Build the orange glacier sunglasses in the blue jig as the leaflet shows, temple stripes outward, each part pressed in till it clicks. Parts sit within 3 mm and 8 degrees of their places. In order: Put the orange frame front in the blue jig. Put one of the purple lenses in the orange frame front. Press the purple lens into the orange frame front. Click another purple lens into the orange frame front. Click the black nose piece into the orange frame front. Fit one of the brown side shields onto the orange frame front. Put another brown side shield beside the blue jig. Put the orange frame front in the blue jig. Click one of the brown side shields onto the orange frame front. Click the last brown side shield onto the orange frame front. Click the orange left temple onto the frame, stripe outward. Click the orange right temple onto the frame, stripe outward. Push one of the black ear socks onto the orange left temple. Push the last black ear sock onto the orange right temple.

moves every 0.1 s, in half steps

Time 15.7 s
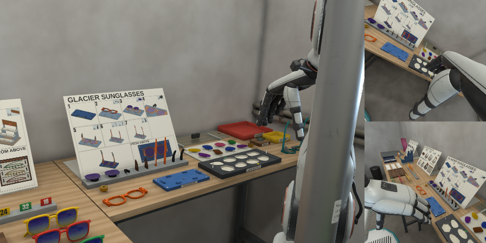C515 R575572512500600500451500587136t521485675i530648677m506649678r482650673l460647646e560495389

hold
Ri499500500m500498500
Ri497500500m500473498r500485502l500497502
Ri494500500m501437479r501441491l502469509
Ri493500499m502425446r502417458l509424494
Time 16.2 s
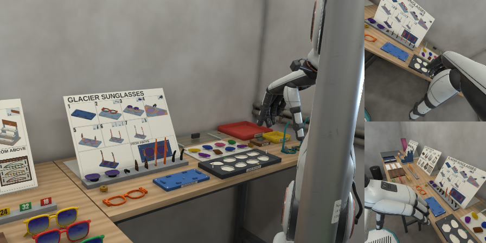C515 R575572512500600500451500587125t521485675i526649677m506613672r482622674l461636651e560495389

Rm503449440r503434425l510416453
Rm502480460r502472437l506450436
Rm501496486l501488454
R500500500m500499491r501500493l500502481
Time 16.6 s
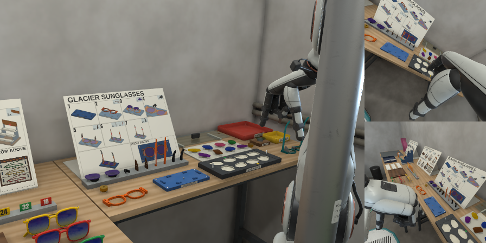C515 R575572512500600500452500587097t521484675i522643678m509562612r485557596l469554592e560495389

Ri500501500r500500497l501501494
R494500499500502500500t500506501i500496500l501501496
R483504501500506500500t500511501i500490500
R463510498500512500500t500514501i500488500
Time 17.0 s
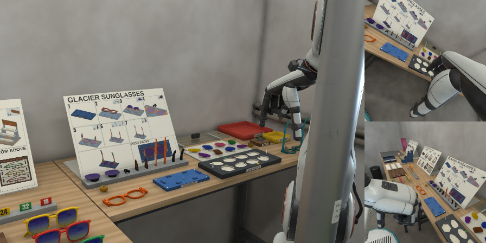C515 R574572512500600500453500588087t522491676i522637678m509562606r486557593l470555585e560496388

R441516495500518500500t500513500i500489500
R427520493502522499500t500512500i500488500
R421522493502524499500t500512500i500489500
R421522493501526502500t500512500i500489500
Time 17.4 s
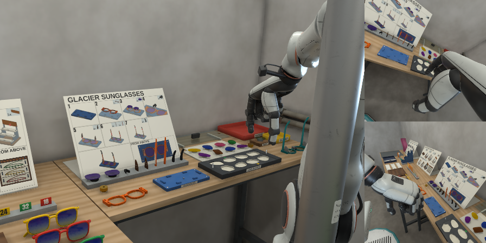C515 R559577510501600499468501595062t522508677i522621678m509562606r486557593l470555585e563497380

R425522494501524502500t500511500i500488494
R426522496501522502500t500509498i500488488
R429522499503522500500t500509492i501489480
R429524499503522500500t501510484i502490485
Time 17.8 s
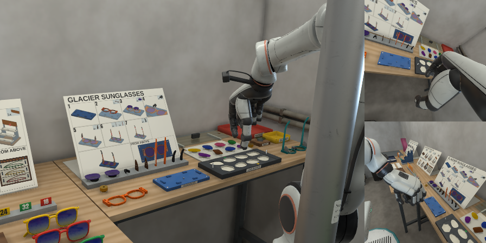C515 R543582510501600499486501599039t522522674i522604664m509562606r486557593l470555585e570498378

R426524499501522502500t500506488i502491492
R424526496500524503500t500504491i501497499
R420528494501526502500t501506492i500497500
R418528492500526500500t502509495i500499500
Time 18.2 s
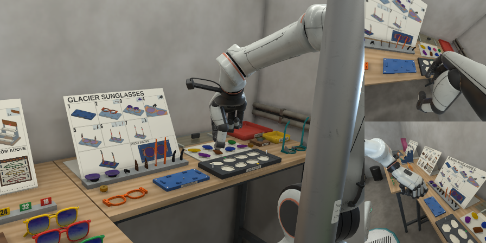C515 R526587509501600500505500600027t523531658i524596657m509562606r486557593l470555585e575496386

R411528490500528500500t500504501i501494498m500500498r500501499l500500499
R404532490500530503500t500497500i500499500m500501500r500500501l501500500
R398536492500532503500t500500498m500500501r500500501
R398540495498532501500
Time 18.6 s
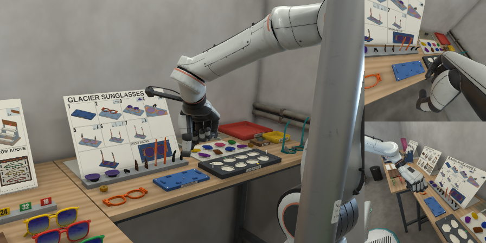C515 R508593507501600500525500597023t523533657i524594656m509562605r486557593l470555585e567494402

R402544494498532501500t501504499
R408548492498532501500t501507498i501494498m500500499r500500499l500500499
R414552493498530501500t501503500i500499500m500501500r500501500l500500499
R415554495500530503500t500501500i500501500r500500501l500501500
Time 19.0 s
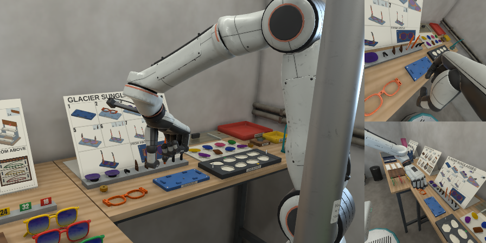C515 R485605505501600500551500586015t524540654i525592656m509562605r486557593l470555584e547497418

R417556493500532503500m500500501r500500501l500500501
R420556491498532501500
R428556492498528501500
R441554495500522503500l501500500
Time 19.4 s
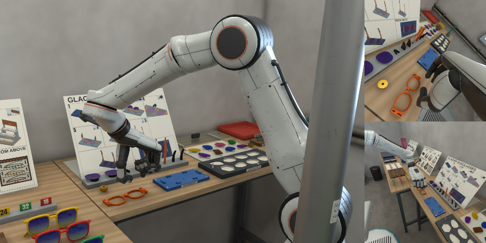C515 R467617504501600500570499571017t524539655i524594656m509562606r486557594l469555585e526508428

R465544497500512503500
R489530499
R500512500
hold
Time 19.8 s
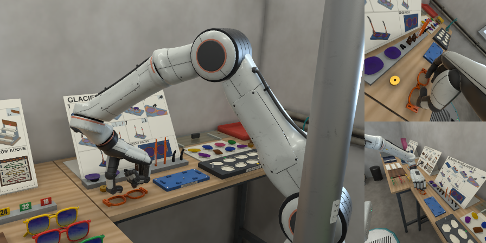C515 R461625503501600500574500567018t524539655i524594656m509562606r486557594l470555585e519513431

hold
hold
hold
R504496499
hold
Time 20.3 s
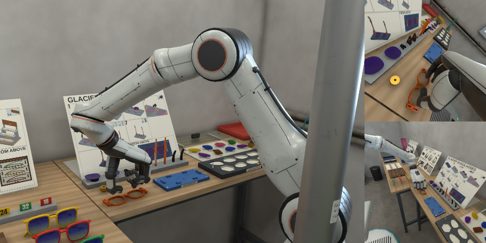C515 R462625503500600500574500567018t524539655i524594656m509562606r486557594l470555585e519512431

R504496499
R503496500
hold
hold
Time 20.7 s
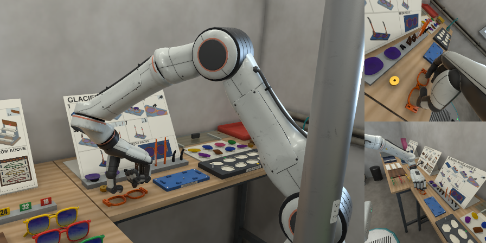C515 R462624503500600500574500567018t524539655i524594656m509562606r486557594l470555585e520512431

R505506496
R504516495
R502524496
R502526499
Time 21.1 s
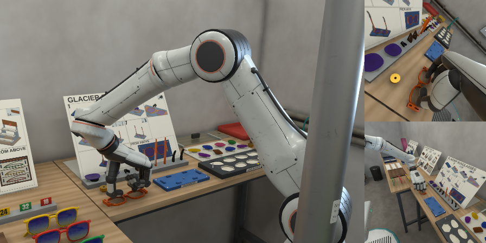C515 R462629503500600500574500567018t524539655i524594656m509562606r486557594l470555585e519513431

R503522500
R503514500501502502500
R502506499
R502502499500500500500
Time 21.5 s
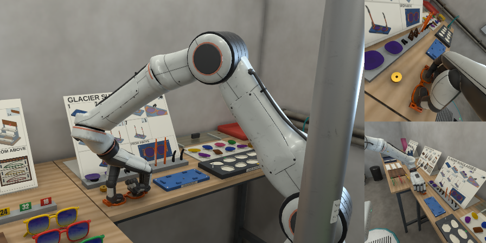C515 R462632503500600500574500567018t524539655i525594656m509562606r486557594l470555585e517514432

hold
Ri499500501
Rt500503500i499498501
R503498498t500505500i500496501
R503496498
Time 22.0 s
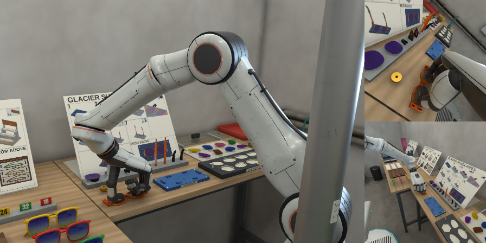C515 R462631503500600500574500567013t524543655i524592657m509561606r486557594l470555585e517514432

Ri500495500
Rt500501500i501495500
Rt500502500i500495500
Rt500502500i500495500
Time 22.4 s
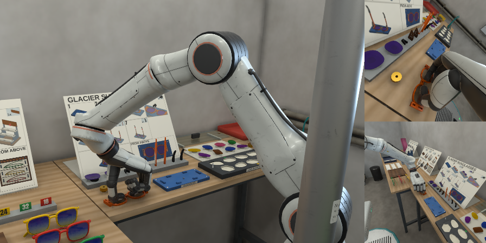C515 R462631503500600500574500567007t524545655i525586657m509562606r486557594l470555585e517514432

Rt500503500i500495500
Rt500500499i500499499m500500499r500500499l500500499
Rt501503498i501497498m500500497r500501497l500500497
Rt501505498i501495498m500499495r500500496l501500496
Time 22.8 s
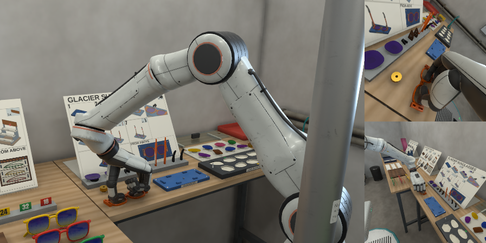C515 R462631503500600500574500567007t525545654i526585656m509562604r486557592l470556583e517514432

Ri501495498m500500495r500500496l501501496
Rt500506498m500500495r500500496l501501496
Rm500500495r500500496l501501496
Ri501494498m500500496r500501496l500501497
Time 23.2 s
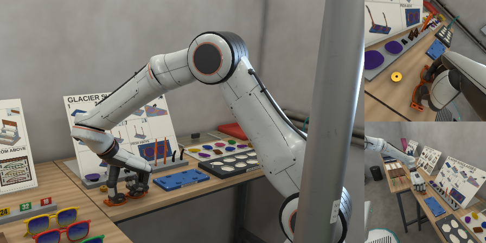C515 R462631503500600500574500567007t524545655i526585657m509561597r486557587l471557578e517514432

Rm500500496r500501496l500501497
R503496500m500500496r500501496l500501497
R503488500m500500496r500501496l500501497
R504478502m500501497l500501497
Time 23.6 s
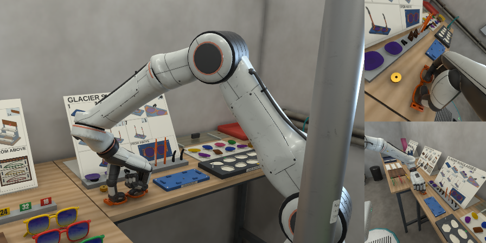C515 R462630503500600500574500567007t524545655i526584657m509562592r486558582l470558574e518514432

R510464507500502500500m500502498r499502498
R522456519500504500500
R544468537500504500500m500501498r499502498l500501499
R565486556500504500500
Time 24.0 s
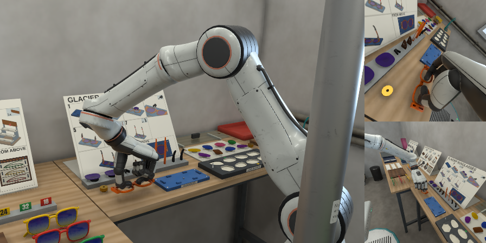C515 R469623509500600500576500565008t524545655i526585657m509564589r485560580l469559572e522511432

R578494562500506500500
R581494559500506500500
R582494563502504499500
R580498565502504499500
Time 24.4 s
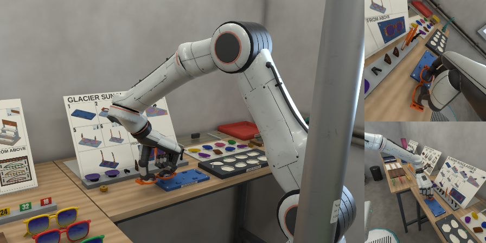C515 R486622523500600499578500562008t524545655i526585657m509564589r485561579l469560572e529509436

R579500563503506500500
R576498560503506500500
R569496553502504499500
R557498545502504499500
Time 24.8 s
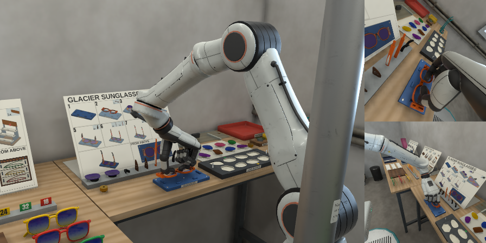C515 R501622536500600499580501560008t524545655i526585657m509564589r485561579l469560572e535509441

R538506529
R516510511
R504506502
R502502499
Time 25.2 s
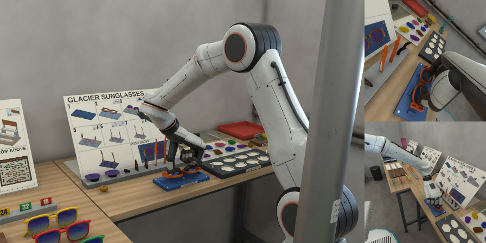C515 R505624539500600500581500559008t524545655i526585657m509564589r485561579l469560572e536509443

hold
hold
hold
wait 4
R499500496505502504500
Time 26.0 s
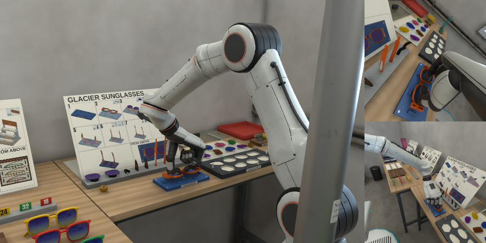C515 R505624539500600500581500559008t524545655i526585657m509564589r485561579l469560572e536509443

R500502493511504504500
R501502492514506505500
R501502494512506506500
R502506496
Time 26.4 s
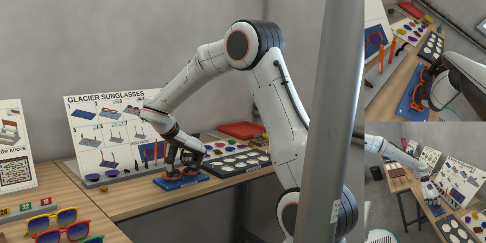C515 R504625538496600509583498556008t524545655i526585657m509564589r485561579l469560572e536508441

R503508498
R502508499
R502508499
R502506499
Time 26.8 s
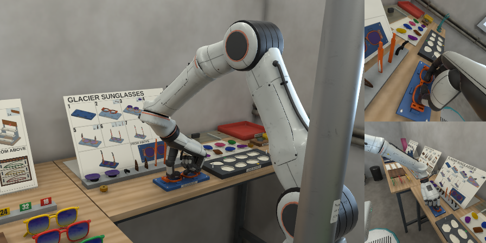C515 R504627538496600509583498555005t524547654i526583657m509564589r485561579l469560572e536508441

R502504499t501506498i501495497
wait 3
Rt500503499i500497499
R502498499t500500499i500499500
R502496499t500499500i500501500
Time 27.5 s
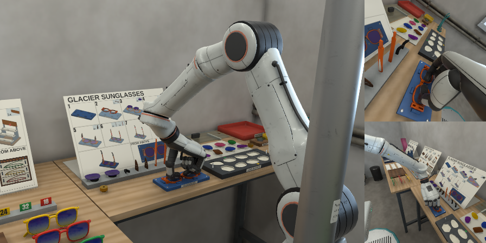C515 R504628538496600509583498555004t525547654i526582656m509564589r485561579l469560572e536509442

Rt500497500i500504500m500499502r500499502l500499501
Rt500496500i499505500
Rt500492500i499510500m500499508r500498506l500498505
Ri499509500m500498510
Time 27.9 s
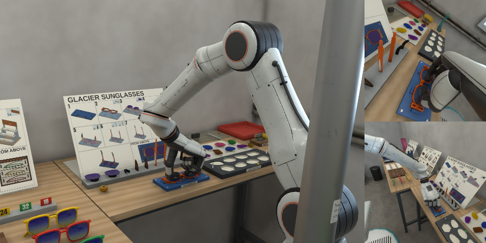C515 R504628538496600509583498555012t525542654i525589656m509562592r485559582l469558574e536508441

Ri499506500m500499510r501496506l501498508
Rt499499501m500500507r501497505l500499505
Rm500501505r501498505l500500504
R502496499r500500503l500500502
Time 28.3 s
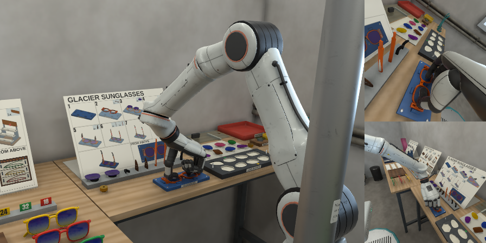C515 R504628538496600509583498555019t524538655i524595656m509561603r486556589l469556581e536508441

R502488499r500500502l501500502
R502478499502498499500m500500501r500501502
R500462500502484499500l501499502
R493454498499466498500r499501502
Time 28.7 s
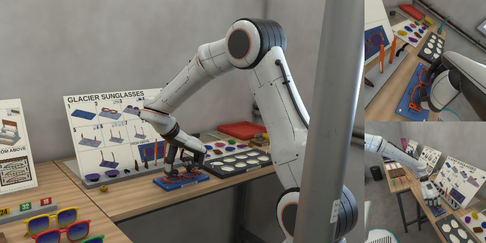C515 R504623538496599509580497560019t524538655i524595656m509562605r486556592l470556584e538506439

R471462489498454497500
R448478482499448496500
R435490477500446497500
R429496476499446498500
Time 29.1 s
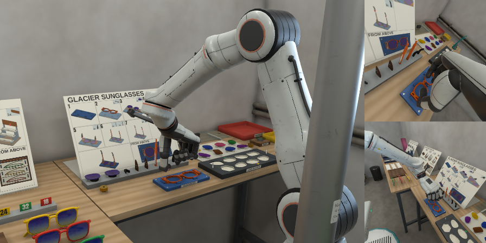C515 R494618535496600507552496585019t524538655i524595656m509562605r486557594l470555585e541502432

R425500482499446498500
R423502486499444498500
R425500492499446498500
R422496497497444500500
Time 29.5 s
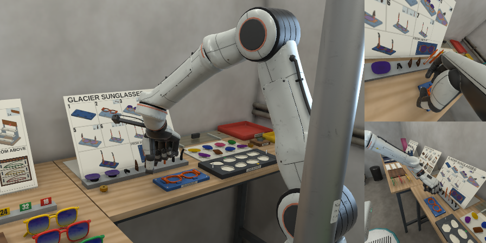C515 R477618532498600504513496599019t524538655i524595656m509562605r486557594l470555585e540502431

R421496503497446500500
R423496508498446501500
R427496510498448501500
R431496512498452501500
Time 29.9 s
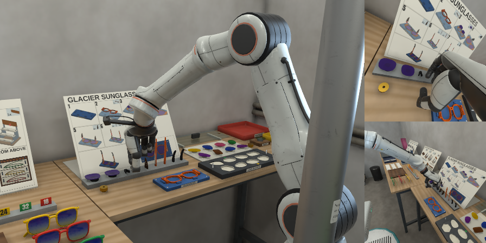C515 R460618533500600501472499596019t524538655i524595656m509562605r486557594l470555585e537505435

R439498512498458501500
R443498511498458501500
R450502508500462503500
R469510506501478504500
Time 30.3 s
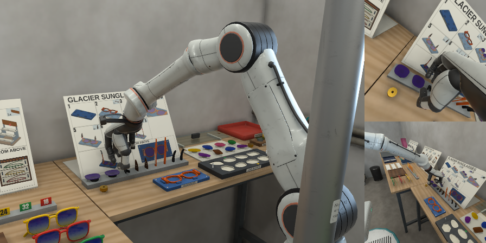C515 R447618535502600500443501582019t524538655i524595656m509562605r486557594l470555585e532510441

R487514503500494503500
hold
R500502500500500503500
hold
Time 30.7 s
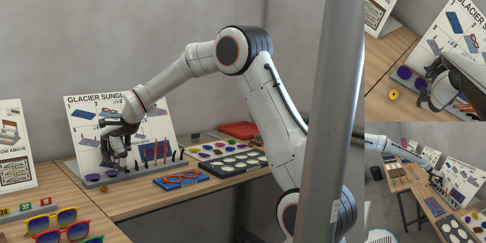C515 R445620536501600500441500580019t524538655i524595656m509562605r486557594l470555585e531511442

hold
R500502500t500496500i499504500
R498508501500500503500t499493501i499507501
R498514501
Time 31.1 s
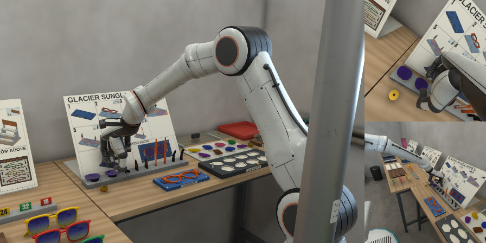C515 R444621536500600500441500580024t523535655i523599657m509562605r486557594l470555585e531511443

R503518500
R502518499500500500500t500499500
R502514499
R502506499
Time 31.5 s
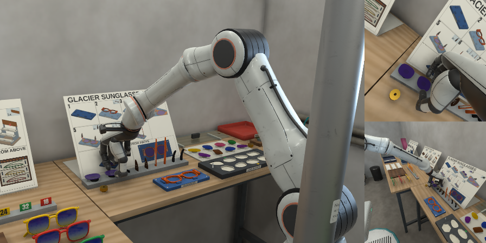C515 R444625536500600500441500580029t523531656i523602657m509562605r486557594l470555585e530513444

hold
hold
Rt500503499i500497499
Rt501505499i501495499
hold
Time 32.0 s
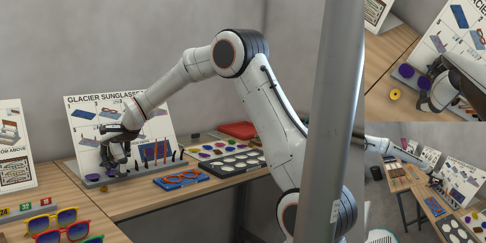C515 R444626536500600500441500580025t523534655i523599657m509562605r486557594l470555585e530513444

Rt501503500i501495500
Rt500505500i500495500
Rt500504500i499500500
Rt500501499i500499499m500500499r500500499l500500499
Rt501502498i501496498m500500496r500501496l500500496
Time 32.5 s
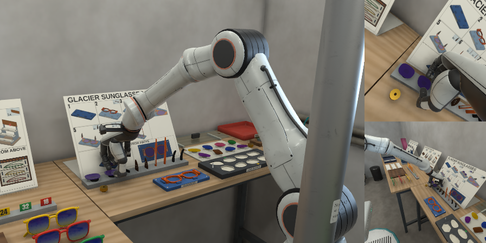C515 R444625536500600500441500580020t524538655i524596657m509562605r486557593l470556585e530513444

Rm500499495r500500496l501500496
Rt500503499m500500495r500500496l501501496
Rm500500495r500500496l501501496
Rm500500496r500501496
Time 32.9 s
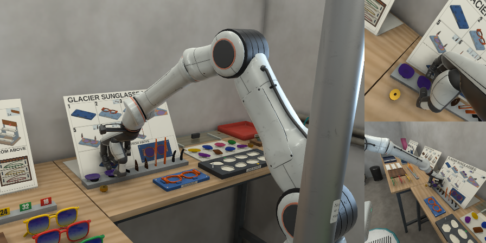C515 R444625536500600500441500580019t524538654i524594656m509562599r486557588l470556579e530513444

Rt500503500i500497500m500500496r500501496l501501497
Rm500500496r500501496l500501497
R502490499
R506482498m500501497r500502498l500501498
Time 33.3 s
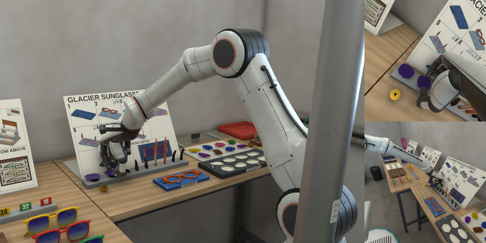C515 R444625536500600500441500580018t524538654i524594656m509562593r486558583l469558575e530513444

R524476495t500504499i500496499m500502498
R547476489i501496499r499502499
R574480481
R593488477
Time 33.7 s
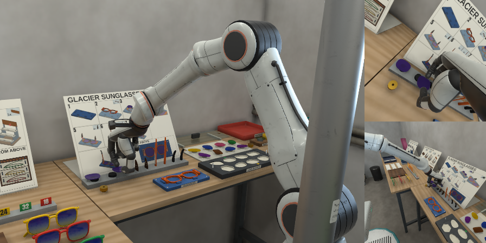C515 R454621534500600500441499580019t524538655i524593657m509563591r486560582l469559574e536507439

R597496478
R599504484
R600506496
R603506506
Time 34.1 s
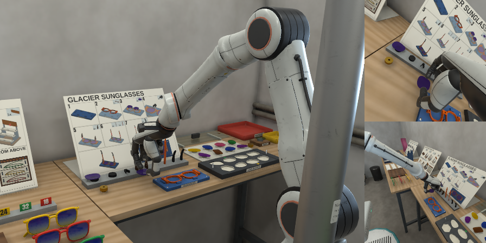C515 R475621531499600501441499580019t524538655i525593657m509563591r485560582l469559574e547501433

R600504522
R598504533
R596504540
R592504538
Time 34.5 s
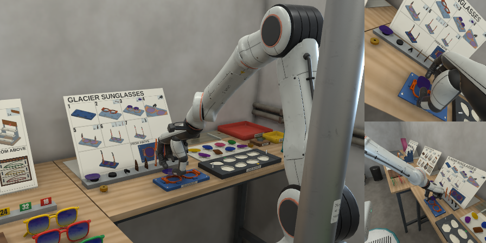C515 R496622537499600500441499580019t524538655i525593657m509563591r485560582l469559574e553500434

R585502535
R568504529
R542510518
R518516507
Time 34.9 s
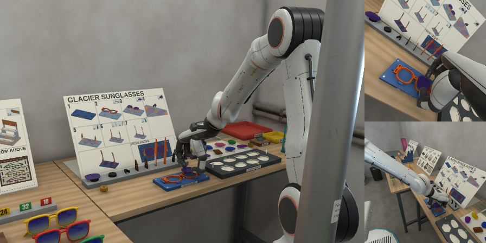C515 R510623543499600500441500580019t524538655i525593657m509563591r485560582l469559574e557501437

R504512502
hold
R500498497502502499500
hold
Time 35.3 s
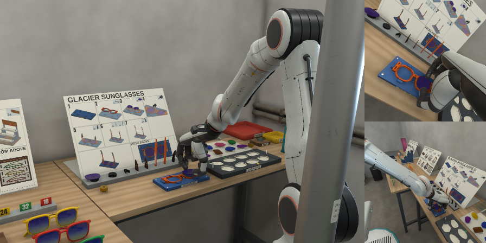C515 R511625544500600500441500581019t524538655i525593657m509563591r485560582l469559574e557502438

hold
R501500502500502500500
R502502503500504500500
R502504503
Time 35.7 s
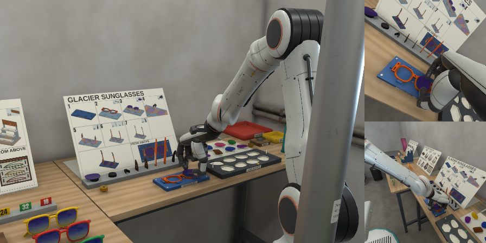C515 R511626544500600500443500582019t524538655i525593657m509563591r485560582l469559574e557502438

R503506500
hold
hold
hold
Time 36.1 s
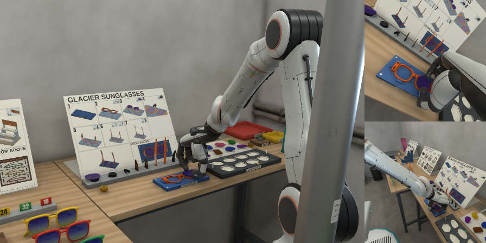C515 R511627545500600500443500582018t524539655i525593657m509563591r485560582l469559574e557502439

Rt500503499
R502500499t500501500i500499500
R500498500t500499500i500501500
R500496500t500498500i500502500
Rt500497500i500504500m500500501r500500501l500500501
R502496499t499496500i499505500r500499501
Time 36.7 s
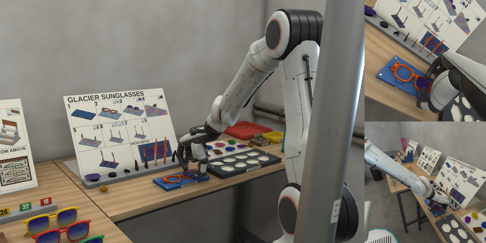C515 R511626545500600500443500582022t524537655i525596657m509563592r485560582l469559574e556502439

Rt499494502i499507501m500499505r500498504l500498504
Rt500496501m500499508r500499503l500499502
Rm500499509r500500503l501497504
Rm500499507r500500503l501497504
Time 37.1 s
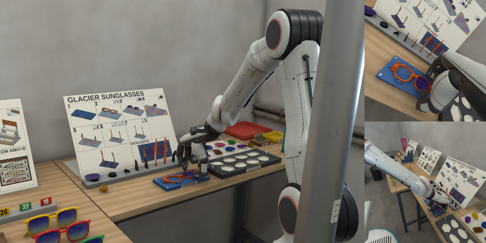C515 R511626545500600500443500582029t523532656i524602657m509562601r485559586l470556579e557502439

Rm500500505l501498504
R504492495r500500503
R507488490i499500500r500500503l500500502
R517490477r500500503l500500502
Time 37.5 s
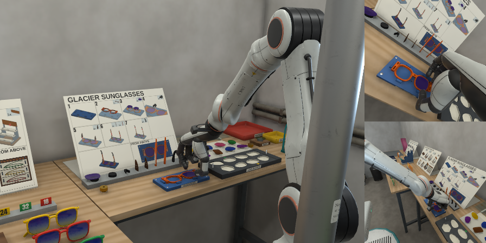C515 R512625543500600500443500582029t523532656i523602657m509562605r485558590l470554582e557501437

R526498465r500500503l500501502
R522504470
R514512482r500499502l501501501
R507518490
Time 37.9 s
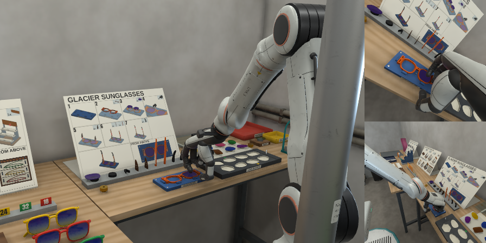C515 R516626538500600501443499582029t523532656i523602657m509562605r486558593l470555584e559500433

R502516493
hold
R501510494497500500500
hold
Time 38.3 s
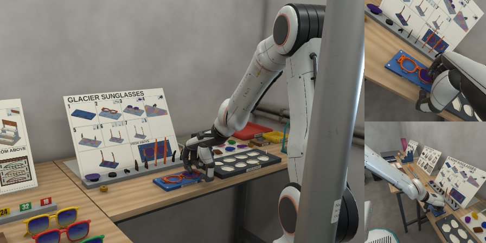C515 R516627538499600501443499582029t523532656i523602656m509562605r486557594l470556584e559500434

hold
R501498494
R498486494
R492466496
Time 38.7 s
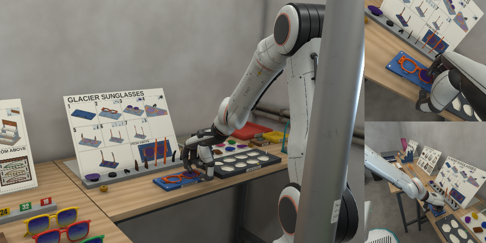C515 R516625537499600500443500582029t523532656i523602657m509562605r486557594l470556584e559499433

R482452496
R451466492500502500500
R420486491
R402496487
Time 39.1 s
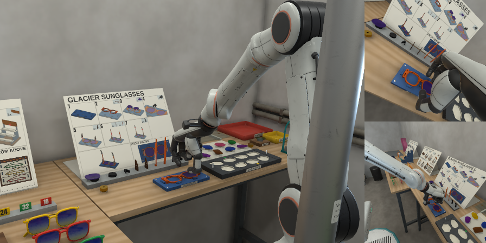C515 R503619536500600500444500583029t523532656i523602657m509562605r486557594l470556584e557499430

R399494487
R396492486500502500500
R397492488
R399494487
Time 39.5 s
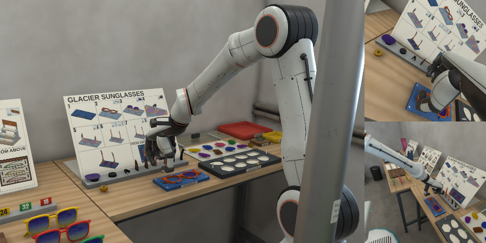C515 R480618533501600499444501583029t523532656i523602657m509562605r486557594l470556584e550500432

R403494486
R405496487
R400498488501502502500
R399500487
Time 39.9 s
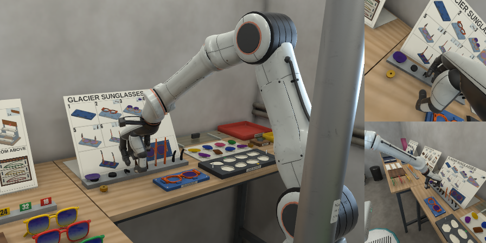C515 R458618531501600499445501584029t523532656i523602657m509562605r486557594l470556584e540504435

R399498484
R405494485
R405492485502502503500
R417494488
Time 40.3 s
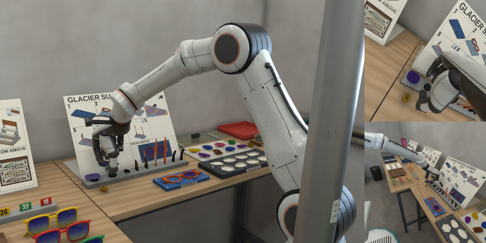C515 R437618527501600500446501584029t523532656i523602657m509562605r486557594l470556584e529510438

R435500492
R462508496
R489514499
R502510499
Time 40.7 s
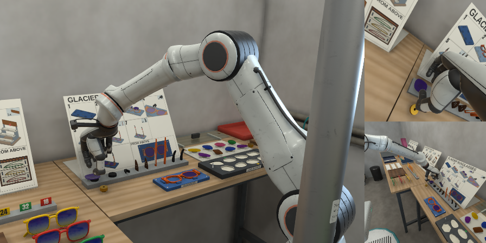C515 R429620527501600500446500584029t523532656i523602657m509562605r486557594l470556584e524514440

hold
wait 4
R503496500
hold
hold
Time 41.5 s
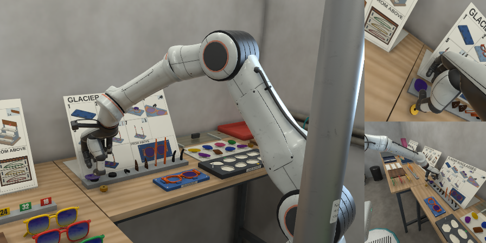C515 R430620527500600500446500584029t523532656i523602657m509562605r486557594l470556584e524514440

hold
R504504499
R506510498
R506516498500502500500
R503518498
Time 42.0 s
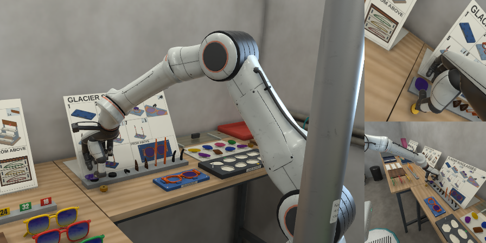C515 R430622527500600500447500585029t523532656i523602657m509562605r486557594l470556584e524514440

R503518498
R504512499
R504506499
hold
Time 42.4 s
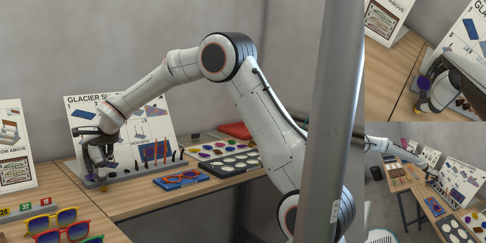C515 R430625527500600500447500585028t523532656i523601657m509562605r486557594l470556584e523514440

hold
hold
Rt500503499i500497499
Rt500504499i500496499
hold
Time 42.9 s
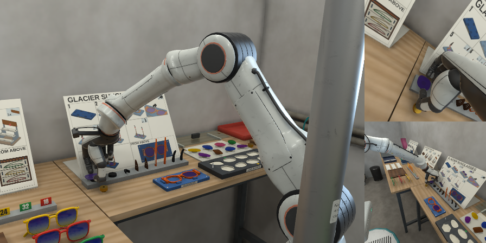C515 R430626527500600500447500585024t524535655i524598657m509562605r486557594l470556584e523515441

Rt501505500i501495500
Rt501505500i501495500
Rt500501500i500495500
Rt500500499i500499499
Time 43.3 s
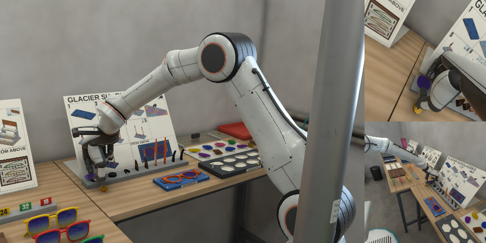C515 R430625527500600500447500585020t524537655i524595657m509562605r486557594l470556584e523515441

Rt500503498i500497498m500500496r500500496l500500497
Rl501500496
Rt500504499i500496499m500500495r500500496
Rm500500496r500500496l501501496
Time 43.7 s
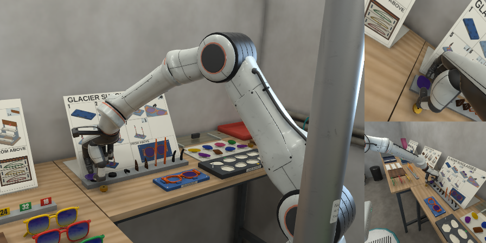C515 R430625527500600500447500585019t524538654i524594656m509562600r486557589l470556581e523515441

Rm500500496r500501496
Rm500500496r500501496l500501497
R503498498m500500496r500501496l500501497
R503488498m500500496l500501497
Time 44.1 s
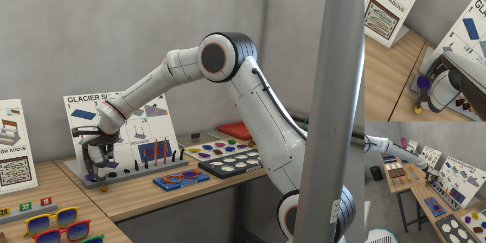C515 R430625526500600500447500585018t524539654i524593656m509562594r486558584l470557576e523515441

R507480500t501503500m500501497r500501497
R524474505
R545478506498498501500t501504499i501496499m500501499r499502498l500501499
R570486506
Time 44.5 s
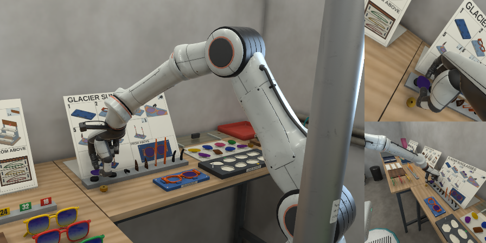C515 R437621527500600500446500584018t524539655i524593656m509564592r486560581l469559574e527512439

R589494507500498500500
R596498510500496500500
R596502510
R599504510499498498500
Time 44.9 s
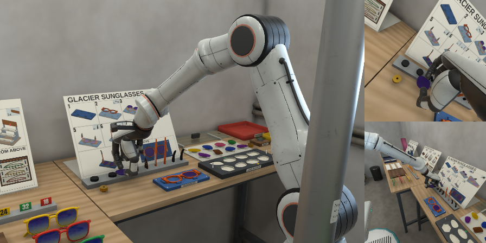C515 R458621529499600500444499583018t524539655i525593656m509564592r485560581l469559574e537505436

R597502511499498498500
R603502512499498498500
R604502511499496498500
R601502510
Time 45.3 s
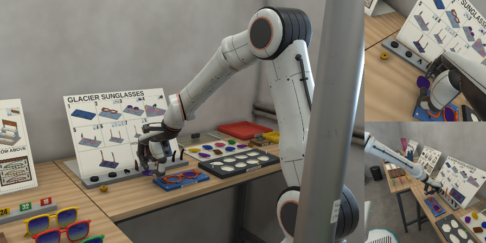C515 R480622532500600500442499582018t524539655i525593656m509564592r485560581l469559574e547502434

R600500512499498498500
R583502509499498498500
R566504507499498498500
R541512504
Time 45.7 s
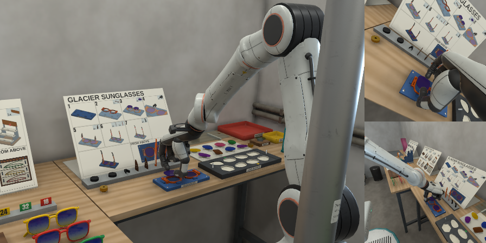C515 R496623534500600500441500581018t524539655i525593656m509564592r485560581l469559574e553500432

R517516499
R506512498
hold
hold
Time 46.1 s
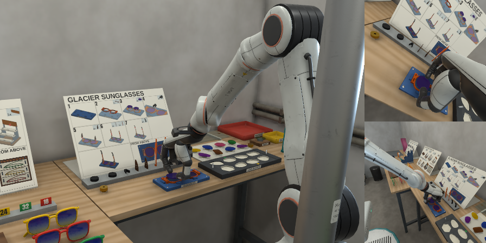C515 R497625534500600500441500581018t524539655i525593656m509564592r485560581l469559574e554500433

hold
hold
hold
R499498498
hold
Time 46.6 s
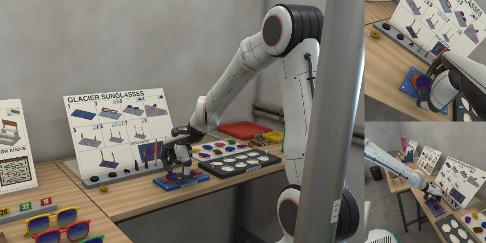C515 R497625534500600500441500581018t524539655i525593656m509564592r485560581l469559574e553500433

hold
R502500499
R502502499
R502502499
R502504499
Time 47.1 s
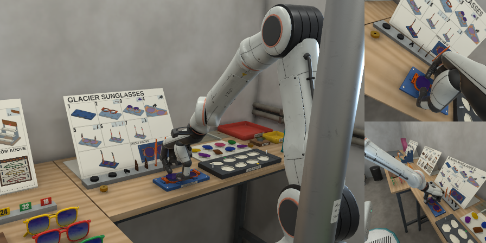C515 R497626534500600500441500581018t524539655i525593656m509564592r485560581l469559574e553500433

hold
R502502499
hold
hold
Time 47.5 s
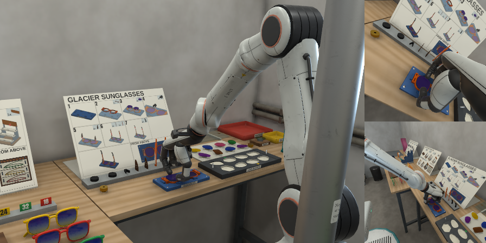C515 R497626534500600500441500581018t524539655i525593656m509564592r485560581l469559574e553500434

hold
Rt500502499i500498499
Rt501500500i500499500
R502498496t500499500i500501500
R502496496t500498500i500502500
Rt499497500i500503500
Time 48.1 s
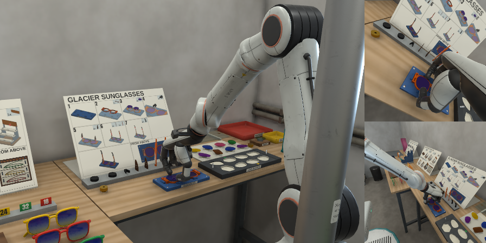C515 R497626534500600500441500581020t524537655i525594656m509564592r485560581l469559574e553500434

R502496499t499496500i499504500
Rt499493502i499507501m500499505r500498503l500499502
Rt499493503m500499508r500498506l501496505
Rt499494502m500500508l501497505
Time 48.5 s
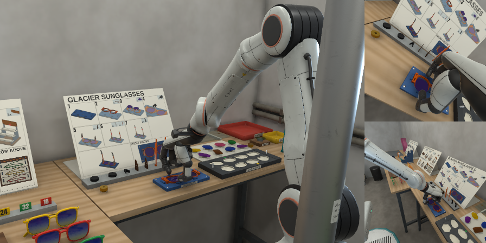C515 R497626534500600500441500581031t523530657i524601657m509562598r486558586l469556578e553500433

Rt499498500m500499507l500499503
Rt500502499m500499505r500500503l501500502
R500498500t500503499m500499504l501500502
R498498501m500500502r500500503l501500502
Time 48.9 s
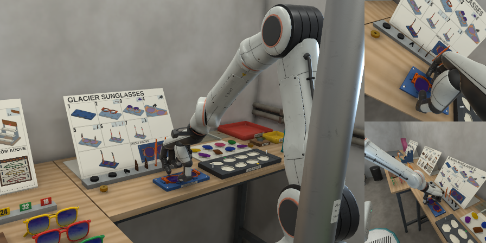C515 R497626534500600500441500581030t523531656i523602657m509561605r486558589l470555581e553500433

R497498502r500500503l500500503
R497498502r500500503
R497496502r500500503l501500503
R496496505r500499502
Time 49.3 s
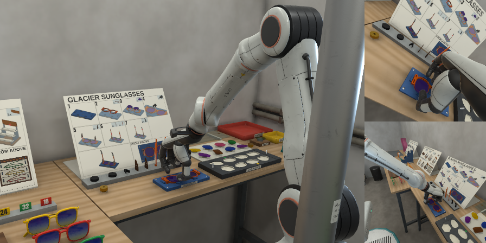C515 R496626535500600500441500581029t523531656i523602657m509562605r486558593l470555584e553501434

hold
hold
hold
R502494496
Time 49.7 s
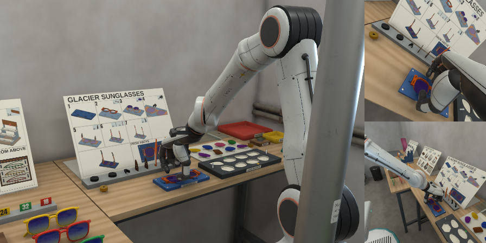C515 R496626535500600500441501581029t523531656i523602657m509562605r486557594l470555585e553501435

R505490494
R507494490
R506500488
R504504492
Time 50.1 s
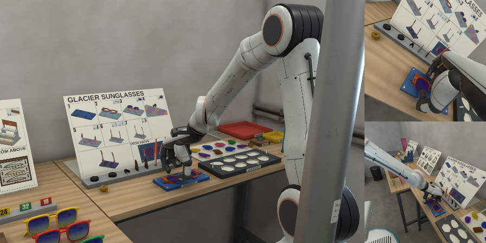C515 R497625534500600500441500581029t523531656i523602657m509562605r486557594l470555585e553500433

R502506496
hold
hold
hold
R501500502
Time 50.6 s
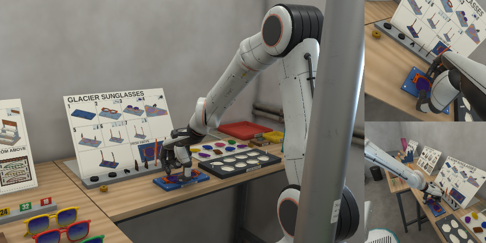C515 R497626533500600500441500581029t523531656i523602657m509562605r486557594l470555585e553500433

R498500504
R496500505
R496498505
R496498505
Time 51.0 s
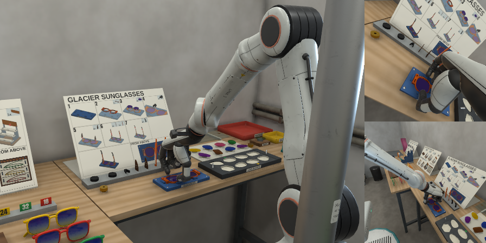C515 R496626535500600500441501581029t523531656i523602657m509562605r486557594l470555585e553501434

R498498504
hold
hold
R504498495
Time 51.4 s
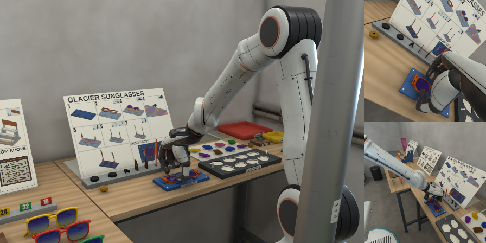C515 R496626535500600500441501581029t523531656i523602657m509562605r486557594l470555585e552501435

R504498492
R504498492
R504496492
hold
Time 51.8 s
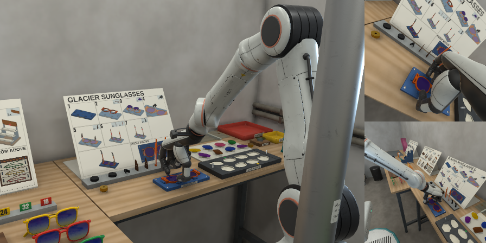C515 R496626534500600500441500581029t523531656i523602657m509562605r486557594l470555585e553500434

hold
hold
R505492496
R510486490
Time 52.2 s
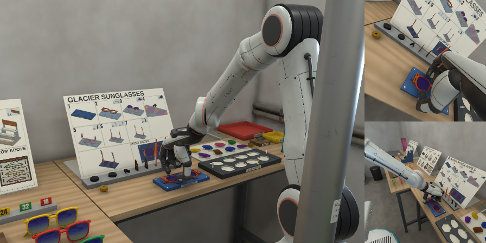C515 R497625533500600500441500581029t523531656i523602657m509562605r486557594l470555585e553500433

R519490478
R524498466
R521506469
R514510479
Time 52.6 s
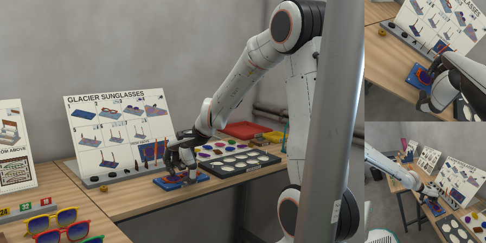C515 R501625527500600500441500581029t523531656i523602657m509562605r486557594l470555585e556498428

R508514491
R506514498
hold
R502506499
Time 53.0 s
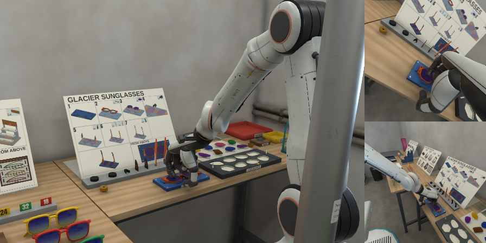C515 R502627527500600500441500581029t523531656i524601657m509562605r486557594l470555585e556498428

Ri499501501
Ri499501501
R500502497t501503499i500497500
R502494496t502508499i501495500
R502482496t502510499i501495500
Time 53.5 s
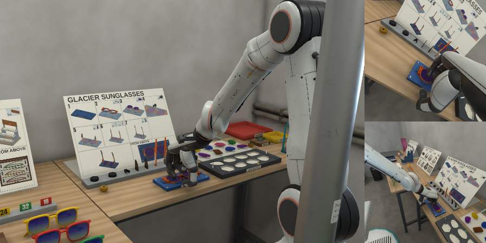C515 R502627527500600500441500581024t523534655i524598656m509562605r486557594l470555585e556498428

R496460498503500498500t501505499i501495500
R483446498505500496500t500502500i500495500
R453462498504500495500
R424486503502500493500t500501500
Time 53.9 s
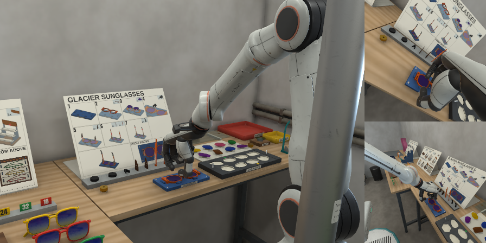C515 R497618526502600503442499581015t524540655i524592656m509562605r486557594l470555585e556497423

R407498503502500493500t500499499i500498499l500500499
R402498504504498495500t500503498i501494498m500500497r500501497l500500497
R400498511506498495500t500499500i500499500m499500500r500501500l500500499
R403498524506500495500t500504499i500497499m500500499r500500499l500500499
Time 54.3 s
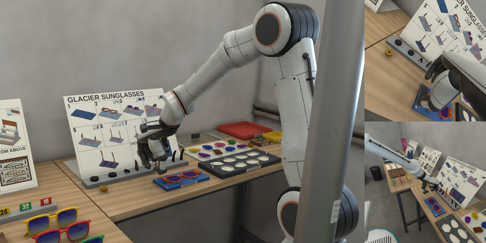C515 R476618528508600505441501581012t524542654i525589655m509561603r486557592l470556583e547500430

R412500540505500496500t500500501i499503501m500500502r500500502l500500502
R426502552505500496500r500500501l500500501
R443504557506500498500
R455506553506498498500
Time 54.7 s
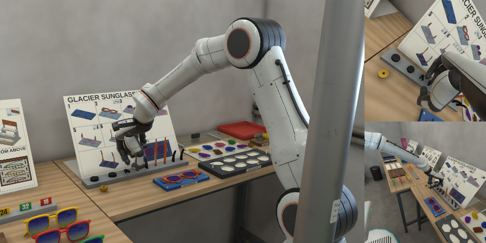C515 R459619539512599507441501581013t524542654i524591656m509561605r486557594l470555585e535508440

R477510535
R493514518
R503508508
R504502502
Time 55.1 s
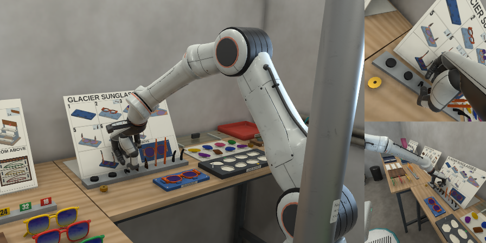C515 R455622544513599508441501580013t524542654i524592656m509561605r486557594l470555585e531512444

hold
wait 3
R503498500
hold
R504498499
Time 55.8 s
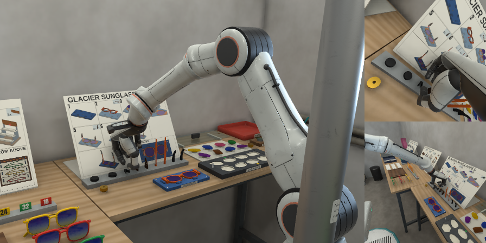C515 R455622544512599509441500580013t524542654i524592656m509561605r486557594l470555585e532512444

hold
hold
hold
R502502499
R500508500
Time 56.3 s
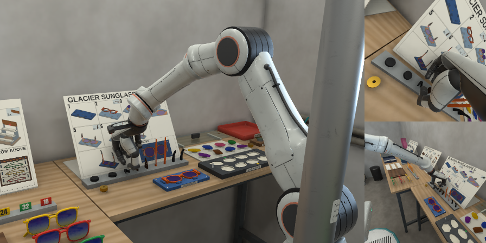C515 R456622544512599509441500580013t524542654i524592656m509561605r486557594l470555585e532512444

R500518500
R500522500
R502518499
R502512499
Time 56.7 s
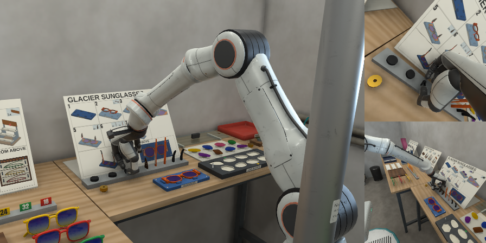C515 R455627544513599509440500580013t524542654i524592656m509561605r486557594l470555585e530513445

R503504500500502500500
hold
hold
R503500498t500503500i500498501
Rt500505500i500496501
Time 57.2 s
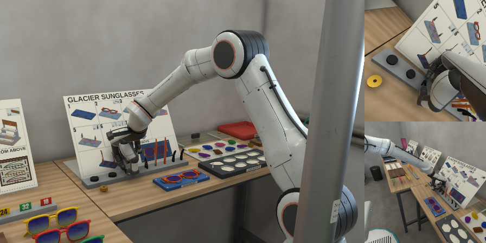C515 R455627545513599509441500581012t524542654i525591656m509561605r486557594l470555585e530513446

Rt500505500
Ri501495500
Rt500502500i501495500
Rt500497500i500495500
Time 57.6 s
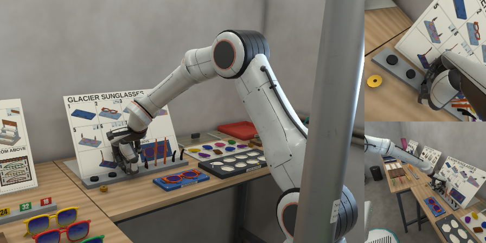C515 R455627544513599509441500581005t524547655i526585656m509561605r486557594l470555585e530513445

Rt500498500i499500500
Rt500502499i500499499m500501498r500500499l501500499
Ri500498499m500500495r500500496l501501496
Rt500504499
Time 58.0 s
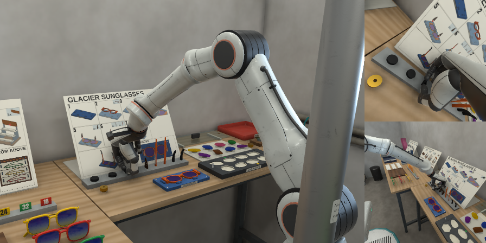C515 R455627544513599509441500581005t524547654i525584656m509562602r486557591l470556582e530513446

R502500499i501497499m500500495r500500496l501501496
Rt501503499m500500496r500500496l500501497
Rm500500496r500501496l500501497
R502498499m500500496r500501496l500501497
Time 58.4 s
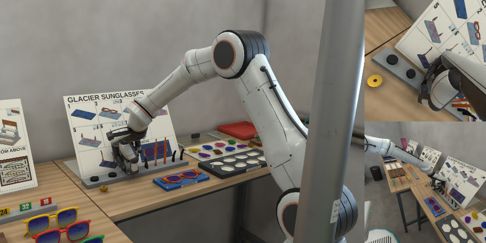C515 R455627544513599509441500581004t524547654i526584656m509562596r486558586l470558578e530513446

R502492499r500501497l500501497
R503482498m500501497r500501497
R511472489499500498500
R523468477496502498500
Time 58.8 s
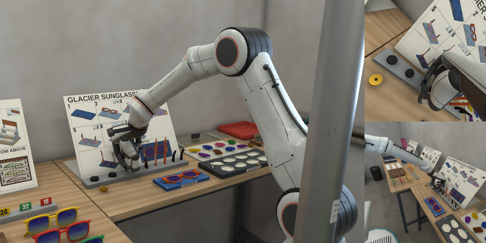C515 R457623543514599508441501581005t524547654i526583656m509563593r486559583l469558575e531512444

R541478461494502499500
R558490448494502499500
R575494450493502498500
R584494465492502496500
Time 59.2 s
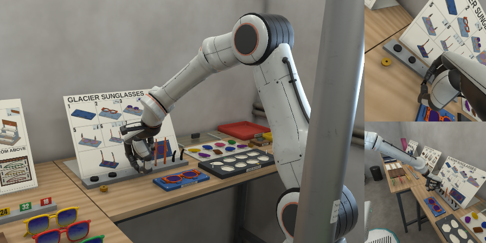C515 R470621533514599504443505582005t525547654i526583656m509563593r486559583l469558575e539505436

R591496491489504496500
R592498515489504496500
R593502529492502496500
R596502533492502496500
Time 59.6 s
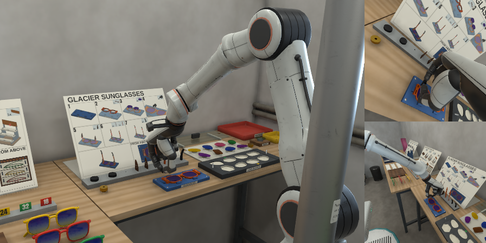C515 R488621535516599499444510582005t525547654i526583656m509563593r486559583l469558575e547502435

R584500527493502498500
R567500522496502498500
R543506513498502497500
R522512506
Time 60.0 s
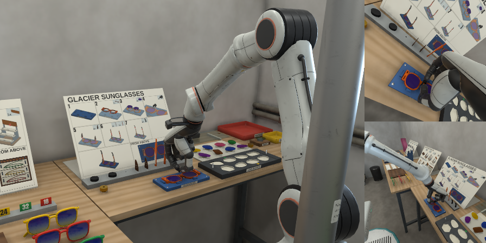C515 R503623540517598494446515583005t525547654i526583656m509563593r486559583l469558575e551502437

R508510501
hold
hold
hold
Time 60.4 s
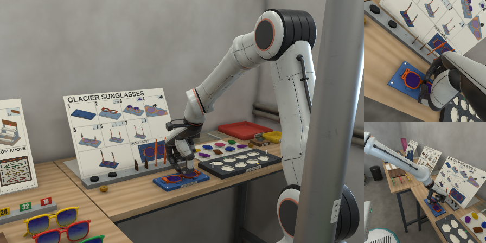C515 R503624540518598494446515583005t525547654i526583656m509563593r486559583l469558575e551502438

hold
hold
hold
R500498497
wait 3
R502500499501500502500
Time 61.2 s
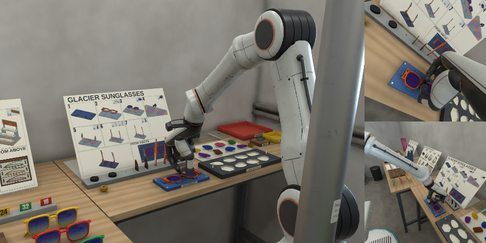C515 R503624540518598494446515583005t525547654i526583656m509563593r486559583l469558575e551502437

R503502500502500503500
R504502499502498503500
R504502499501498504500
R503502500
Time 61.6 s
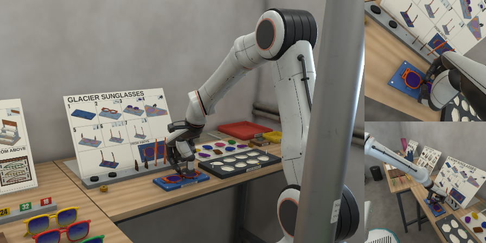C515 R504625540516599496445513582005t525547654i526583656m509563593r486559583l469558575e551502437

hold
R501502502
R501506502
hold
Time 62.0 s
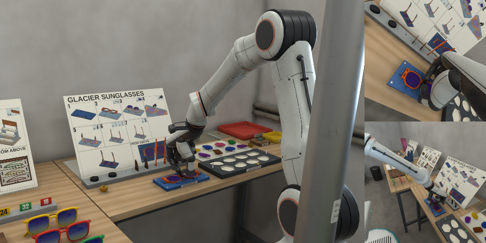C515 R504625540515599496445512582005t525547654i526583655m509563593r486559583l469558575e551503438

Rt500503499r499501500
Ri500498500
hold
Rt500504499i500496499
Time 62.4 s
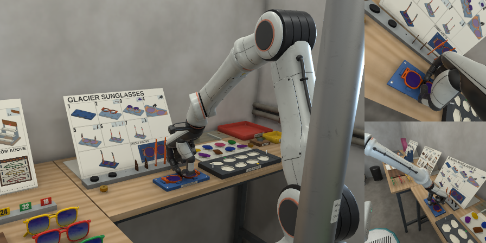C515 R504626540515599496445512582004t524548654i526583656m509563593r485560583l469558575e551503438

R502500499501502502500m500501498r500501498l500500499
R502504499502506503500t501505498i501495498l500501498
R502506499502508503500t501506498i501495498m500501498r500501498l500501498
R503506500502506503500m500500498r500501498
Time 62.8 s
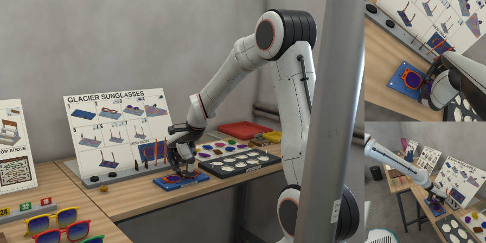C515 R504626541513599496448510585004t524547655i526582656m509564591r485561581l469559573e551502438

R502506499l500500499
Rm500500499
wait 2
R502504499t500503499i500498499
R502502499t500501500i500499500
Rt500499500i500501500
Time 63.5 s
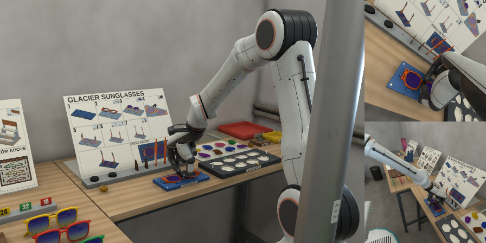C515 R504626541513599497449509585005t524546655i526583656m509564589r485561579l469559572e551502438

R502498499t500498500i500502500
Rt500497500i500503500
Rt500496500i499505500m500499503r500499502l500499502
Rt500496500i499506500m500499508
Rt500498500i499505500m500497510r500497508l501497507
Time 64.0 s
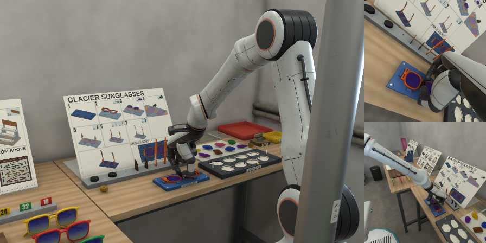C515 R504626541513599497449509585012t524542654i525588656m509563593r485560581l469558574e551502438

Rm500499510r500498505l501498505
R502492499t501500500m500500507r500498509
R503482498m500501505r500499507l500500502
R502468499l500500502
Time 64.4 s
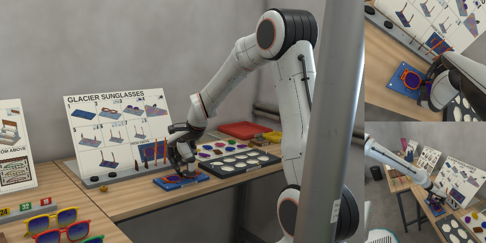C515 R504626541513599497449509585013t524542654i524591656m509561603r486557590l469556579e552502437

R502454499l500500502
R500454500r500500501l501500502
R502464499l501500502
R500478497l501500502
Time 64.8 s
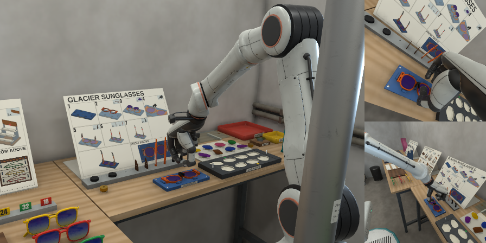C515 R504616541513599497449509585014t525542654i524591656m509562605r486557593l470556582e553500433

Rl500500502
Rl500499502
hold
hold
Rt500499502i499503504
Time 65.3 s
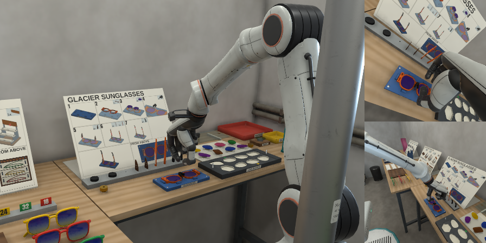C515 R504615541513599497449509585014t525542655i524592656m509562605r486557594l469555585e553500433

Rt500489513i497515515
Rt500471521i496536521
Rt500455518i498547514
Rt500460507i501531504
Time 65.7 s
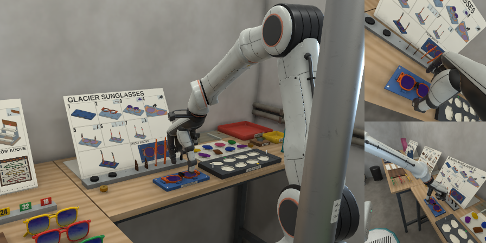C515 R504615541513599497449509585078t525502678i520640679m509562605r486557594l469555585e553500433

Rt497475499i502516498
Rt497489497i501505498
hold
hold
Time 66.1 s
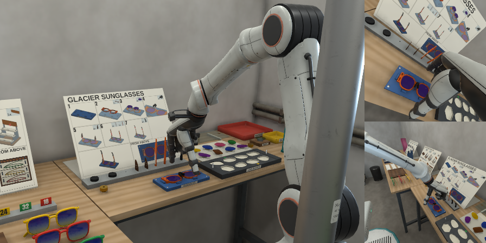C515 R504615541513599497449509585095t522485675i522642678m509562605r486557594l469555585e553500433

R497496500501506502500t499507501i499499500
R493492500502514506500t500512502i500494500
R484486499505524509500t500516501i500493499
R479484499507534512500t500513500i500493499
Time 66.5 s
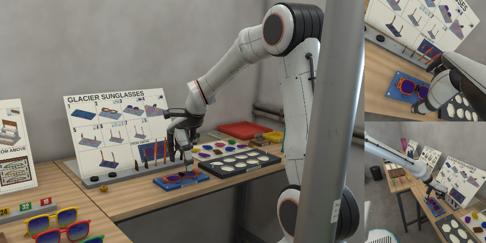C515 R501614541507600497461505592076t521500677i522633678m509562605r486557594l469555585e553500431

R476484498508538514500t500511499i500492499
R476486501507536515500t500511500i500488500
R476486501508536514500t500513500i500488500
R474484499508536514500t500512500i500487500
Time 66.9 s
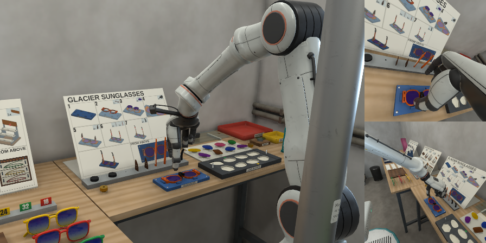C515 R495611541495600502488497599054t521516676i522619678m509562605r486557594l469555585e552499429

R476484498508536514500t500510500i500488500
R475484497508542517500t500510500i500488500
R471482495509546518500t500509500i500488500
R469482496509546518500t500509500i500488500
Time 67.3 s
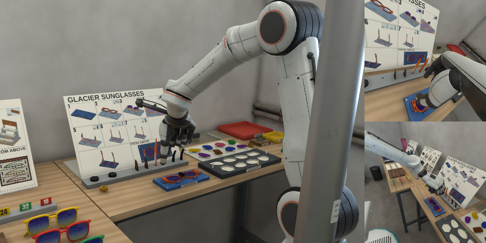C515 R488607541484598512521492597033t521528676i522603678m509562605r486557594l469555585e550499426

R467484500509548518500t500509500i500488500
R467488500508548517500t500510500i500488500
R467490500509548518500t500510500i500488500
R472500504509546518500t500510500i500494500
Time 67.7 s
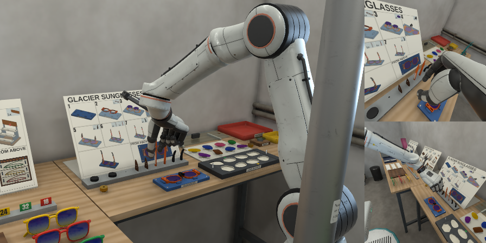C515 R480604542477594526555491583013t521540677i522588678m509562605r486557594l469555585e544500428

R477510510506546518500t500510500i500494500
R483518513506546518500t500504499i501493498l501500499
R485524514509546518500t500499500i500498500l501500500
R488528514508542517500t500502500i500500501
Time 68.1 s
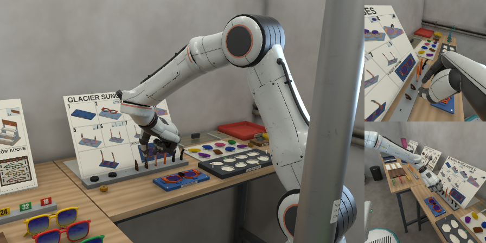C515 R476608546476589539582496558006t521545676i522583678m509562605r486557594l470555584e534506434

R489528516505534514500t501511497i502490497m500500498r500500498l500501499
R492526516503520508500t500500501i500499500m499500501r500500501l500501500
R494520512t499500501r500500501
R498512507i499506502l500499501
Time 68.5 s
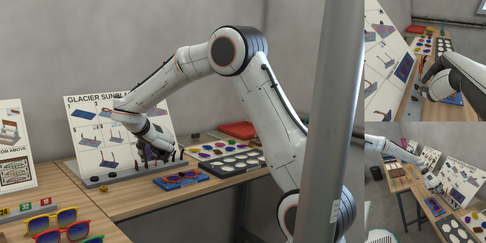C515 R474614550477587544588499547002t521549677i523582678m508562606r486557594l470556584e528511439

R501502502501500502500t500501500
hold
R502498499500500500500l501500500
hold
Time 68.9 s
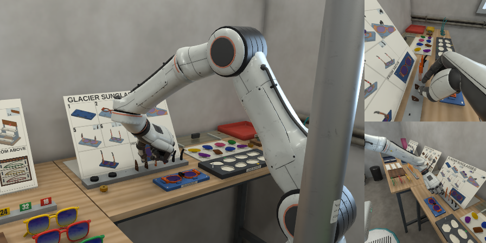C515 R474614550477586545589500547001t521550677i523583678m508562606r486557594l470555585e527511440

hold
R501504502
R501514504
R499522508
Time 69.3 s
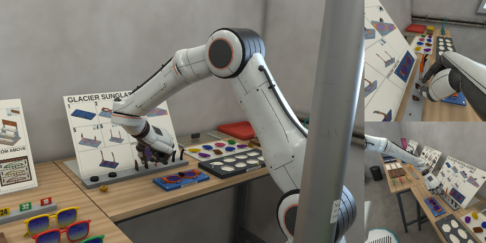C515 R474617551477587544588499547001t521550677i523583678m508562606r486557594l470555585e527512440

R497524510500498500500
R497524510
R498518507
R498508504
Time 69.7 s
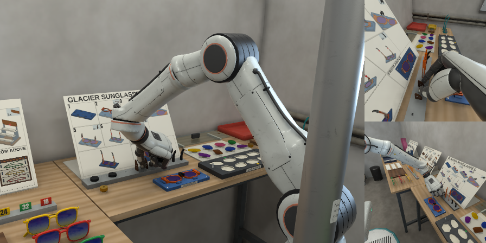C515 R473621553477587544588499547001t521550676i523583678m508562606r486557594l470555585e524515443

hold
hold
Rt500501500i500498500
Rt500505500i500495500
Ri501494500
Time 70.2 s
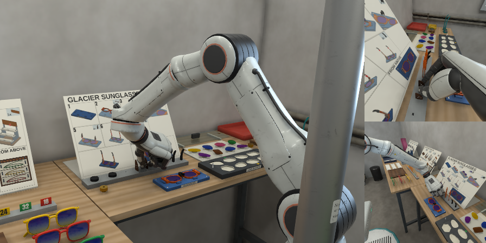C515 R473621553477587544588499547000t522553677i523579679m508562606r486557594l470555585e524515443

Rt500505500i501494500
Rt500504500i501495500
R503492498t500502500i500497500
R503484498t500504499i501494498m501500499r500500499l500500499
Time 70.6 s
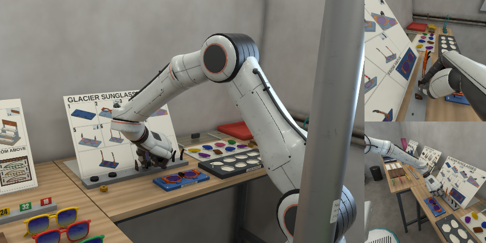C515 R473621553477587544588499547000t522555677i523576679m508562606r486557594l470555585e524515443

R508476491t500508497i501490496m501499495r500500496l500500496
R514472482t500507497i501493497l501501496
R528472468t500505498i501495498m500500495r500500496l501501496
R546478457m500500495r500500496l501501496
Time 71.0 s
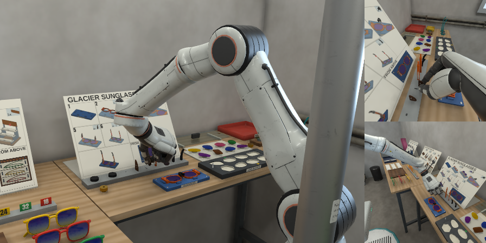C515 R477615548477587544588499547000t522556676i523575678m509562600r486557589l470556580e528511439

R568484468i501494498r500500496
R587490489t501506498i501492497m500500496r500501496l500501497
R603496499t501508498i501491497m500500496r500501496l500501497
R606498500t501509497i502490497m500500496r500501496l500501497
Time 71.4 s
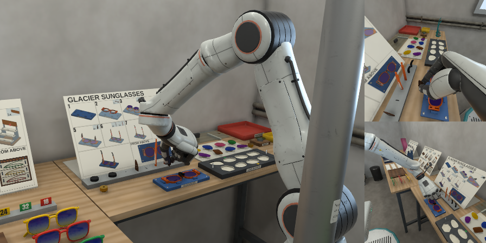C515 R496614545476586544588500548000t522556676i523575678m509561594r486558584l470558575e539504433

R602498498t501510497m500501496r500501497l500501497
R594496501t501511496i502488495m500501497r500501497
R582498502m500502498r499502498l500501498
R567502502m500502498
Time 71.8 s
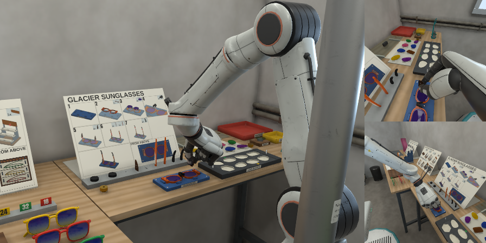C515 R515614545476586544588500548000t522556676i523575678m509563590r486559580l469559573e549499428

R543510500i502488496r499502499
R520516497
R506512498
Rt501508498i501492497r500501499
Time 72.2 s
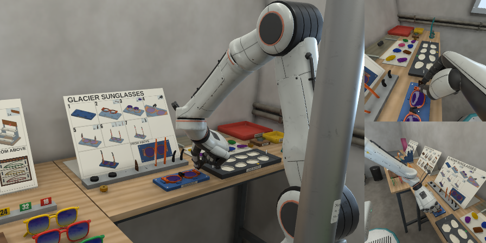C515 R520617545476587544588500548000t522556676i523575678m509564589r485561580l469559572e550499429

Rt501504499i501495498
R500498497499500498500m500499501r500500501l501500501
Rm500499502l501499502
Rm500499503r500499502
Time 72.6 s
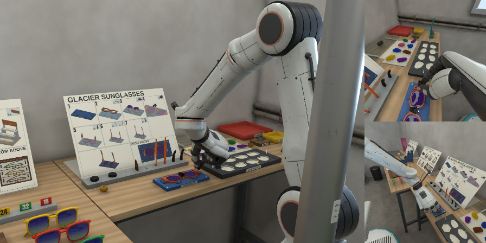C515 R520616545477587544588499548000t522555676i524575678m509563591r486560581l469559573e550499429

hold
R500502500
R500508503499500498500
R501508502
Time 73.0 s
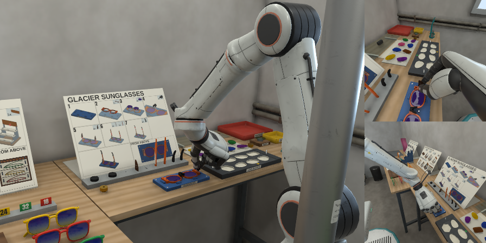C515 R519618546478588543588499548000t522556676i524575678m509563592r486560582l469558574e549500430

R502506499
R502504499
R502506499
Rl501500501
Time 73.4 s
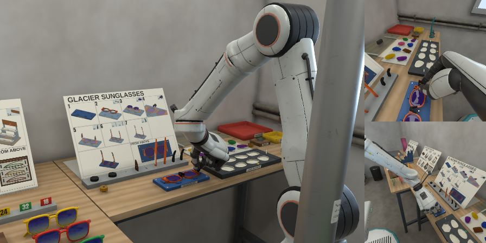C515 R519619546478587543588499548000t522555676i524575678m509563592r486560582l469558574e549500430

Rt501507498i501493498m500500499l501500500
Rt501508498i501492498m500500498r500501499l500501499
Rt501509497i501491497m500501498r500501498
Rt501511496i502489496m500501498l500501499
R502500499t501512496i502489496
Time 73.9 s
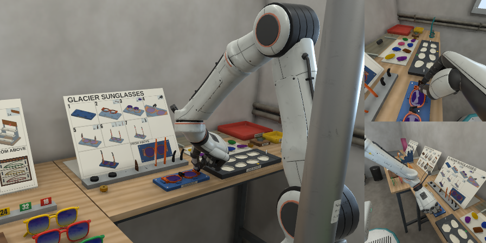C515 R519619545478587543588499548000t522556676i523574678m509564590r486561581l469559573e549500430

R502496499r500501499
R500494500t501510497i501490497
R500496500t500504499i500495498l500500499
R499500498498500501500t500502499i500496498m500500501r500499500l501500500
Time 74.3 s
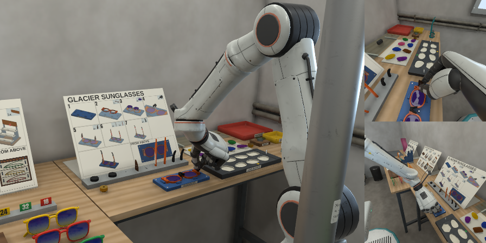C515 R519618546478587543588499548000t521556676i523574678m509564589r486562580l469559573e549500430

R500504497m500499502r500499501l501499501
R502504499t501504499r500499502l501499502
R502506499m500499502
R502508499t501506498i501494498m500500501
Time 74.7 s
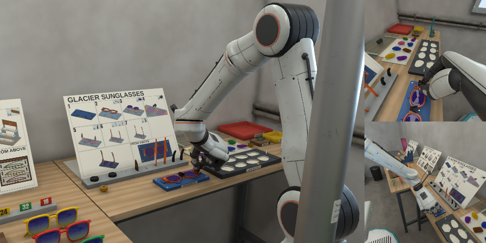C515 R519619545477588543588500547000t521555676i523574678m509563592r486560582l470558574e549500430

Rt501508498i501493498m500500499r499500499l500500499
Rt501509498i502491498m500501498l500501499
Rt501510498i502490497r500501498l500501499
Rt501511496i502487495m500500499
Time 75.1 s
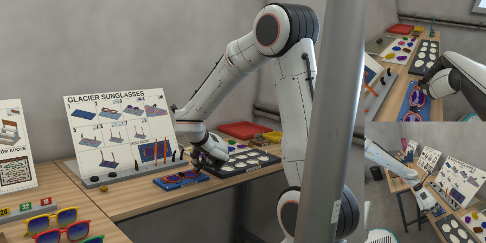C515 R519619545477587543588500547000t522556676i524575679m509564590r485561580l469559573e549500431

R500502500m500500499l500500499
R500496500
R502496499502498499500i502488496
R500498497502498496500t500507498i501494498m500500499
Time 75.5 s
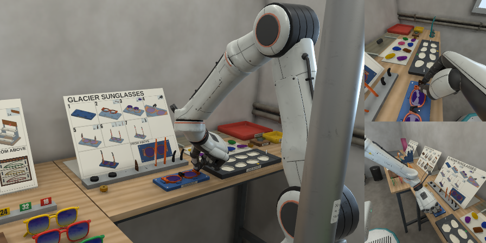C515 R519619545478588543588499548000t522557676i524573678m509564589r486561580l469559572e549500430

R499500498502498496500t500503499i500497499
R500502500m500500501r500499501l501500501
R501506502m500499502l501499502
R501508502m500499503r500499502
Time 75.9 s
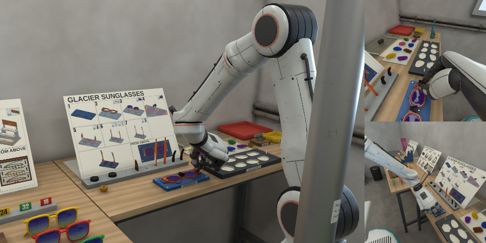C515 R519619546479588543587497549000t521557675i524572677m509564590r486560580l470559573e548500431

R502508499
R502502499
hold
hold
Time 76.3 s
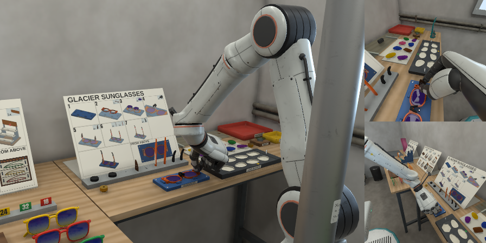C515 R519620546479588543587497549000t521557675i524572677m510563592r486560582l470558574e548501432

R500504500496502498500
R498508501495502496500l500500501
R498510501494502495500
R499510498494502495500t501503500i501497499
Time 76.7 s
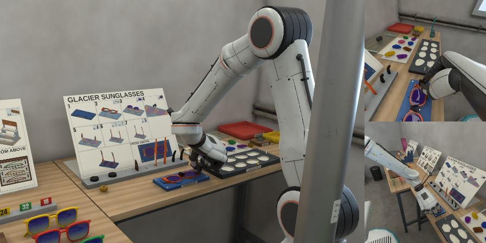C515 R519622546481589541588497548000t522558675i524573678m510563592r486560582l469558575e547501433

R500510500t500504499i501495498m500500499r499501499l500500499
Rt500504499i501493497m500501498r499501498l500501498
Rt500505499i501490497
Rt500506498i502489496m500501498
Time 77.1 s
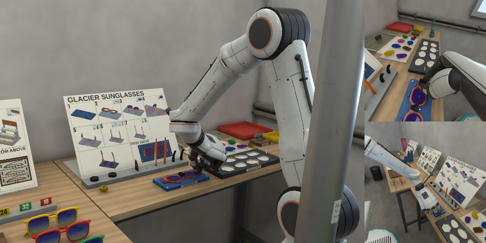C515 R519622546482590539588496547000t522558675i523574678m510564590r485561580l469559573e546502434

Rt500508498i502487496r500501499l500500499
R500514500500500497500i502488495
R499516498502500496500
R500516500502500496500t501509497
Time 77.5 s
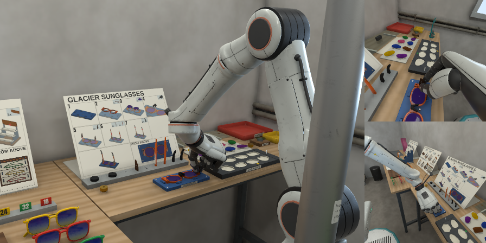C515 R518621546484590540588495547000t522559675i523576678m510564589r485561580l469559572e546502434

hold
hold
R503514500t501506498i502489496
R502510499t500502499i500496499
R502508499t500499500i500501500
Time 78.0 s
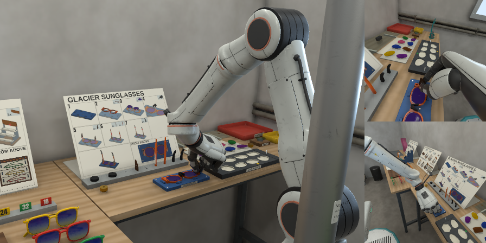C515 R518622546484590541588494547000t522559675i523578679m510564589r485561580l469559572e545502434

R502506499i500501500
Rt500498501i500501500
Rt500496501i500502500
Rt499492501i499506499m500499502r500499502l500499502
Rt499489501i499507499m499501505r500500505l500500504
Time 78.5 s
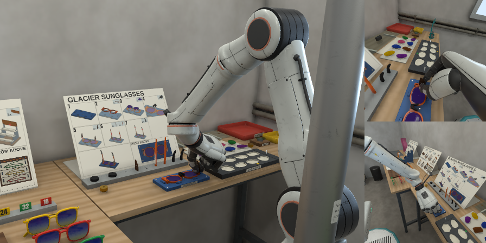C515 R518622546485590541588494547000t523557674i523582678m510564591r485561581l468558574e545502434

Rt498486502i499504500m499499507r500499506l501498504
Rt498485503m499498511r501495506l501498507
Rt498485503r500496506l501499505
Rt497485504m500500503r500499506l500501504
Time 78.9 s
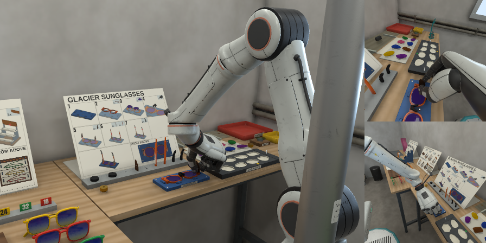C515 R519622546485590541588494547001t523551675i522585678m509562602r486557589l469557581e546502434

R500500497t498493502i500498499m500500504r500501505l501499504
R502492493t499500500i501493498m500500502r500500502l501499502
R506480488501500502500t500509498i502488497m500500498r500501497l501499498
R507460487t501517495i503484495m500500495r500500496l501501496
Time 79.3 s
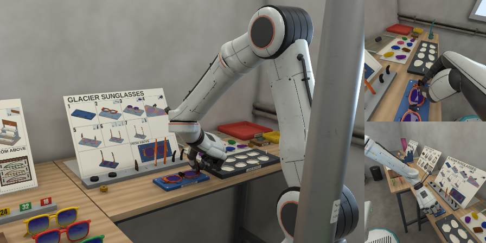C515 R519618544484590541588494547000t522554675i524576676m509562602r486558590l470556582e547501432

R492450486501500502500t501514496m500500495r500500496l501501496
R462454486501500504500t499494502i498509502m500500503r500500503l500500503
R433464488501500504500t499492503i498511503m500499505r500500503l500499502
R410478488501500504500i498507501m500499505r500500503l500500502
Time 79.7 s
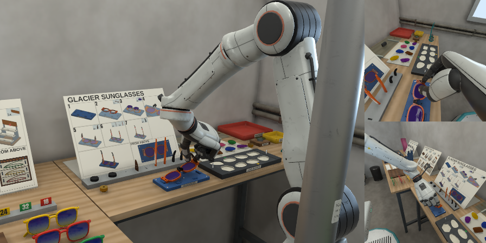C515 R510609542482589543588495546008t521550676i521596681m509562604r486557592l470556582e548499427

R401490490501500504500t500497501m500500502r500500502l500499502
R394500490501498504500i501482497
R387506488499496506500t500501500i503465496
R387510484496498508500i504447494
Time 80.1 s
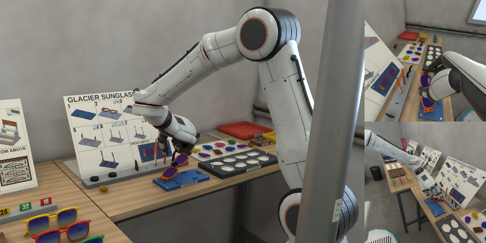C515 R491604543482587546588493546028t522549677i524635680m509562605r486557593l469555584e540502430

R386518479496500511500i503433492
R386528474494500512500i500423490
R409550477490504513500i497418487
R445578484i495418483
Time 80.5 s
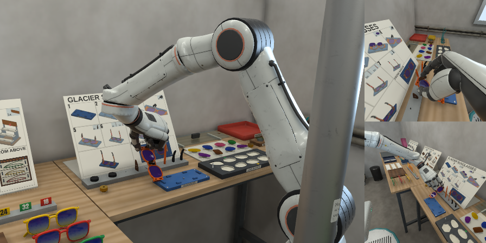C515 R468604543479585548586493550000t522549677i527577676m509562605r486557593l469555584e529507433

R483590491i496446482
R491534515i498505503
R500512510i496521509
Ri496523509
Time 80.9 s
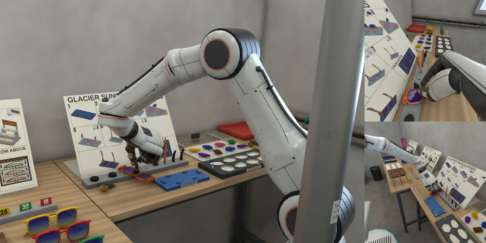C515 R466615543478587545588499547000t521548677i524574675m509562605r486557593l469555584e524512437

hold
R502498499
Ri500502500
hold
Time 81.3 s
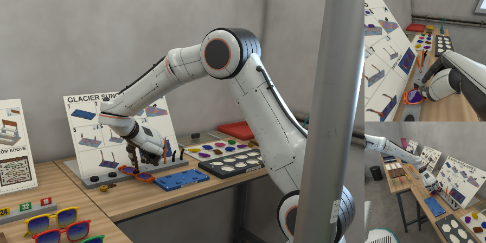C515 R467615543477587544589500546002t521549677i523583678m509562605r486557593l469555584e524512438

hold
hold
R498506504
R496514508
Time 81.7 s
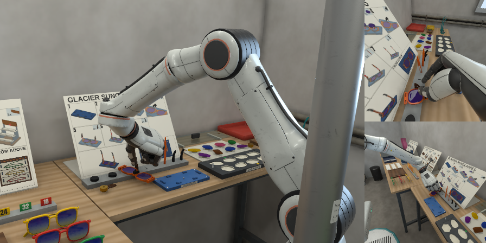C515 R466616544477587544589500546002t521549677i523583678m509562605r486557593l469555584e524513438

R494522512
R494524515
R493522513
R495516509
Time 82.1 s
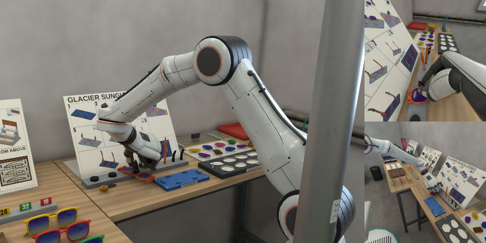C515 R464620547477587544589500546001t522550677i523583678m509562605r486557593l469555584e521516441

hold
R503506500502500499500
Rt498498500
hold
Rt498502500i500499500
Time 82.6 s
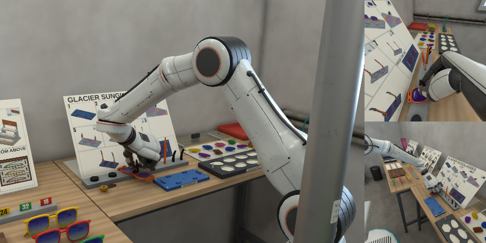C515 R464620547477586545588499547001t523550676i523583678m509562605r486557593l469555584e520517441

Rt499504500i500496500
hold
Rt498505500i500496500
Rt499505500i500501500
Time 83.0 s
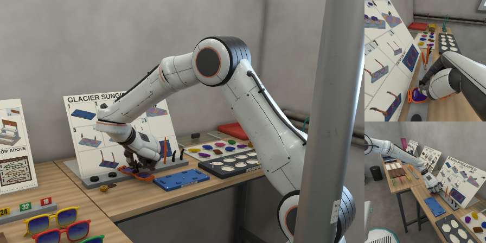C515 R463620547477586545588499547000t523553677i523580678m509562605r486557593l469555584e520517441

Rt499506500i500501500
Rt499505499i500499500
R504496499t499505498i501495499m500500499r500500499l501500499
R508486497t499509496i502490497m500500496r500500496l501501497
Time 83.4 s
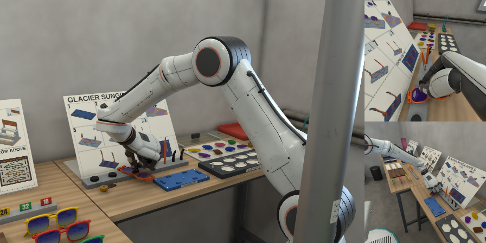C515 R464620547477586545589499546000t523557676i523579678m509562605r486557593l470555584e520517441

R515472486t500510496i502488496m500499495l501501496
R524466472500498500500t500507498i501492498m500500495r500500496l501501496
R541474456500496500500t500507498m500500495r500500496l501501496
R560486444t500509497i501492497m500500496r500500496
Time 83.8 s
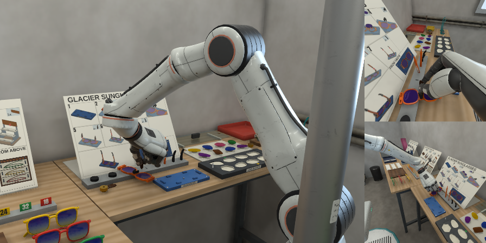C515 R471615540477586545588499548000t522558676i523577678m509562598r486557587l470557578e526511436

R575494440500498497500t500510497i501491497m500500496r500501496l500501497
R580498443500496497500t501511496i502490496m500500496r499501496l500501497
R579500449m500500496r499501496l500501497
R568498458499498498500t501511496m500500496r499501496l500501497
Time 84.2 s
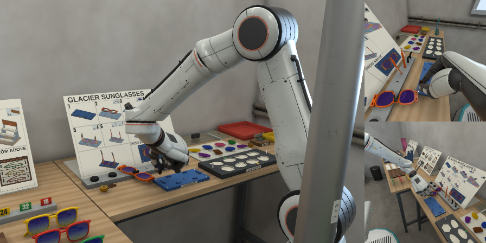C515 R487614528476586545586498550000t523558676i524577678m509562593r486558582l469558574e538502426

R543508474m500501496
R520516487r500502498l500501498
R506512495
R502504499
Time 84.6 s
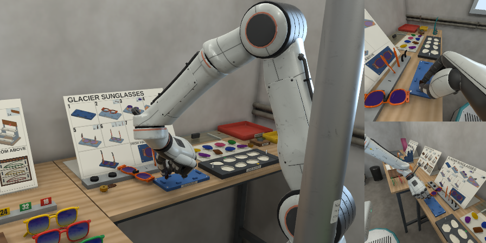C515 R491617525476586544586498551000t523558676i524577678m509563590r486560580l469559572e542500424

hold
hold
R504498499499500498500
R504496499498498497500
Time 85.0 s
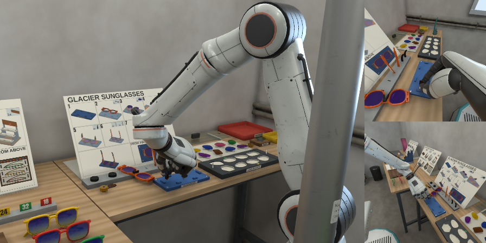C515 R491617525477587544586497551000t523558676i524577678m509563590r486560580l469559572e541500424

R504496499
R506498501498498497500
hold
R503502500
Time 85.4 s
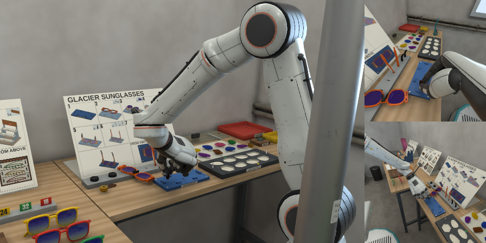C515 R492617526478588542585496552000t523558676i524577678m509563590r486560580l469559572e542500424

R502506499
R503508498
hold
hold
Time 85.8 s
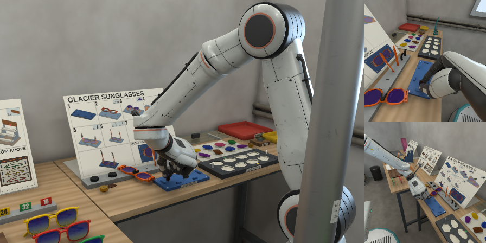C515 R492618525478588542585496552000t523558676i524577678m509563590r486560580l469559572e541500425

Rt502511497m500501499r499501499
hold
hold
R502492499
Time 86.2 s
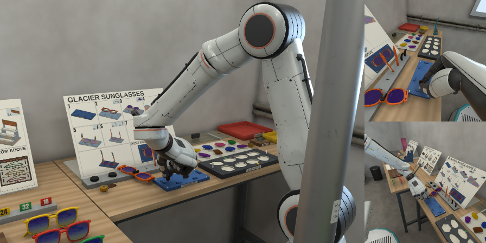C515 R492618525478588542585496552000t523558676i524577678m509564589r485561579l469560572e541500425

R502486499
R500490500501500502500
hold
R500502500
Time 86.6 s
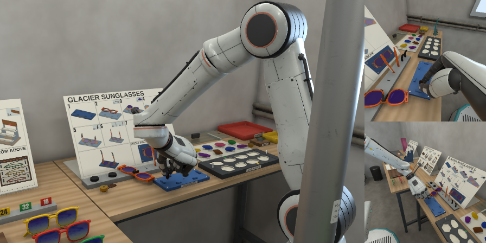C515 R492616526478588543585496552000t523559676i524577678m509564589r485561579l469560572e542500424

R502502499
R502504499
R504504499
R504502499
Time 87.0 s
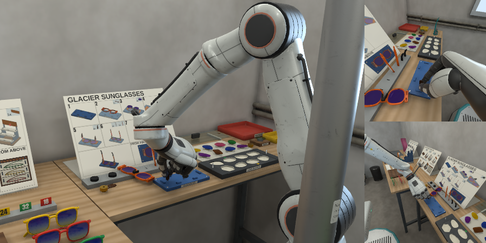C515 R492618525478588543585496552000t523559676i524577678m509564589r485561579l469560572e541500425

hold
hold
R500494500
R500488500
R502490499500498500500
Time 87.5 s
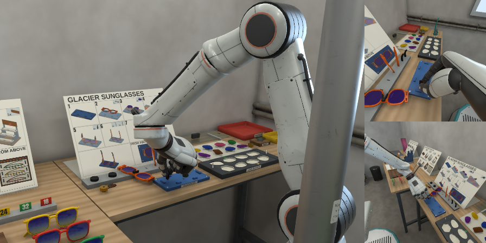C515 R492617526478588543585496552000t523559676i524577678m509564589r485561579l469560572e542500424

R502496499
R502502499
R502504499499500498500
R503504500
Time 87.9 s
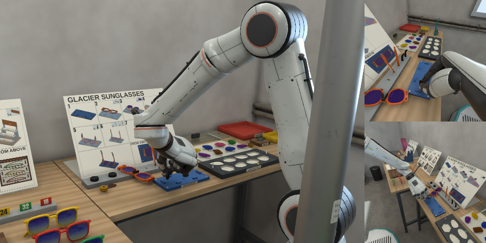C515 R492617525478588542585496553000t523559676i524577678m509564589r485561579l469560572e542500424

R501504502
R502504499
hold
Rt503510496r500501500
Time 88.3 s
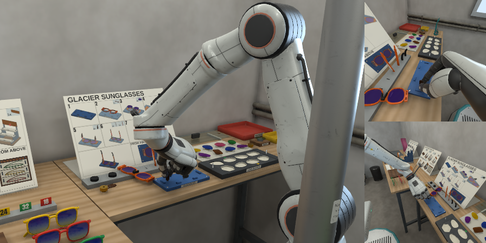C515 R492618525478588542585496553000t523559676i524577678m509564589r485561579l469560572e541500425

hold
hold
R503502500
R503504500
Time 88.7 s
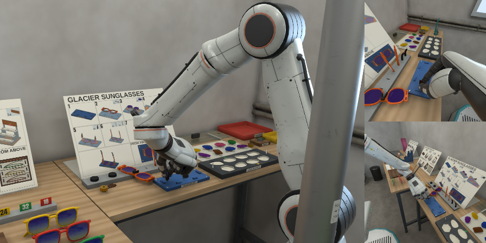C515 R492618525478588542585496553000t524558676i524577678m509564589r486561579l469560572e541500425

R503506500501498502500
R503506500
R502504499
hold
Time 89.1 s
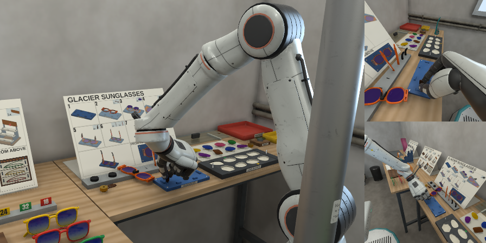C515 R492620526477588542584496554000t524558676i524577678m509564589r486561579l469560572e541501425

hold
hold
Rt501505498i500495498
R502496499t500499500i500499500
Ri500501500
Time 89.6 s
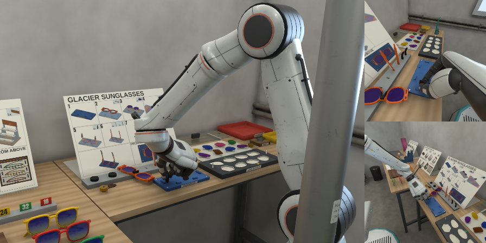C515 R492619526477588542584496553000t524557676i523577678m509564589r486561579l469560572e541501425

Rt500499500i500502500
R502498499t500499500i500502500
Rt501498500i500503500
Rt499494500i499505500m500498506r500498505l501498504
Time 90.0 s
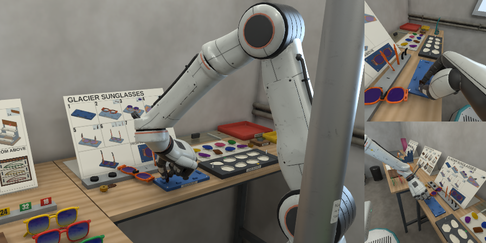C515 R492619525477588542584496553000t524555676i524580678m509564589r486561579l469560572e541500425

Rm500499506l500498504
Rt498495500m500499511r500497509l501497508
Rm500500506r500499506l500499505
Rm499501505r500500505l501500504
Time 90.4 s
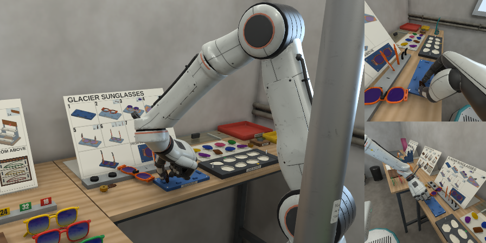C515 R492619525477588542584496553003t522549676i523584678m509562600r486558589l469556580e541500425

Rm499500503r500500503l501500502
Rm500500503r500500503l501500502
Rm500500503r500500503l500500502
Rr500499502l500500502
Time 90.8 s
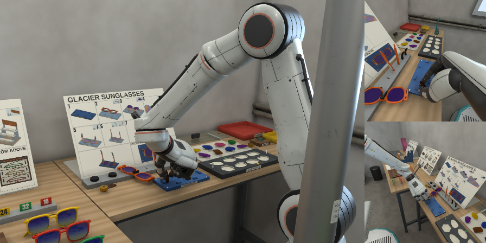C515 R492619525477588542584496553003t522549676i523584678m509562603r486558592l469556582e541500425

Rm500499502
Rl501499501
R506500498
hold
R506500498
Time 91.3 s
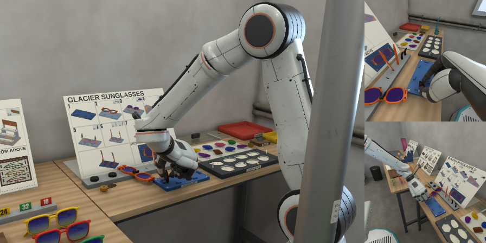C515 R492619525477588542584496554003t522549676i523584678m509562605r486557594l470555584e541500425

Rt500500501
hold
hold
Rt500505500i500497501
Rt500506500
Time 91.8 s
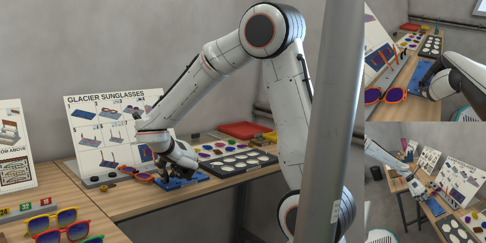C515 R493620525477588542584496554001t522550677i523584678m509562605r486557594l470555584e541500425

Rt499506500i500495500
Rt500505500i501493500
Rt500505500i501494500
Rt500502499i500497499
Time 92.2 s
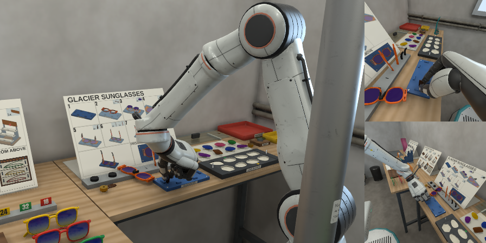C515 R493620525477588542584496553000t521556677i523578679m509562605r486557594l470555584e541500425

R500494500t501506497i501494497m500500499r500500499l500500499
R499488498t501511496i502490496m500500495r500500496l501500496
R499482498t501513496i502487496
R502482499i502488496m500500495r500500496l501501496
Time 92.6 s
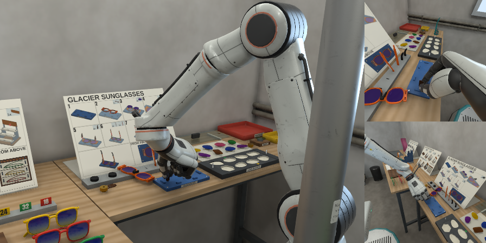C515 R492618525477588542584496553000t521558676i523576678m509562601r486557590l470556581e542500424

R502486499m500500496r500500496l501501496
Rm500500496r500501496
Rm500500496r500501496l500501497
Rm500500496r500501496l500501497
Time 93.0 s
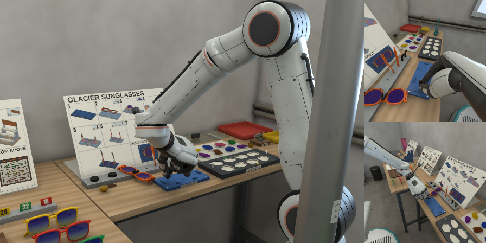C515 R492616525477588542584496553000t521558676i524576678m509562596r486557586l470557577e543499423

Rm500500496r500501496l500501497
R502496503m500500496r500501497l500501497
R505494514m500501497r499501497
R509492528
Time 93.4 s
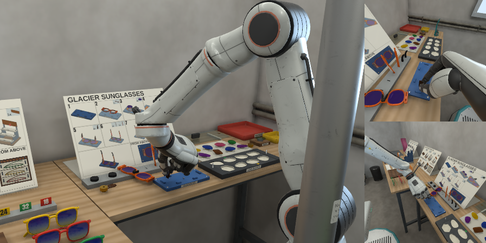C515 R492616526477588542584496553000t521558676i524576678m509562591r486558581l469558573e543500424

R514490545498498501500t502512496m500502498r499502499l500501499
R521488560
R528490572500498500500
R534494577r500502499
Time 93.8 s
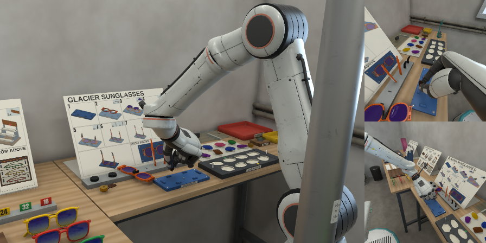C515 R496614539477588541584497555000t522558676i524576678m509564589r485560580l469559572e543501429

R535496579502498499500
R536498573
R537506565503498500500
R535516552
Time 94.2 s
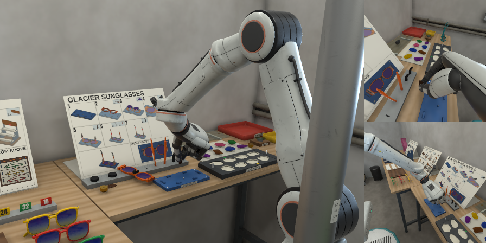C515 R504614555476589540583497556000t522558676i524576678m509564589r486561579l469559572e543504436

R525524536
R516528521502500499500
R508524507
R503516500
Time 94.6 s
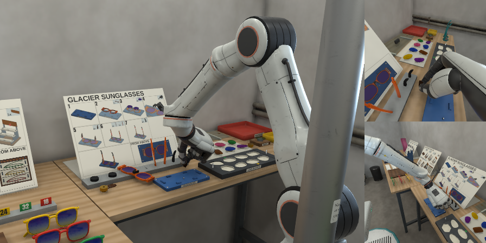C515 R507620561476589540582497557000t522558676i524576678m509564589r486561579l469559572e542506441

hold
hold
hold
R502502499
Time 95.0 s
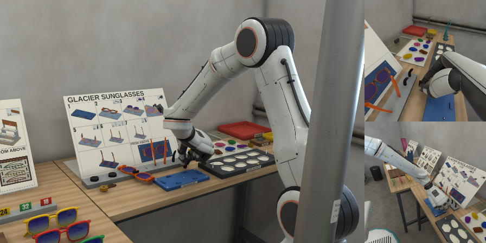C515 R507621561476588540582496557000t522558676i524576678m509564589r486561579l469559572e542507442

R502504499
R501506502500500503500
R501506502
hold
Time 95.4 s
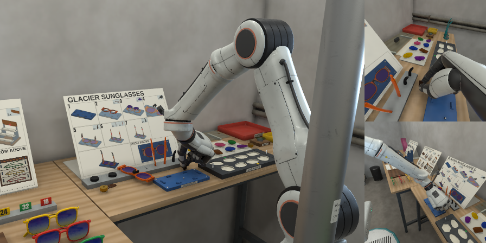C515 R507623561475588540582497557000t522558676i524576678m509564589r486561579l469559572e542507443

hold
hold
Rt501509497i501491497
Rt500503499i500497499
Rt500499500i500501500
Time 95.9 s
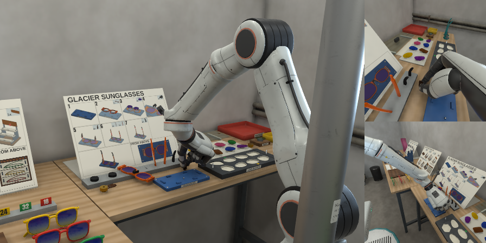C515 R507623561475588540582497557000t521556677i523577678m509564589r486561579l469559572e542507443

Rt500499500i500501500
Rt500498500i500502500
Rt500498500i500502500
Rt500494500i499506500m500499502r500499502l500499502
Rt500490500i498511500m500501505
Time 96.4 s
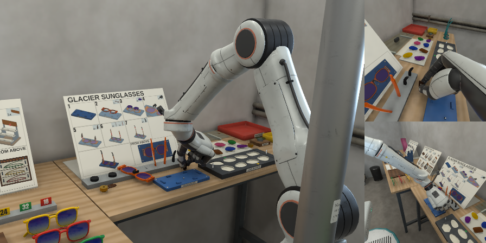C515 R507623561475588540582497557000t521553677i523580678m509564590r486561580l469559572e542507443

Rt500491500m500499507r500497508l501497507
Rm500498511r500498505l501498504
Rr500496506l501498507
Rm500500503r500498505l501499506
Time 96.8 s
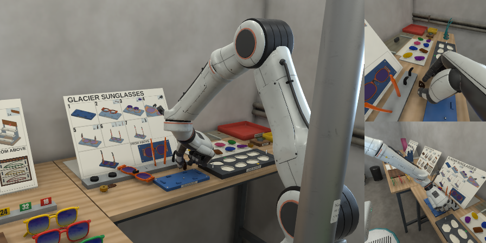C515 R507623561475588540582497557010t521544677i522590678m509562601r486557587l469556579e542507443

Rm499500503
Rr500500503
Rr500501502l500500501
Rm500500502r500501502
hold
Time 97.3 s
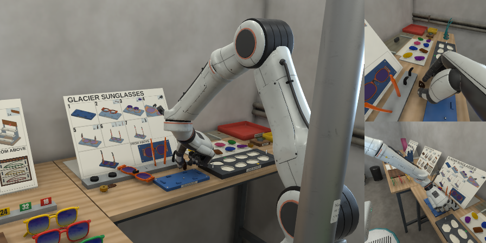C515 R507623561475588540582497557010t521544677i522590678m509562604r486557593l469555584e542507443

R502496496
R504488492
R506478488
R508470484
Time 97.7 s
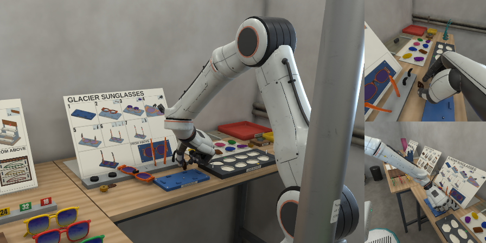C515 R508621560475588540582497557010t521544677i522590678m509562605r486557593l469555584e543506441

R508462481
R505454476496500498500
R496450468492500496500
R475458454490500493500
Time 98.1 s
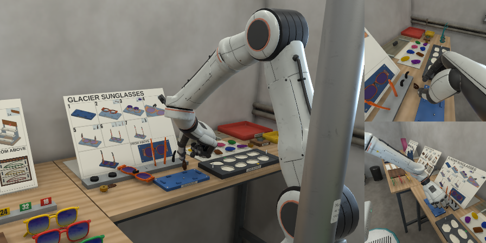C515 R509611555476589538582498556010t521544677i522590678m509562605r486557593l469555584e546502434

R451470439485498491500
R429486434483498491500
R414498435483500491500
R410506435481500489500
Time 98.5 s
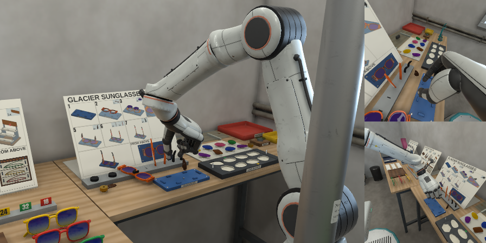C515 R495608541483594529582498557010t521544677i522590678m509562605r486557593l469555584e542502431

R407508435481498489500
R407508441481498492500
R405510449481498492500
R400514466481498492500
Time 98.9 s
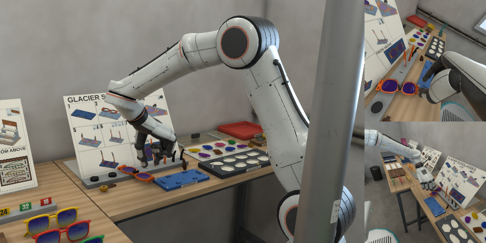C515 R475610527491598516582498557010t521544677i522590678m509562605r486557593l469555584e530507433

R399520480481498492500
R397522488484498492500
R400522491485498494500
R421530493486500495500
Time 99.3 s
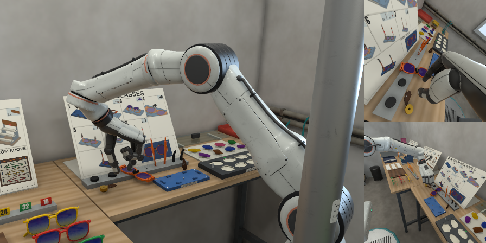C515 R452614523498600504582499558010t521544677i522590678m509562605r486557593l469555584e512523441

R451536495492500499500
R476534498496498501500
R492526499
R503514500
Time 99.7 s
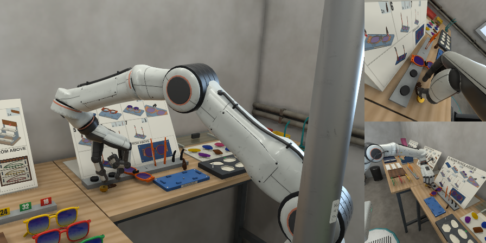C515 R445621522500600499582500558010t521544677i522590678m509562605r486557593l469555584e505532444

hold
R503498500501500502500
hold
Rt500502500i500496500
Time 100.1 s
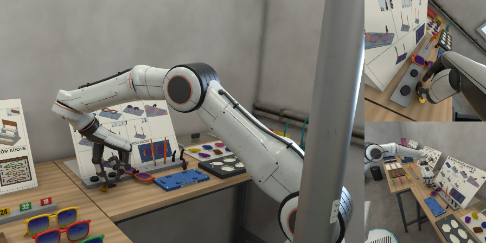C515 R446622522500600500582500558010t521544677i522590678m509562605r486557593l469555584e505532443

R502498499t500505500i501494500
Ri501494500
Rt500504500i501494500
Rt500504500i500495500
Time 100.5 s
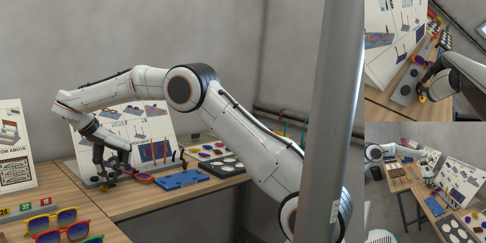C515 R445622522500600500582500558002t521549677i523583679m509562605r486557593l469555584e505532443

Rt500504500
Rt500502500i500496499l501500500
Rt500506498i501493497m500500498r500500498l501500499
Rt500501500i500501500m500501500r500500501l501500500
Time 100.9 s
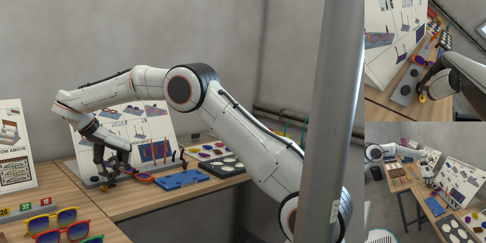C515 R445622522500600500582500558000t522554676i523576677m509562605r486557593l470555584e505532443

R503500500m500500501r500500501
R504504502t500499501m500500501l500500501
R506506501i500501500
R504506499
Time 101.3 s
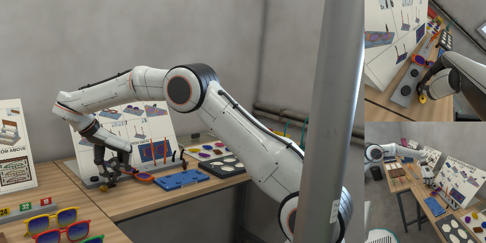C515 R446623522500600500582500558000t521554677i523579678m509562606r486557594l470555585e505532444

R503504500
R503504500
R503502500
hold
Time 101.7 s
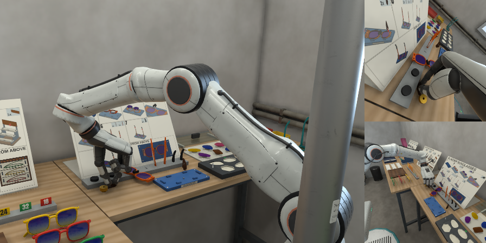C515 R446625523500600500582500558000t521554677i523579678m509562606r486557594l470555585e505532444

hold
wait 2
R503502498
R503508498
R507508502
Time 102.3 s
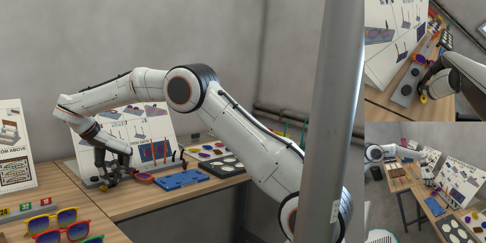C515 R446625523499600500581501558000t521554677i523579678m509562606r486557594l470555585e505532444

R512508506
R517508509
R522508509
R527508502
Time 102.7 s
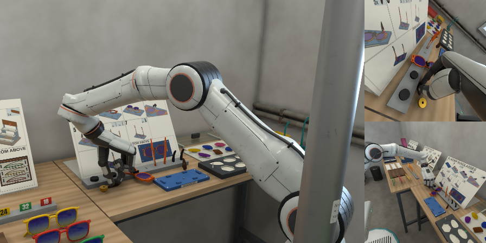C515 R449625524499600500581501558000t522553677i523579678m509562606r486557594l470555585e507531444

R531508491500500497500
R534508482
R534508479
R533506477t497501499
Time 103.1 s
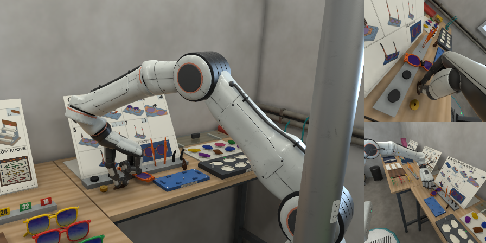C515 R455625521499600500581501558000t524554677i523580678m509562606r486557594l470555585e510525442

R531506478
R530506477t497500499
R529506478
R527506479t499503499i500496499m500500498r500500499l500500499
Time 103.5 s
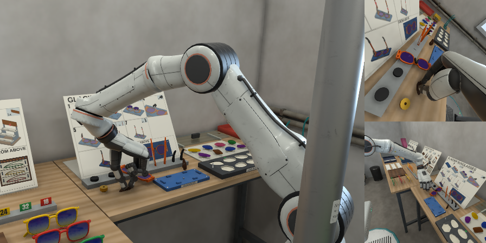C515 R460625517499600500581500558000t522555676i523580678m509562605r486557594l470555585e514520439

R523506485t500508498i501492497m500499495r500500496l501500496
R515506491t500513496i502486495
Rm500500495r500500496l501501496
Rm500500495r500500496l501501496
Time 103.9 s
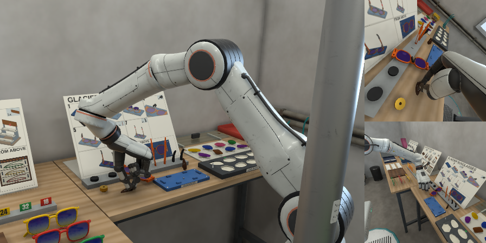C515 R462625516500600500581500558000t522560674i523576677m509562599r486557589l470556580e516518438

Rt500507498i502490497m500500496r500500496
Rt500506498i501491497m500500496r500501496l500501497
R503498498i501492497m500500496r500501496l500501497
R505490496t500504499i501494498m500500496r500501496l500501497
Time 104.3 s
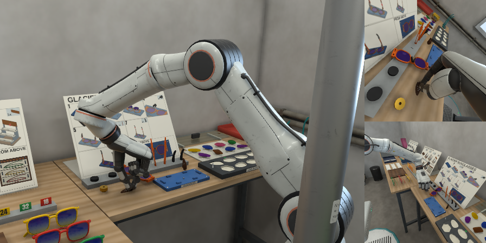C515 R463625516500600500581500558000t522559675i523576677m509562594r486557584l470557575e516518438

R504476495t500503499i501495498m500500496r499501497l500501497
R502462493t499495502i499504501m500500508r499499508l500498506
R504454495
R504452495m500500507
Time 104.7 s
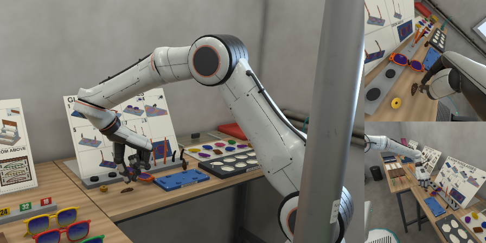C515 R463617515500600500581500558000t521555676i523579678m509562601r486556590l469556580e518516436

R505464496m500500503r500500503l500500502
R503478498m500500503r500500503l501500503
R503490498m500500503
Rm500500503r500501502l501500502
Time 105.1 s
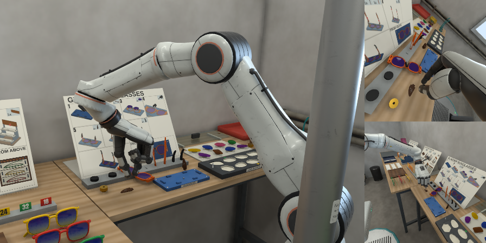C515 R463613514500600500581500558000t521554677i523579678m509562604r486556593l470555584e519514435

hold
Rl500500501
hold
Rt500492502i499510503
Rt499472504i498533504
Rt499449502i497552501
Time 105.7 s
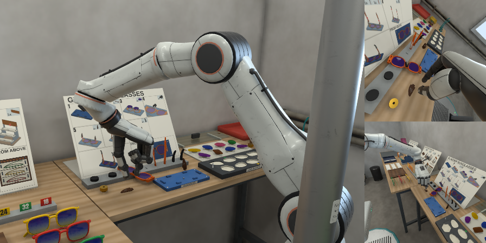C515 R463613514500600500581500558013t521543679i521594681m509562606r486557594l470555585e519514435

Rt501448498i499549496
Rt501460494i501534494
hold
hold
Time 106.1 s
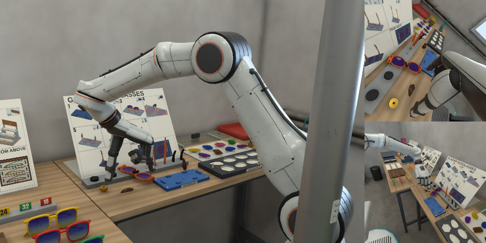C515 R463613514500600500581500558095t521487676i521645677m509562606r486557594l470555585e519514435

hold
Rt500499500
hold
hold
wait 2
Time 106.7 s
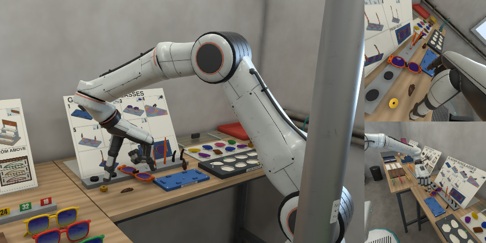C515 R463613514500600500581500558099t521484675i521647677m509562606r486557594l470555585e519514435

R503498500500492500500t500510501i500495501
R504498502500482500500t500516501i500489501
R504496502500470500500t500515501i500489501
R504494502501458502500t500513500i500492499
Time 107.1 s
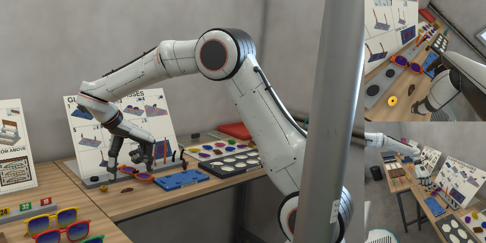C515 R463613515501600500573500568077t522500676i521635679m509562606r486557594l470555585e522512434

R504492502501448502500t500513500i500491499
R504492505501446502500t500514500i500490500
R504492505501446502500t500512500i500488500
R505492504500444500500t500510497i500488500
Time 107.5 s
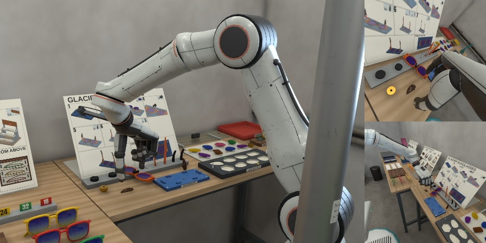C515 R463612516501600500540500592054t522516677i522622678m509562606r486557594l470555585e531505428

R504492502500444503500t500509492i500489496
R502494503500446503500t500509484i500488486
R505494504501446502500i502488479
R505492504501446502500t501503491i502490484
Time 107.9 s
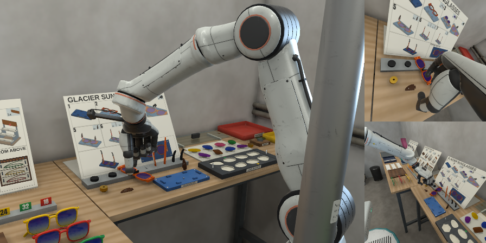C515 R463611517501600499504501600034t522528664i522605668m509562606r486557594l470555585e540501425

R505492506500446503500t502507493i502490493
R505494509500446503500t502512495i501491499
R506494511500454503500t501510497i500495500
R505496509501462504500i500498500
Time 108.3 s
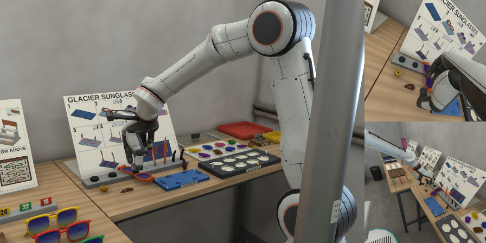C515 R464611518502600499460501592016t524539655i524592656m509562605r486557594l470555585e545499424

R505496509501464504500t500497500i501495498m500500499r500500498l500500499
R506496508500466503500t500500499i500499500m499500500r500500499l501500500
R503496508498470501500t500503498i500496499m500500499r500500499l501500499
R503498508498470501500t500501500i499502501m500500501r500500501l500500501
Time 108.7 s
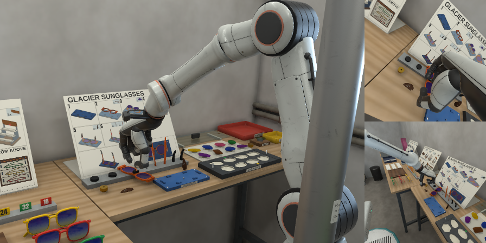C515 R464610520501600500438501578014t524540654i525590656m509561605r486557593l470555584e547499426

R503498508500468503500t501501501
R505498506500468503500t500500501
R504498505500466503500t500501500
R503498508498464501500
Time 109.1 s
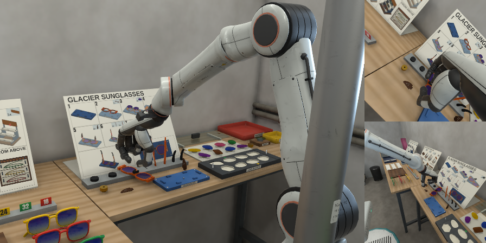C515 R464611521501600500420501560014t524541655i524592656m509561606r486557594l469555585e547500430

R500498510498458501500
R500500510500452503500
R503498513501448504500
R501498517504446505500
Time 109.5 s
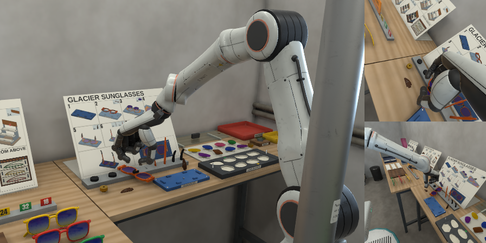C515 R464610524500600502404500529013t524542654i524592656m509561606r486557594l469555585e546503437

R499500518505448504500
R499504518507446502500
R499506518506446505500
R500506520506446505500
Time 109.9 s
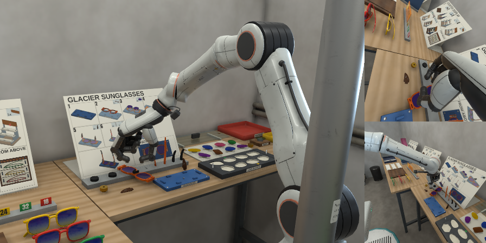C515 R463611528496600507401497488013t524542654i524592656m509561606r486557594l469555585e543509448

R500504520507446502500
R499502518507446502500
R500504520507444502500
R502508519505446504500
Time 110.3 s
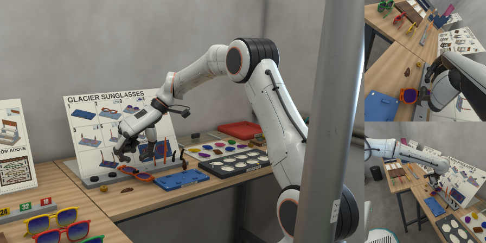C515 R463612533490599511415497448013t524542654i524592656m509561606r486557594l469555585e539519459

R502510516505446504500
R502510516507450502500
R501518517506466501500
R499528518502480499500
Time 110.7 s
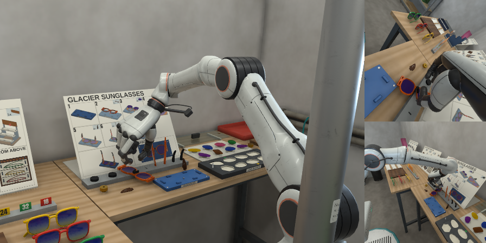C515 R462615537483598512438499421013t524542654i524592656m509561606r486557594l469555585e534530468

R499530518
R500524513
R501512504
hold
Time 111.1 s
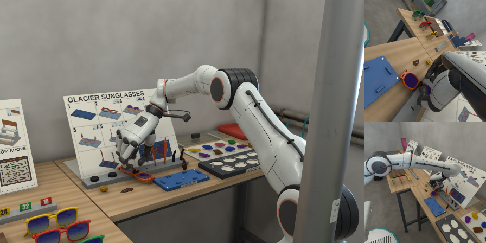C515 R462621540484598511441499419013t524542654i524592656m509561606r486557594l469555585e533537472

R502498499
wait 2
R502502499
R503508500
R503514500501498502500
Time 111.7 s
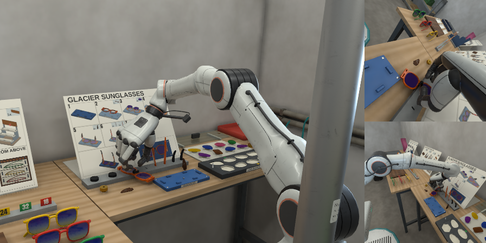C515 R462622540484598511441499419013t524542654i524592656m509561606r486557594l469555585e533537472

R502516499
R502514499
R502512499
hold
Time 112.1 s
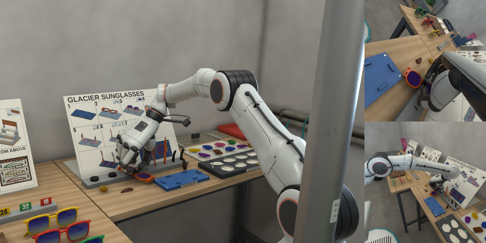C515 R462625540483598512442499419013t524542654i524592656m509561606r486557594l469555585e532538472

hold
hold
Rt500505500i501495500
R502500499
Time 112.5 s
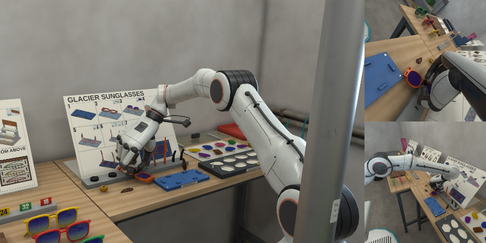C515 R462625540483598512442499419009t524544654i525589657m509561606r486557594l469555585e532538472

Ri501495500
Rt500502500i500495500
Ri500495500
Rt500498500i500499500
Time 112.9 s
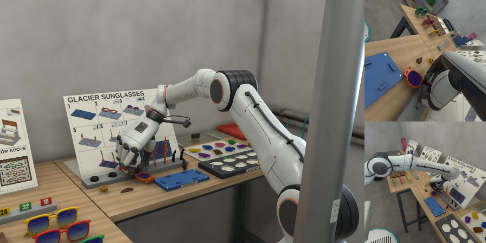C515 R462625540483598512442499419005t524547655i525585657m509561606r486557594l469555585e532538472

Rt500500499i500499499m500500498r500500498l501500499
Rt500502499i500498498m500499495r500500496l501501496
Rt500504499i500496498r500500496
Rm500500495r500500496l501501496
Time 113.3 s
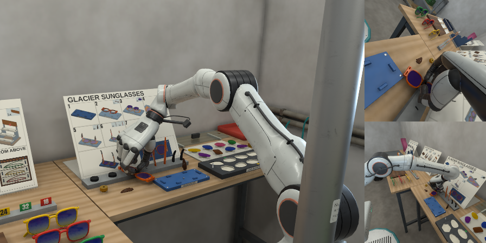C515 R462625540483598512442499419004t524547654i525584656m509561601r486557590l470556581e532538472

Rm500500495r500500496l501501497
Rm500500495r500501496l500501497
Rm500500496r500501496l500500497
R502496499t501503499m500501497r500501497l500501497
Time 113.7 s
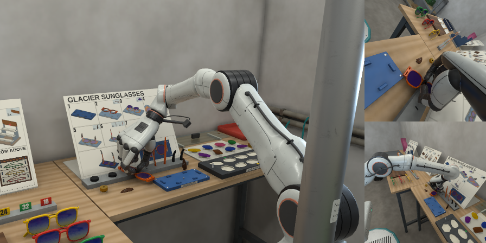C515 R462625540483598512442499419004t524547654i525584656m509561595r486558585l470557577e532538472

R500492497
R502488496m500502498r499502498
R503482498
R502478499
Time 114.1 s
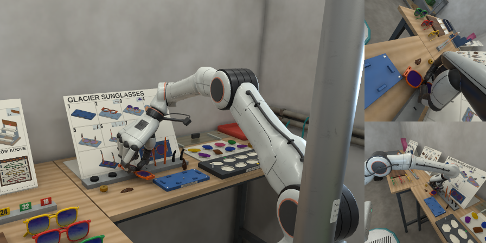C515 R462623540483598512442499419005t524547654i525583656m509563592r485559583l469558575e533537472

R500476500i500498500m500500501
R500480500m500499502r500500501l501499501
R502490499m500499503r500499502
Rt500502499l501499502
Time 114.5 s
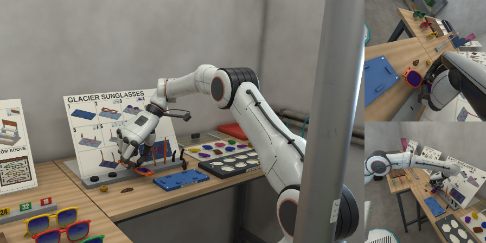C515 R462620540483598512442499419005t525547654i525584657m509562595r486559584l470558576e533536471

hold
hold
R507498492500508497500
R512498486501516494500
R519496478503524490500
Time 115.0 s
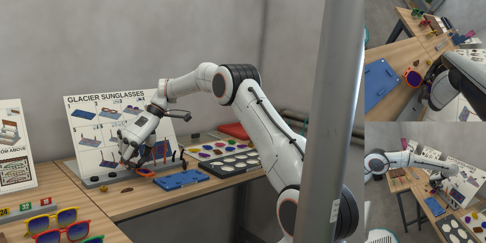C515 R463620539486598513437501422005t524547654i525583657m509562595r486558585l470557577e534532469

R525496476502530486500
R526494478502532486500t500503499i500497499m500500501
R525494481503532488500t500504499
R523494485503534490500m500501499r500501499l500500499
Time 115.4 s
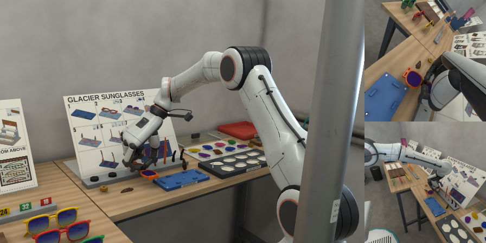C515 R469620534500599516421509440004t524547655i525583657m509562596r486558585l470557577e537521460

R521496489500536497500t501505498i501496498m500501498r500501498l500501498
R522498493500536500500m500501497r500501497l500501498
R522498496500534500500i501496499l501501498
R523498497501534502500m500500498
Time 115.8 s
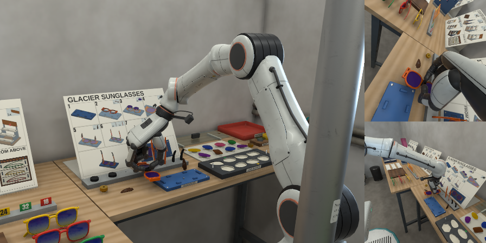C515 R473620533506599515409511461005t524547655i526583657m509563593r486559583l469558575e541514454

R523498497501536502500
R523498497502536499500
R523498497502536499500
R523498497501536502500
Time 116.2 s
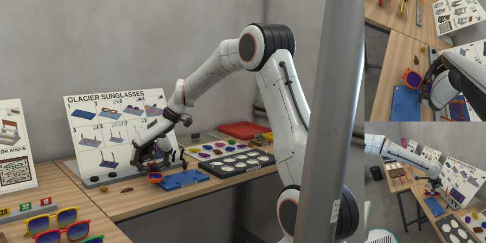C515 R479620533510599513401511492005t524547655i526583657m509563592r486559582l470559575e545509448

R524498499501534502500
R524498499502536499500
R523498500502536499500
R524498502502536499500
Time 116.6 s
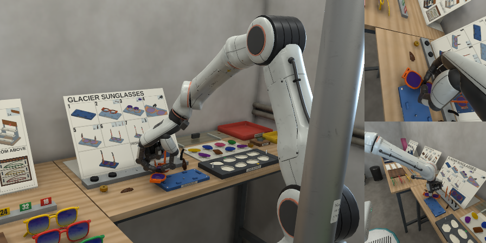C515 R484620533513599509402511519005t524547655i526583657m509563592r486559582l470559575e548505442

R528498504502536499500
R529500505502534499500
R532502508502534499500
R534502512502536499500
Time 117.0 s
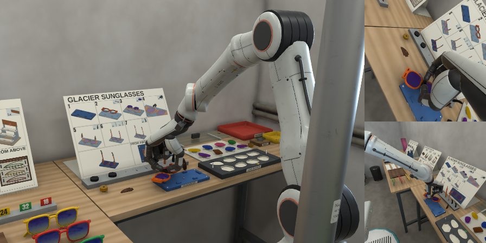C515 R490621534515599505412511545005t524547655i526583657m509563592r486559582l470559575e550503438

R535500513502536499500
R534500512502536499500
R533500513502534499500
R530504512502532499500
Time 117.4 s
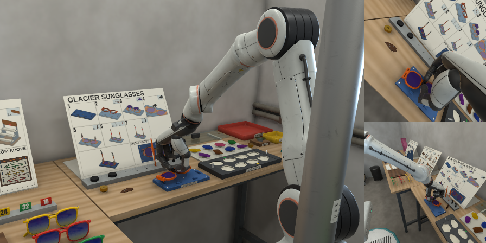C515 R498621537515599501428511568005t524547655i526583657m509563592r486559582l470559575e552501436

R527506512500526497500
R521506511500518497500
R517506509500510497500
R509504505
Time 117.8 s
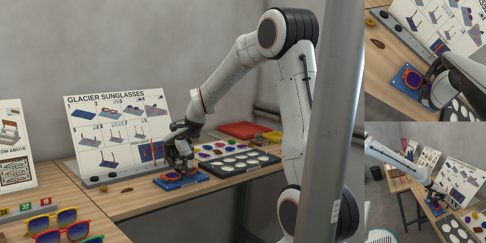C515 R502623539516599498439511578005t524547655i526583657m509563592r486559582l470559575e552502436

R504500502
hold
hold
R506500501501506504500
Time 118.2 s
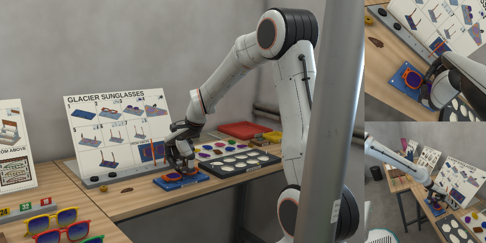C515 R503623540517599498439512578005t524547655i526583657m509563592r486559582l470559575e552502437

R507504502499512506500
R507504502
R504504499501502502500
R504504499
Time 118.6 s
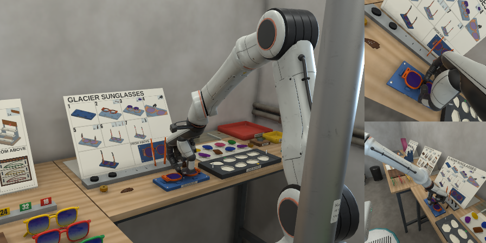C515 R503624540514599497443510582005t524547655i526583657m509563592r486559582l470559575e552502437

R504504499
R502506499
R500506497
R500504497
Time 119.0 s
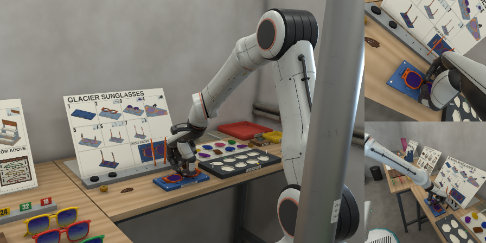C515 R504626541514599498443509582005t524547654i526583657m509563592r486559582l470559575e552502438

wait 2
R499500496t502505498r500501499
R498498494
hold
Rt501504499i500498499m500500501r499500500
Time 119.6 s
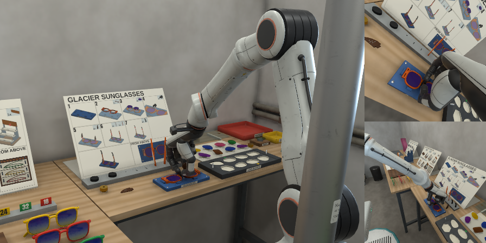C515 R503626540514599498443510582005t524547655i526583657m509563592r486560582l470559574e552502437

R500500497t501503499m500500502r500499502l500499502
R500502497m500499503r500499503
Rm500499503l501499502
Rt501503499i500497499r500500502
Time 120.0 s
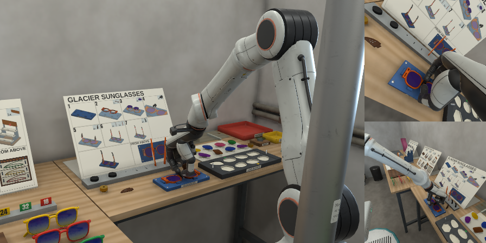C515 R503626540514599498443510582004t524548654i526583657m509562595r486559584l469557576e552502437

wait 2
Rt500501499i500498499
Rt500499500i500500499r500500499
Ri500501500
R502496499t500498500i500502500
Rt501497500i500502500
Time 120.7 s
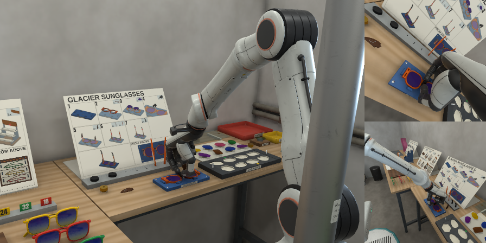C515 R503626540514599498443510582005t524546654i525585657m509562596r486559585l470557577e552502437

Rt500497500i499503500
Rt500492500i499509499m500500504r500499503l500499502
Rt500495500m500500506r500498504
Rm500500507r500497505l500499502
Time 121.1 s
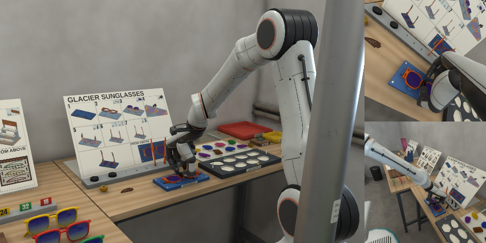C515 R503626540514599498443510582016t524540654i524593656m509562599r486558587l469556579e552502437

Rm499500505r500498504l500500502
Rr500500503l500500502
Rm500500502r500501502l501500502
R500496497r500501502l501500502
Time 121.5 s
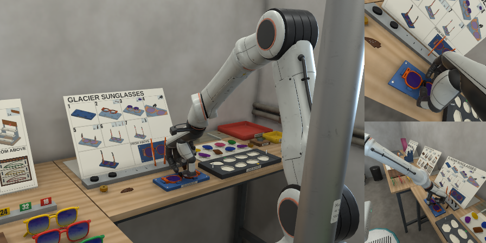C515 R503626540514599498443510582017t524539654i524595656m509562605r486557592l470556581e552502437

Rr499501502l500500503
hold
Rr500500501l500500502
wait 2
R500488500
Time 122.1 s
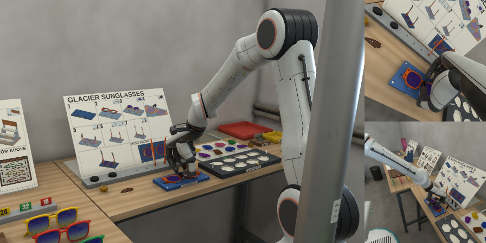C515 R503626540514599498443510582017t524539654i524595656m509562605r486557594l469556584e552502437

R500476500
R495468494498502501500
R485466484500502503500
R462472474501504504500
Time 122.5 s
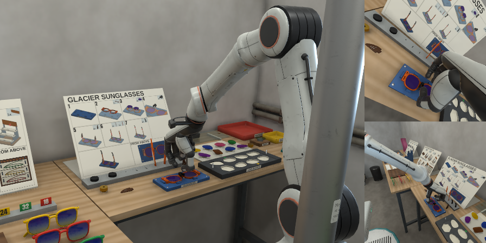C515 R501620539512599497444509582017t524539654i524595656m509562605r486557594l469556584e553501434

R442482464502504506500
R427496458502506506500
R421500453500506507500
R419504454502506509500
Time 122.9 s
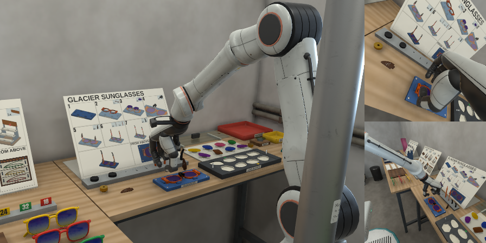C515 R486618530508600498447506585017t524539654i524595656m509562605r486557594l469556584e550500430

R419506457502506509500
R417510458502506509500
R422514461502504509500
R438522465500504507500
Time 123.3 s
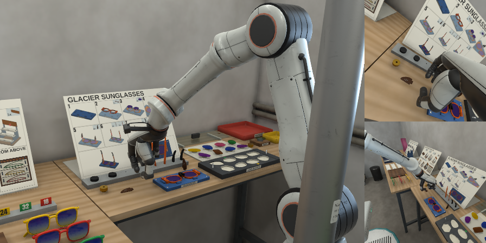C515 R468620521502600500450501587017t524539654i524595656m509562605r486557594l469556584e544500429

R456528473
R478526484501502504500
R492522493
R502512499
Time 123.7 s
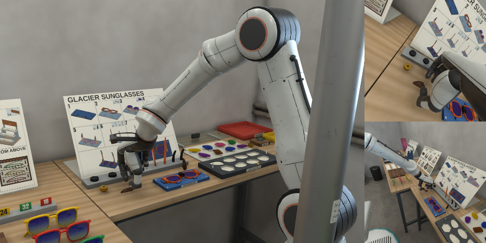C515 R461626517500600500452500588017t524539654i524595656m509562605r486557594l469556584e540502430

hold
hold
hold
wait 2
R503496500
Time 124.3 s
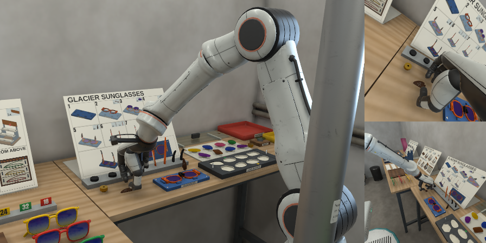C515 R461627517500600500452500588017t524539654i524595656m509562605r486557594l469556584e540502430

hold
hold
hold
R503504498
R504510499
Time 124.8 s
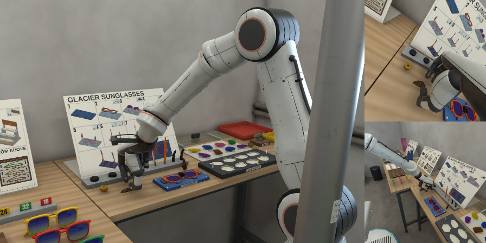C515 R461628517500600500452500588017t524539654i524595656m509562605r486557594l469556584e540502430

R504514499500498500500
R503514500
R503514500
R503510500
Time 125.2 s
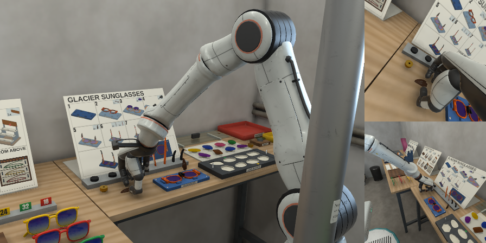C515 R461631518500600500451500587017t524539654i524595656m509562605r486557594l469556584e539503432

R502504499
hold
Ri500499501
hold
Rt500502500i500498500
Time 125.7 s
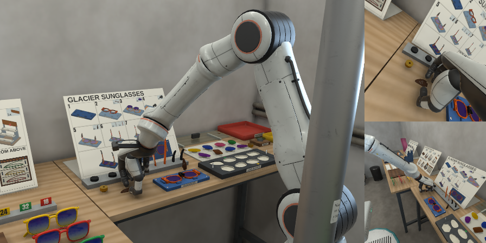C515 R461631518500600500451500587017t524539654i524594657m509562605r486557594l469556584e539503432

R504502499t500505500i500495500
R504504499
Ri501495500
Ri500496500
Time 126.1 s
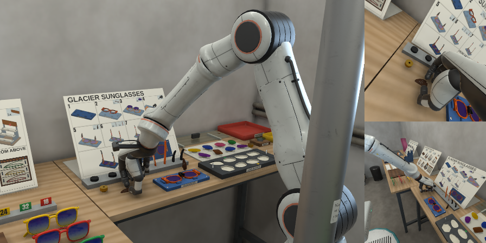C515 R461632518500600500451500587009t524544654i525588656m509562605r486557594l469556584e539503432

Rt500501500i500496500
Rt500502500i500496501
Rt500503500i500496501
Rt500504500i500496501
Rt500499500i500500501
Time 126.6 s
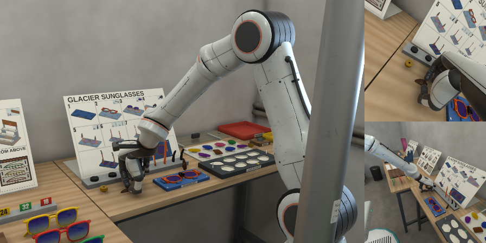C515 R461631518500600500451500587005t524546655i525584657m509562605r486557594l469556584e539503432

Rt500502499i500498499m500500499r500500498l501500499
Rt500503498i500497498m500499495r500500496l501501496
Rr500500496
Rt501504499i501496499m500500495r500500496l501501496
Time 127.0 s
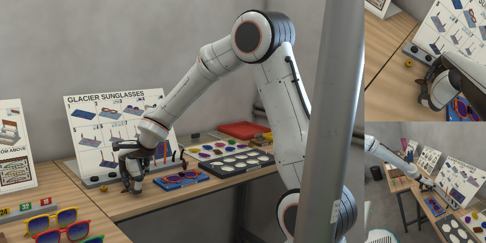C515 R461632518500600500451500587005t524546654i525584656m509561601r486557590l470557581e539503432

Rm500500495r500500496l500501497
R502498499r500500496l500501497
R502492499t500504499m500500496r500501496l500501497
R502486499
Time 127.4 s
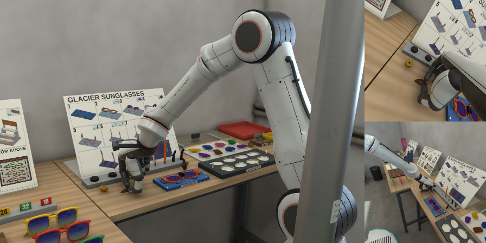C515 R462631518500600500451500587005t524546655i526584657m509561595r486557585l470558576e539503432

R502482499t500504498m500501497r499501497l500500497
R502486499t500503499i500498499m500502498r499502498l500500499
Rm500501500r499502500l500499500
Rm500500502r500501502l501499502
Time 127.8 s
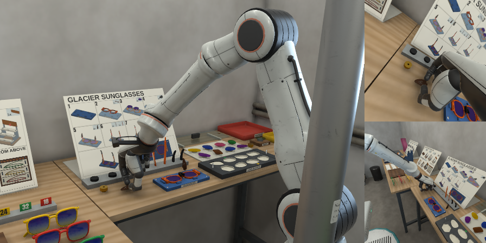C515 R461629518500600500451500587006t524546655i525584657m509563593r485559583l469558575e540503431

Rm500500503r500500502
hold
R504498499500496500500
R508498497500488500500
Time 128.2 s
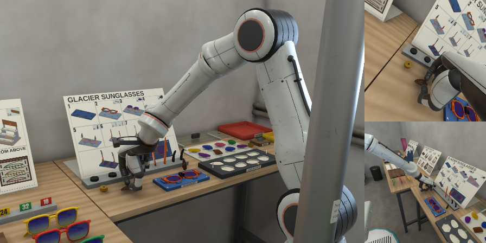C515 R462629518500600500449500586006t524546655i525584657m509563596r486559585l470557577e540503431

R511498494500484500500
R514496495500482500500
R514496495498482501500
R512496496500482503500i500497499l500500501
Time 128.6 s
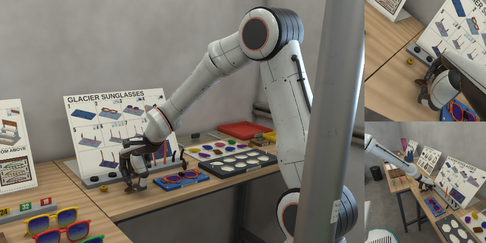C515 R464629517500600500438500578006t524546655i525584657m509563596r486559585l470557577e542502431

R512498496500482500500t501504499i501496499l501500500
R512496496500482500500t501504498m500500499r500500499l500500499
R511496494500482500500t501505498i501495498m500500498r500501498l500501498
R514496495498482501500t500505498m500500497r500501497l500501498
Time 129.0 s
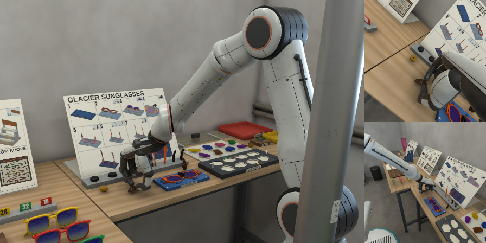C515 R466628516501600500428500569006t525546655i526584657m509563594r486560584l469558576e544501431

R515498493498478501500
R517496492500474500500m500501498l501500499
R517494492500470500500
R520494493498466501500
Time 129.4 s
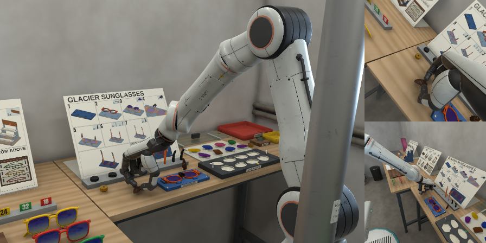C515 R469628514501600500415500553006t524546655i526584657m509564592r486560582l469558574e546501432

R522498496498464501500
R522498496498464501500
R521500494498464501500
R522500493500464500500
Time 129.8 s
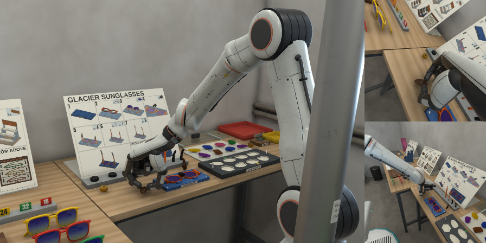C515 R474627513500600501404500527006t524546655i526584657m509564592r486560582l469558574e548502435

R524502492500466500500
R523502490497466500500
R521502491497464500500
R520502493499464498500
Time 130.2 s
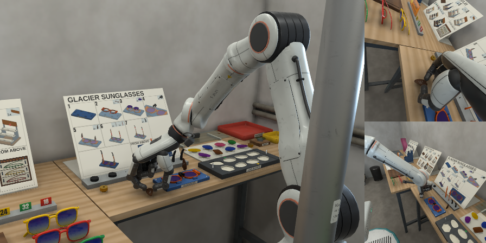C515 R478628511499600501400499501006t524546655i526584657m509564592r486560582l469558574e548504439

R522500493499464498500
R523500490499464498500
R523500490499464498500
R523502490498464497500
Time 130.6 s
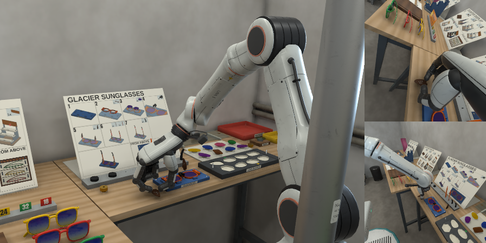C515 R482628510499600502404499474006t524546655i526584657m509564592r486560582l469558574e548506444

R523502490498470497500
R523506487497476500500
R525508486497486500500
R523508487499494498500
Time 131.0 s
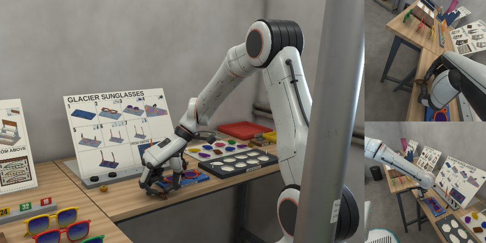C515 R487629507499600501409499459006t524546655i526584657m509564592r486560582l469558574e548507446

R517506489t500504498i500496498
Rt500503499i500497499m500499501l500500501
Rm500499503r500499502l501499502
R502498499499500498500m500499503
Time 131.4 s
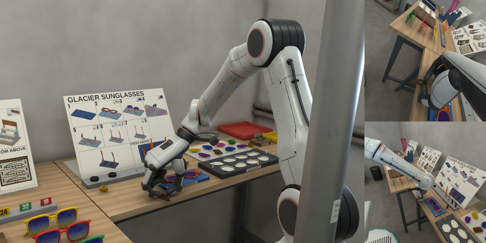C515 R488630506499600500409499459006t524546655i525584657m509563593r486560583l469558575e549507446

Ri501497498m500500503r500499502l501499502
hold
R502500499
R500504500
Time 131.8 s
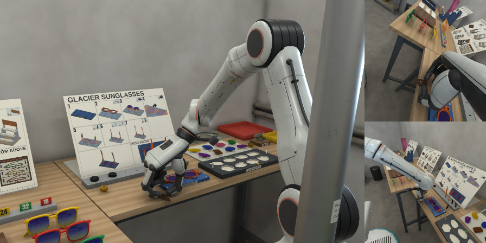C515 R488630506500600500409500459006t524546655i526584657m509563596r486559585l470557577e549507446

R500504500
R502504499
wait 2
R502500499
hold
Rt500502499i500498499
Rt500501500i500499500
Rt500499500i500501500
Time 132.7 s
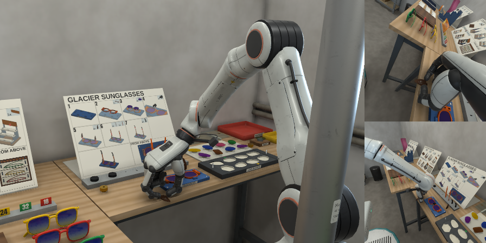C515 R488631506500600500409500459006t524546655i526584657m509563596r486559585l470557577e548507447

Rt500498500i500502500
Rt500497500i500503500
Rt500496500i499504500
Rt500494500i499508500m500499503r500500503l500499502
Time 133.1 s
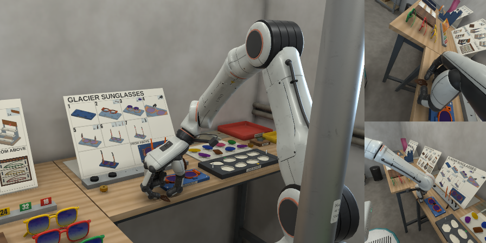C515 R488631507500600500409500459010t524543655i526587656m509563596r486559585l470557577e548508447

Ri498508500m500499506r500498504
Rt500496500m500500507r500498505l500500502
Ri499503501m500500505r500499504l500500502
Rt501500500m499500503r500500503l500500502
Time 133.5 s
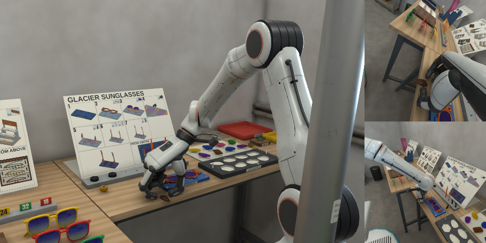C515 R488631506500600500409500459018t524538655i524594656m509562603r486557591l469556580e548508447

Rt500503500m499500502r500501503l501499505
Rt500505499i500499500m500500501
Rt500507498i500496499m500500498r500501499l501500500
Rt501509497i501492497m500500495r500500496l501501496
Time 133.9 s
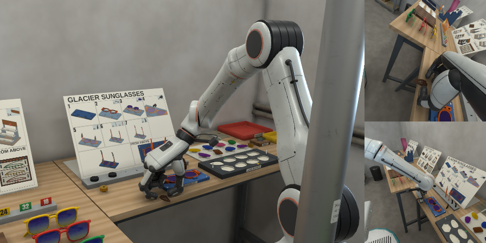C515 R488631507500600500409500459013t524543654i524593656m509562604r486558593l470555584e548508447

Rt501510496i502490496
Rt501506498i501494498m500500495r500500496l501501496
Rt499492503i499504503m500500503r499500503l500500503
Rt499491503i499505503m500499505r499500503l500499502
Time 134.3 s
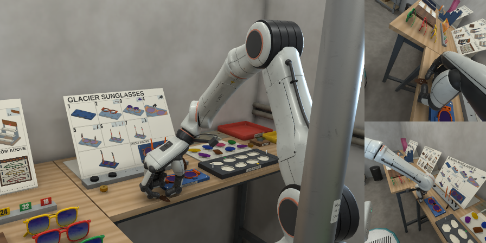C515 R488631506500600500409500459005t525548653i525588655m509561599r486557589l470556580e548508447

Rr500500503l500500502
R500500497t500498500m500501503r500500502l500500502
hold
Ri499503501
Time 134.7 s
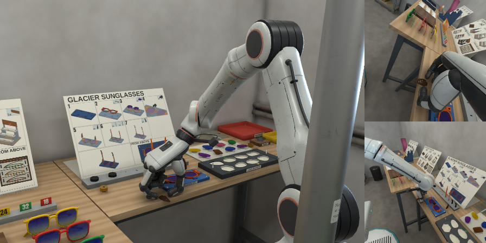C515 R488631506500600500409500459014t524541654i525591656m509561605r486557593l470556584e548507447

R502494499t500499500i499504501
R502488499
R502482499i500501500
R500478497i500499499
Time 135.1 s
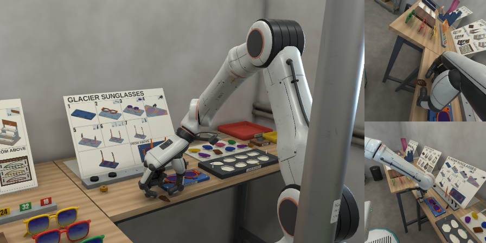C515 R488629506500600500409500459017t524540654i524595657m509562605r486557593l469556584e549507446

R504468495
R508458491i500499500
R511450489i500499500
R510450487
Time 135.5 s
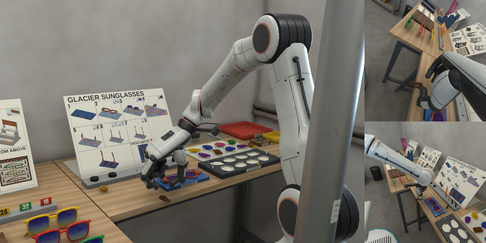C515 R489621505500600500409500459017t524539654i524594657m509562605r486557593l469556584e551504441

R507458490
R504474492
R502490496
hold
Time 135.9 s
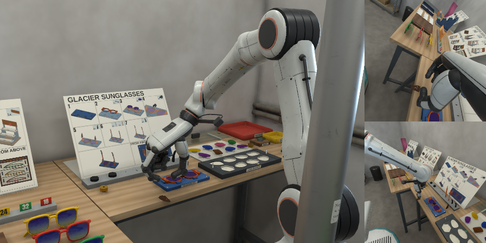C515 R490615503500600500409500459017t524539654i524594657m509562605r486557593l469556584e552502437

hold
R502498499t500500501i500501502
Rt500493509i498511512
Rt500476521i497530521
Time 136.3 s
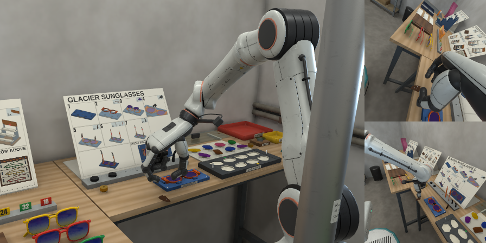C515 R490615503500600500409500459021t524537658i523598662m509562605r486557593l469556584e552502437

Rt499457520i498542517
Rt499457509i500533506
Rt498472499i501520497
hold
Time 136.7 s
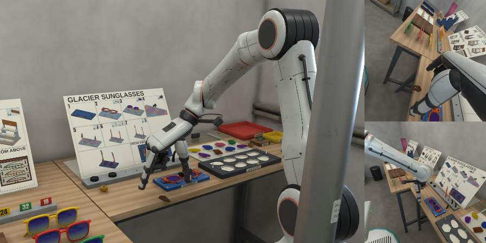C515 R490615503500600500409500459093t523489676i521643678m509562605r486557593l469556584e552502437

Rt499496499
hold
hold
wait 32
R505490496t500509501i500489502
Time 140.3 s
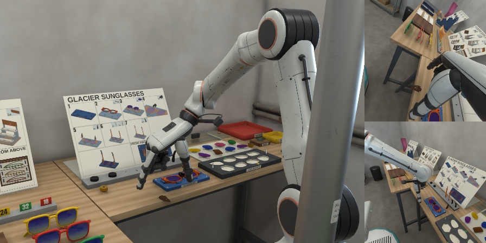C515 R490615503500600500409500459099t522485675i522648676m509562605r486557593l469556584e552502437

R507480492t500514501i500483502
R507470490501498494500t500515501i500483502
R506470488500496487500t500513500i500487500
R501482489499492478500t499513500i499488500
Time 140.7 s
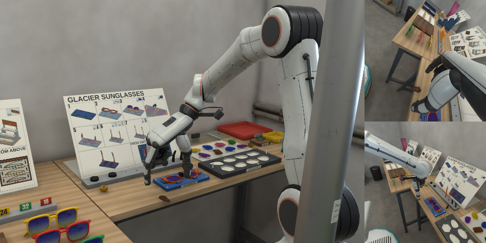C515 R491610502504600501409504458071t522502677i522627678m509562605r486557593l469556584e553500434

R498496491497490470500t499513500i499489500
R494506492499490466500t500512500i500488500
R494506492504488466500t500511500i500488500
R494504492507488467500t500510500i500488500
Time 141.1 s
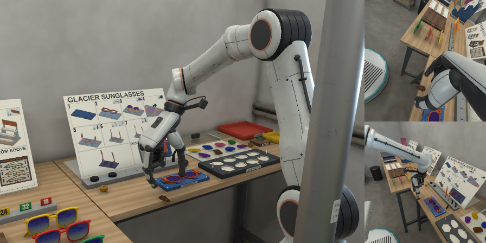C515 R492610500528596502417525451047t521518677i521611678m509562605r486557594l469556584e547503436

R495504491507488467500t500509500i500488500
R497506490510486467500t500509500i500487500
R497506490511486469500t500510500i500487500
R497506490512486470500t500510500i501487500
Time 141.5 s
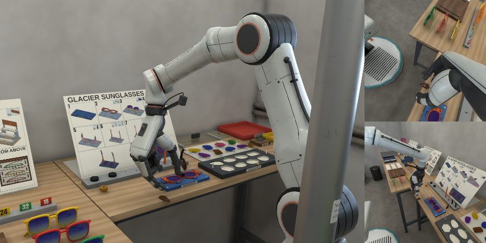C515 R492611499550586513431548446027t521530677i521596678m509562605r486557594l469556584e540505437

R499508488515486471500t500511500i500494500
R500510487519484473500t500511500i500494500
R500508487519482475500t500507500i500498500
R500506487520482477500t501507498i502488497m500500499r500500499l501500499
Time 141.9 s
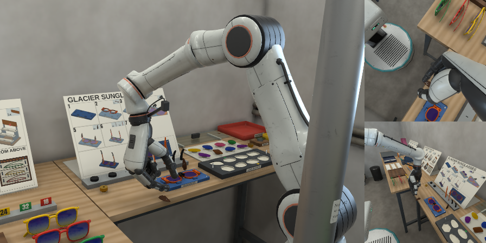C515 R492612497564571530450568447010t521543677i522587679m509562605r486557594l469556584e534506434

R500506487521482479500t500501500i500499500m500500501r500500501l501500501
R502506486522480483500t500502499i500498499m500500501r500500501
R505506486523480485500t500510497i501492497m500500497r500500497l500500498
R505506486523478485500t500502501i500503501m500500499r500500499l500499500
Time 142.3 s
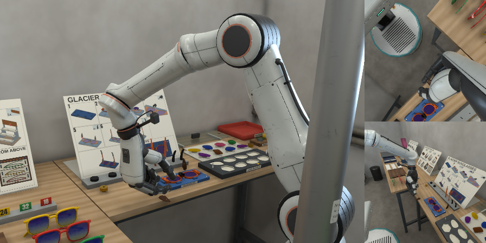C515 R493613496568554550468583454001t522549675i523580676m509562605r486557593l470556584e531505429

R503508488523476487500t500503500i500498500m500500499r500500499l500500499
R506508488524476489500t501508498i501493498m500500496r500501496l501501497
R507508487524476492500t500498501i499504501m500500501r500500501l501500501
R507506487522474493500
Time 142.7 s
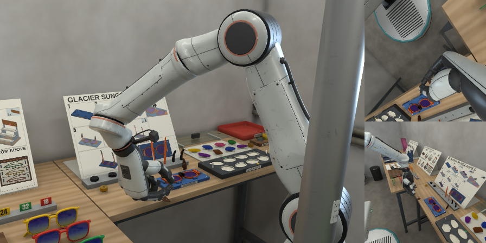C515 R493614495561537570483593466000t522554675i523576676m509562602r486558591l470556582e531504423

R509506488524472495500t499493502
R509506488522472499500
R509508488520472500500
R510506490520470500500
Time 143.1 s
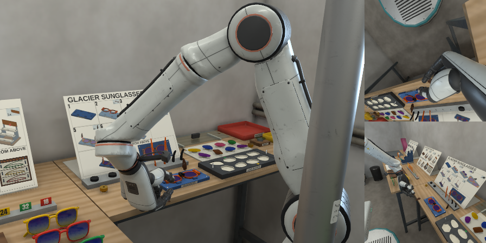C515 R493615494546522586491598480004t521548677i522584678m509562605r486557594l470555585e534501417

R511508489518468501500i500501500
R511508489515468503500
R511508491514468505500
R511508494514470505500
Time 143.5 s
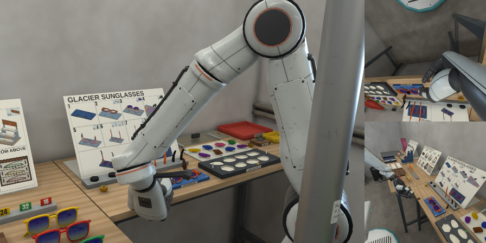C515 R494617492523510597493599491005t521547677i522585678m509562605r486557594l470555585e540498412

R512514493511472504500
R509532495505482504500
R507548500501492502500
R506548501
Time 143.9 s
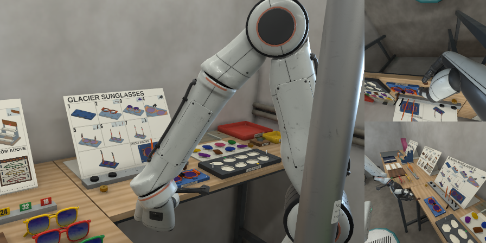C515 R495623492509505599491600496005t521547677i522585678m509562605r486557594l470555585e539499412

R506542501
R506532501
R506524501
R504512499
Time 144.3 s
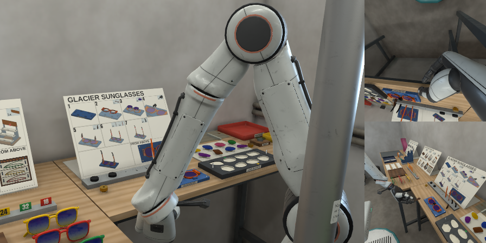C515 R495631492509505599491600496005t521547677i522585678m509562605r486557594l470555585e532502415

hold
hold
hold
hold
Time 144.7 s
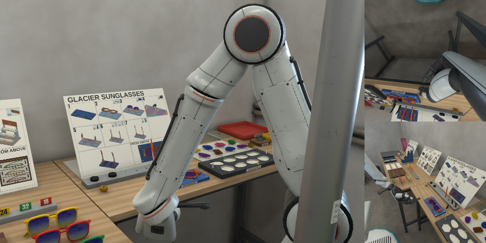C515 R496631492509505599491600496005t521547677i522585678m509562605r486557594l470555585e531502415

hold
R502500503
hold
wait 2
R499496506499500498500
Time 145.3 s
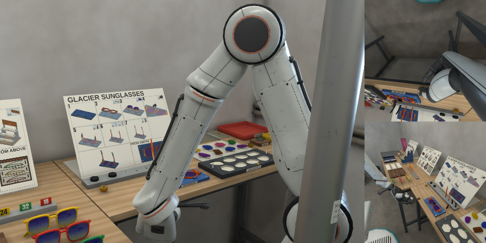C515 R496631492509505599491600496005t521547677i522585678m509562605r486557594l470555585e531502415

R500494513495500496500
R499494518494500495500
R497494520494500495500
R495496514
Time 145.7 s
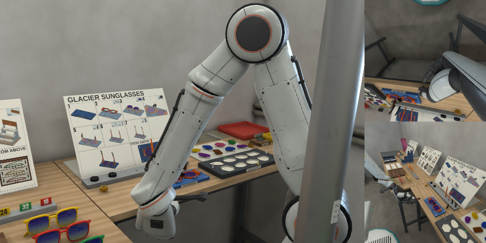C515 R495630495509509599495600492005t521547677i522585678m509562605r486557594l470555585e533501416

R496498508
R496498508
R495498509
R495498509
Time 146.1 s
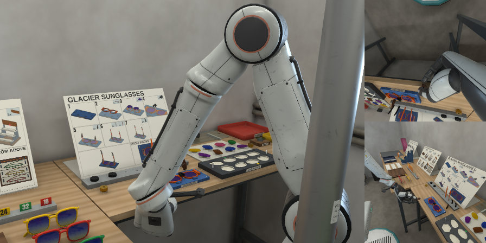C515 R493630497510509599495599491005t521547677i522585678m509562605r486557594l470555585e532502417

R496500508
hold
R501498502
hold
Ri499501500
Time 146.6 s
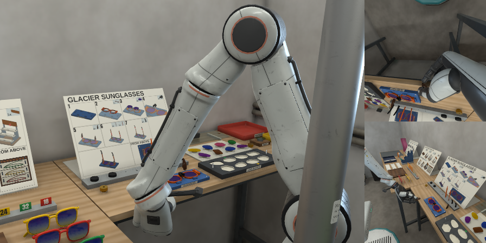C515 R493630498510509599495599491005t521547677i522585678m509562605r486557594l470555585e532502418

Rt500503500i500498500
Rt500505500i500496500
Rt500505500i501495500
Rt500505500i501494500
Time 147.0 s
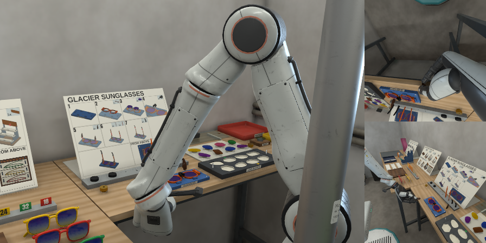C515 R493630498510509599495599491000t521552677i523581678m509562605r486557594l470555585e532502418

Rt500504500i501495500
Rt500504500i500494500
Rt500504500i500494500
Rt500501500i500497499
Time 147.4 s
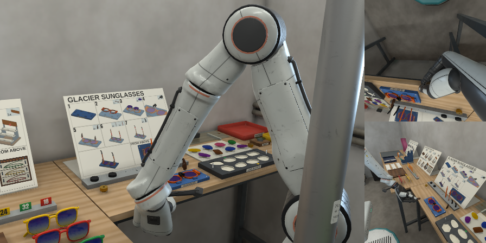C515 R493630498510509599495599491000t521556677i523577679m509562605r486557594l470555585e532502418

Rt500504498i501495498m500500499r500500499l500501499
Rt501508497i502492497m500499495r500500496l500500497
Rt501509497i502491497l501501496
Rt501506498i501493498m500500495r500500496l501501496
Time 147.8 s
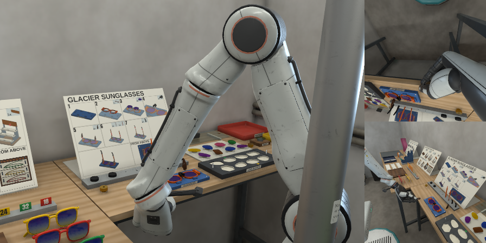C515 R493630498510509599495599491000t522557676i524576678m509561600r486557590l470556581e532502418

R503492500t500504499i500495499m500500495r500500496l501501496
R500486500r500500496l500501497
R500480500t500505499i500495498m500501496r500501496l500501497
R501478502t501507498i501494497m500501497l500501497
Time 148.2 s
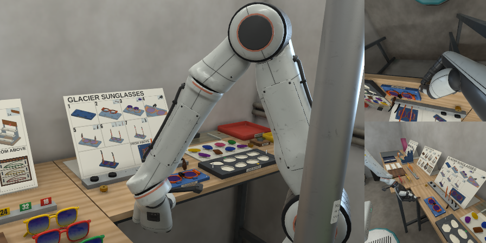C515 R493627498509509599495599491000t521556677i523576679m509562595r486558585l470557577e534501417

R500476503t501508497i501493497m500501497r500501497l500501497
R501476504t501505499i501496499m500501498r499502498
R499470508i501495499m500500499l501500500
R493464513m500500501
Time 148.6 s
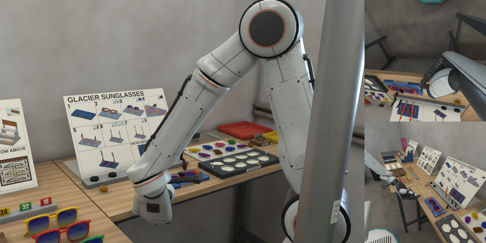C515 R492621500509509599495599491000t522557677i523576679m509563593r486559583l470558575e539499415

R488462517r500500501l500500501
R486460521
R485464524
R484468525
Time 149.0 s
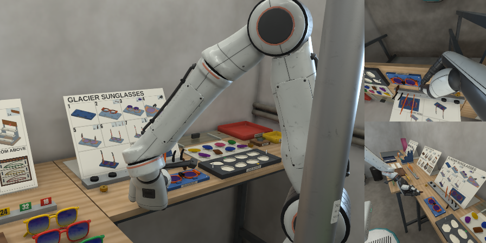C515 R488613505509510599495599491000t522557677i523576679m509563594r486559583l469558575e542498415

R484472522
R489478516
R496486508
hold
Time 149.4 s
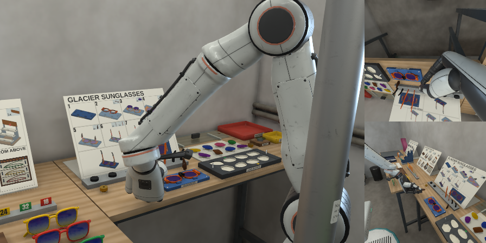C515 R486610507510510599495599491000t522557677i523576679m509563594r486559584l469558575e543498415

hold
R503500500
hold
hold
R498498501499506506500
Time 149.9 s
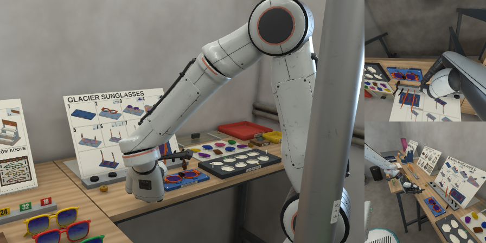C515 R486610508510509599495599491000t522557677i523576679m509563594r486559584l469558575e543498415

R496496505501512512500
R496494508502518519500
R497494510503522523500
R497494510503524523500
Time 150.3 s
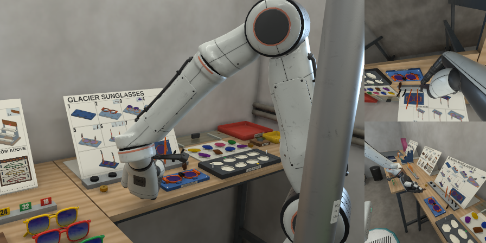C515 R486609509521510597481598494000t522557677i523576679m509563594r486559584l469558575e541499416

R497494510501526524500t501505498
R497492510502526526500
R499490511505526526500
R499492511504524525500
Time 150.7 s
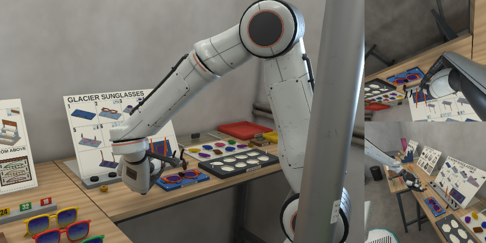C515 R486608511539514591462593502000t522556676i523576679m509563594r486559584l469558575e539499417

R499492511504524525500t501506498i501494498l501500500
R499492511504524525500t501505498i501495498m500500499r500500499
R497492512504524525500
R498492514504524525500t501505499
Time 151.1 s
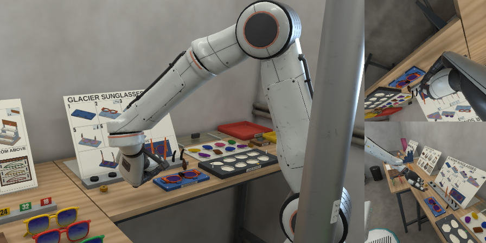C515 R485607513552520583447584513000t522556676i524576678m509563593r486559583l470558575e538500419

R498492514505526526500m500500501
R500492513505526526500i500496499
R500492513504524525500t501506498i500495498
R500492513504524525500t501506498i501493498m500500499r500501499l500500499
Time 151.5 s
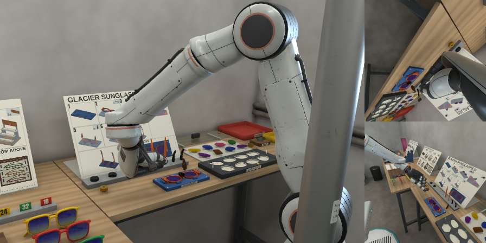C515 R485606516563529572436571527000t522557676i523576678m509563594r486559583l470558575e537501421

R500490510504524525500t501505498i501494498m500500498r500501498
R501490512505526526500r500501499
R500490513505526526500t501504499i501496499m500500501r500500501l501500501
R501492512507526525500t501506498i501495498m500500501
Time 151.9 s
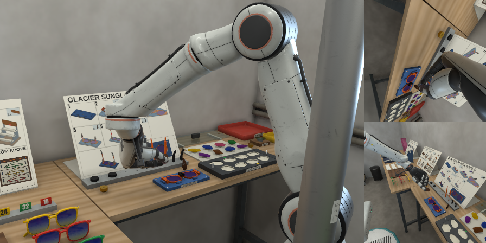C515 R485605518569540559430557543000t522556676i523576678m509563593r486560582l469558575e537501422

R503492510507524525500t501505499i501496499
R503492513507524525500i500495499
R503490513507524525500t501506498i501494498r500500499
R503492513505524524500t501507498i501492497m500500498r499500498l500501499
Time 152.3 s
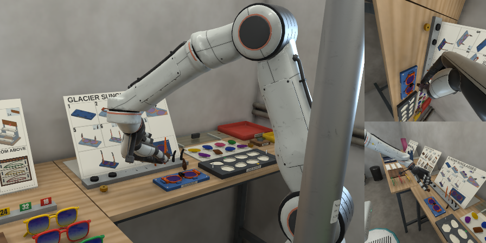C515 R485604520571552548431541559000t522556676i523576679m509563593r486560583l470558575e538501423

R501490512505524524500t501508497i501492497m500500497r499501497l500501498
R501492512507524525500t501509497i501491497m500501497l500501498
R503494510507526525500i501492497r500501498
R504494512507526525500i501491497l500500499
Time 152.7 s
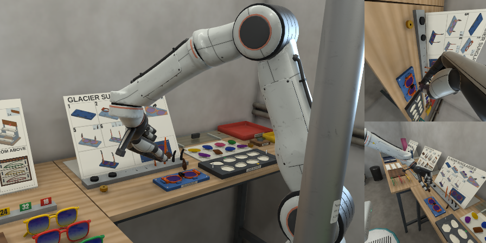C515 R485603522568563536437525574000t522557676i523576678m509564590r485561580l469559573e538501424

R503494513507524525500t502510497i502490497m500500499
R504492512507524525500
R506492511508524524500t501510497
R507494510508526524500
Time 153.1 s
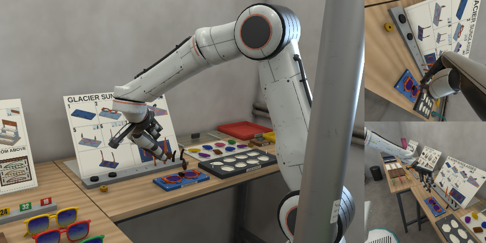C515 R485603525561574527449510586000t522557676i524575678m509564589r486561580l468559572e539501424

R506496508507526525500
R505496509507524525500
R506496511507524522500
R506496511508526524500
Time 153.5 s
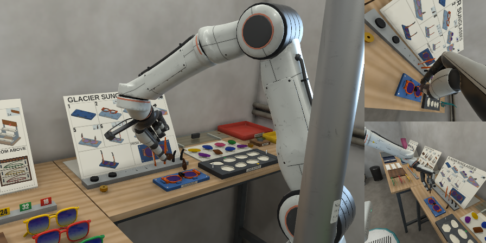C515 R486603527551584520466498594000t522557676i524575678m509564589r486561580l468559572e540501425

R506498511508526524500
R506498511508524524500
R506498511508524524500
R505498509508524524500
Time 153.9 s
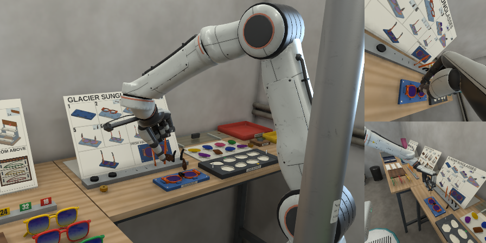C515 R486603529537591517487487598000t522557676i524575678m509564589r486561580l468559572e541500425

R505498509508526524500
R506498508508526524500
R506498508508524524500
R505500506508524524500
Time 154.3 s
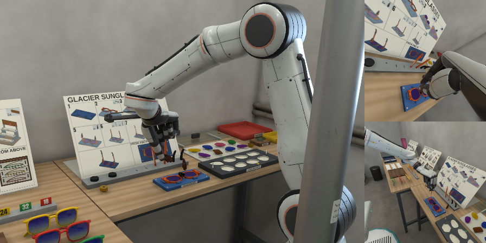C515 R485603531522596516510481598000t522557676i524575678m509564589r486561580l468559572e542500425

R505500506508524524500
R505500506508526524500
R506500505510526523500
R506502505510526523500
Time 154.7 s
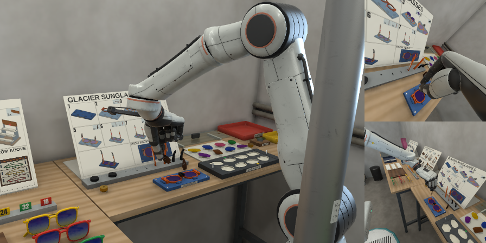C515 R485604533508598520532479592000t522557676i524575678m509564589r486561580l468559572e542500425

R506502505508524524500
R506502508508524524500
R505502506510524523500
R504502505510526523500
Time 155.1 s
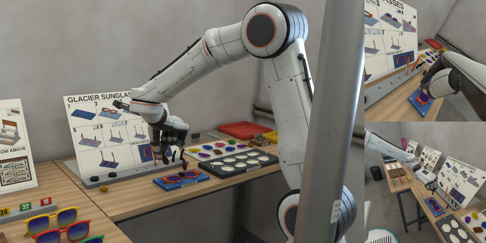C515 R486605535494596527553481583000t522557676i524575679m509564589r486561580l468559572e542500426

R505504504510526523500
R506504505510526523500
R506506505510524523500
R506504505510524523500
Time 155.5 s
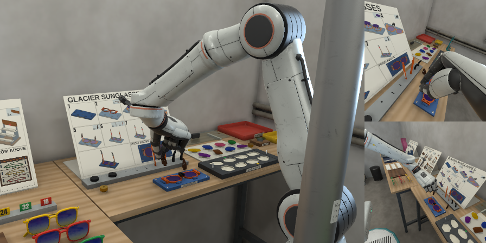C515 R486606537483592536571486569000t522557676i524575679m509564589r486561580l468559572e542501426

R505504506510524523500
R505504506511526524500
R505506506510526523500
R504510512507520520500
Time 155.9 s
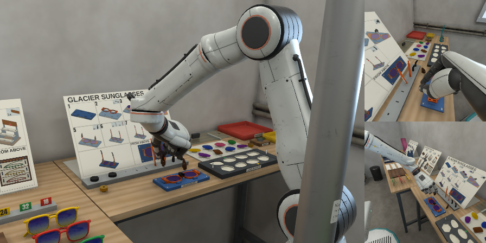C515 R486606538476585546583494555000t522557676i524575679m509564589r486561580l468559572e540501427

R505516519505514514500
R503522530503508508500
R501526537t502509497i501492497r500501499
R504530535t502505498i500495498
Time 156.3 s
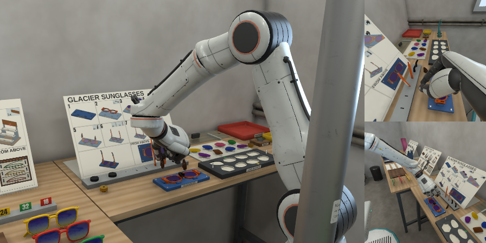C515 R486611544473582551588500547000t522557676i524575678m509564589r486561580l468559572e537504433

R504528525t502506498i501494498m500500501r500500501
R504524512t502508498i501493498r499500500
R504518505t501509497i501492497m500500499
R502510499t501508498m500500499r500500499
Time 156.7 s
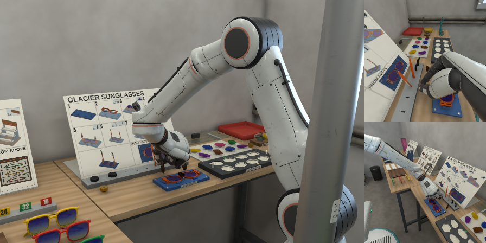C515 R486617549473582551588500547000t522557676i523576678m509564590r485561580l468559572e534507437

R502502499t501504499i500496499m500499500r501500500l501500501
Rm500499503r500499502l501499502
Rr500499503l501499503
Ri501495498m500500503
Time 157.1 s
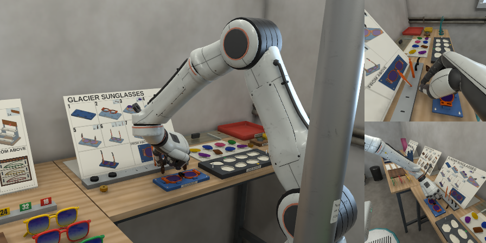C515 R486618549473582551588500547000t522556676i523576679m509563592r486560582l469558574e534507437

R500500497502500499500
R500502497
R500504497502500499500
R502504499503500498500
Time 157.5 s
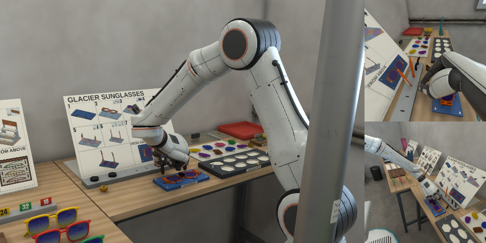C515 R486619549474581552588498547000t522556676i523576678m509563593r486560583l469558575e533507437

Rm500499501r500499501l501500501
R502500499
hold
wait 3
R502498496
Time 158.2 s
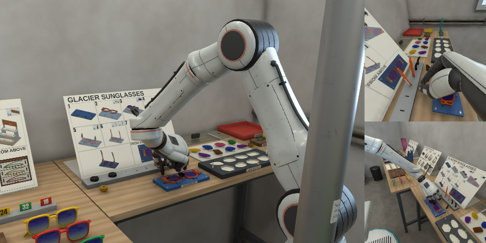C515 R486619549474581553588497547000t522556676i523576678m509562594r486559584l469558576e532508437

hold
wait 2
Rt500504499i500497499
Rt500501500i500499500
Rt500499500i500501500
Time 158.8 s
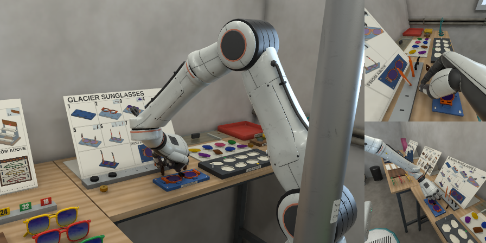C515 R486619549474581553588497547000t522556677i523577679m509562594r486559584l469558576e533508437

Rt500498500
Rt500498500i500502500
Rt501498500i500503500
Rt501497500
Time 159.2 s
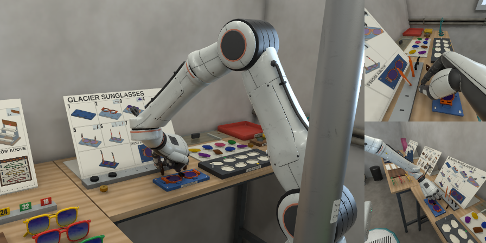C515 R486619549474581553588497547000t522554677i523579678m509562594r486559584l469558576e533508437

Rt500498500i499503500m500499504r500499503l500498503
Rm500498506l500498505
Rm500498506r500500503l501499506
Rm500499504r500500503l501499505
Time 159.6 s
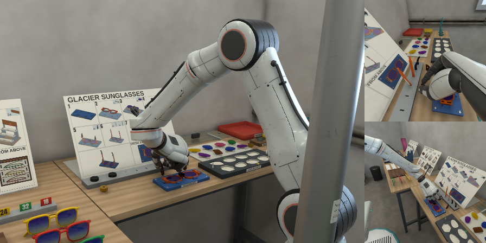C515 R486619549474581553588497547000t522552677i522581678m509560600r486558587l469556581e533508437

Rm500500503r500500503l501500503
Rm499501503r500500503
Rr500500503l500500501
Rm500501502
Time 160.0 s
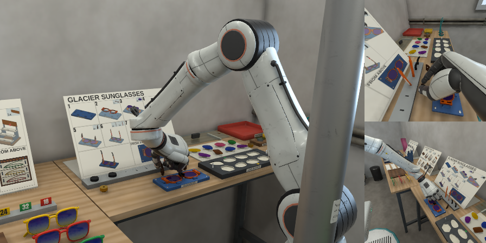C515 R486619549474581553588497547000t522552677i522582678m509561604r486558592l469556584e533508437

Rt500497500i500502500r500499502
Ri500503500m500501501l501500500
Rr500499501
hold
hold
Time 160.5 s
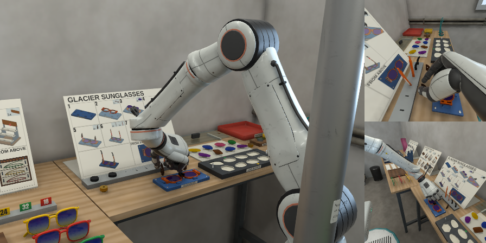C515 R486619549474581553588497547002t522549677i523584678m509562606r486557593l470555585e533508437

R503500498497500500500
R505504496492500499500
R505506496490500497500
R505506496490502497500
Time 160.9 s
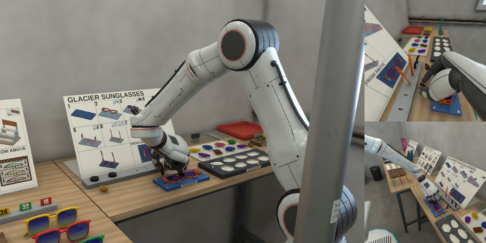C515 R486620548475584549588498547003t522549677i523584678m509562606r486557594l470555585e533508438

R506508495492502499500
R508506497492500499500
R506502498
R502500499
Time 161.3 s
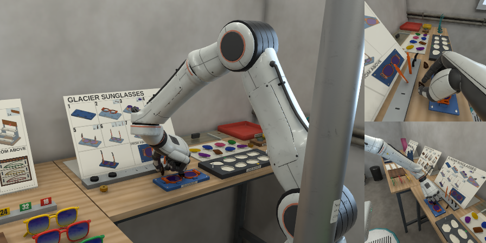C515 R488622547477587544588500547003t522549677i523584678m509562606r486557594l470555585e533508439

hold
hold
Rt500503500i500497500
Rt499505500i500494500
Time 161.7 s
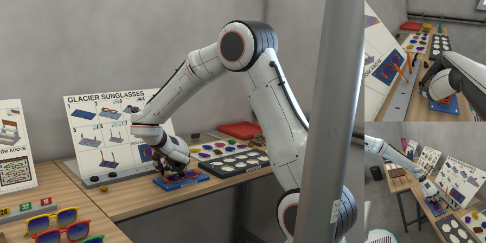C515 R487622547477587544588500547000t522551677i523582679m509562606r486557594l470555585e532508439

Rt499505500
Rt500505500i501494500
Rt500504500i501494500
Rt500505500
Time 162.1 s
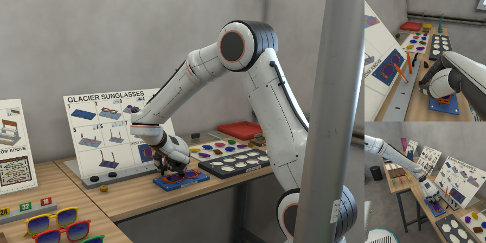C515 R487622547477587544588500547000t521555677i523577679m509562605r486557594l470555585e532508439

Rt500503499i500495498
R502498499t501507497i501492497m500500497r500501497l500500498
Rt501512495i502487495m500499495r500500496l501500496
Rr500500496
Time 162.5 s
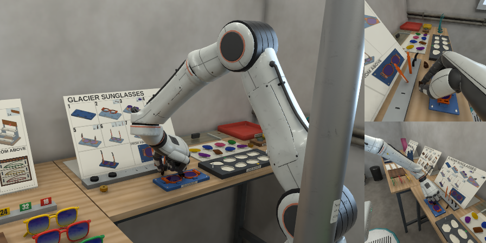C515 R487622547477587544588500547000t521556676i523575678m509562602r486557590l470556582e532508439

R502496499t501512496m500500495r500500496l501501496
R503488500m500500495r500500496l501501496
R503480500m500500496r500501496
R505470494m500500496r499501496l500501497
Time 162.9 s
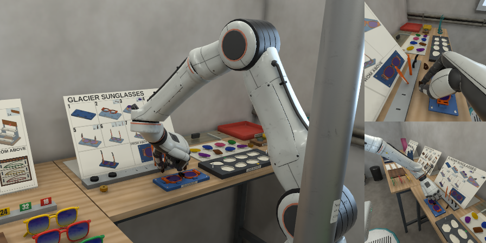C515 R488619547477587544588500547000t521556676i523575678m509561596r486558585l471557577e533508438

R507466482m500500496r499501496l500501497
R507462467500498500500t502512496m500500496r499501496l500501497
R509466453500496500500m500501496l500501497
R515476443500494500500
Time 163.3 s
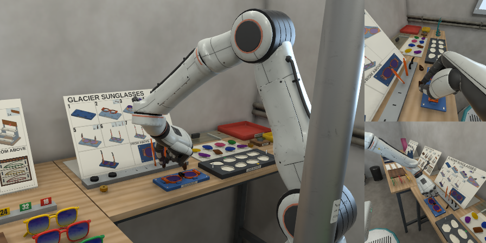C515 R489612539476586544587500549000t521556676i523575678m509562591r486558581l469558573e538503431

R519488443500494500500m500502498r500502498l500501499
R517496444500496500500
R515500448497496500500
R510508464
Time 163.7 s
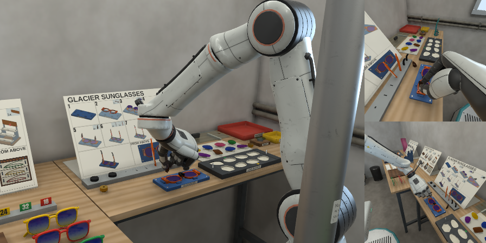C515 R492611527474587543585500552000t521556676i523575678m509564589r486560580l469559572e545499423

R507514482
R504518492500500500500
R500514497
hold
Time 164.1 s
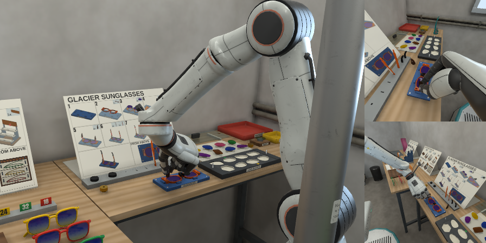C515 R493615526474587543585500552000t521556676i523575678m509564589r486560580l469559572e544499423

hold
R502498499
hold
R502500499
R502504499499500498500
R499508498498502497500
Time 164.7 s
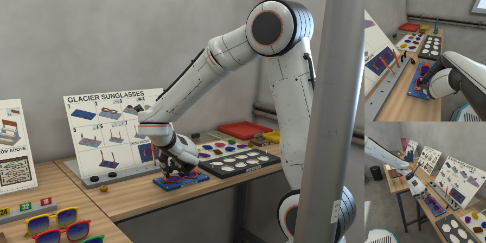C515 R492615526474587543585500552000t521556676i523575678m509564589r486560580l469559572e544499423

R499508498
R499506498
R500504500
R500502500
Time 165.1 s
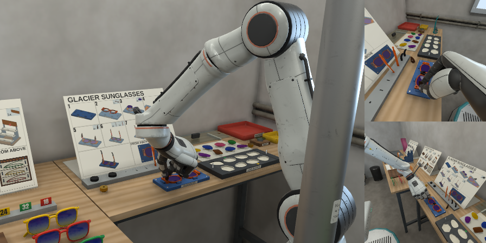C515 R492617525476587542586499551000t521556676i523575678m509564589r486560580l469559572e542500424

hold
R502502499
hold
hold
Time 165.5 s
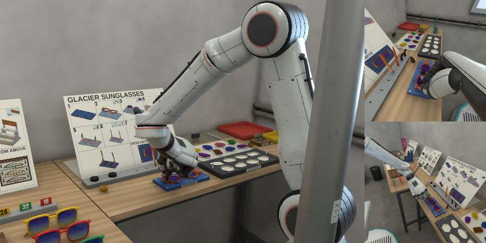C515 R492617525476587542586499551000t521557676i523575678m509564589r486560580l469559572e542500424

R503498500
R502494499
R502492499502502499500
R502494499503504498500
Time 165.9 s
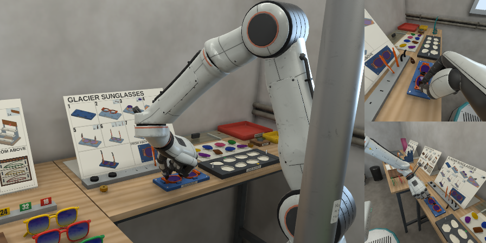C515 R492616525477587543586498551000t522558676i523574678m509564589r486560579l469559573e542500424

R500500500
R501504502
R503506500
R502506499
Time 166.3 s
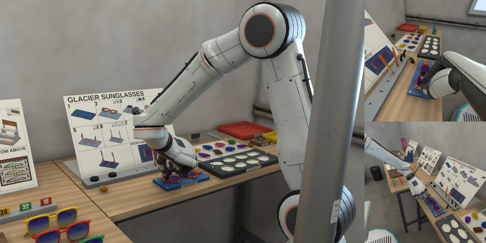C515 R492617526478587544587497550000t521557676i523575678m509564589r486560579l469559573e541500425

hold
Ri502490496r499501500
Rt501509497
Rr500501500
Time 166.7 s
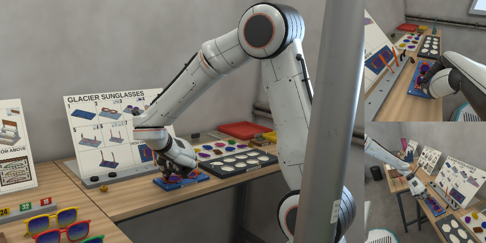C515 R492618526478587544587497550000t521560675i524572677m509564589r485561579l469559573e541500425

hold
R503502500498500501500
R503506500498502501500
R503510500500502503500
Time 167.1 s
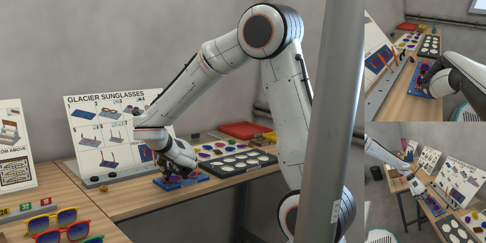C515 R492619526477587543587498549000t521559675i524572677m509564589r486561579l469559573e540501425

R503510500500502503500t502509497
hold
hold
R503504500t501505498i500495498
R503502500t500501500i500499500
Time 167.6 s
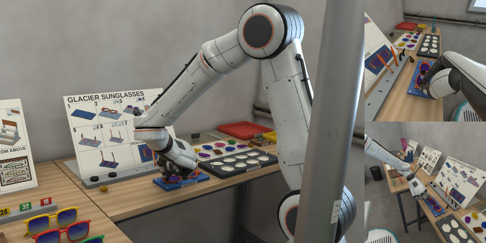C515 R492619526477587543587499548000t520557676i524574678m509564589r486561579l469559573e541501425

R503500500t501500500i500500499
Rt501500500i500500499
R500498500t500500499i500501499
Rt500497499i500505500m500499502r500499501l500499501
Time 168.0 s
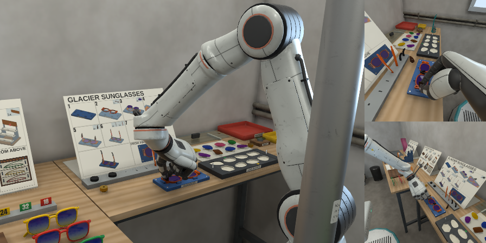C515 R492619526477587543587499549000t521556675i524575677m509564590r486561579l469559573e541501425

R502498499t500490501i498511501m500498507r500498506l501498505
Rt500489501i498512501m500497507r500496506l501496505
Rt501492501m500496507r500498508l501498507
Ri499505500m500498506r500500505
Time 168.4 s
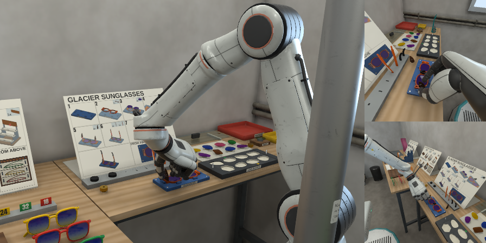C515 R492619526477587543587499549007t521545676i522587678m509560599r486558588l470555580e540501425

Rm500500503r500501505l500501504
Rm500501503r500500503l500500503
Rm500501503r500500503
Rr500499502l500499502
Rm499501502r500499502
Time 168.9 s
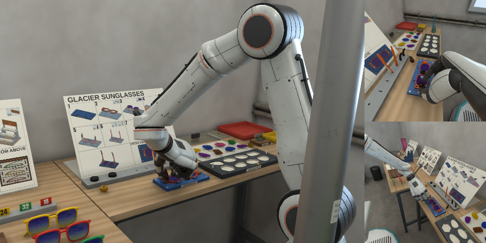C515 R492619526477587543587499549010t521544677i522590678m509561604r486558593l469555585e541501425

Rm499501502
R503492498
R505486494m500501501
R507476487
R509468483
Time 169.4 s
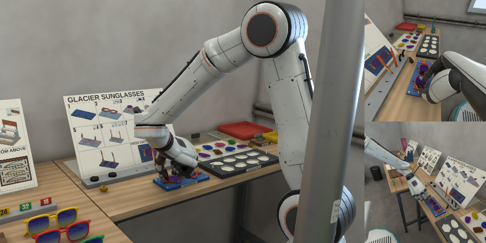C515 R493616524477587543587499549010t521544677i522590678m509562605r486557594l469555585e543500423

R516460488
R526456495
R534464522
R537482558500502500500
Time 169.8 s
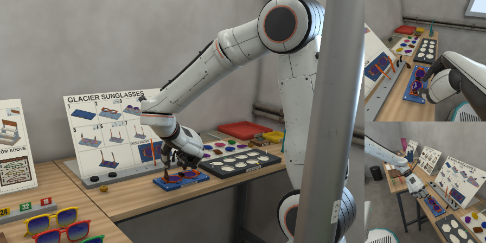C515 R498607525477587543587499549010t521544677i522590678m509562605r486557594l469555585e549497419

R536498583
R537506595501502502500
R537512590
R536518586503502500500
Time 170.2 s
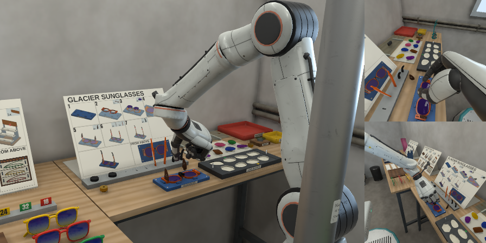C515 R505609544476587543588500548010t521544677i522590678m509562605r486557594l469555585e547500428

R530522575
R519524558
R509522538
R503520520
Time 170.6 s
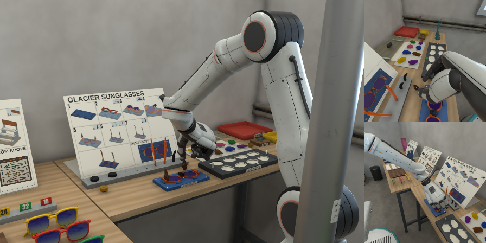C515 R510614557477587543588500547010t521544677i522590678m509562605r486557594l469555585e544504437

R498512507
hold
hold
hold
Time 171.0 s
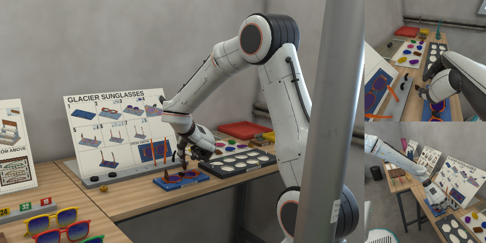C515 R509616559477587544588500547010t521544677i522590678m509562605r486557594l469555585e543505439

R501504502500496500500t500503500i500498500
R501512504500490500500t500504500i500496500
R500518507500484500500t499500500i500499500
R499520506500482500500t500507498i501493498m500500499r500500499l501501499
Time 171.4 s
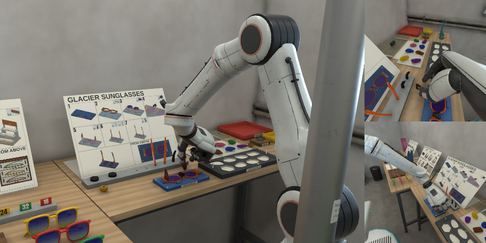C515 R509619560474587542585499553006t521547677i522587678m509562605r486557594l469555585e544505440

R499518506501488502500t500501500i500498500m500500501r500499500l501501500
R499514506t501505499i501496499m500500499r500500499l501500499
R498510504t501511497i501489497m500500496r500501496l500500497
R497506502500500500500t500498501i500501501m500500501r500500501l500500501
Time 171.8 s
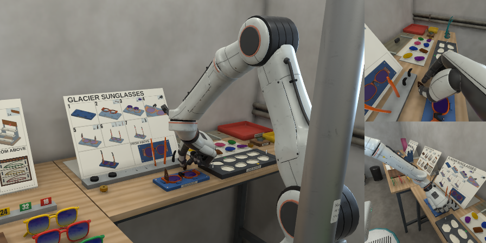C515 R508622561471587541582500558000t522554675i523580676m509562604r486557592l470556583e543506442

Rt500501500i500500501m500500501r500500501l500500501
Rt499492502i499507502m500500502r500500502l500500502
Rt500496501r500500501
hold
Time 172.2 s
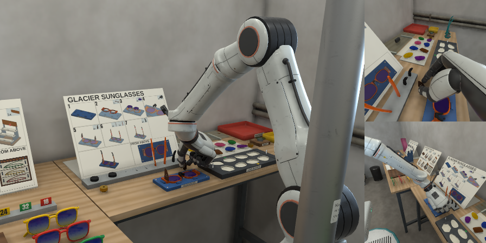C515 R508623561471587541582500558003t521549676i523584678m509562605r486557594l469556585e543506442

hold
hold
Rt500502500i500499500
Rt500506500i500496500
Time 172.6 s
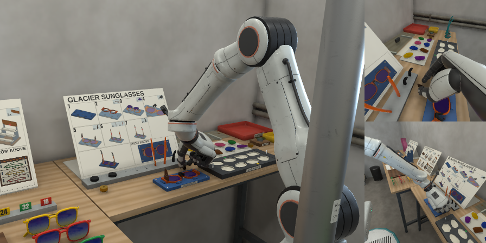C515 R508623561471587541582500558003t521548677i522585678m509562605r486557594l469556585e543506442

Ri500496500
Rt500505500i501495500
Rt500504500i501495500
Rt500504500i501495500
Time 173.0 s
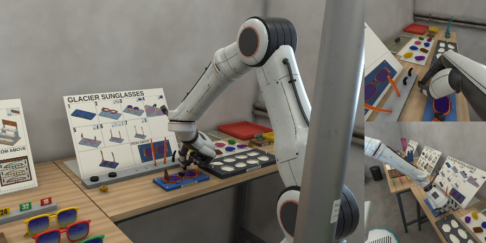C515 R508623561471587541582500558000t522555677i523579678m509562605r486557594l469556585e543506442

Rt500504500i500495500
Rt500502499i500497499
Rt500506497i501494497m500500497r500500497l501500497
Rt501511496i502490496m500499495r500500496l501501496
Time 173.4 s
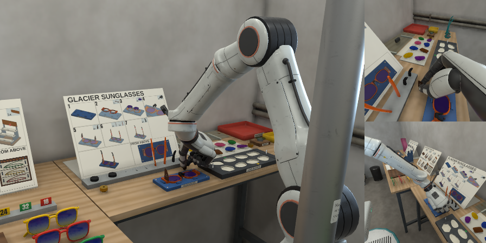C515 R508623561471587541582500558000t522556677i523576678m509562604r486557593l470556584e543506442

Rr500500496
Rm500500495r500500496l501501496
R502490499m500500495r500500496
R503478498m500500496r500501496l501501497
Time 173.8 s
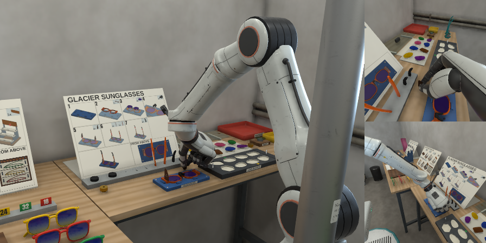C515 R508622561471587540582500558000t522557676i524576678m509561597r486557587l470557579e543506442

R505466491m500500496r500501496l500501497
R510460480500504500500m500500496r499501496l500501497
R522464466500508500500m500500496r499501496l500501497
R532472453502510499500m500501497r499501497l500501497
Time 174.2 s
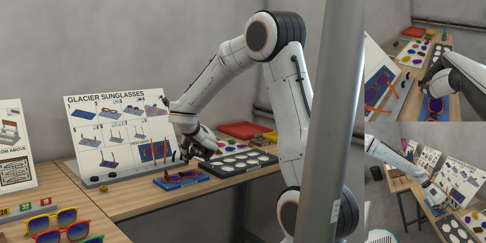C515 R510615557473587542583500555000t522557676i524576678m509561592r486558583l470558575e546502436

R537482446500510497500
R534492446499510498500m500502498r500502498l500501498
R529502455499508498500
R518510471499504498500
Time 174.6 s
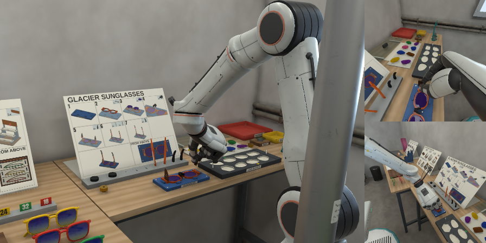C515 R517613546477587544587498550000t522557676i524576678m509564590r486560580l469560572e550499428

R509516485500504500500
R505516496500502500500
R503512500
hold
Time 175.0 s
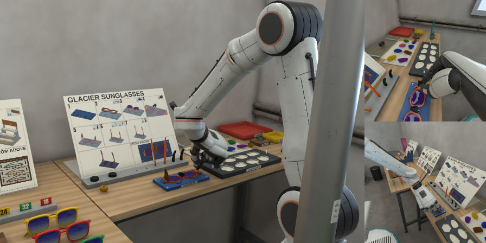C515 R519616545477587544588498548000t522557676i524576678m509564590r486560580l469560572e550499428

R502500499
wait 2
R503500498
R504504499
R504504499
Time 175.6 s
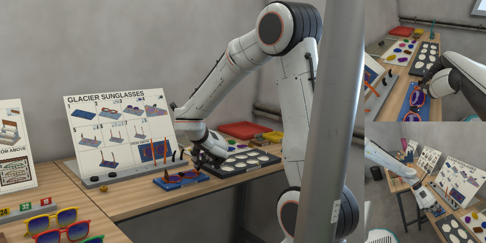C515 R519617545478587544587498548000t522557676i524576678m509564590r486560580l469560572e550499429

R502504499
R502504499
R502506499
R502504499
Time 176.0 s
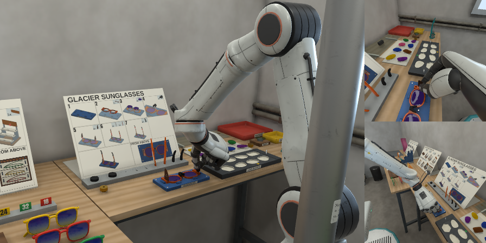C515 R519618545478587544588498548000t522560676i524574677m509564590r486560579l469560572e549500429

hold
Ri501492497m500500499r500501500
R502498499
hold
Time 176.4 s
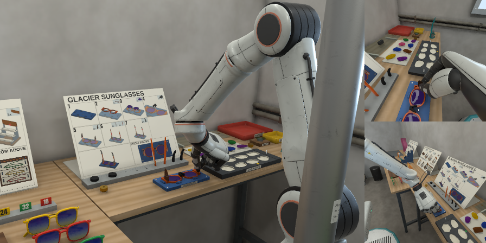C515 R519618545478587544588498548000t522560675i524573677m509564589r486561580l469560572e549500430

R502502499
R500506500499502498500
R499508498500504497500t501508497
R500510497
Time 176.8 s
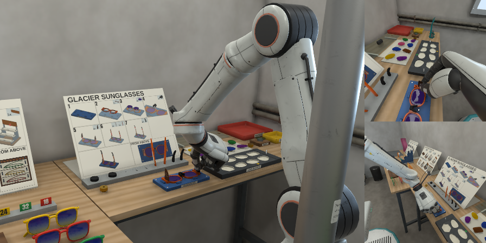C515 R519619545479587544588497547000t521560675i524573677m509564589r486561580l469560572e548500431

hold
R503508498
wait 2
R502506499t501506498i501494498
R502504499t500502499i500498499
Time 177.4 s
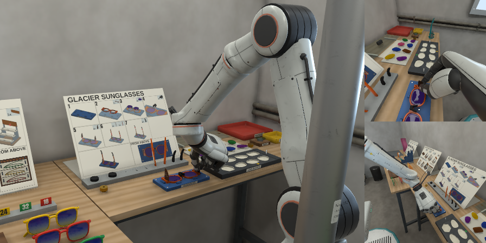C515 R519619545479587545588497547000t521558676i524575678m509564589r486561580l469560572e548500431

R503504498t501500500i500500499
R503502498t501500500i500500499
Rt500499500i500501500
Rt500498500i500501500
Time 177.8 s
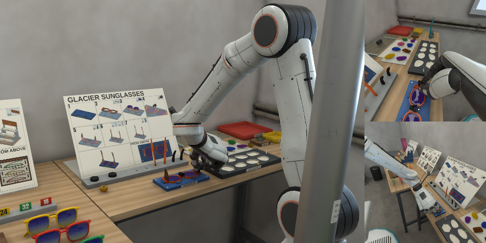C515 R519620545479587545588497547000t521555676i523578678m509564589r486561580l469560572e548500431

Rt500493500i499507500m500500503r500499502l500499502
Rt500489500i498511500m500498509r500498507l500498506
Rm500500507r500498505l500498505
Ri499505501m500497507r500496506l501497507
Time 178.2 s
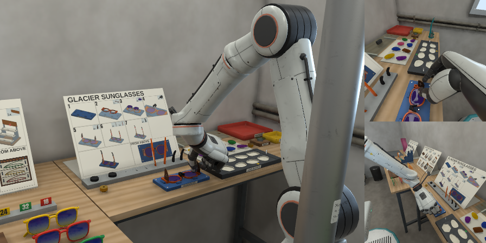C515 R519620545479587545588497547009t521545676i522588678m509563597r486559585l469557577e548500431

Rm500498506r500497505l501498505
Ri500501500m500498506r500498505l500500504
Rt500499501l500500503
Rm499501503r500500503
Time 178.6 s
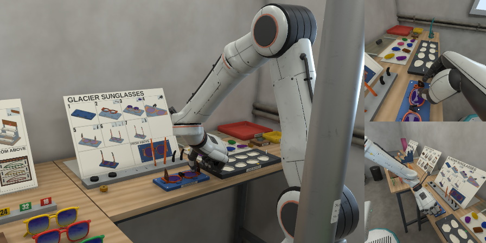C515 R519620545479587545588497547010t521544677i522589678m509560603r486556591l469556583e548500431

Rr500501502
Rt500502500r500501502l501500501
R504490495t501503499i500499500m500501501
R507480490t501508498i501494499m500501499r500501499l500500499
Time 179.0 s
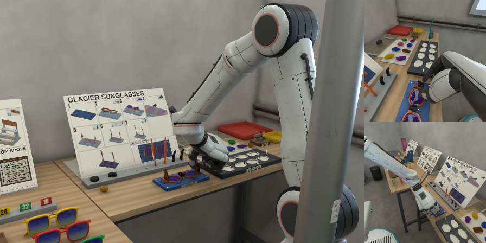C515 R520619544479587545588497547008t522546676i522589678m509561605r486557593l470556584e548500430

R508466484500498500500t500501500i500498500m500501501r500500501l500499500
R508454481500496497500t500503499i500497499m500500499r500500499l500500499
R508444484500482493500t499497501i499502501m500500501r500500501l500500501
R504438489497462487500i499501501
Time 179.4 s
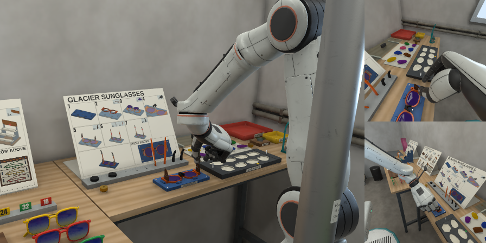C515 R521608541478588542583494556005t521548676i522587678m509562605r486557593l469556584e554497422

R497440500495450484500
R487452510494448482500
R473462521495448481500
R459470529497448482500
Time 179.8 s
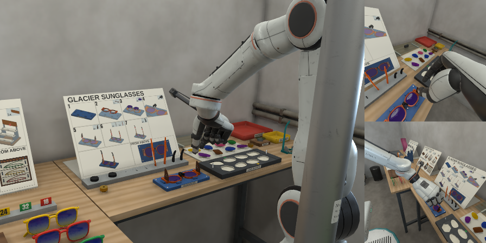C515 R518600542477592531558487581007t521546677i522587678m509562605r486557594l469556585e560495414

R456474534498450484500
R458476534497454487500
R460478533497458487500
R466480528499464488500
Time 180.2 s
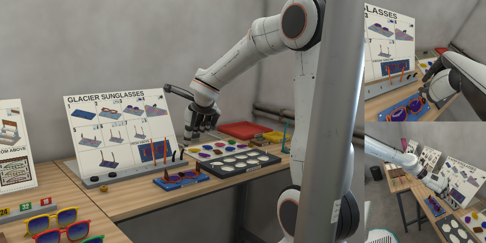C515 R507595550481596519520485597007t521546677i522587678m509562605r486557594l469556585e558496419

R467482523498466491500
R467480523498466491500
R470484523498468491500
R471486525498468491500
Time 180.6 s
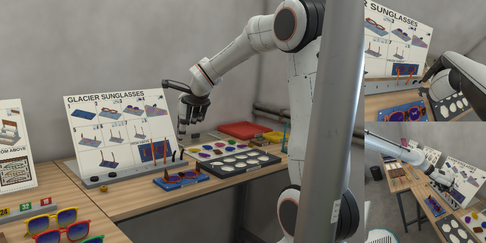C515 R500591555485598513494486599007t521546677i522587678m509562605r486557594l469556585e557497425

R472488526497468490500
R469490529497466490500
R468494530498464491500
R466498534497462490500
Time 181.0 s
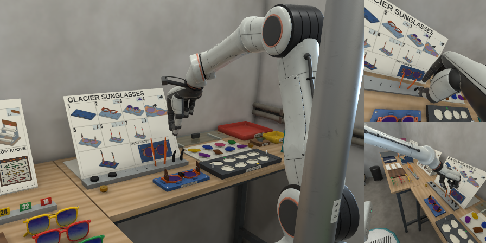C515 R494589562492599508466490594007t521546677i522587678m509562605r486557594l469556585e553500433

R466506534497462490500
R468516530497464490500
R479522519498476494500
R489524506
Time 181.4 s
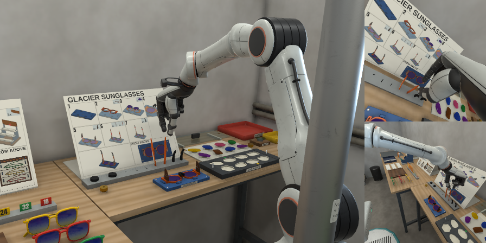C515 R488593567498600505446495584007t521546677i522587678m509562605r486557594l469556585e549506445

R497516500
hold
hold
hold
hold
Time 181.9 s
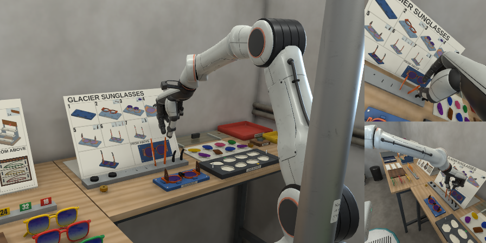C515 R488595567497600505446495584007t521546677i522587678m509562605r486557594l469556585e549507446

R499510498
R498522497500498500500
R499534496
R501536494
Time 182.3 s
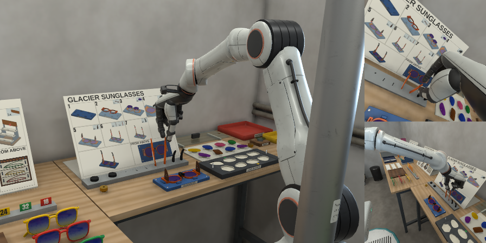C515 R487599567497600504446495584007t521546677i522587678m509562605r486557594l469556585e549507447

R501532494
R500522497
R502508499
R502502499
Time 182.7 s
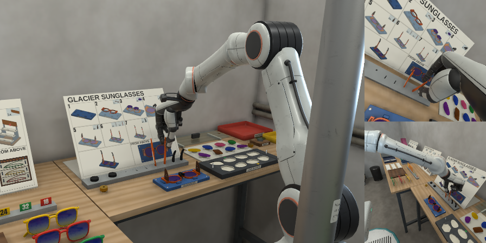C515 R487605567497600504446495584007t521546677i522587678m509562605r486557594l469556585e548508448

hold
hold
Rt500505500i501494500
hold
Rt500505500i501493500
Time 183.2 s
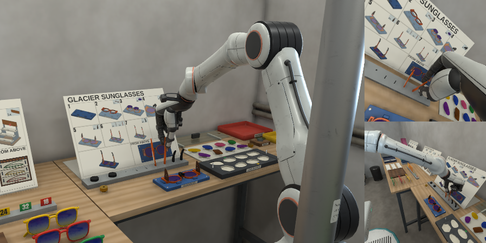C515 R487605567497600505446495584000t521551677i523582679m509562605r486557594l469556585e548508448

Rt500505500i500494500
Rt500504500i501494500
Rt500501499i500496499
Rt501505498i501493497m500500498r500500498l501500498
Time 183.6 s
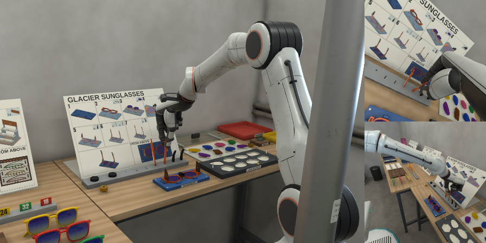C515 R487604567497600505446495584000t521552677i523579679m509562605r486557594l469556585e548508448

Rt501510497i502490496m500499495r500500496l501501496
R502494499t501513496i502489496r500500496
R502484499m500500495r500500496l501501496
R507474492m500500495r500500496l501501497
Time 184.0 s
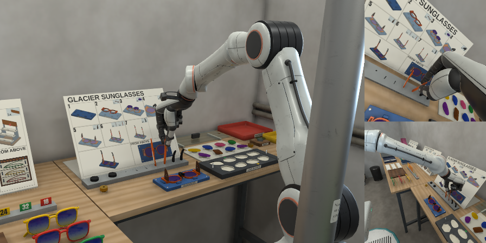C515 R488603567497600505446495584000t521553676i523578678m509562599r486557588l470557579e548508448

R517470479m500500496r500500496l501501497
R535474463500502500500m500500496r500501496l500501497
R555484450m500500496r499501496l500500497
R573496457498504501500m500500496r499501496l500501497
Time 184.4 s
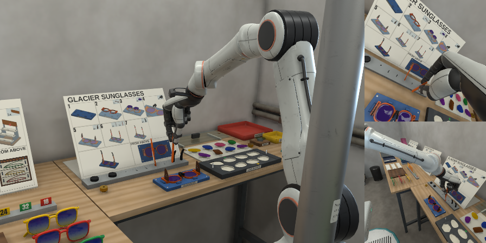C515 R497598558497600505447494585000t521553676i523578678m509562593r486558583l470558575e553503439

R586500477t502511497m500501496r499501497l500501497
R580504489497502500500
R566504487m500502498r500502498l500501498
R541506481
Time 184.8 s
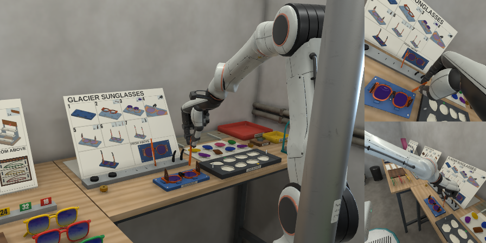C515 R512599555496600505448494585000t521553677i523577678m509564590r486559580l469559573e558500433

R524506479
R514504482m500500499r499502499
hold
hold
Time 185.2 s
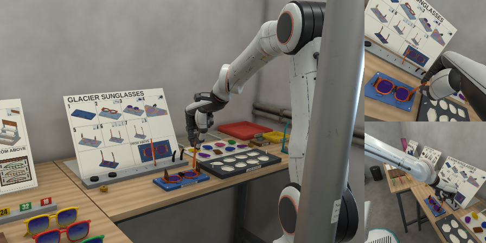C515 R514600553497600505448494585000t521553677i523577678m509564589r485561579l469560572e560499431

hold
hold
hold
R504500495499502498500
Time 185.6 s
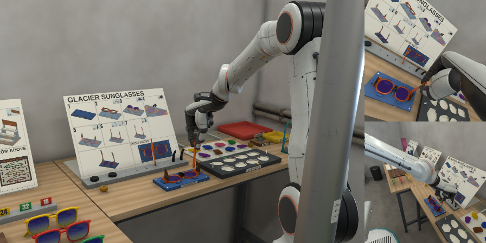C515 R514600552497600504448495586000t521553677i523577678m509564589r485561579l469560572e560499431

R505502491499504498500
R504502492
R502502496
R502504499
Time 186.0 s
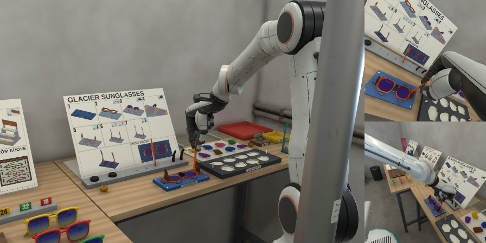C515 R515601551498600504450496586000t521553677i523577678m509564589r485561579l469560572e560498430

R502506499
hold
hold
hold
R500502497
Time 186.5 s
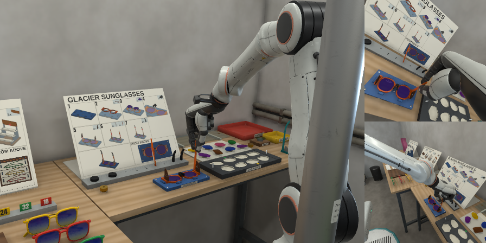C515 R515602551498600504450496586000t521553677i523577678m509564589r485561579l469560572e560499430

R500506497
R500508497
R500508500
hold
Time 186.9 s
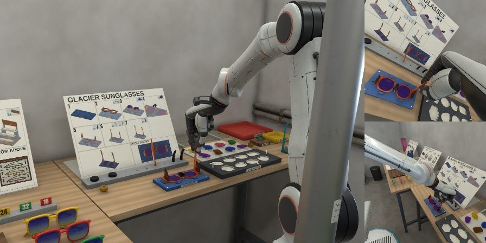C515 R515603552498600504450495586000t521553676i523577678m509564589r485561579l469560572e559499431

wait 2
R500502497t501506498i501495498
R500500497t500499500i500499500
R500498497i500501500
R502496496t500499500i500501500
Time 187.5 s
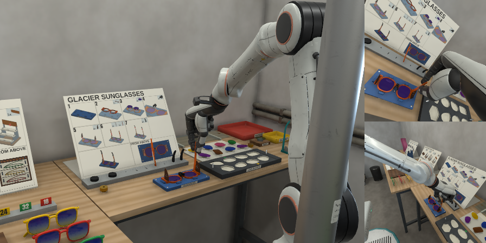C515 R515603551498600504450496586000t521551677i523579679m509564589r485561579l469560572e559499431

Rt500498500i499502500
R500498497t500497500i499503500
Rt501492500i499510500m500499506r500498505l501498504
Rt500494500l500498504
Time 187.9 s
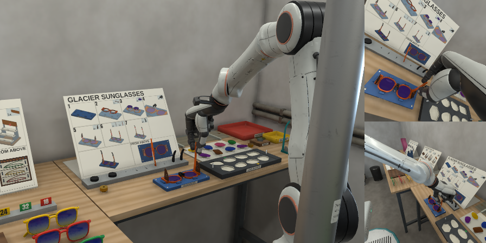C515 R515603551498600504450496586008t521545677i522585678m509563593r485559582l469558574e559499431

Rt500497500m500498510r500498509l501497508
Rm500500506r500498507l500499505
Rm499502505r500500505l500500504
Rm500500503r500500503l501500502
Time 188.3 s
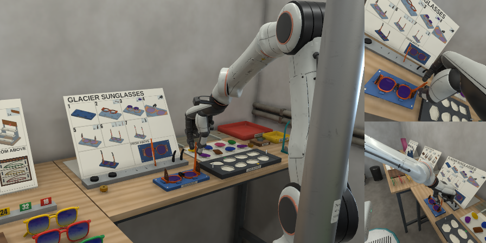C515 R515603551498600504450496586011t521544677i522590679m509563601r485558590l469557581e559499431

Rm500500503r500500503l501500502
Rm500500503l501500502
Rm500500503r500499502l500500502
Rt500501500i500497500m500499502l501499502
R502492499t500503499i500495499l501499501
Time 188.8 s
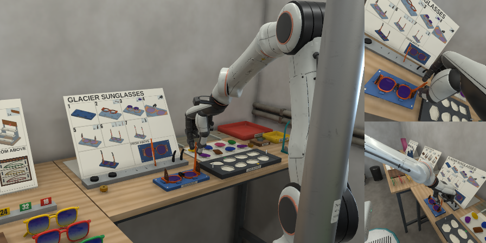C515 R515603551498600504450496586009t521544677i522588679m509562605r486557594l470556584e559499431

R502482499t500501500i500498500
R503466498t500501500
R503452498499500498500
R488444501498498494500
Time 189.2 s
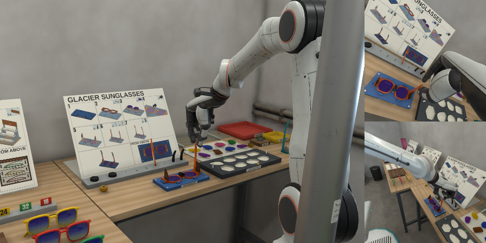C515 R515595551499600503450496586007t521546676i522587679m509562605r486557594l470556584e560498428

R468444507498496491500
R444462515497496490500
R421486523500496490500
R407502523500498490500
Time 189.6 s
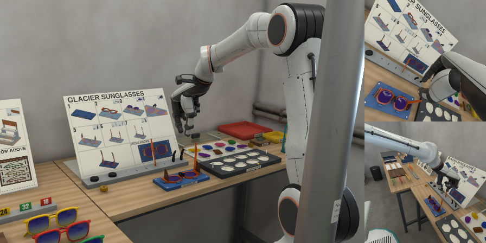C515 R501589555506600502447502585007t521546676i522587679m509562605r486557594l470556584e556500433

R401508523500498490500
R401506523500496493500
R403504522500496493500
R418506518501496494500
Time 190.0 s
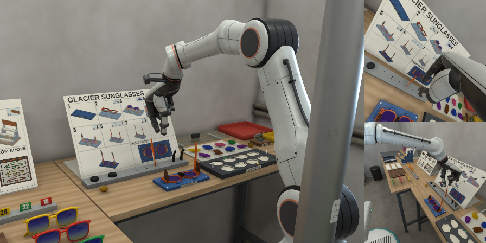C515 R480591560513599500446507584007t521546676i522587679m509562605r486557594l470556584e544507444

R435514514501498494500
R463518508
R488520501503498500500
R502512499
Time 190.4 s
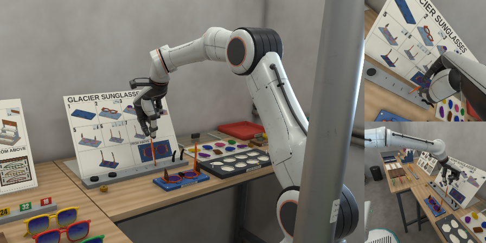C515 R473595562516599501445508583007t521546676i522587679m509562605r486557594l470556584e538512449

hold
R503500500
hold
hold
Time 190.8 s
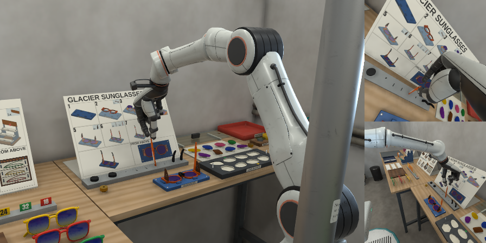C515 R473595562516599501445508583007t521546676i522587679m509562605r486557594l470556584e539512449

hold
R505508496
R508518497
R509528498501502502500
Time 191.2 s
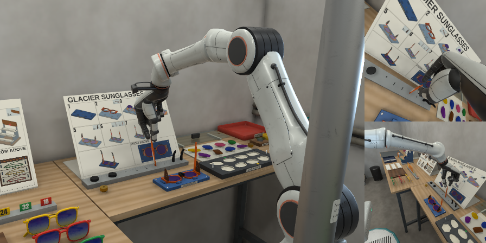C515 R474598562515599502445507583007t521546676i522587679m509562605r486557594l470556584e539511449

R510532497
R508528497
R506518498
R503508498
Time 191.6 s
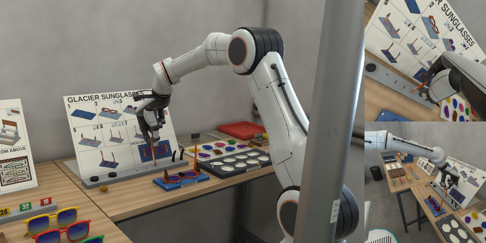C515 R475604562515599502446507584007t521546676i522587679m509562605r486557594l470556584e539512449

hold
hold
hold
Rt500502500i500496499
Rt500504500i500493500
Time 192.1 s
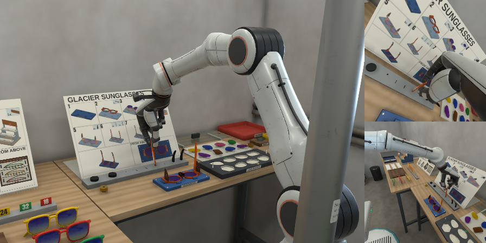C515 R475604561515599502446507584005t521547676i522585678m509562605r486557594l470556584e539511449

Rt500504500
Rt500504500i501495500
Rt500504500i501493500
Rt500504500i501494500
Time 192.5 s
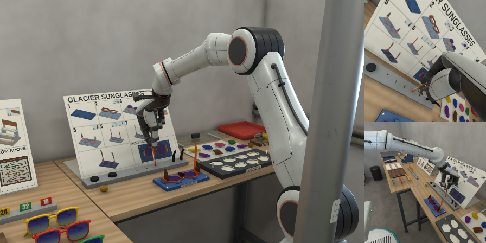C515 R475604561515599502446507584000t521551677i523578680m509562605r486557594l470556584e539511449

R502496499t500501499i500497498
R500488500t501506498i501494497m500500498r500501498l500500498
R500478497t501511497i502491496m500499495r500500496l501500496
R508470484501502504500t501511496i502489496r500500496
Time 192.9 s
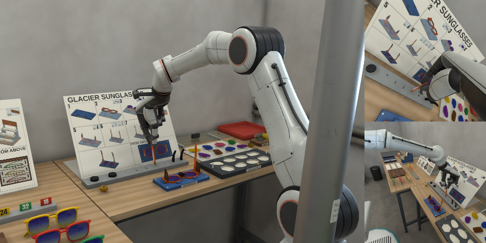C515 R475601561515599502446506584000t522552676i523577678m509561602r486557591l470556581e539511449

R520468467502502509500t501511497m500500495r500500496l501501496
R539474445503502513500m500500495r500500496l501501496
R550484427502502516500m500500496r500501496
R539494417501502517500m500500496r500501496l500501497
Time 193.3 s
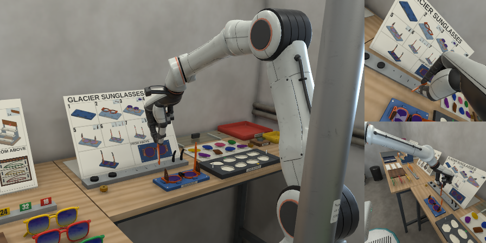C515 R482597548504600504447499585000t521552676i523577678m509561596r486557586l470557577e548502436

R524498416499502516500m500500496r500501496l500501497
R516502429500502510500m500500496r500501496l500501497
R518506448499502506500m500501496r500501497l500501497
R516506465497500502500
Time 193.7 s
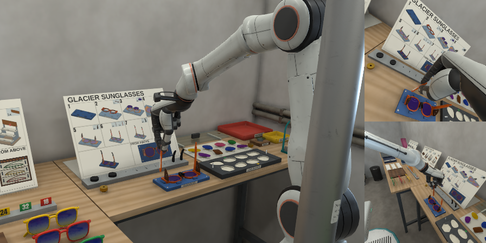C515 R486597535497600506448494585000t521552676i523577678m509562591r486558581l469558573e556497422

R514504479m500502498r499502498l500501499
R509502488
hold
Rr500502499
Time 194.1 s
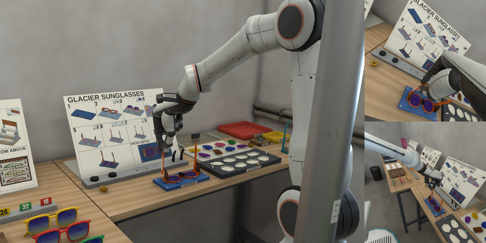C515 R487598533497600504448495585000t521552676i523577678m509564589r486560580l469559572e557496420

hold
hold
R502502496500500497500
R504506495499502496500
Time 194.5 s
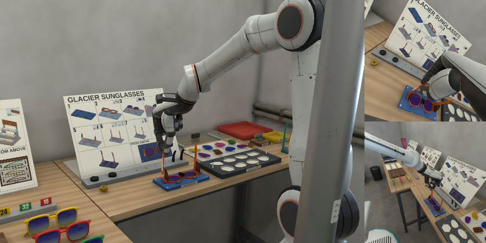C515 R487599532498600504448496585000t521552676i523577678m509564589r486561580l469559572e557496420

R501508494
R501508494499502498500
R502506496
R500504500
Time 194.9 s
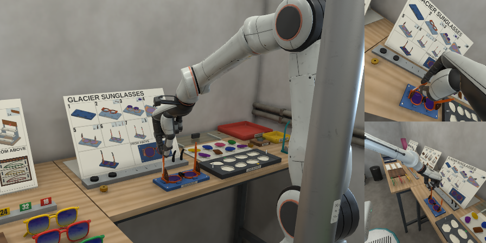C515 R487600532499600503449497586000t521552676i523577678m509564589r486561580l469559572e556496421

R500506500
R502508499
R502506499499500498500
hold
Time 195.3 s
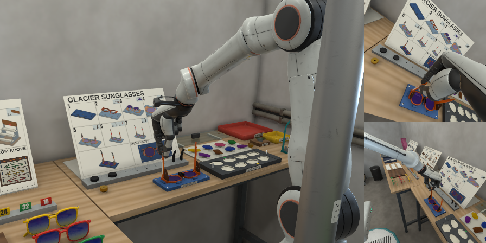C515 R487601532500600503449497586000t521552676i523577678m509564589r486561580l469559572e556496421

hold
hold
R502500496
R502496496
R502496496502502499500
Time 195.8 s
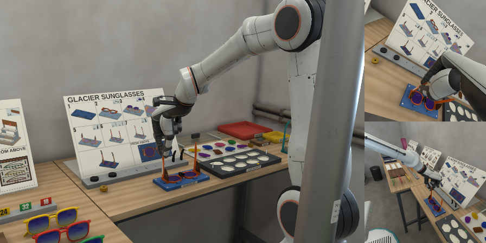C515 R487601531500600503449498586000t521554676i524576678m509564589r486561579l469559572e556497421

R503498498502504499500
R502500499
R501502502t502510497i501491497
R501504502
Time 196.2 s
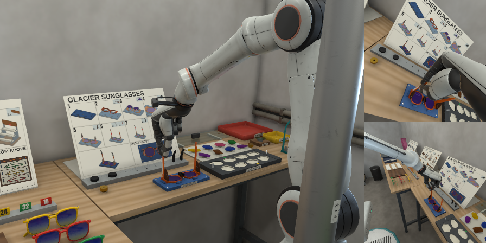C515 R487601532501600503451497587000t522555676i524574677m509564590r486562579l469559572e556496421

R502506499t501508497i502492497
R503504498
hold
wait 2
R502500499
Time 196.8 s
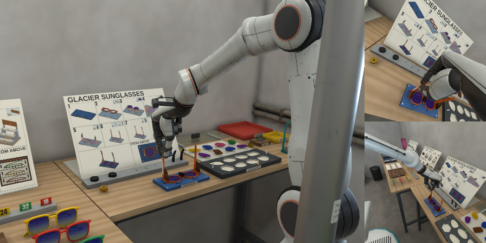C515 R487601532501600504451497587000t521554676i524575678m509564589r486562579l469559572e556496421

R503496500
R504496499502504503500
R506498498504506505500
R503498498502504503500i500492497
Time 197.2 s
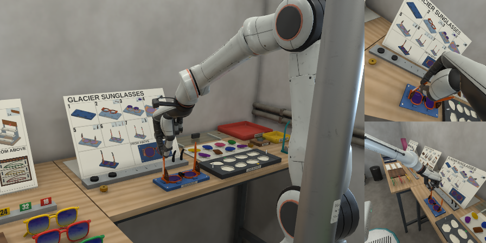C515 R488601532499600505453495588000t521555675i525574677m509564589r486562579l469559572e556496420

Rt502508498
Ri501491497
hold
hold
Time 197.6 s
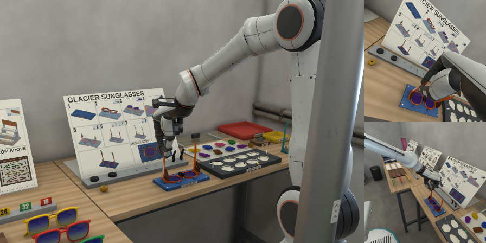C515 R488601532499600505453495588000t521553676i524575678m509564589r486562579l469559572e556496420

hold
hold
R502500499
R502502499
R502504499
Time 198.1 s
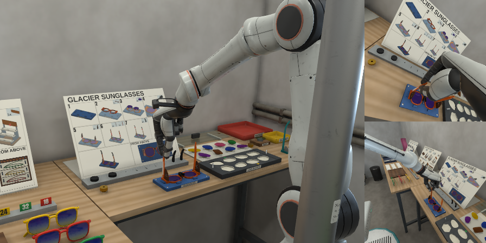C515 R488602532499600505453495588000t521552676i524576678m509564589r486562579l469559572e556496420

R502504499
hold
hold
hold
R502502499
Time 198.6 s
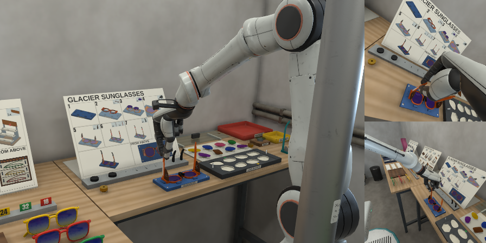C515 R488602532499600505453495588000t521552676i524576678m509564589r486562579l469559572e556496420

R500506497
R500508497
R502510499
hold
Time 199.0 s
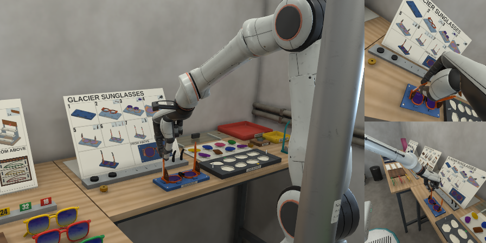C515 R487603532499600505453495588000t521552676i524576678m509564589r486562579l469559572e556496421

R502508499499498498500
hold
hold
R503506498t503508498i501492498
R503504498t501503499i500497499
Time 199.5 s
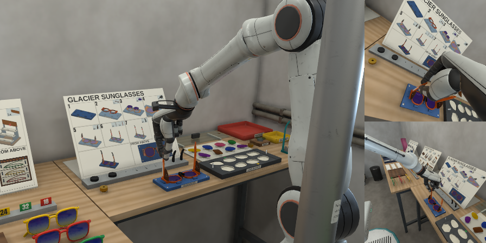C515 R487603532499600505453495588000t521552676i523577678m509564589r486562579l469559572e556496421

R503502498t500499500i500500499
Rt500499500i500501500
R502502499t500498500i500502500
Rt500498500i500502500
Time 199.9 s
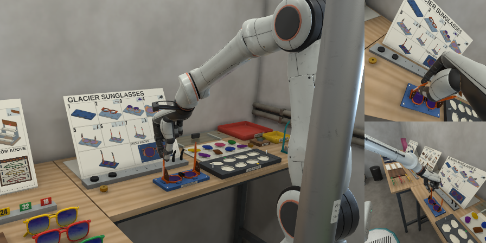C515 R487604532499600505453496588001t521549677i523579678m509564589r486562579l469559572e556496421

Rt500494500i499507500m500499502r500499502l500499502
Rt500493500i498510500m500501505r500500505l500499504
Rt501496500m500498509r500499506l500498504
Rm500499505r500495507l501498507
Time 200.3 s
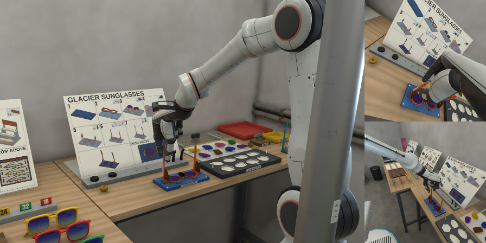C515 R487604532499600505453495588011t521543677i522588678m510562597r486560585l469557577e556496421

Rm500497507r500497508l501498506
Rm499498506l500500504
Rr500500503l500500503
Rm499501503r500500502
hold
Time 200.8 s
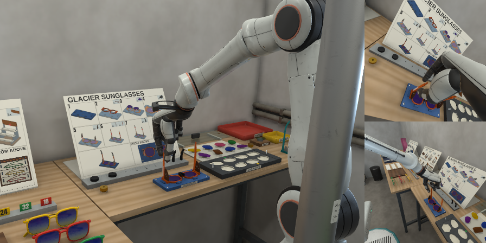C515 R487603532499600505453495588010t522543677i522589678m509560603r486557592l469556583e556496421

Rt500499500i500501500m500501502r500500501l501499501
R502492499
R503480498m500501501
R502464499
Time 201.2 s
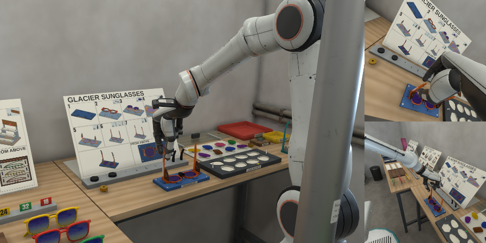C515 R488601531499600505453495588012t521542677i522590678m509562605r486557593l470555585e556496420

R500450500
R503450520500498500500
R507456548
R513476573498496501500
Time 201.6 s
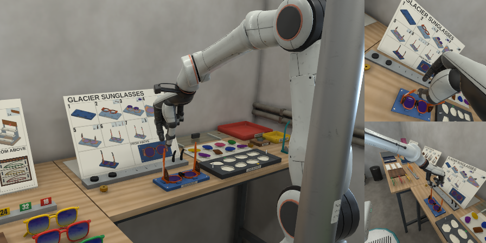C515 R488591539499600505451495587012t521542677i522590678m509562605r486557593l470555585e556496421

R517490585
R529502591501498502500
R543508593501496502500
R553512588
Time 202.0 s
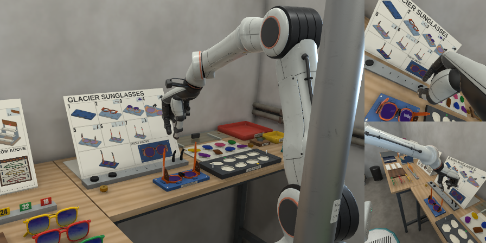C515 R495592559499600503449496586012t521542677i522590678m509562605r486557593l470555585e553501435

R553514583502498503500
R549528573
R541550560504498502500
R526562541
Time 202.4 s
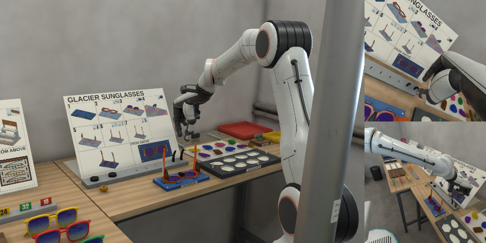C515 R505601574497600504447496585012t521542677i522591678m509562605r486557593l470555585e554507449

R509556518
R498542507
R495532504
R497518502
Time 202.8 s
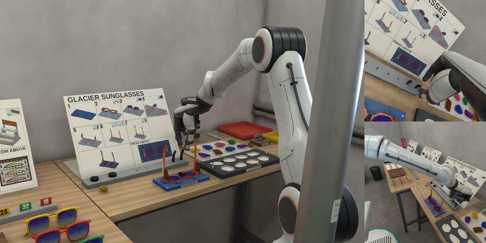C515 R504609576497600505447495585012t521542677i522591678m509562605r486557593l470555585e553511454

hold
hold
hold
hold
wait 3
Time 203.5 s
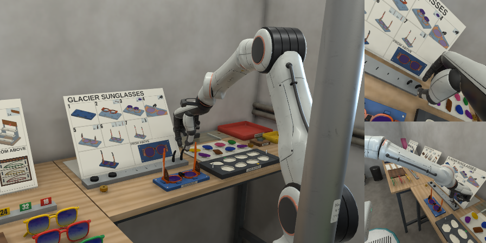C515 R504610576497600505447494585012t521542677i522591678m509562605r486557593l470555585e553511454

R500506500
R500516503
R501528504499500498500
R501536504
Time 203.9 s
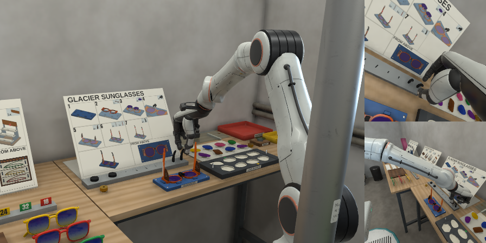C515 R504613577498600505447495585012t521542677i522591678m509562605r486557593l470555585e552512456

R498534504
R498528504
R498518504
R497514502
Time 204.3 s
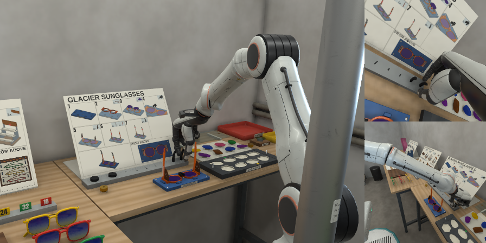C515 R504621579498600504447495585012t521542677i522591678m509562605r486557593l470555585e551515459

R497506502
hold
hold
hold
Rt500503500i500497500
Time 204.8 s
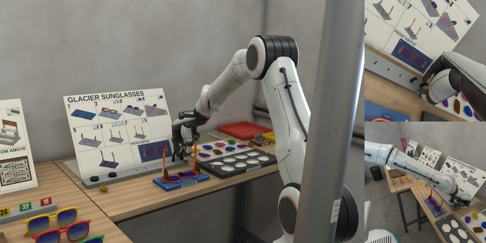C515 R503621579498600504447495585012t521542677i522590678m509562605r486557593l470555585e551516460

Rt500505500i500495500
Rt500501500i500494500
Rt500500499i501494500
Rt500499500i501494500
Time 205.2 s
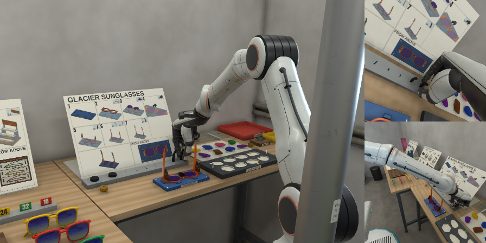C515 R503621579498600504447495585008t521543676i523583678m509562605r486557593l470555585e551516459

Ri501494500
Ri500494500
Ri500494500
Rt500504499i500497499
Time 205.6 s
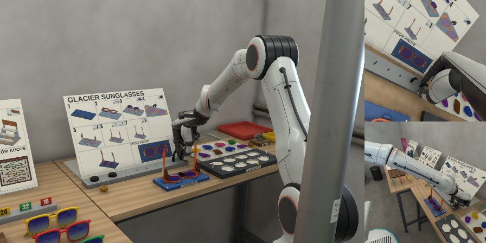C515 R503621579498600505447495585006t521542677i523578679m509562605r486557593l470555585e551516459

Rt500508498i501494497m500500498r500500498l500501498
Rt501511497i502491496m500499495r500500496l501500496
Rt501510498i502489496m500500495r500500496l501501496
Rm500500495r500500496l501501496
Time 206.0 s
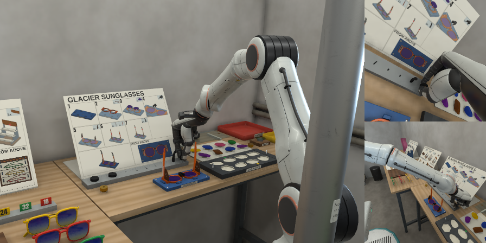C515 R503621579498600505447495585000t522550675i523577678m509562600r486557589l470556580e551516460

Ri502489496m500500496r500500496l501501496
R500496497m500500496r500501496
R500488497m500500496r500501496l500501497
R502478496m500500496r500501496l500501497
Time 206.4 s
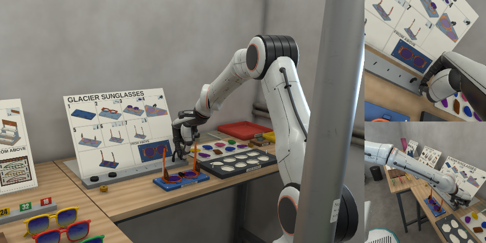C515 R503621579498600505447495585000t522550676i524576678m509562596r486558585l470557577e551515459

R500462497m500500496r499501496l500501497
R501450494m500500496l500501497
R505434481t501508498i501489497m500501497r499502498
R510422464
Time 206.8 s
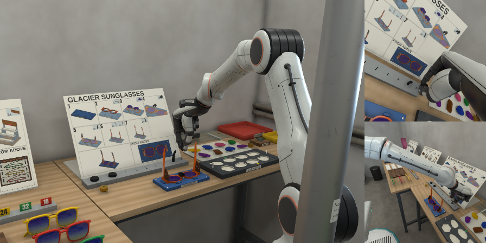C515 R504608576498600505447495585000t522550676i523576678m509563590r486559581l469559573e552512455

R518414448m500502498r500502499l500501499
R521420436
R522428430
R524440429
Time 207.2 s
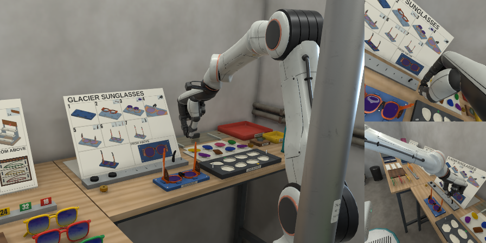C515 R508592563497600506447494585000t522549676i523575678m509564589r486560580l469560572e557502439

R530462434
R535488440496498501500
R528510461
R519516478
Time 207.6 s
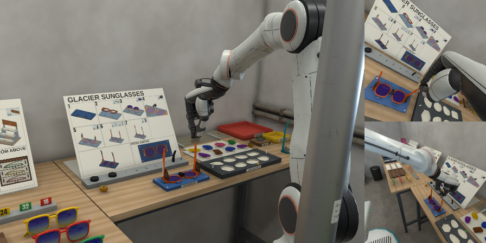C515 R514590552497600505447494585000t522549676i523575678m509564589r486560580l469560572e560498427

R508512491
R502504496499500498500
R500500497499500498500
hold
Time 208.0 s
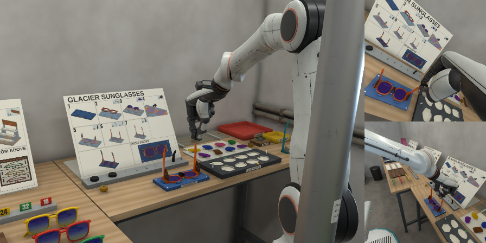C515 R515591551497600504447495585000t522549676i523575678m509564589r486560580l469560572e561497427

R500498500
R501502502
R502506503497500500500
R502508503
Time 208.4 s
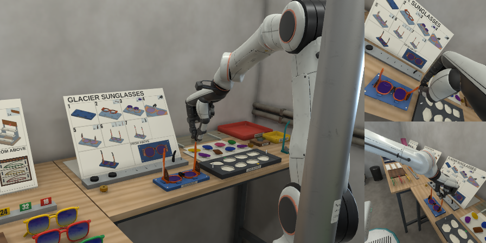C515 R515592552498600503447496585000t522549676i523575678m509564589r486560580l469560572e560498428

R501506502497500500500
R502504499498500501500
R503504500
R502506499
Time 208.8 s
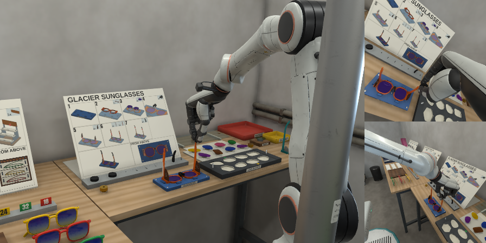C515 R515594553497600502447497585000t522549676i523575678m509564589r486560580l469560572e560498430

R502506499
hold
hold
hold
R500504497
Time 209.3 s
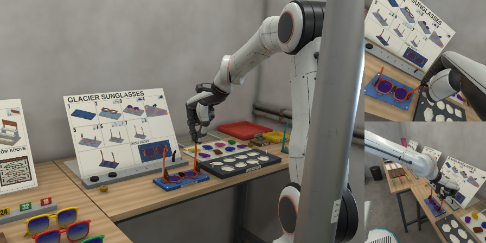C515 R515595553497600502447497585000t522549676i523575678m509564589r486560580l469560572e560498430

R500510497
R500514500
R500512500
R500510497
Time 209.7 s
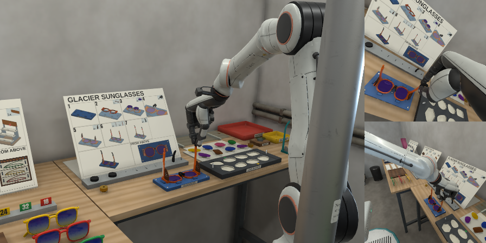C515 R515597553497600502447497585000t522549676i523575678m509564589r486560580l469560572e560499431

R500510497
hold
hold
hold
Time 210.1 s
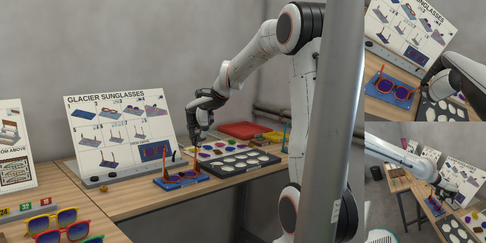C515 R515599553497600502447497585000t522550676i524573678m509564589r486560580l469560572e560499431

Rt501511497r500501499
Rt501510498i501493498
Rt501504499i501497499
Rt500499500i500499500r500499500
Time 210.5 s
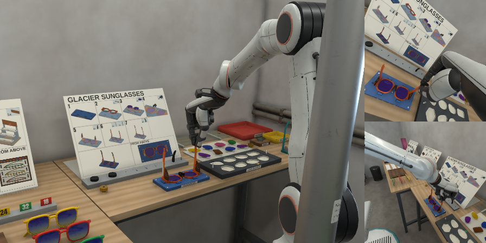C515 R515598553497600502447497585000t521549676i524574678m509564589r486561579l469560572e560499431

Ri500499499
Rt500499499i500500499
Rt500499499i500501499
Rt501497500i500503500
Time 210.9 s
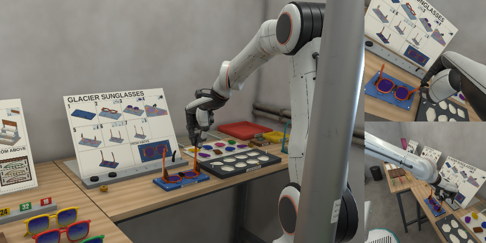C515 R515599553497600502447497585002t521546676i523576677m509564589r486560580l469560572e560499432

Rt501491501i498516500m500497505r500499502l501498505
Rt500491501i498516500m500499505r500498509l500498504
Rt499496500i498511500m500499510r500498507l501497508
Rt499501500i499502500m500500506r500499503l500499505
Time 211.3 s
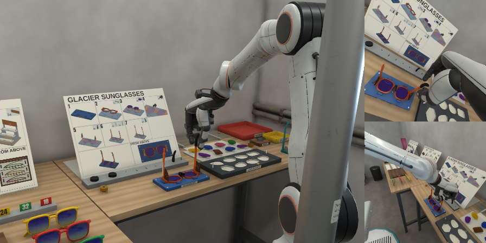C515 R515599553497600502447497585017t521539676i522592678m509562597r486558587l469556579e560499432

Rt500504500r500498504l500500504
Ri500499500m500500503r500498504l501500502
Rr500499504l501500502
Rm500500503r500500503l501500502
Rm500500503r500501502l500500502
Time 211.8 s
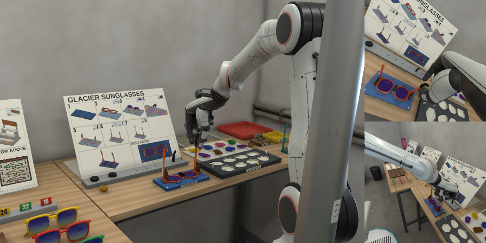C515 R515599553497600502447497585013t521542677i522591678m509562601r486556592l470556583e560499432

R502492496m499500503r500501502l500499502
R504484492m499500503
R507472490
R510462487
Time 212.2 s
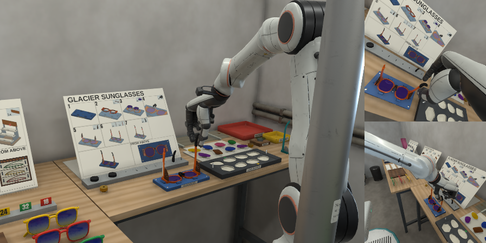C515 R515596551497600502447497585013t521542677i522591678m509561605r486557594l469556585e560498429

R510444490
R505430494
R490440513
R468464537502500499500
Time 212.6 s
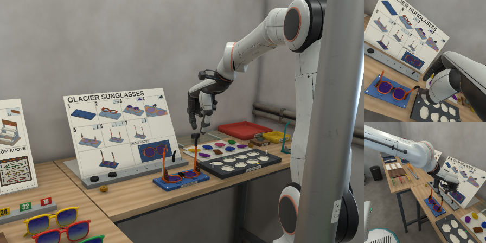C515 R516583551497600503447496585013t521542677i522591678m509561605r486557594l469556585e561497426

R451498558
R443522567
R445544560503500500500
R448558547
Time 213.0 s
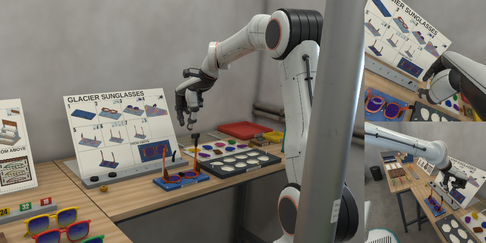C515 R504587565498600502447497585013t521542677i522591678m509561605r486557594l469556585e555503440

R462568532
R476576521
R489570511
R494558505504500502500
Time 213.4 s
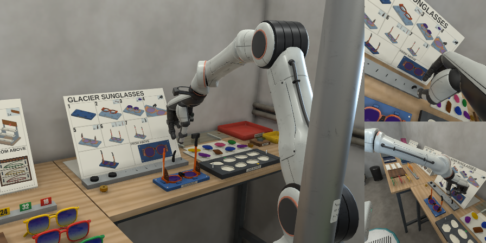C515 R498602570498600503447497585013t521542677i522591678m509561605r486557594l469556585e551508449

R496544501
R497528500
R500514500
hold
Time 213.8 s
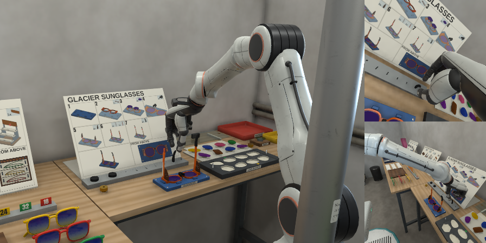C515 R497609571498600504447495585013t521542677i522591678m509561605r486557594l469556585e551509451

hold
hold
R499506498
R497516500
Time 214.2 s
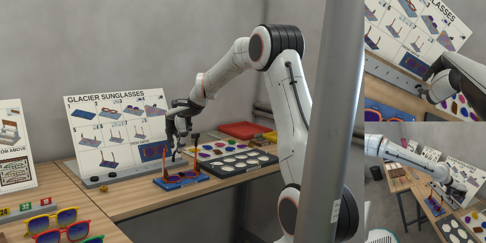C515 R497611571498600504447495585013t521542677i522591678m509561605r486557594l469556585e550510451

R498532501
R497542502
R498540504
R496528505
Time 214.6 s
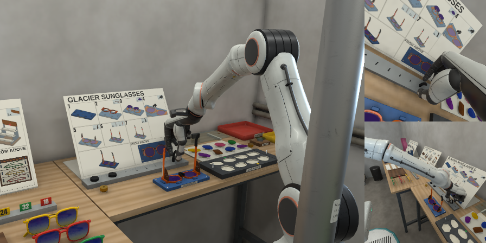C515 R496619572498600504447496585013t521542677i522591678m509561605r486557594l469556585e549512455

R498518507
R496512505
hold
hold
hold
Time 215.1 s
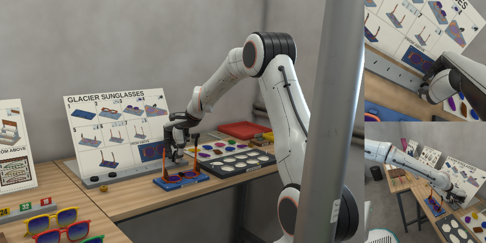C515 R495622573498600504447495585013t521542677i522591678m509561605r486557594l469556585e548514457

hold
Rt500503500i500498500
Rt500505500i500496500
Rt500501500
Rt500500499i500496500
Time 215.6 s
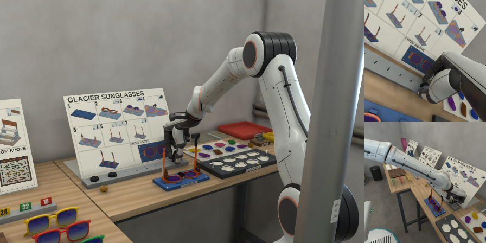C515 R495622573498600504447495585011t521542677i522588678m509562605r486557594l469556585e548514456

Ri500496500
Ri500496500
Ri500496500
Rt500500501i500496500
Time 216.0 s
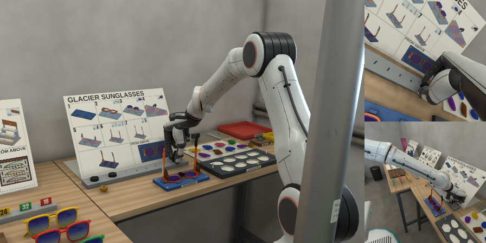C515 R495622573498600504447495585009t521542676i522583678m509562605r486557594l469556585e548514456

Ri501495500
Ri501495500
Ri500495500
Rt500503499i500498500
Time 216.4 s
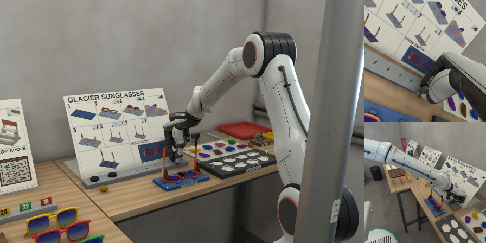C515 R495621573497600504447495585007t521542677i523578679m508562605r486557594l469556585e548514456

Rt500507498i500496498m500500499r499500499l501500499
Rt501511498i501493497m501500496r499500496l501501496
Rt501514497i502489496m501500495r500500496
Rm500500495r500500496l501501496
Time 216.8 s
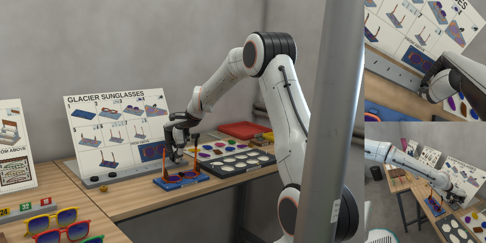C515 R495621573498600504447495585005t521543677i523578678m509562601r486557590l470557581e548514456

Rm500500495r500500496l501501497
Rm500500496r500501496l501501497
Rm500500496r500501496l500501497
Rm500500496r500501496l500501497
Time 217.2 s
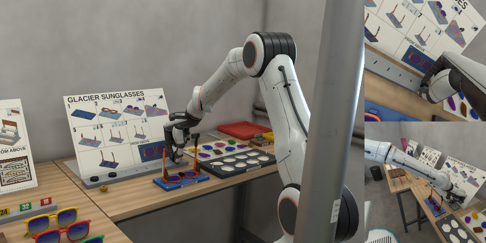C515 R495622573498600504447495585006t521543677i523578678m509562595r486558585l470558577e548514456

Rm500500496r500501496l500501497
Rt501514496m500500496r500501496l500501497
Rm500501496r499501497l500501497
Rr499502498
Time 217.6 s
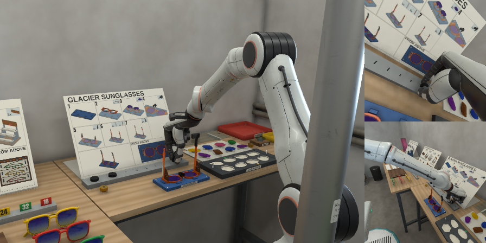C515 R495622573498600504447495585006t521543677i523578678m509563590r486559580l469560573e548514457

Rm500501498
Rm500501499r500502499
Rr500502499
R502490499
R502478499
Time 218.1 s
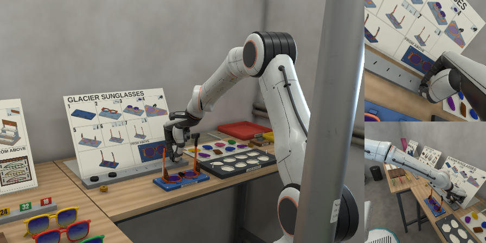C515 R495620573498600504447495585000t522550675i523577678m509564589r486561579l469560572e548514456

R503464498t501509498
R502452493i502490497
R492440473
R481434449i501490496
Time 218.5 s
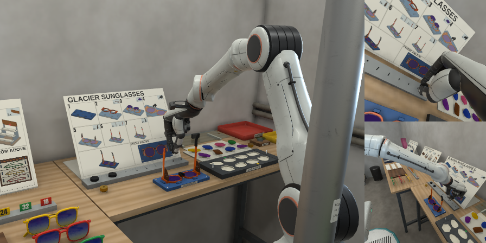C515 R494610569497600504447495585000t522550675i524576678m509564589r486561579l469560572e550510452

R470430432500502500500t501508498i501489496
R467434424
R467442417
R471448409
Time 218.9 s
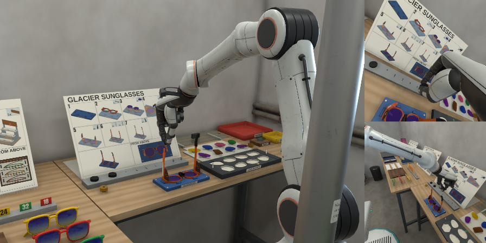C515 R487596553497600505448494585000t521550676i523576678m509564589r486561579l469560572e551502436

R476456410
R484466417497500500500
R501482429
R519494443
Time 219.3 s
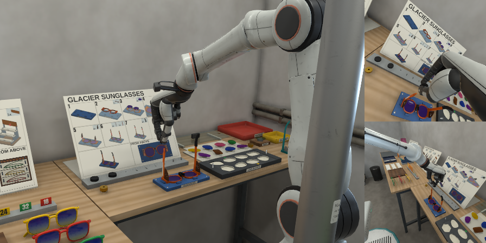C515 R485590536497600506448494585000t521550676i523576678m509564589r486561579l469560572e556496421

R522506463
R515514481
R507512492
hold
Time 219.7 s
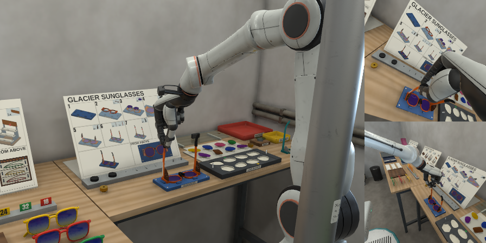C515 R488592532497600505448494585000t521550676i523576678m509564589r486561579l469560572e558496417

hold
hold
R500500503498500497500
R498500507
R499502506496500498500
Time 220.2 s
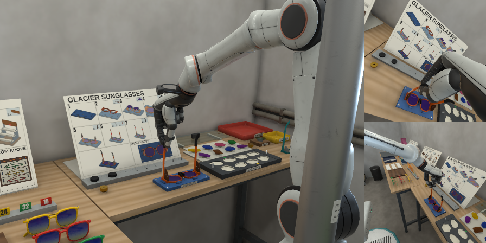C515 R488592532498600504448496585000t521550676i523576678m509564589r486561579l469560572e558496419

R503504500
R502504499
R502506499
R502504499
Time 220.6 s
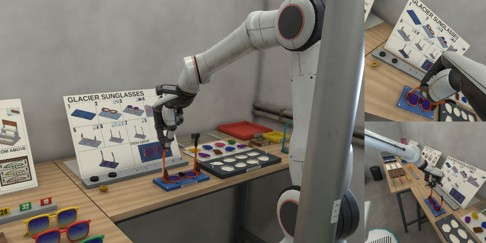C515 R488594533499600502448498585000t521550676i523576678m509564589r486561579l469560572e557496420

hold
R502498499503500500500
R502498499
hold
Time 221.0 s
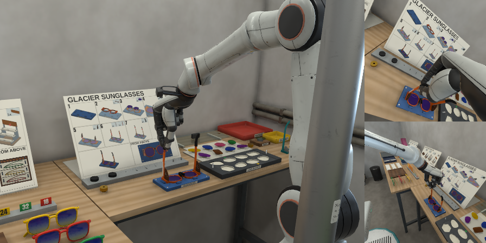C515 R488594533499600503448497585000t522550676i523576678m509564589r486561579l469560572e557496420

hold
R502502499
R502506499
R502512499
R502512499
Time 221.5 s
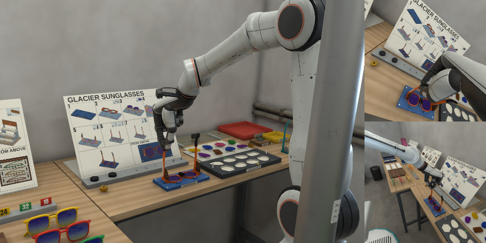C515 R488596533499600503448497585000t522550676i523576678m509564589r486561579l469560572e557496420

R502512499502500499500
R502510499
R502506499
hold
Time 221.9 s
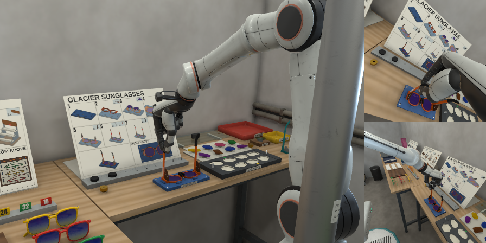C515 R488597533499600504448497585000t522550676i523576678m509564589r486561579l469560572e557496420

hold
Rt501505499i501495499
Rt500501500i500500501
Rt500499500i500501500
Rt500498500i500501499
Rt500498500i500502499
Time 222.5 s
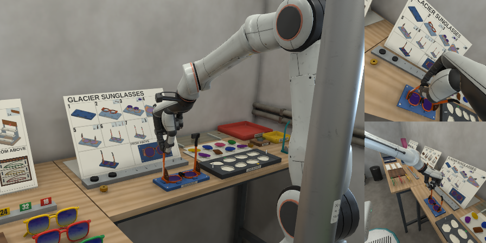C515 R488598533500600503448497585001t521548676i523577678m509564589r486561579l469560572e556496421

Rt500498500i499503500
Rt500492500i498512500m500497504r500498505l501498504
Rt500493500m500499505l500498504
Rt500497500i499509500m500499510r500497509l501497508
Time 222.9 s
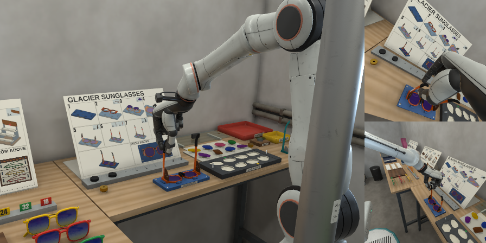C515 R488598533500600503448497585012t521541676i522587678m509562592r486559583l469558575e556496421

Rt500501501m500500507r500499506l500499505
Rm499500504r500500505l500500504
Rm499500503r500500503l500500502
Rm500500503r500500503l501500502
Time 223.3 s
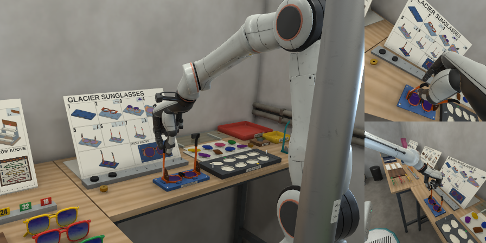C515 R488598533500600503448497585013t521542677i522591678m509562600r486558590l469557581e556496421

Rm500500503r500500503l501500502
Rm500500503r500499502l501500502
R503494498m500500503l500499502
R505486494m500500503l500499501
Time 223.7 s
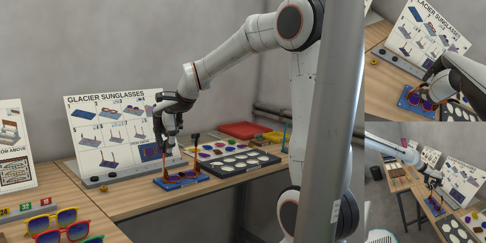C515 R488597532500600504448497585013t521542677i522591678m509561604r486557593l469556584e557496420

R507474490
R510460487
R510444487
R507428490
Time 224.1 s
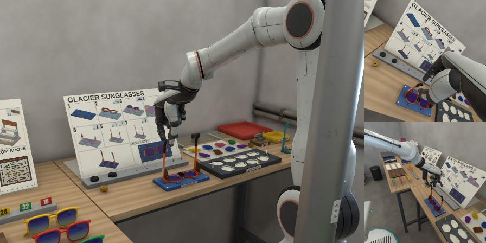C515 R490587530499600504448496585013t521542677i522591678m509561605r486557593l469555584e559495415

R514424482
R526428465
R534438456
R534446459
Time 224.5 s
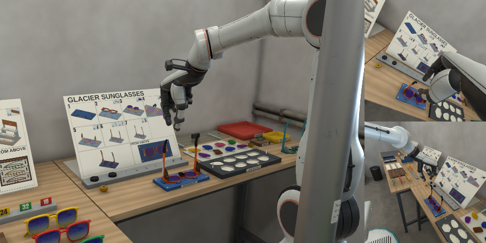C515 R495573523499600504448496585013t521542677i522591678m509561605r486557593l469555584e565494405

R527460466
R519476475
R510490487
R505496496
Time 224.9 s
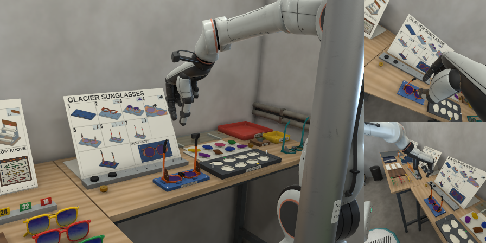C515 R498568518499600504448496585013t521542677i522591678m509561605r486557593l469555584e568494399

hold
hold
hold
hold
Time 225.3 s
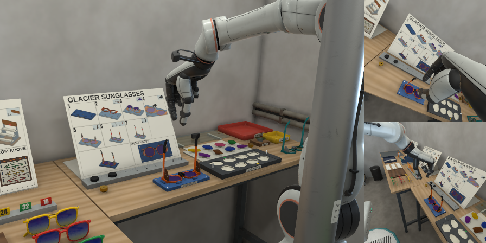C515 R498568519500600504448497585013t521542677i522591678m509561605r486557593l469555584e568494399

hold
hold
hold
hold
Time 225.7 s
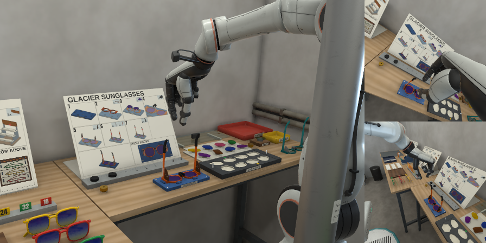C515 R498568519500600504448497585013t521542677i522591678m509561605r486557593l469555584e568494399

hold
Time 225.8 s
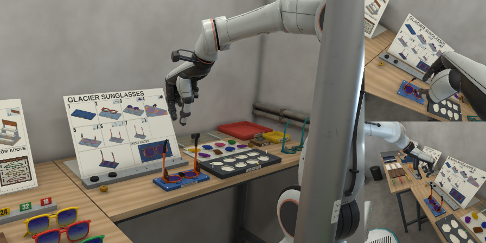C515 R498568519500600504448497585013t521542677i522591678m509561605r486557593l469555584e568494399

hold
hold
hold
hold
R502498499
done
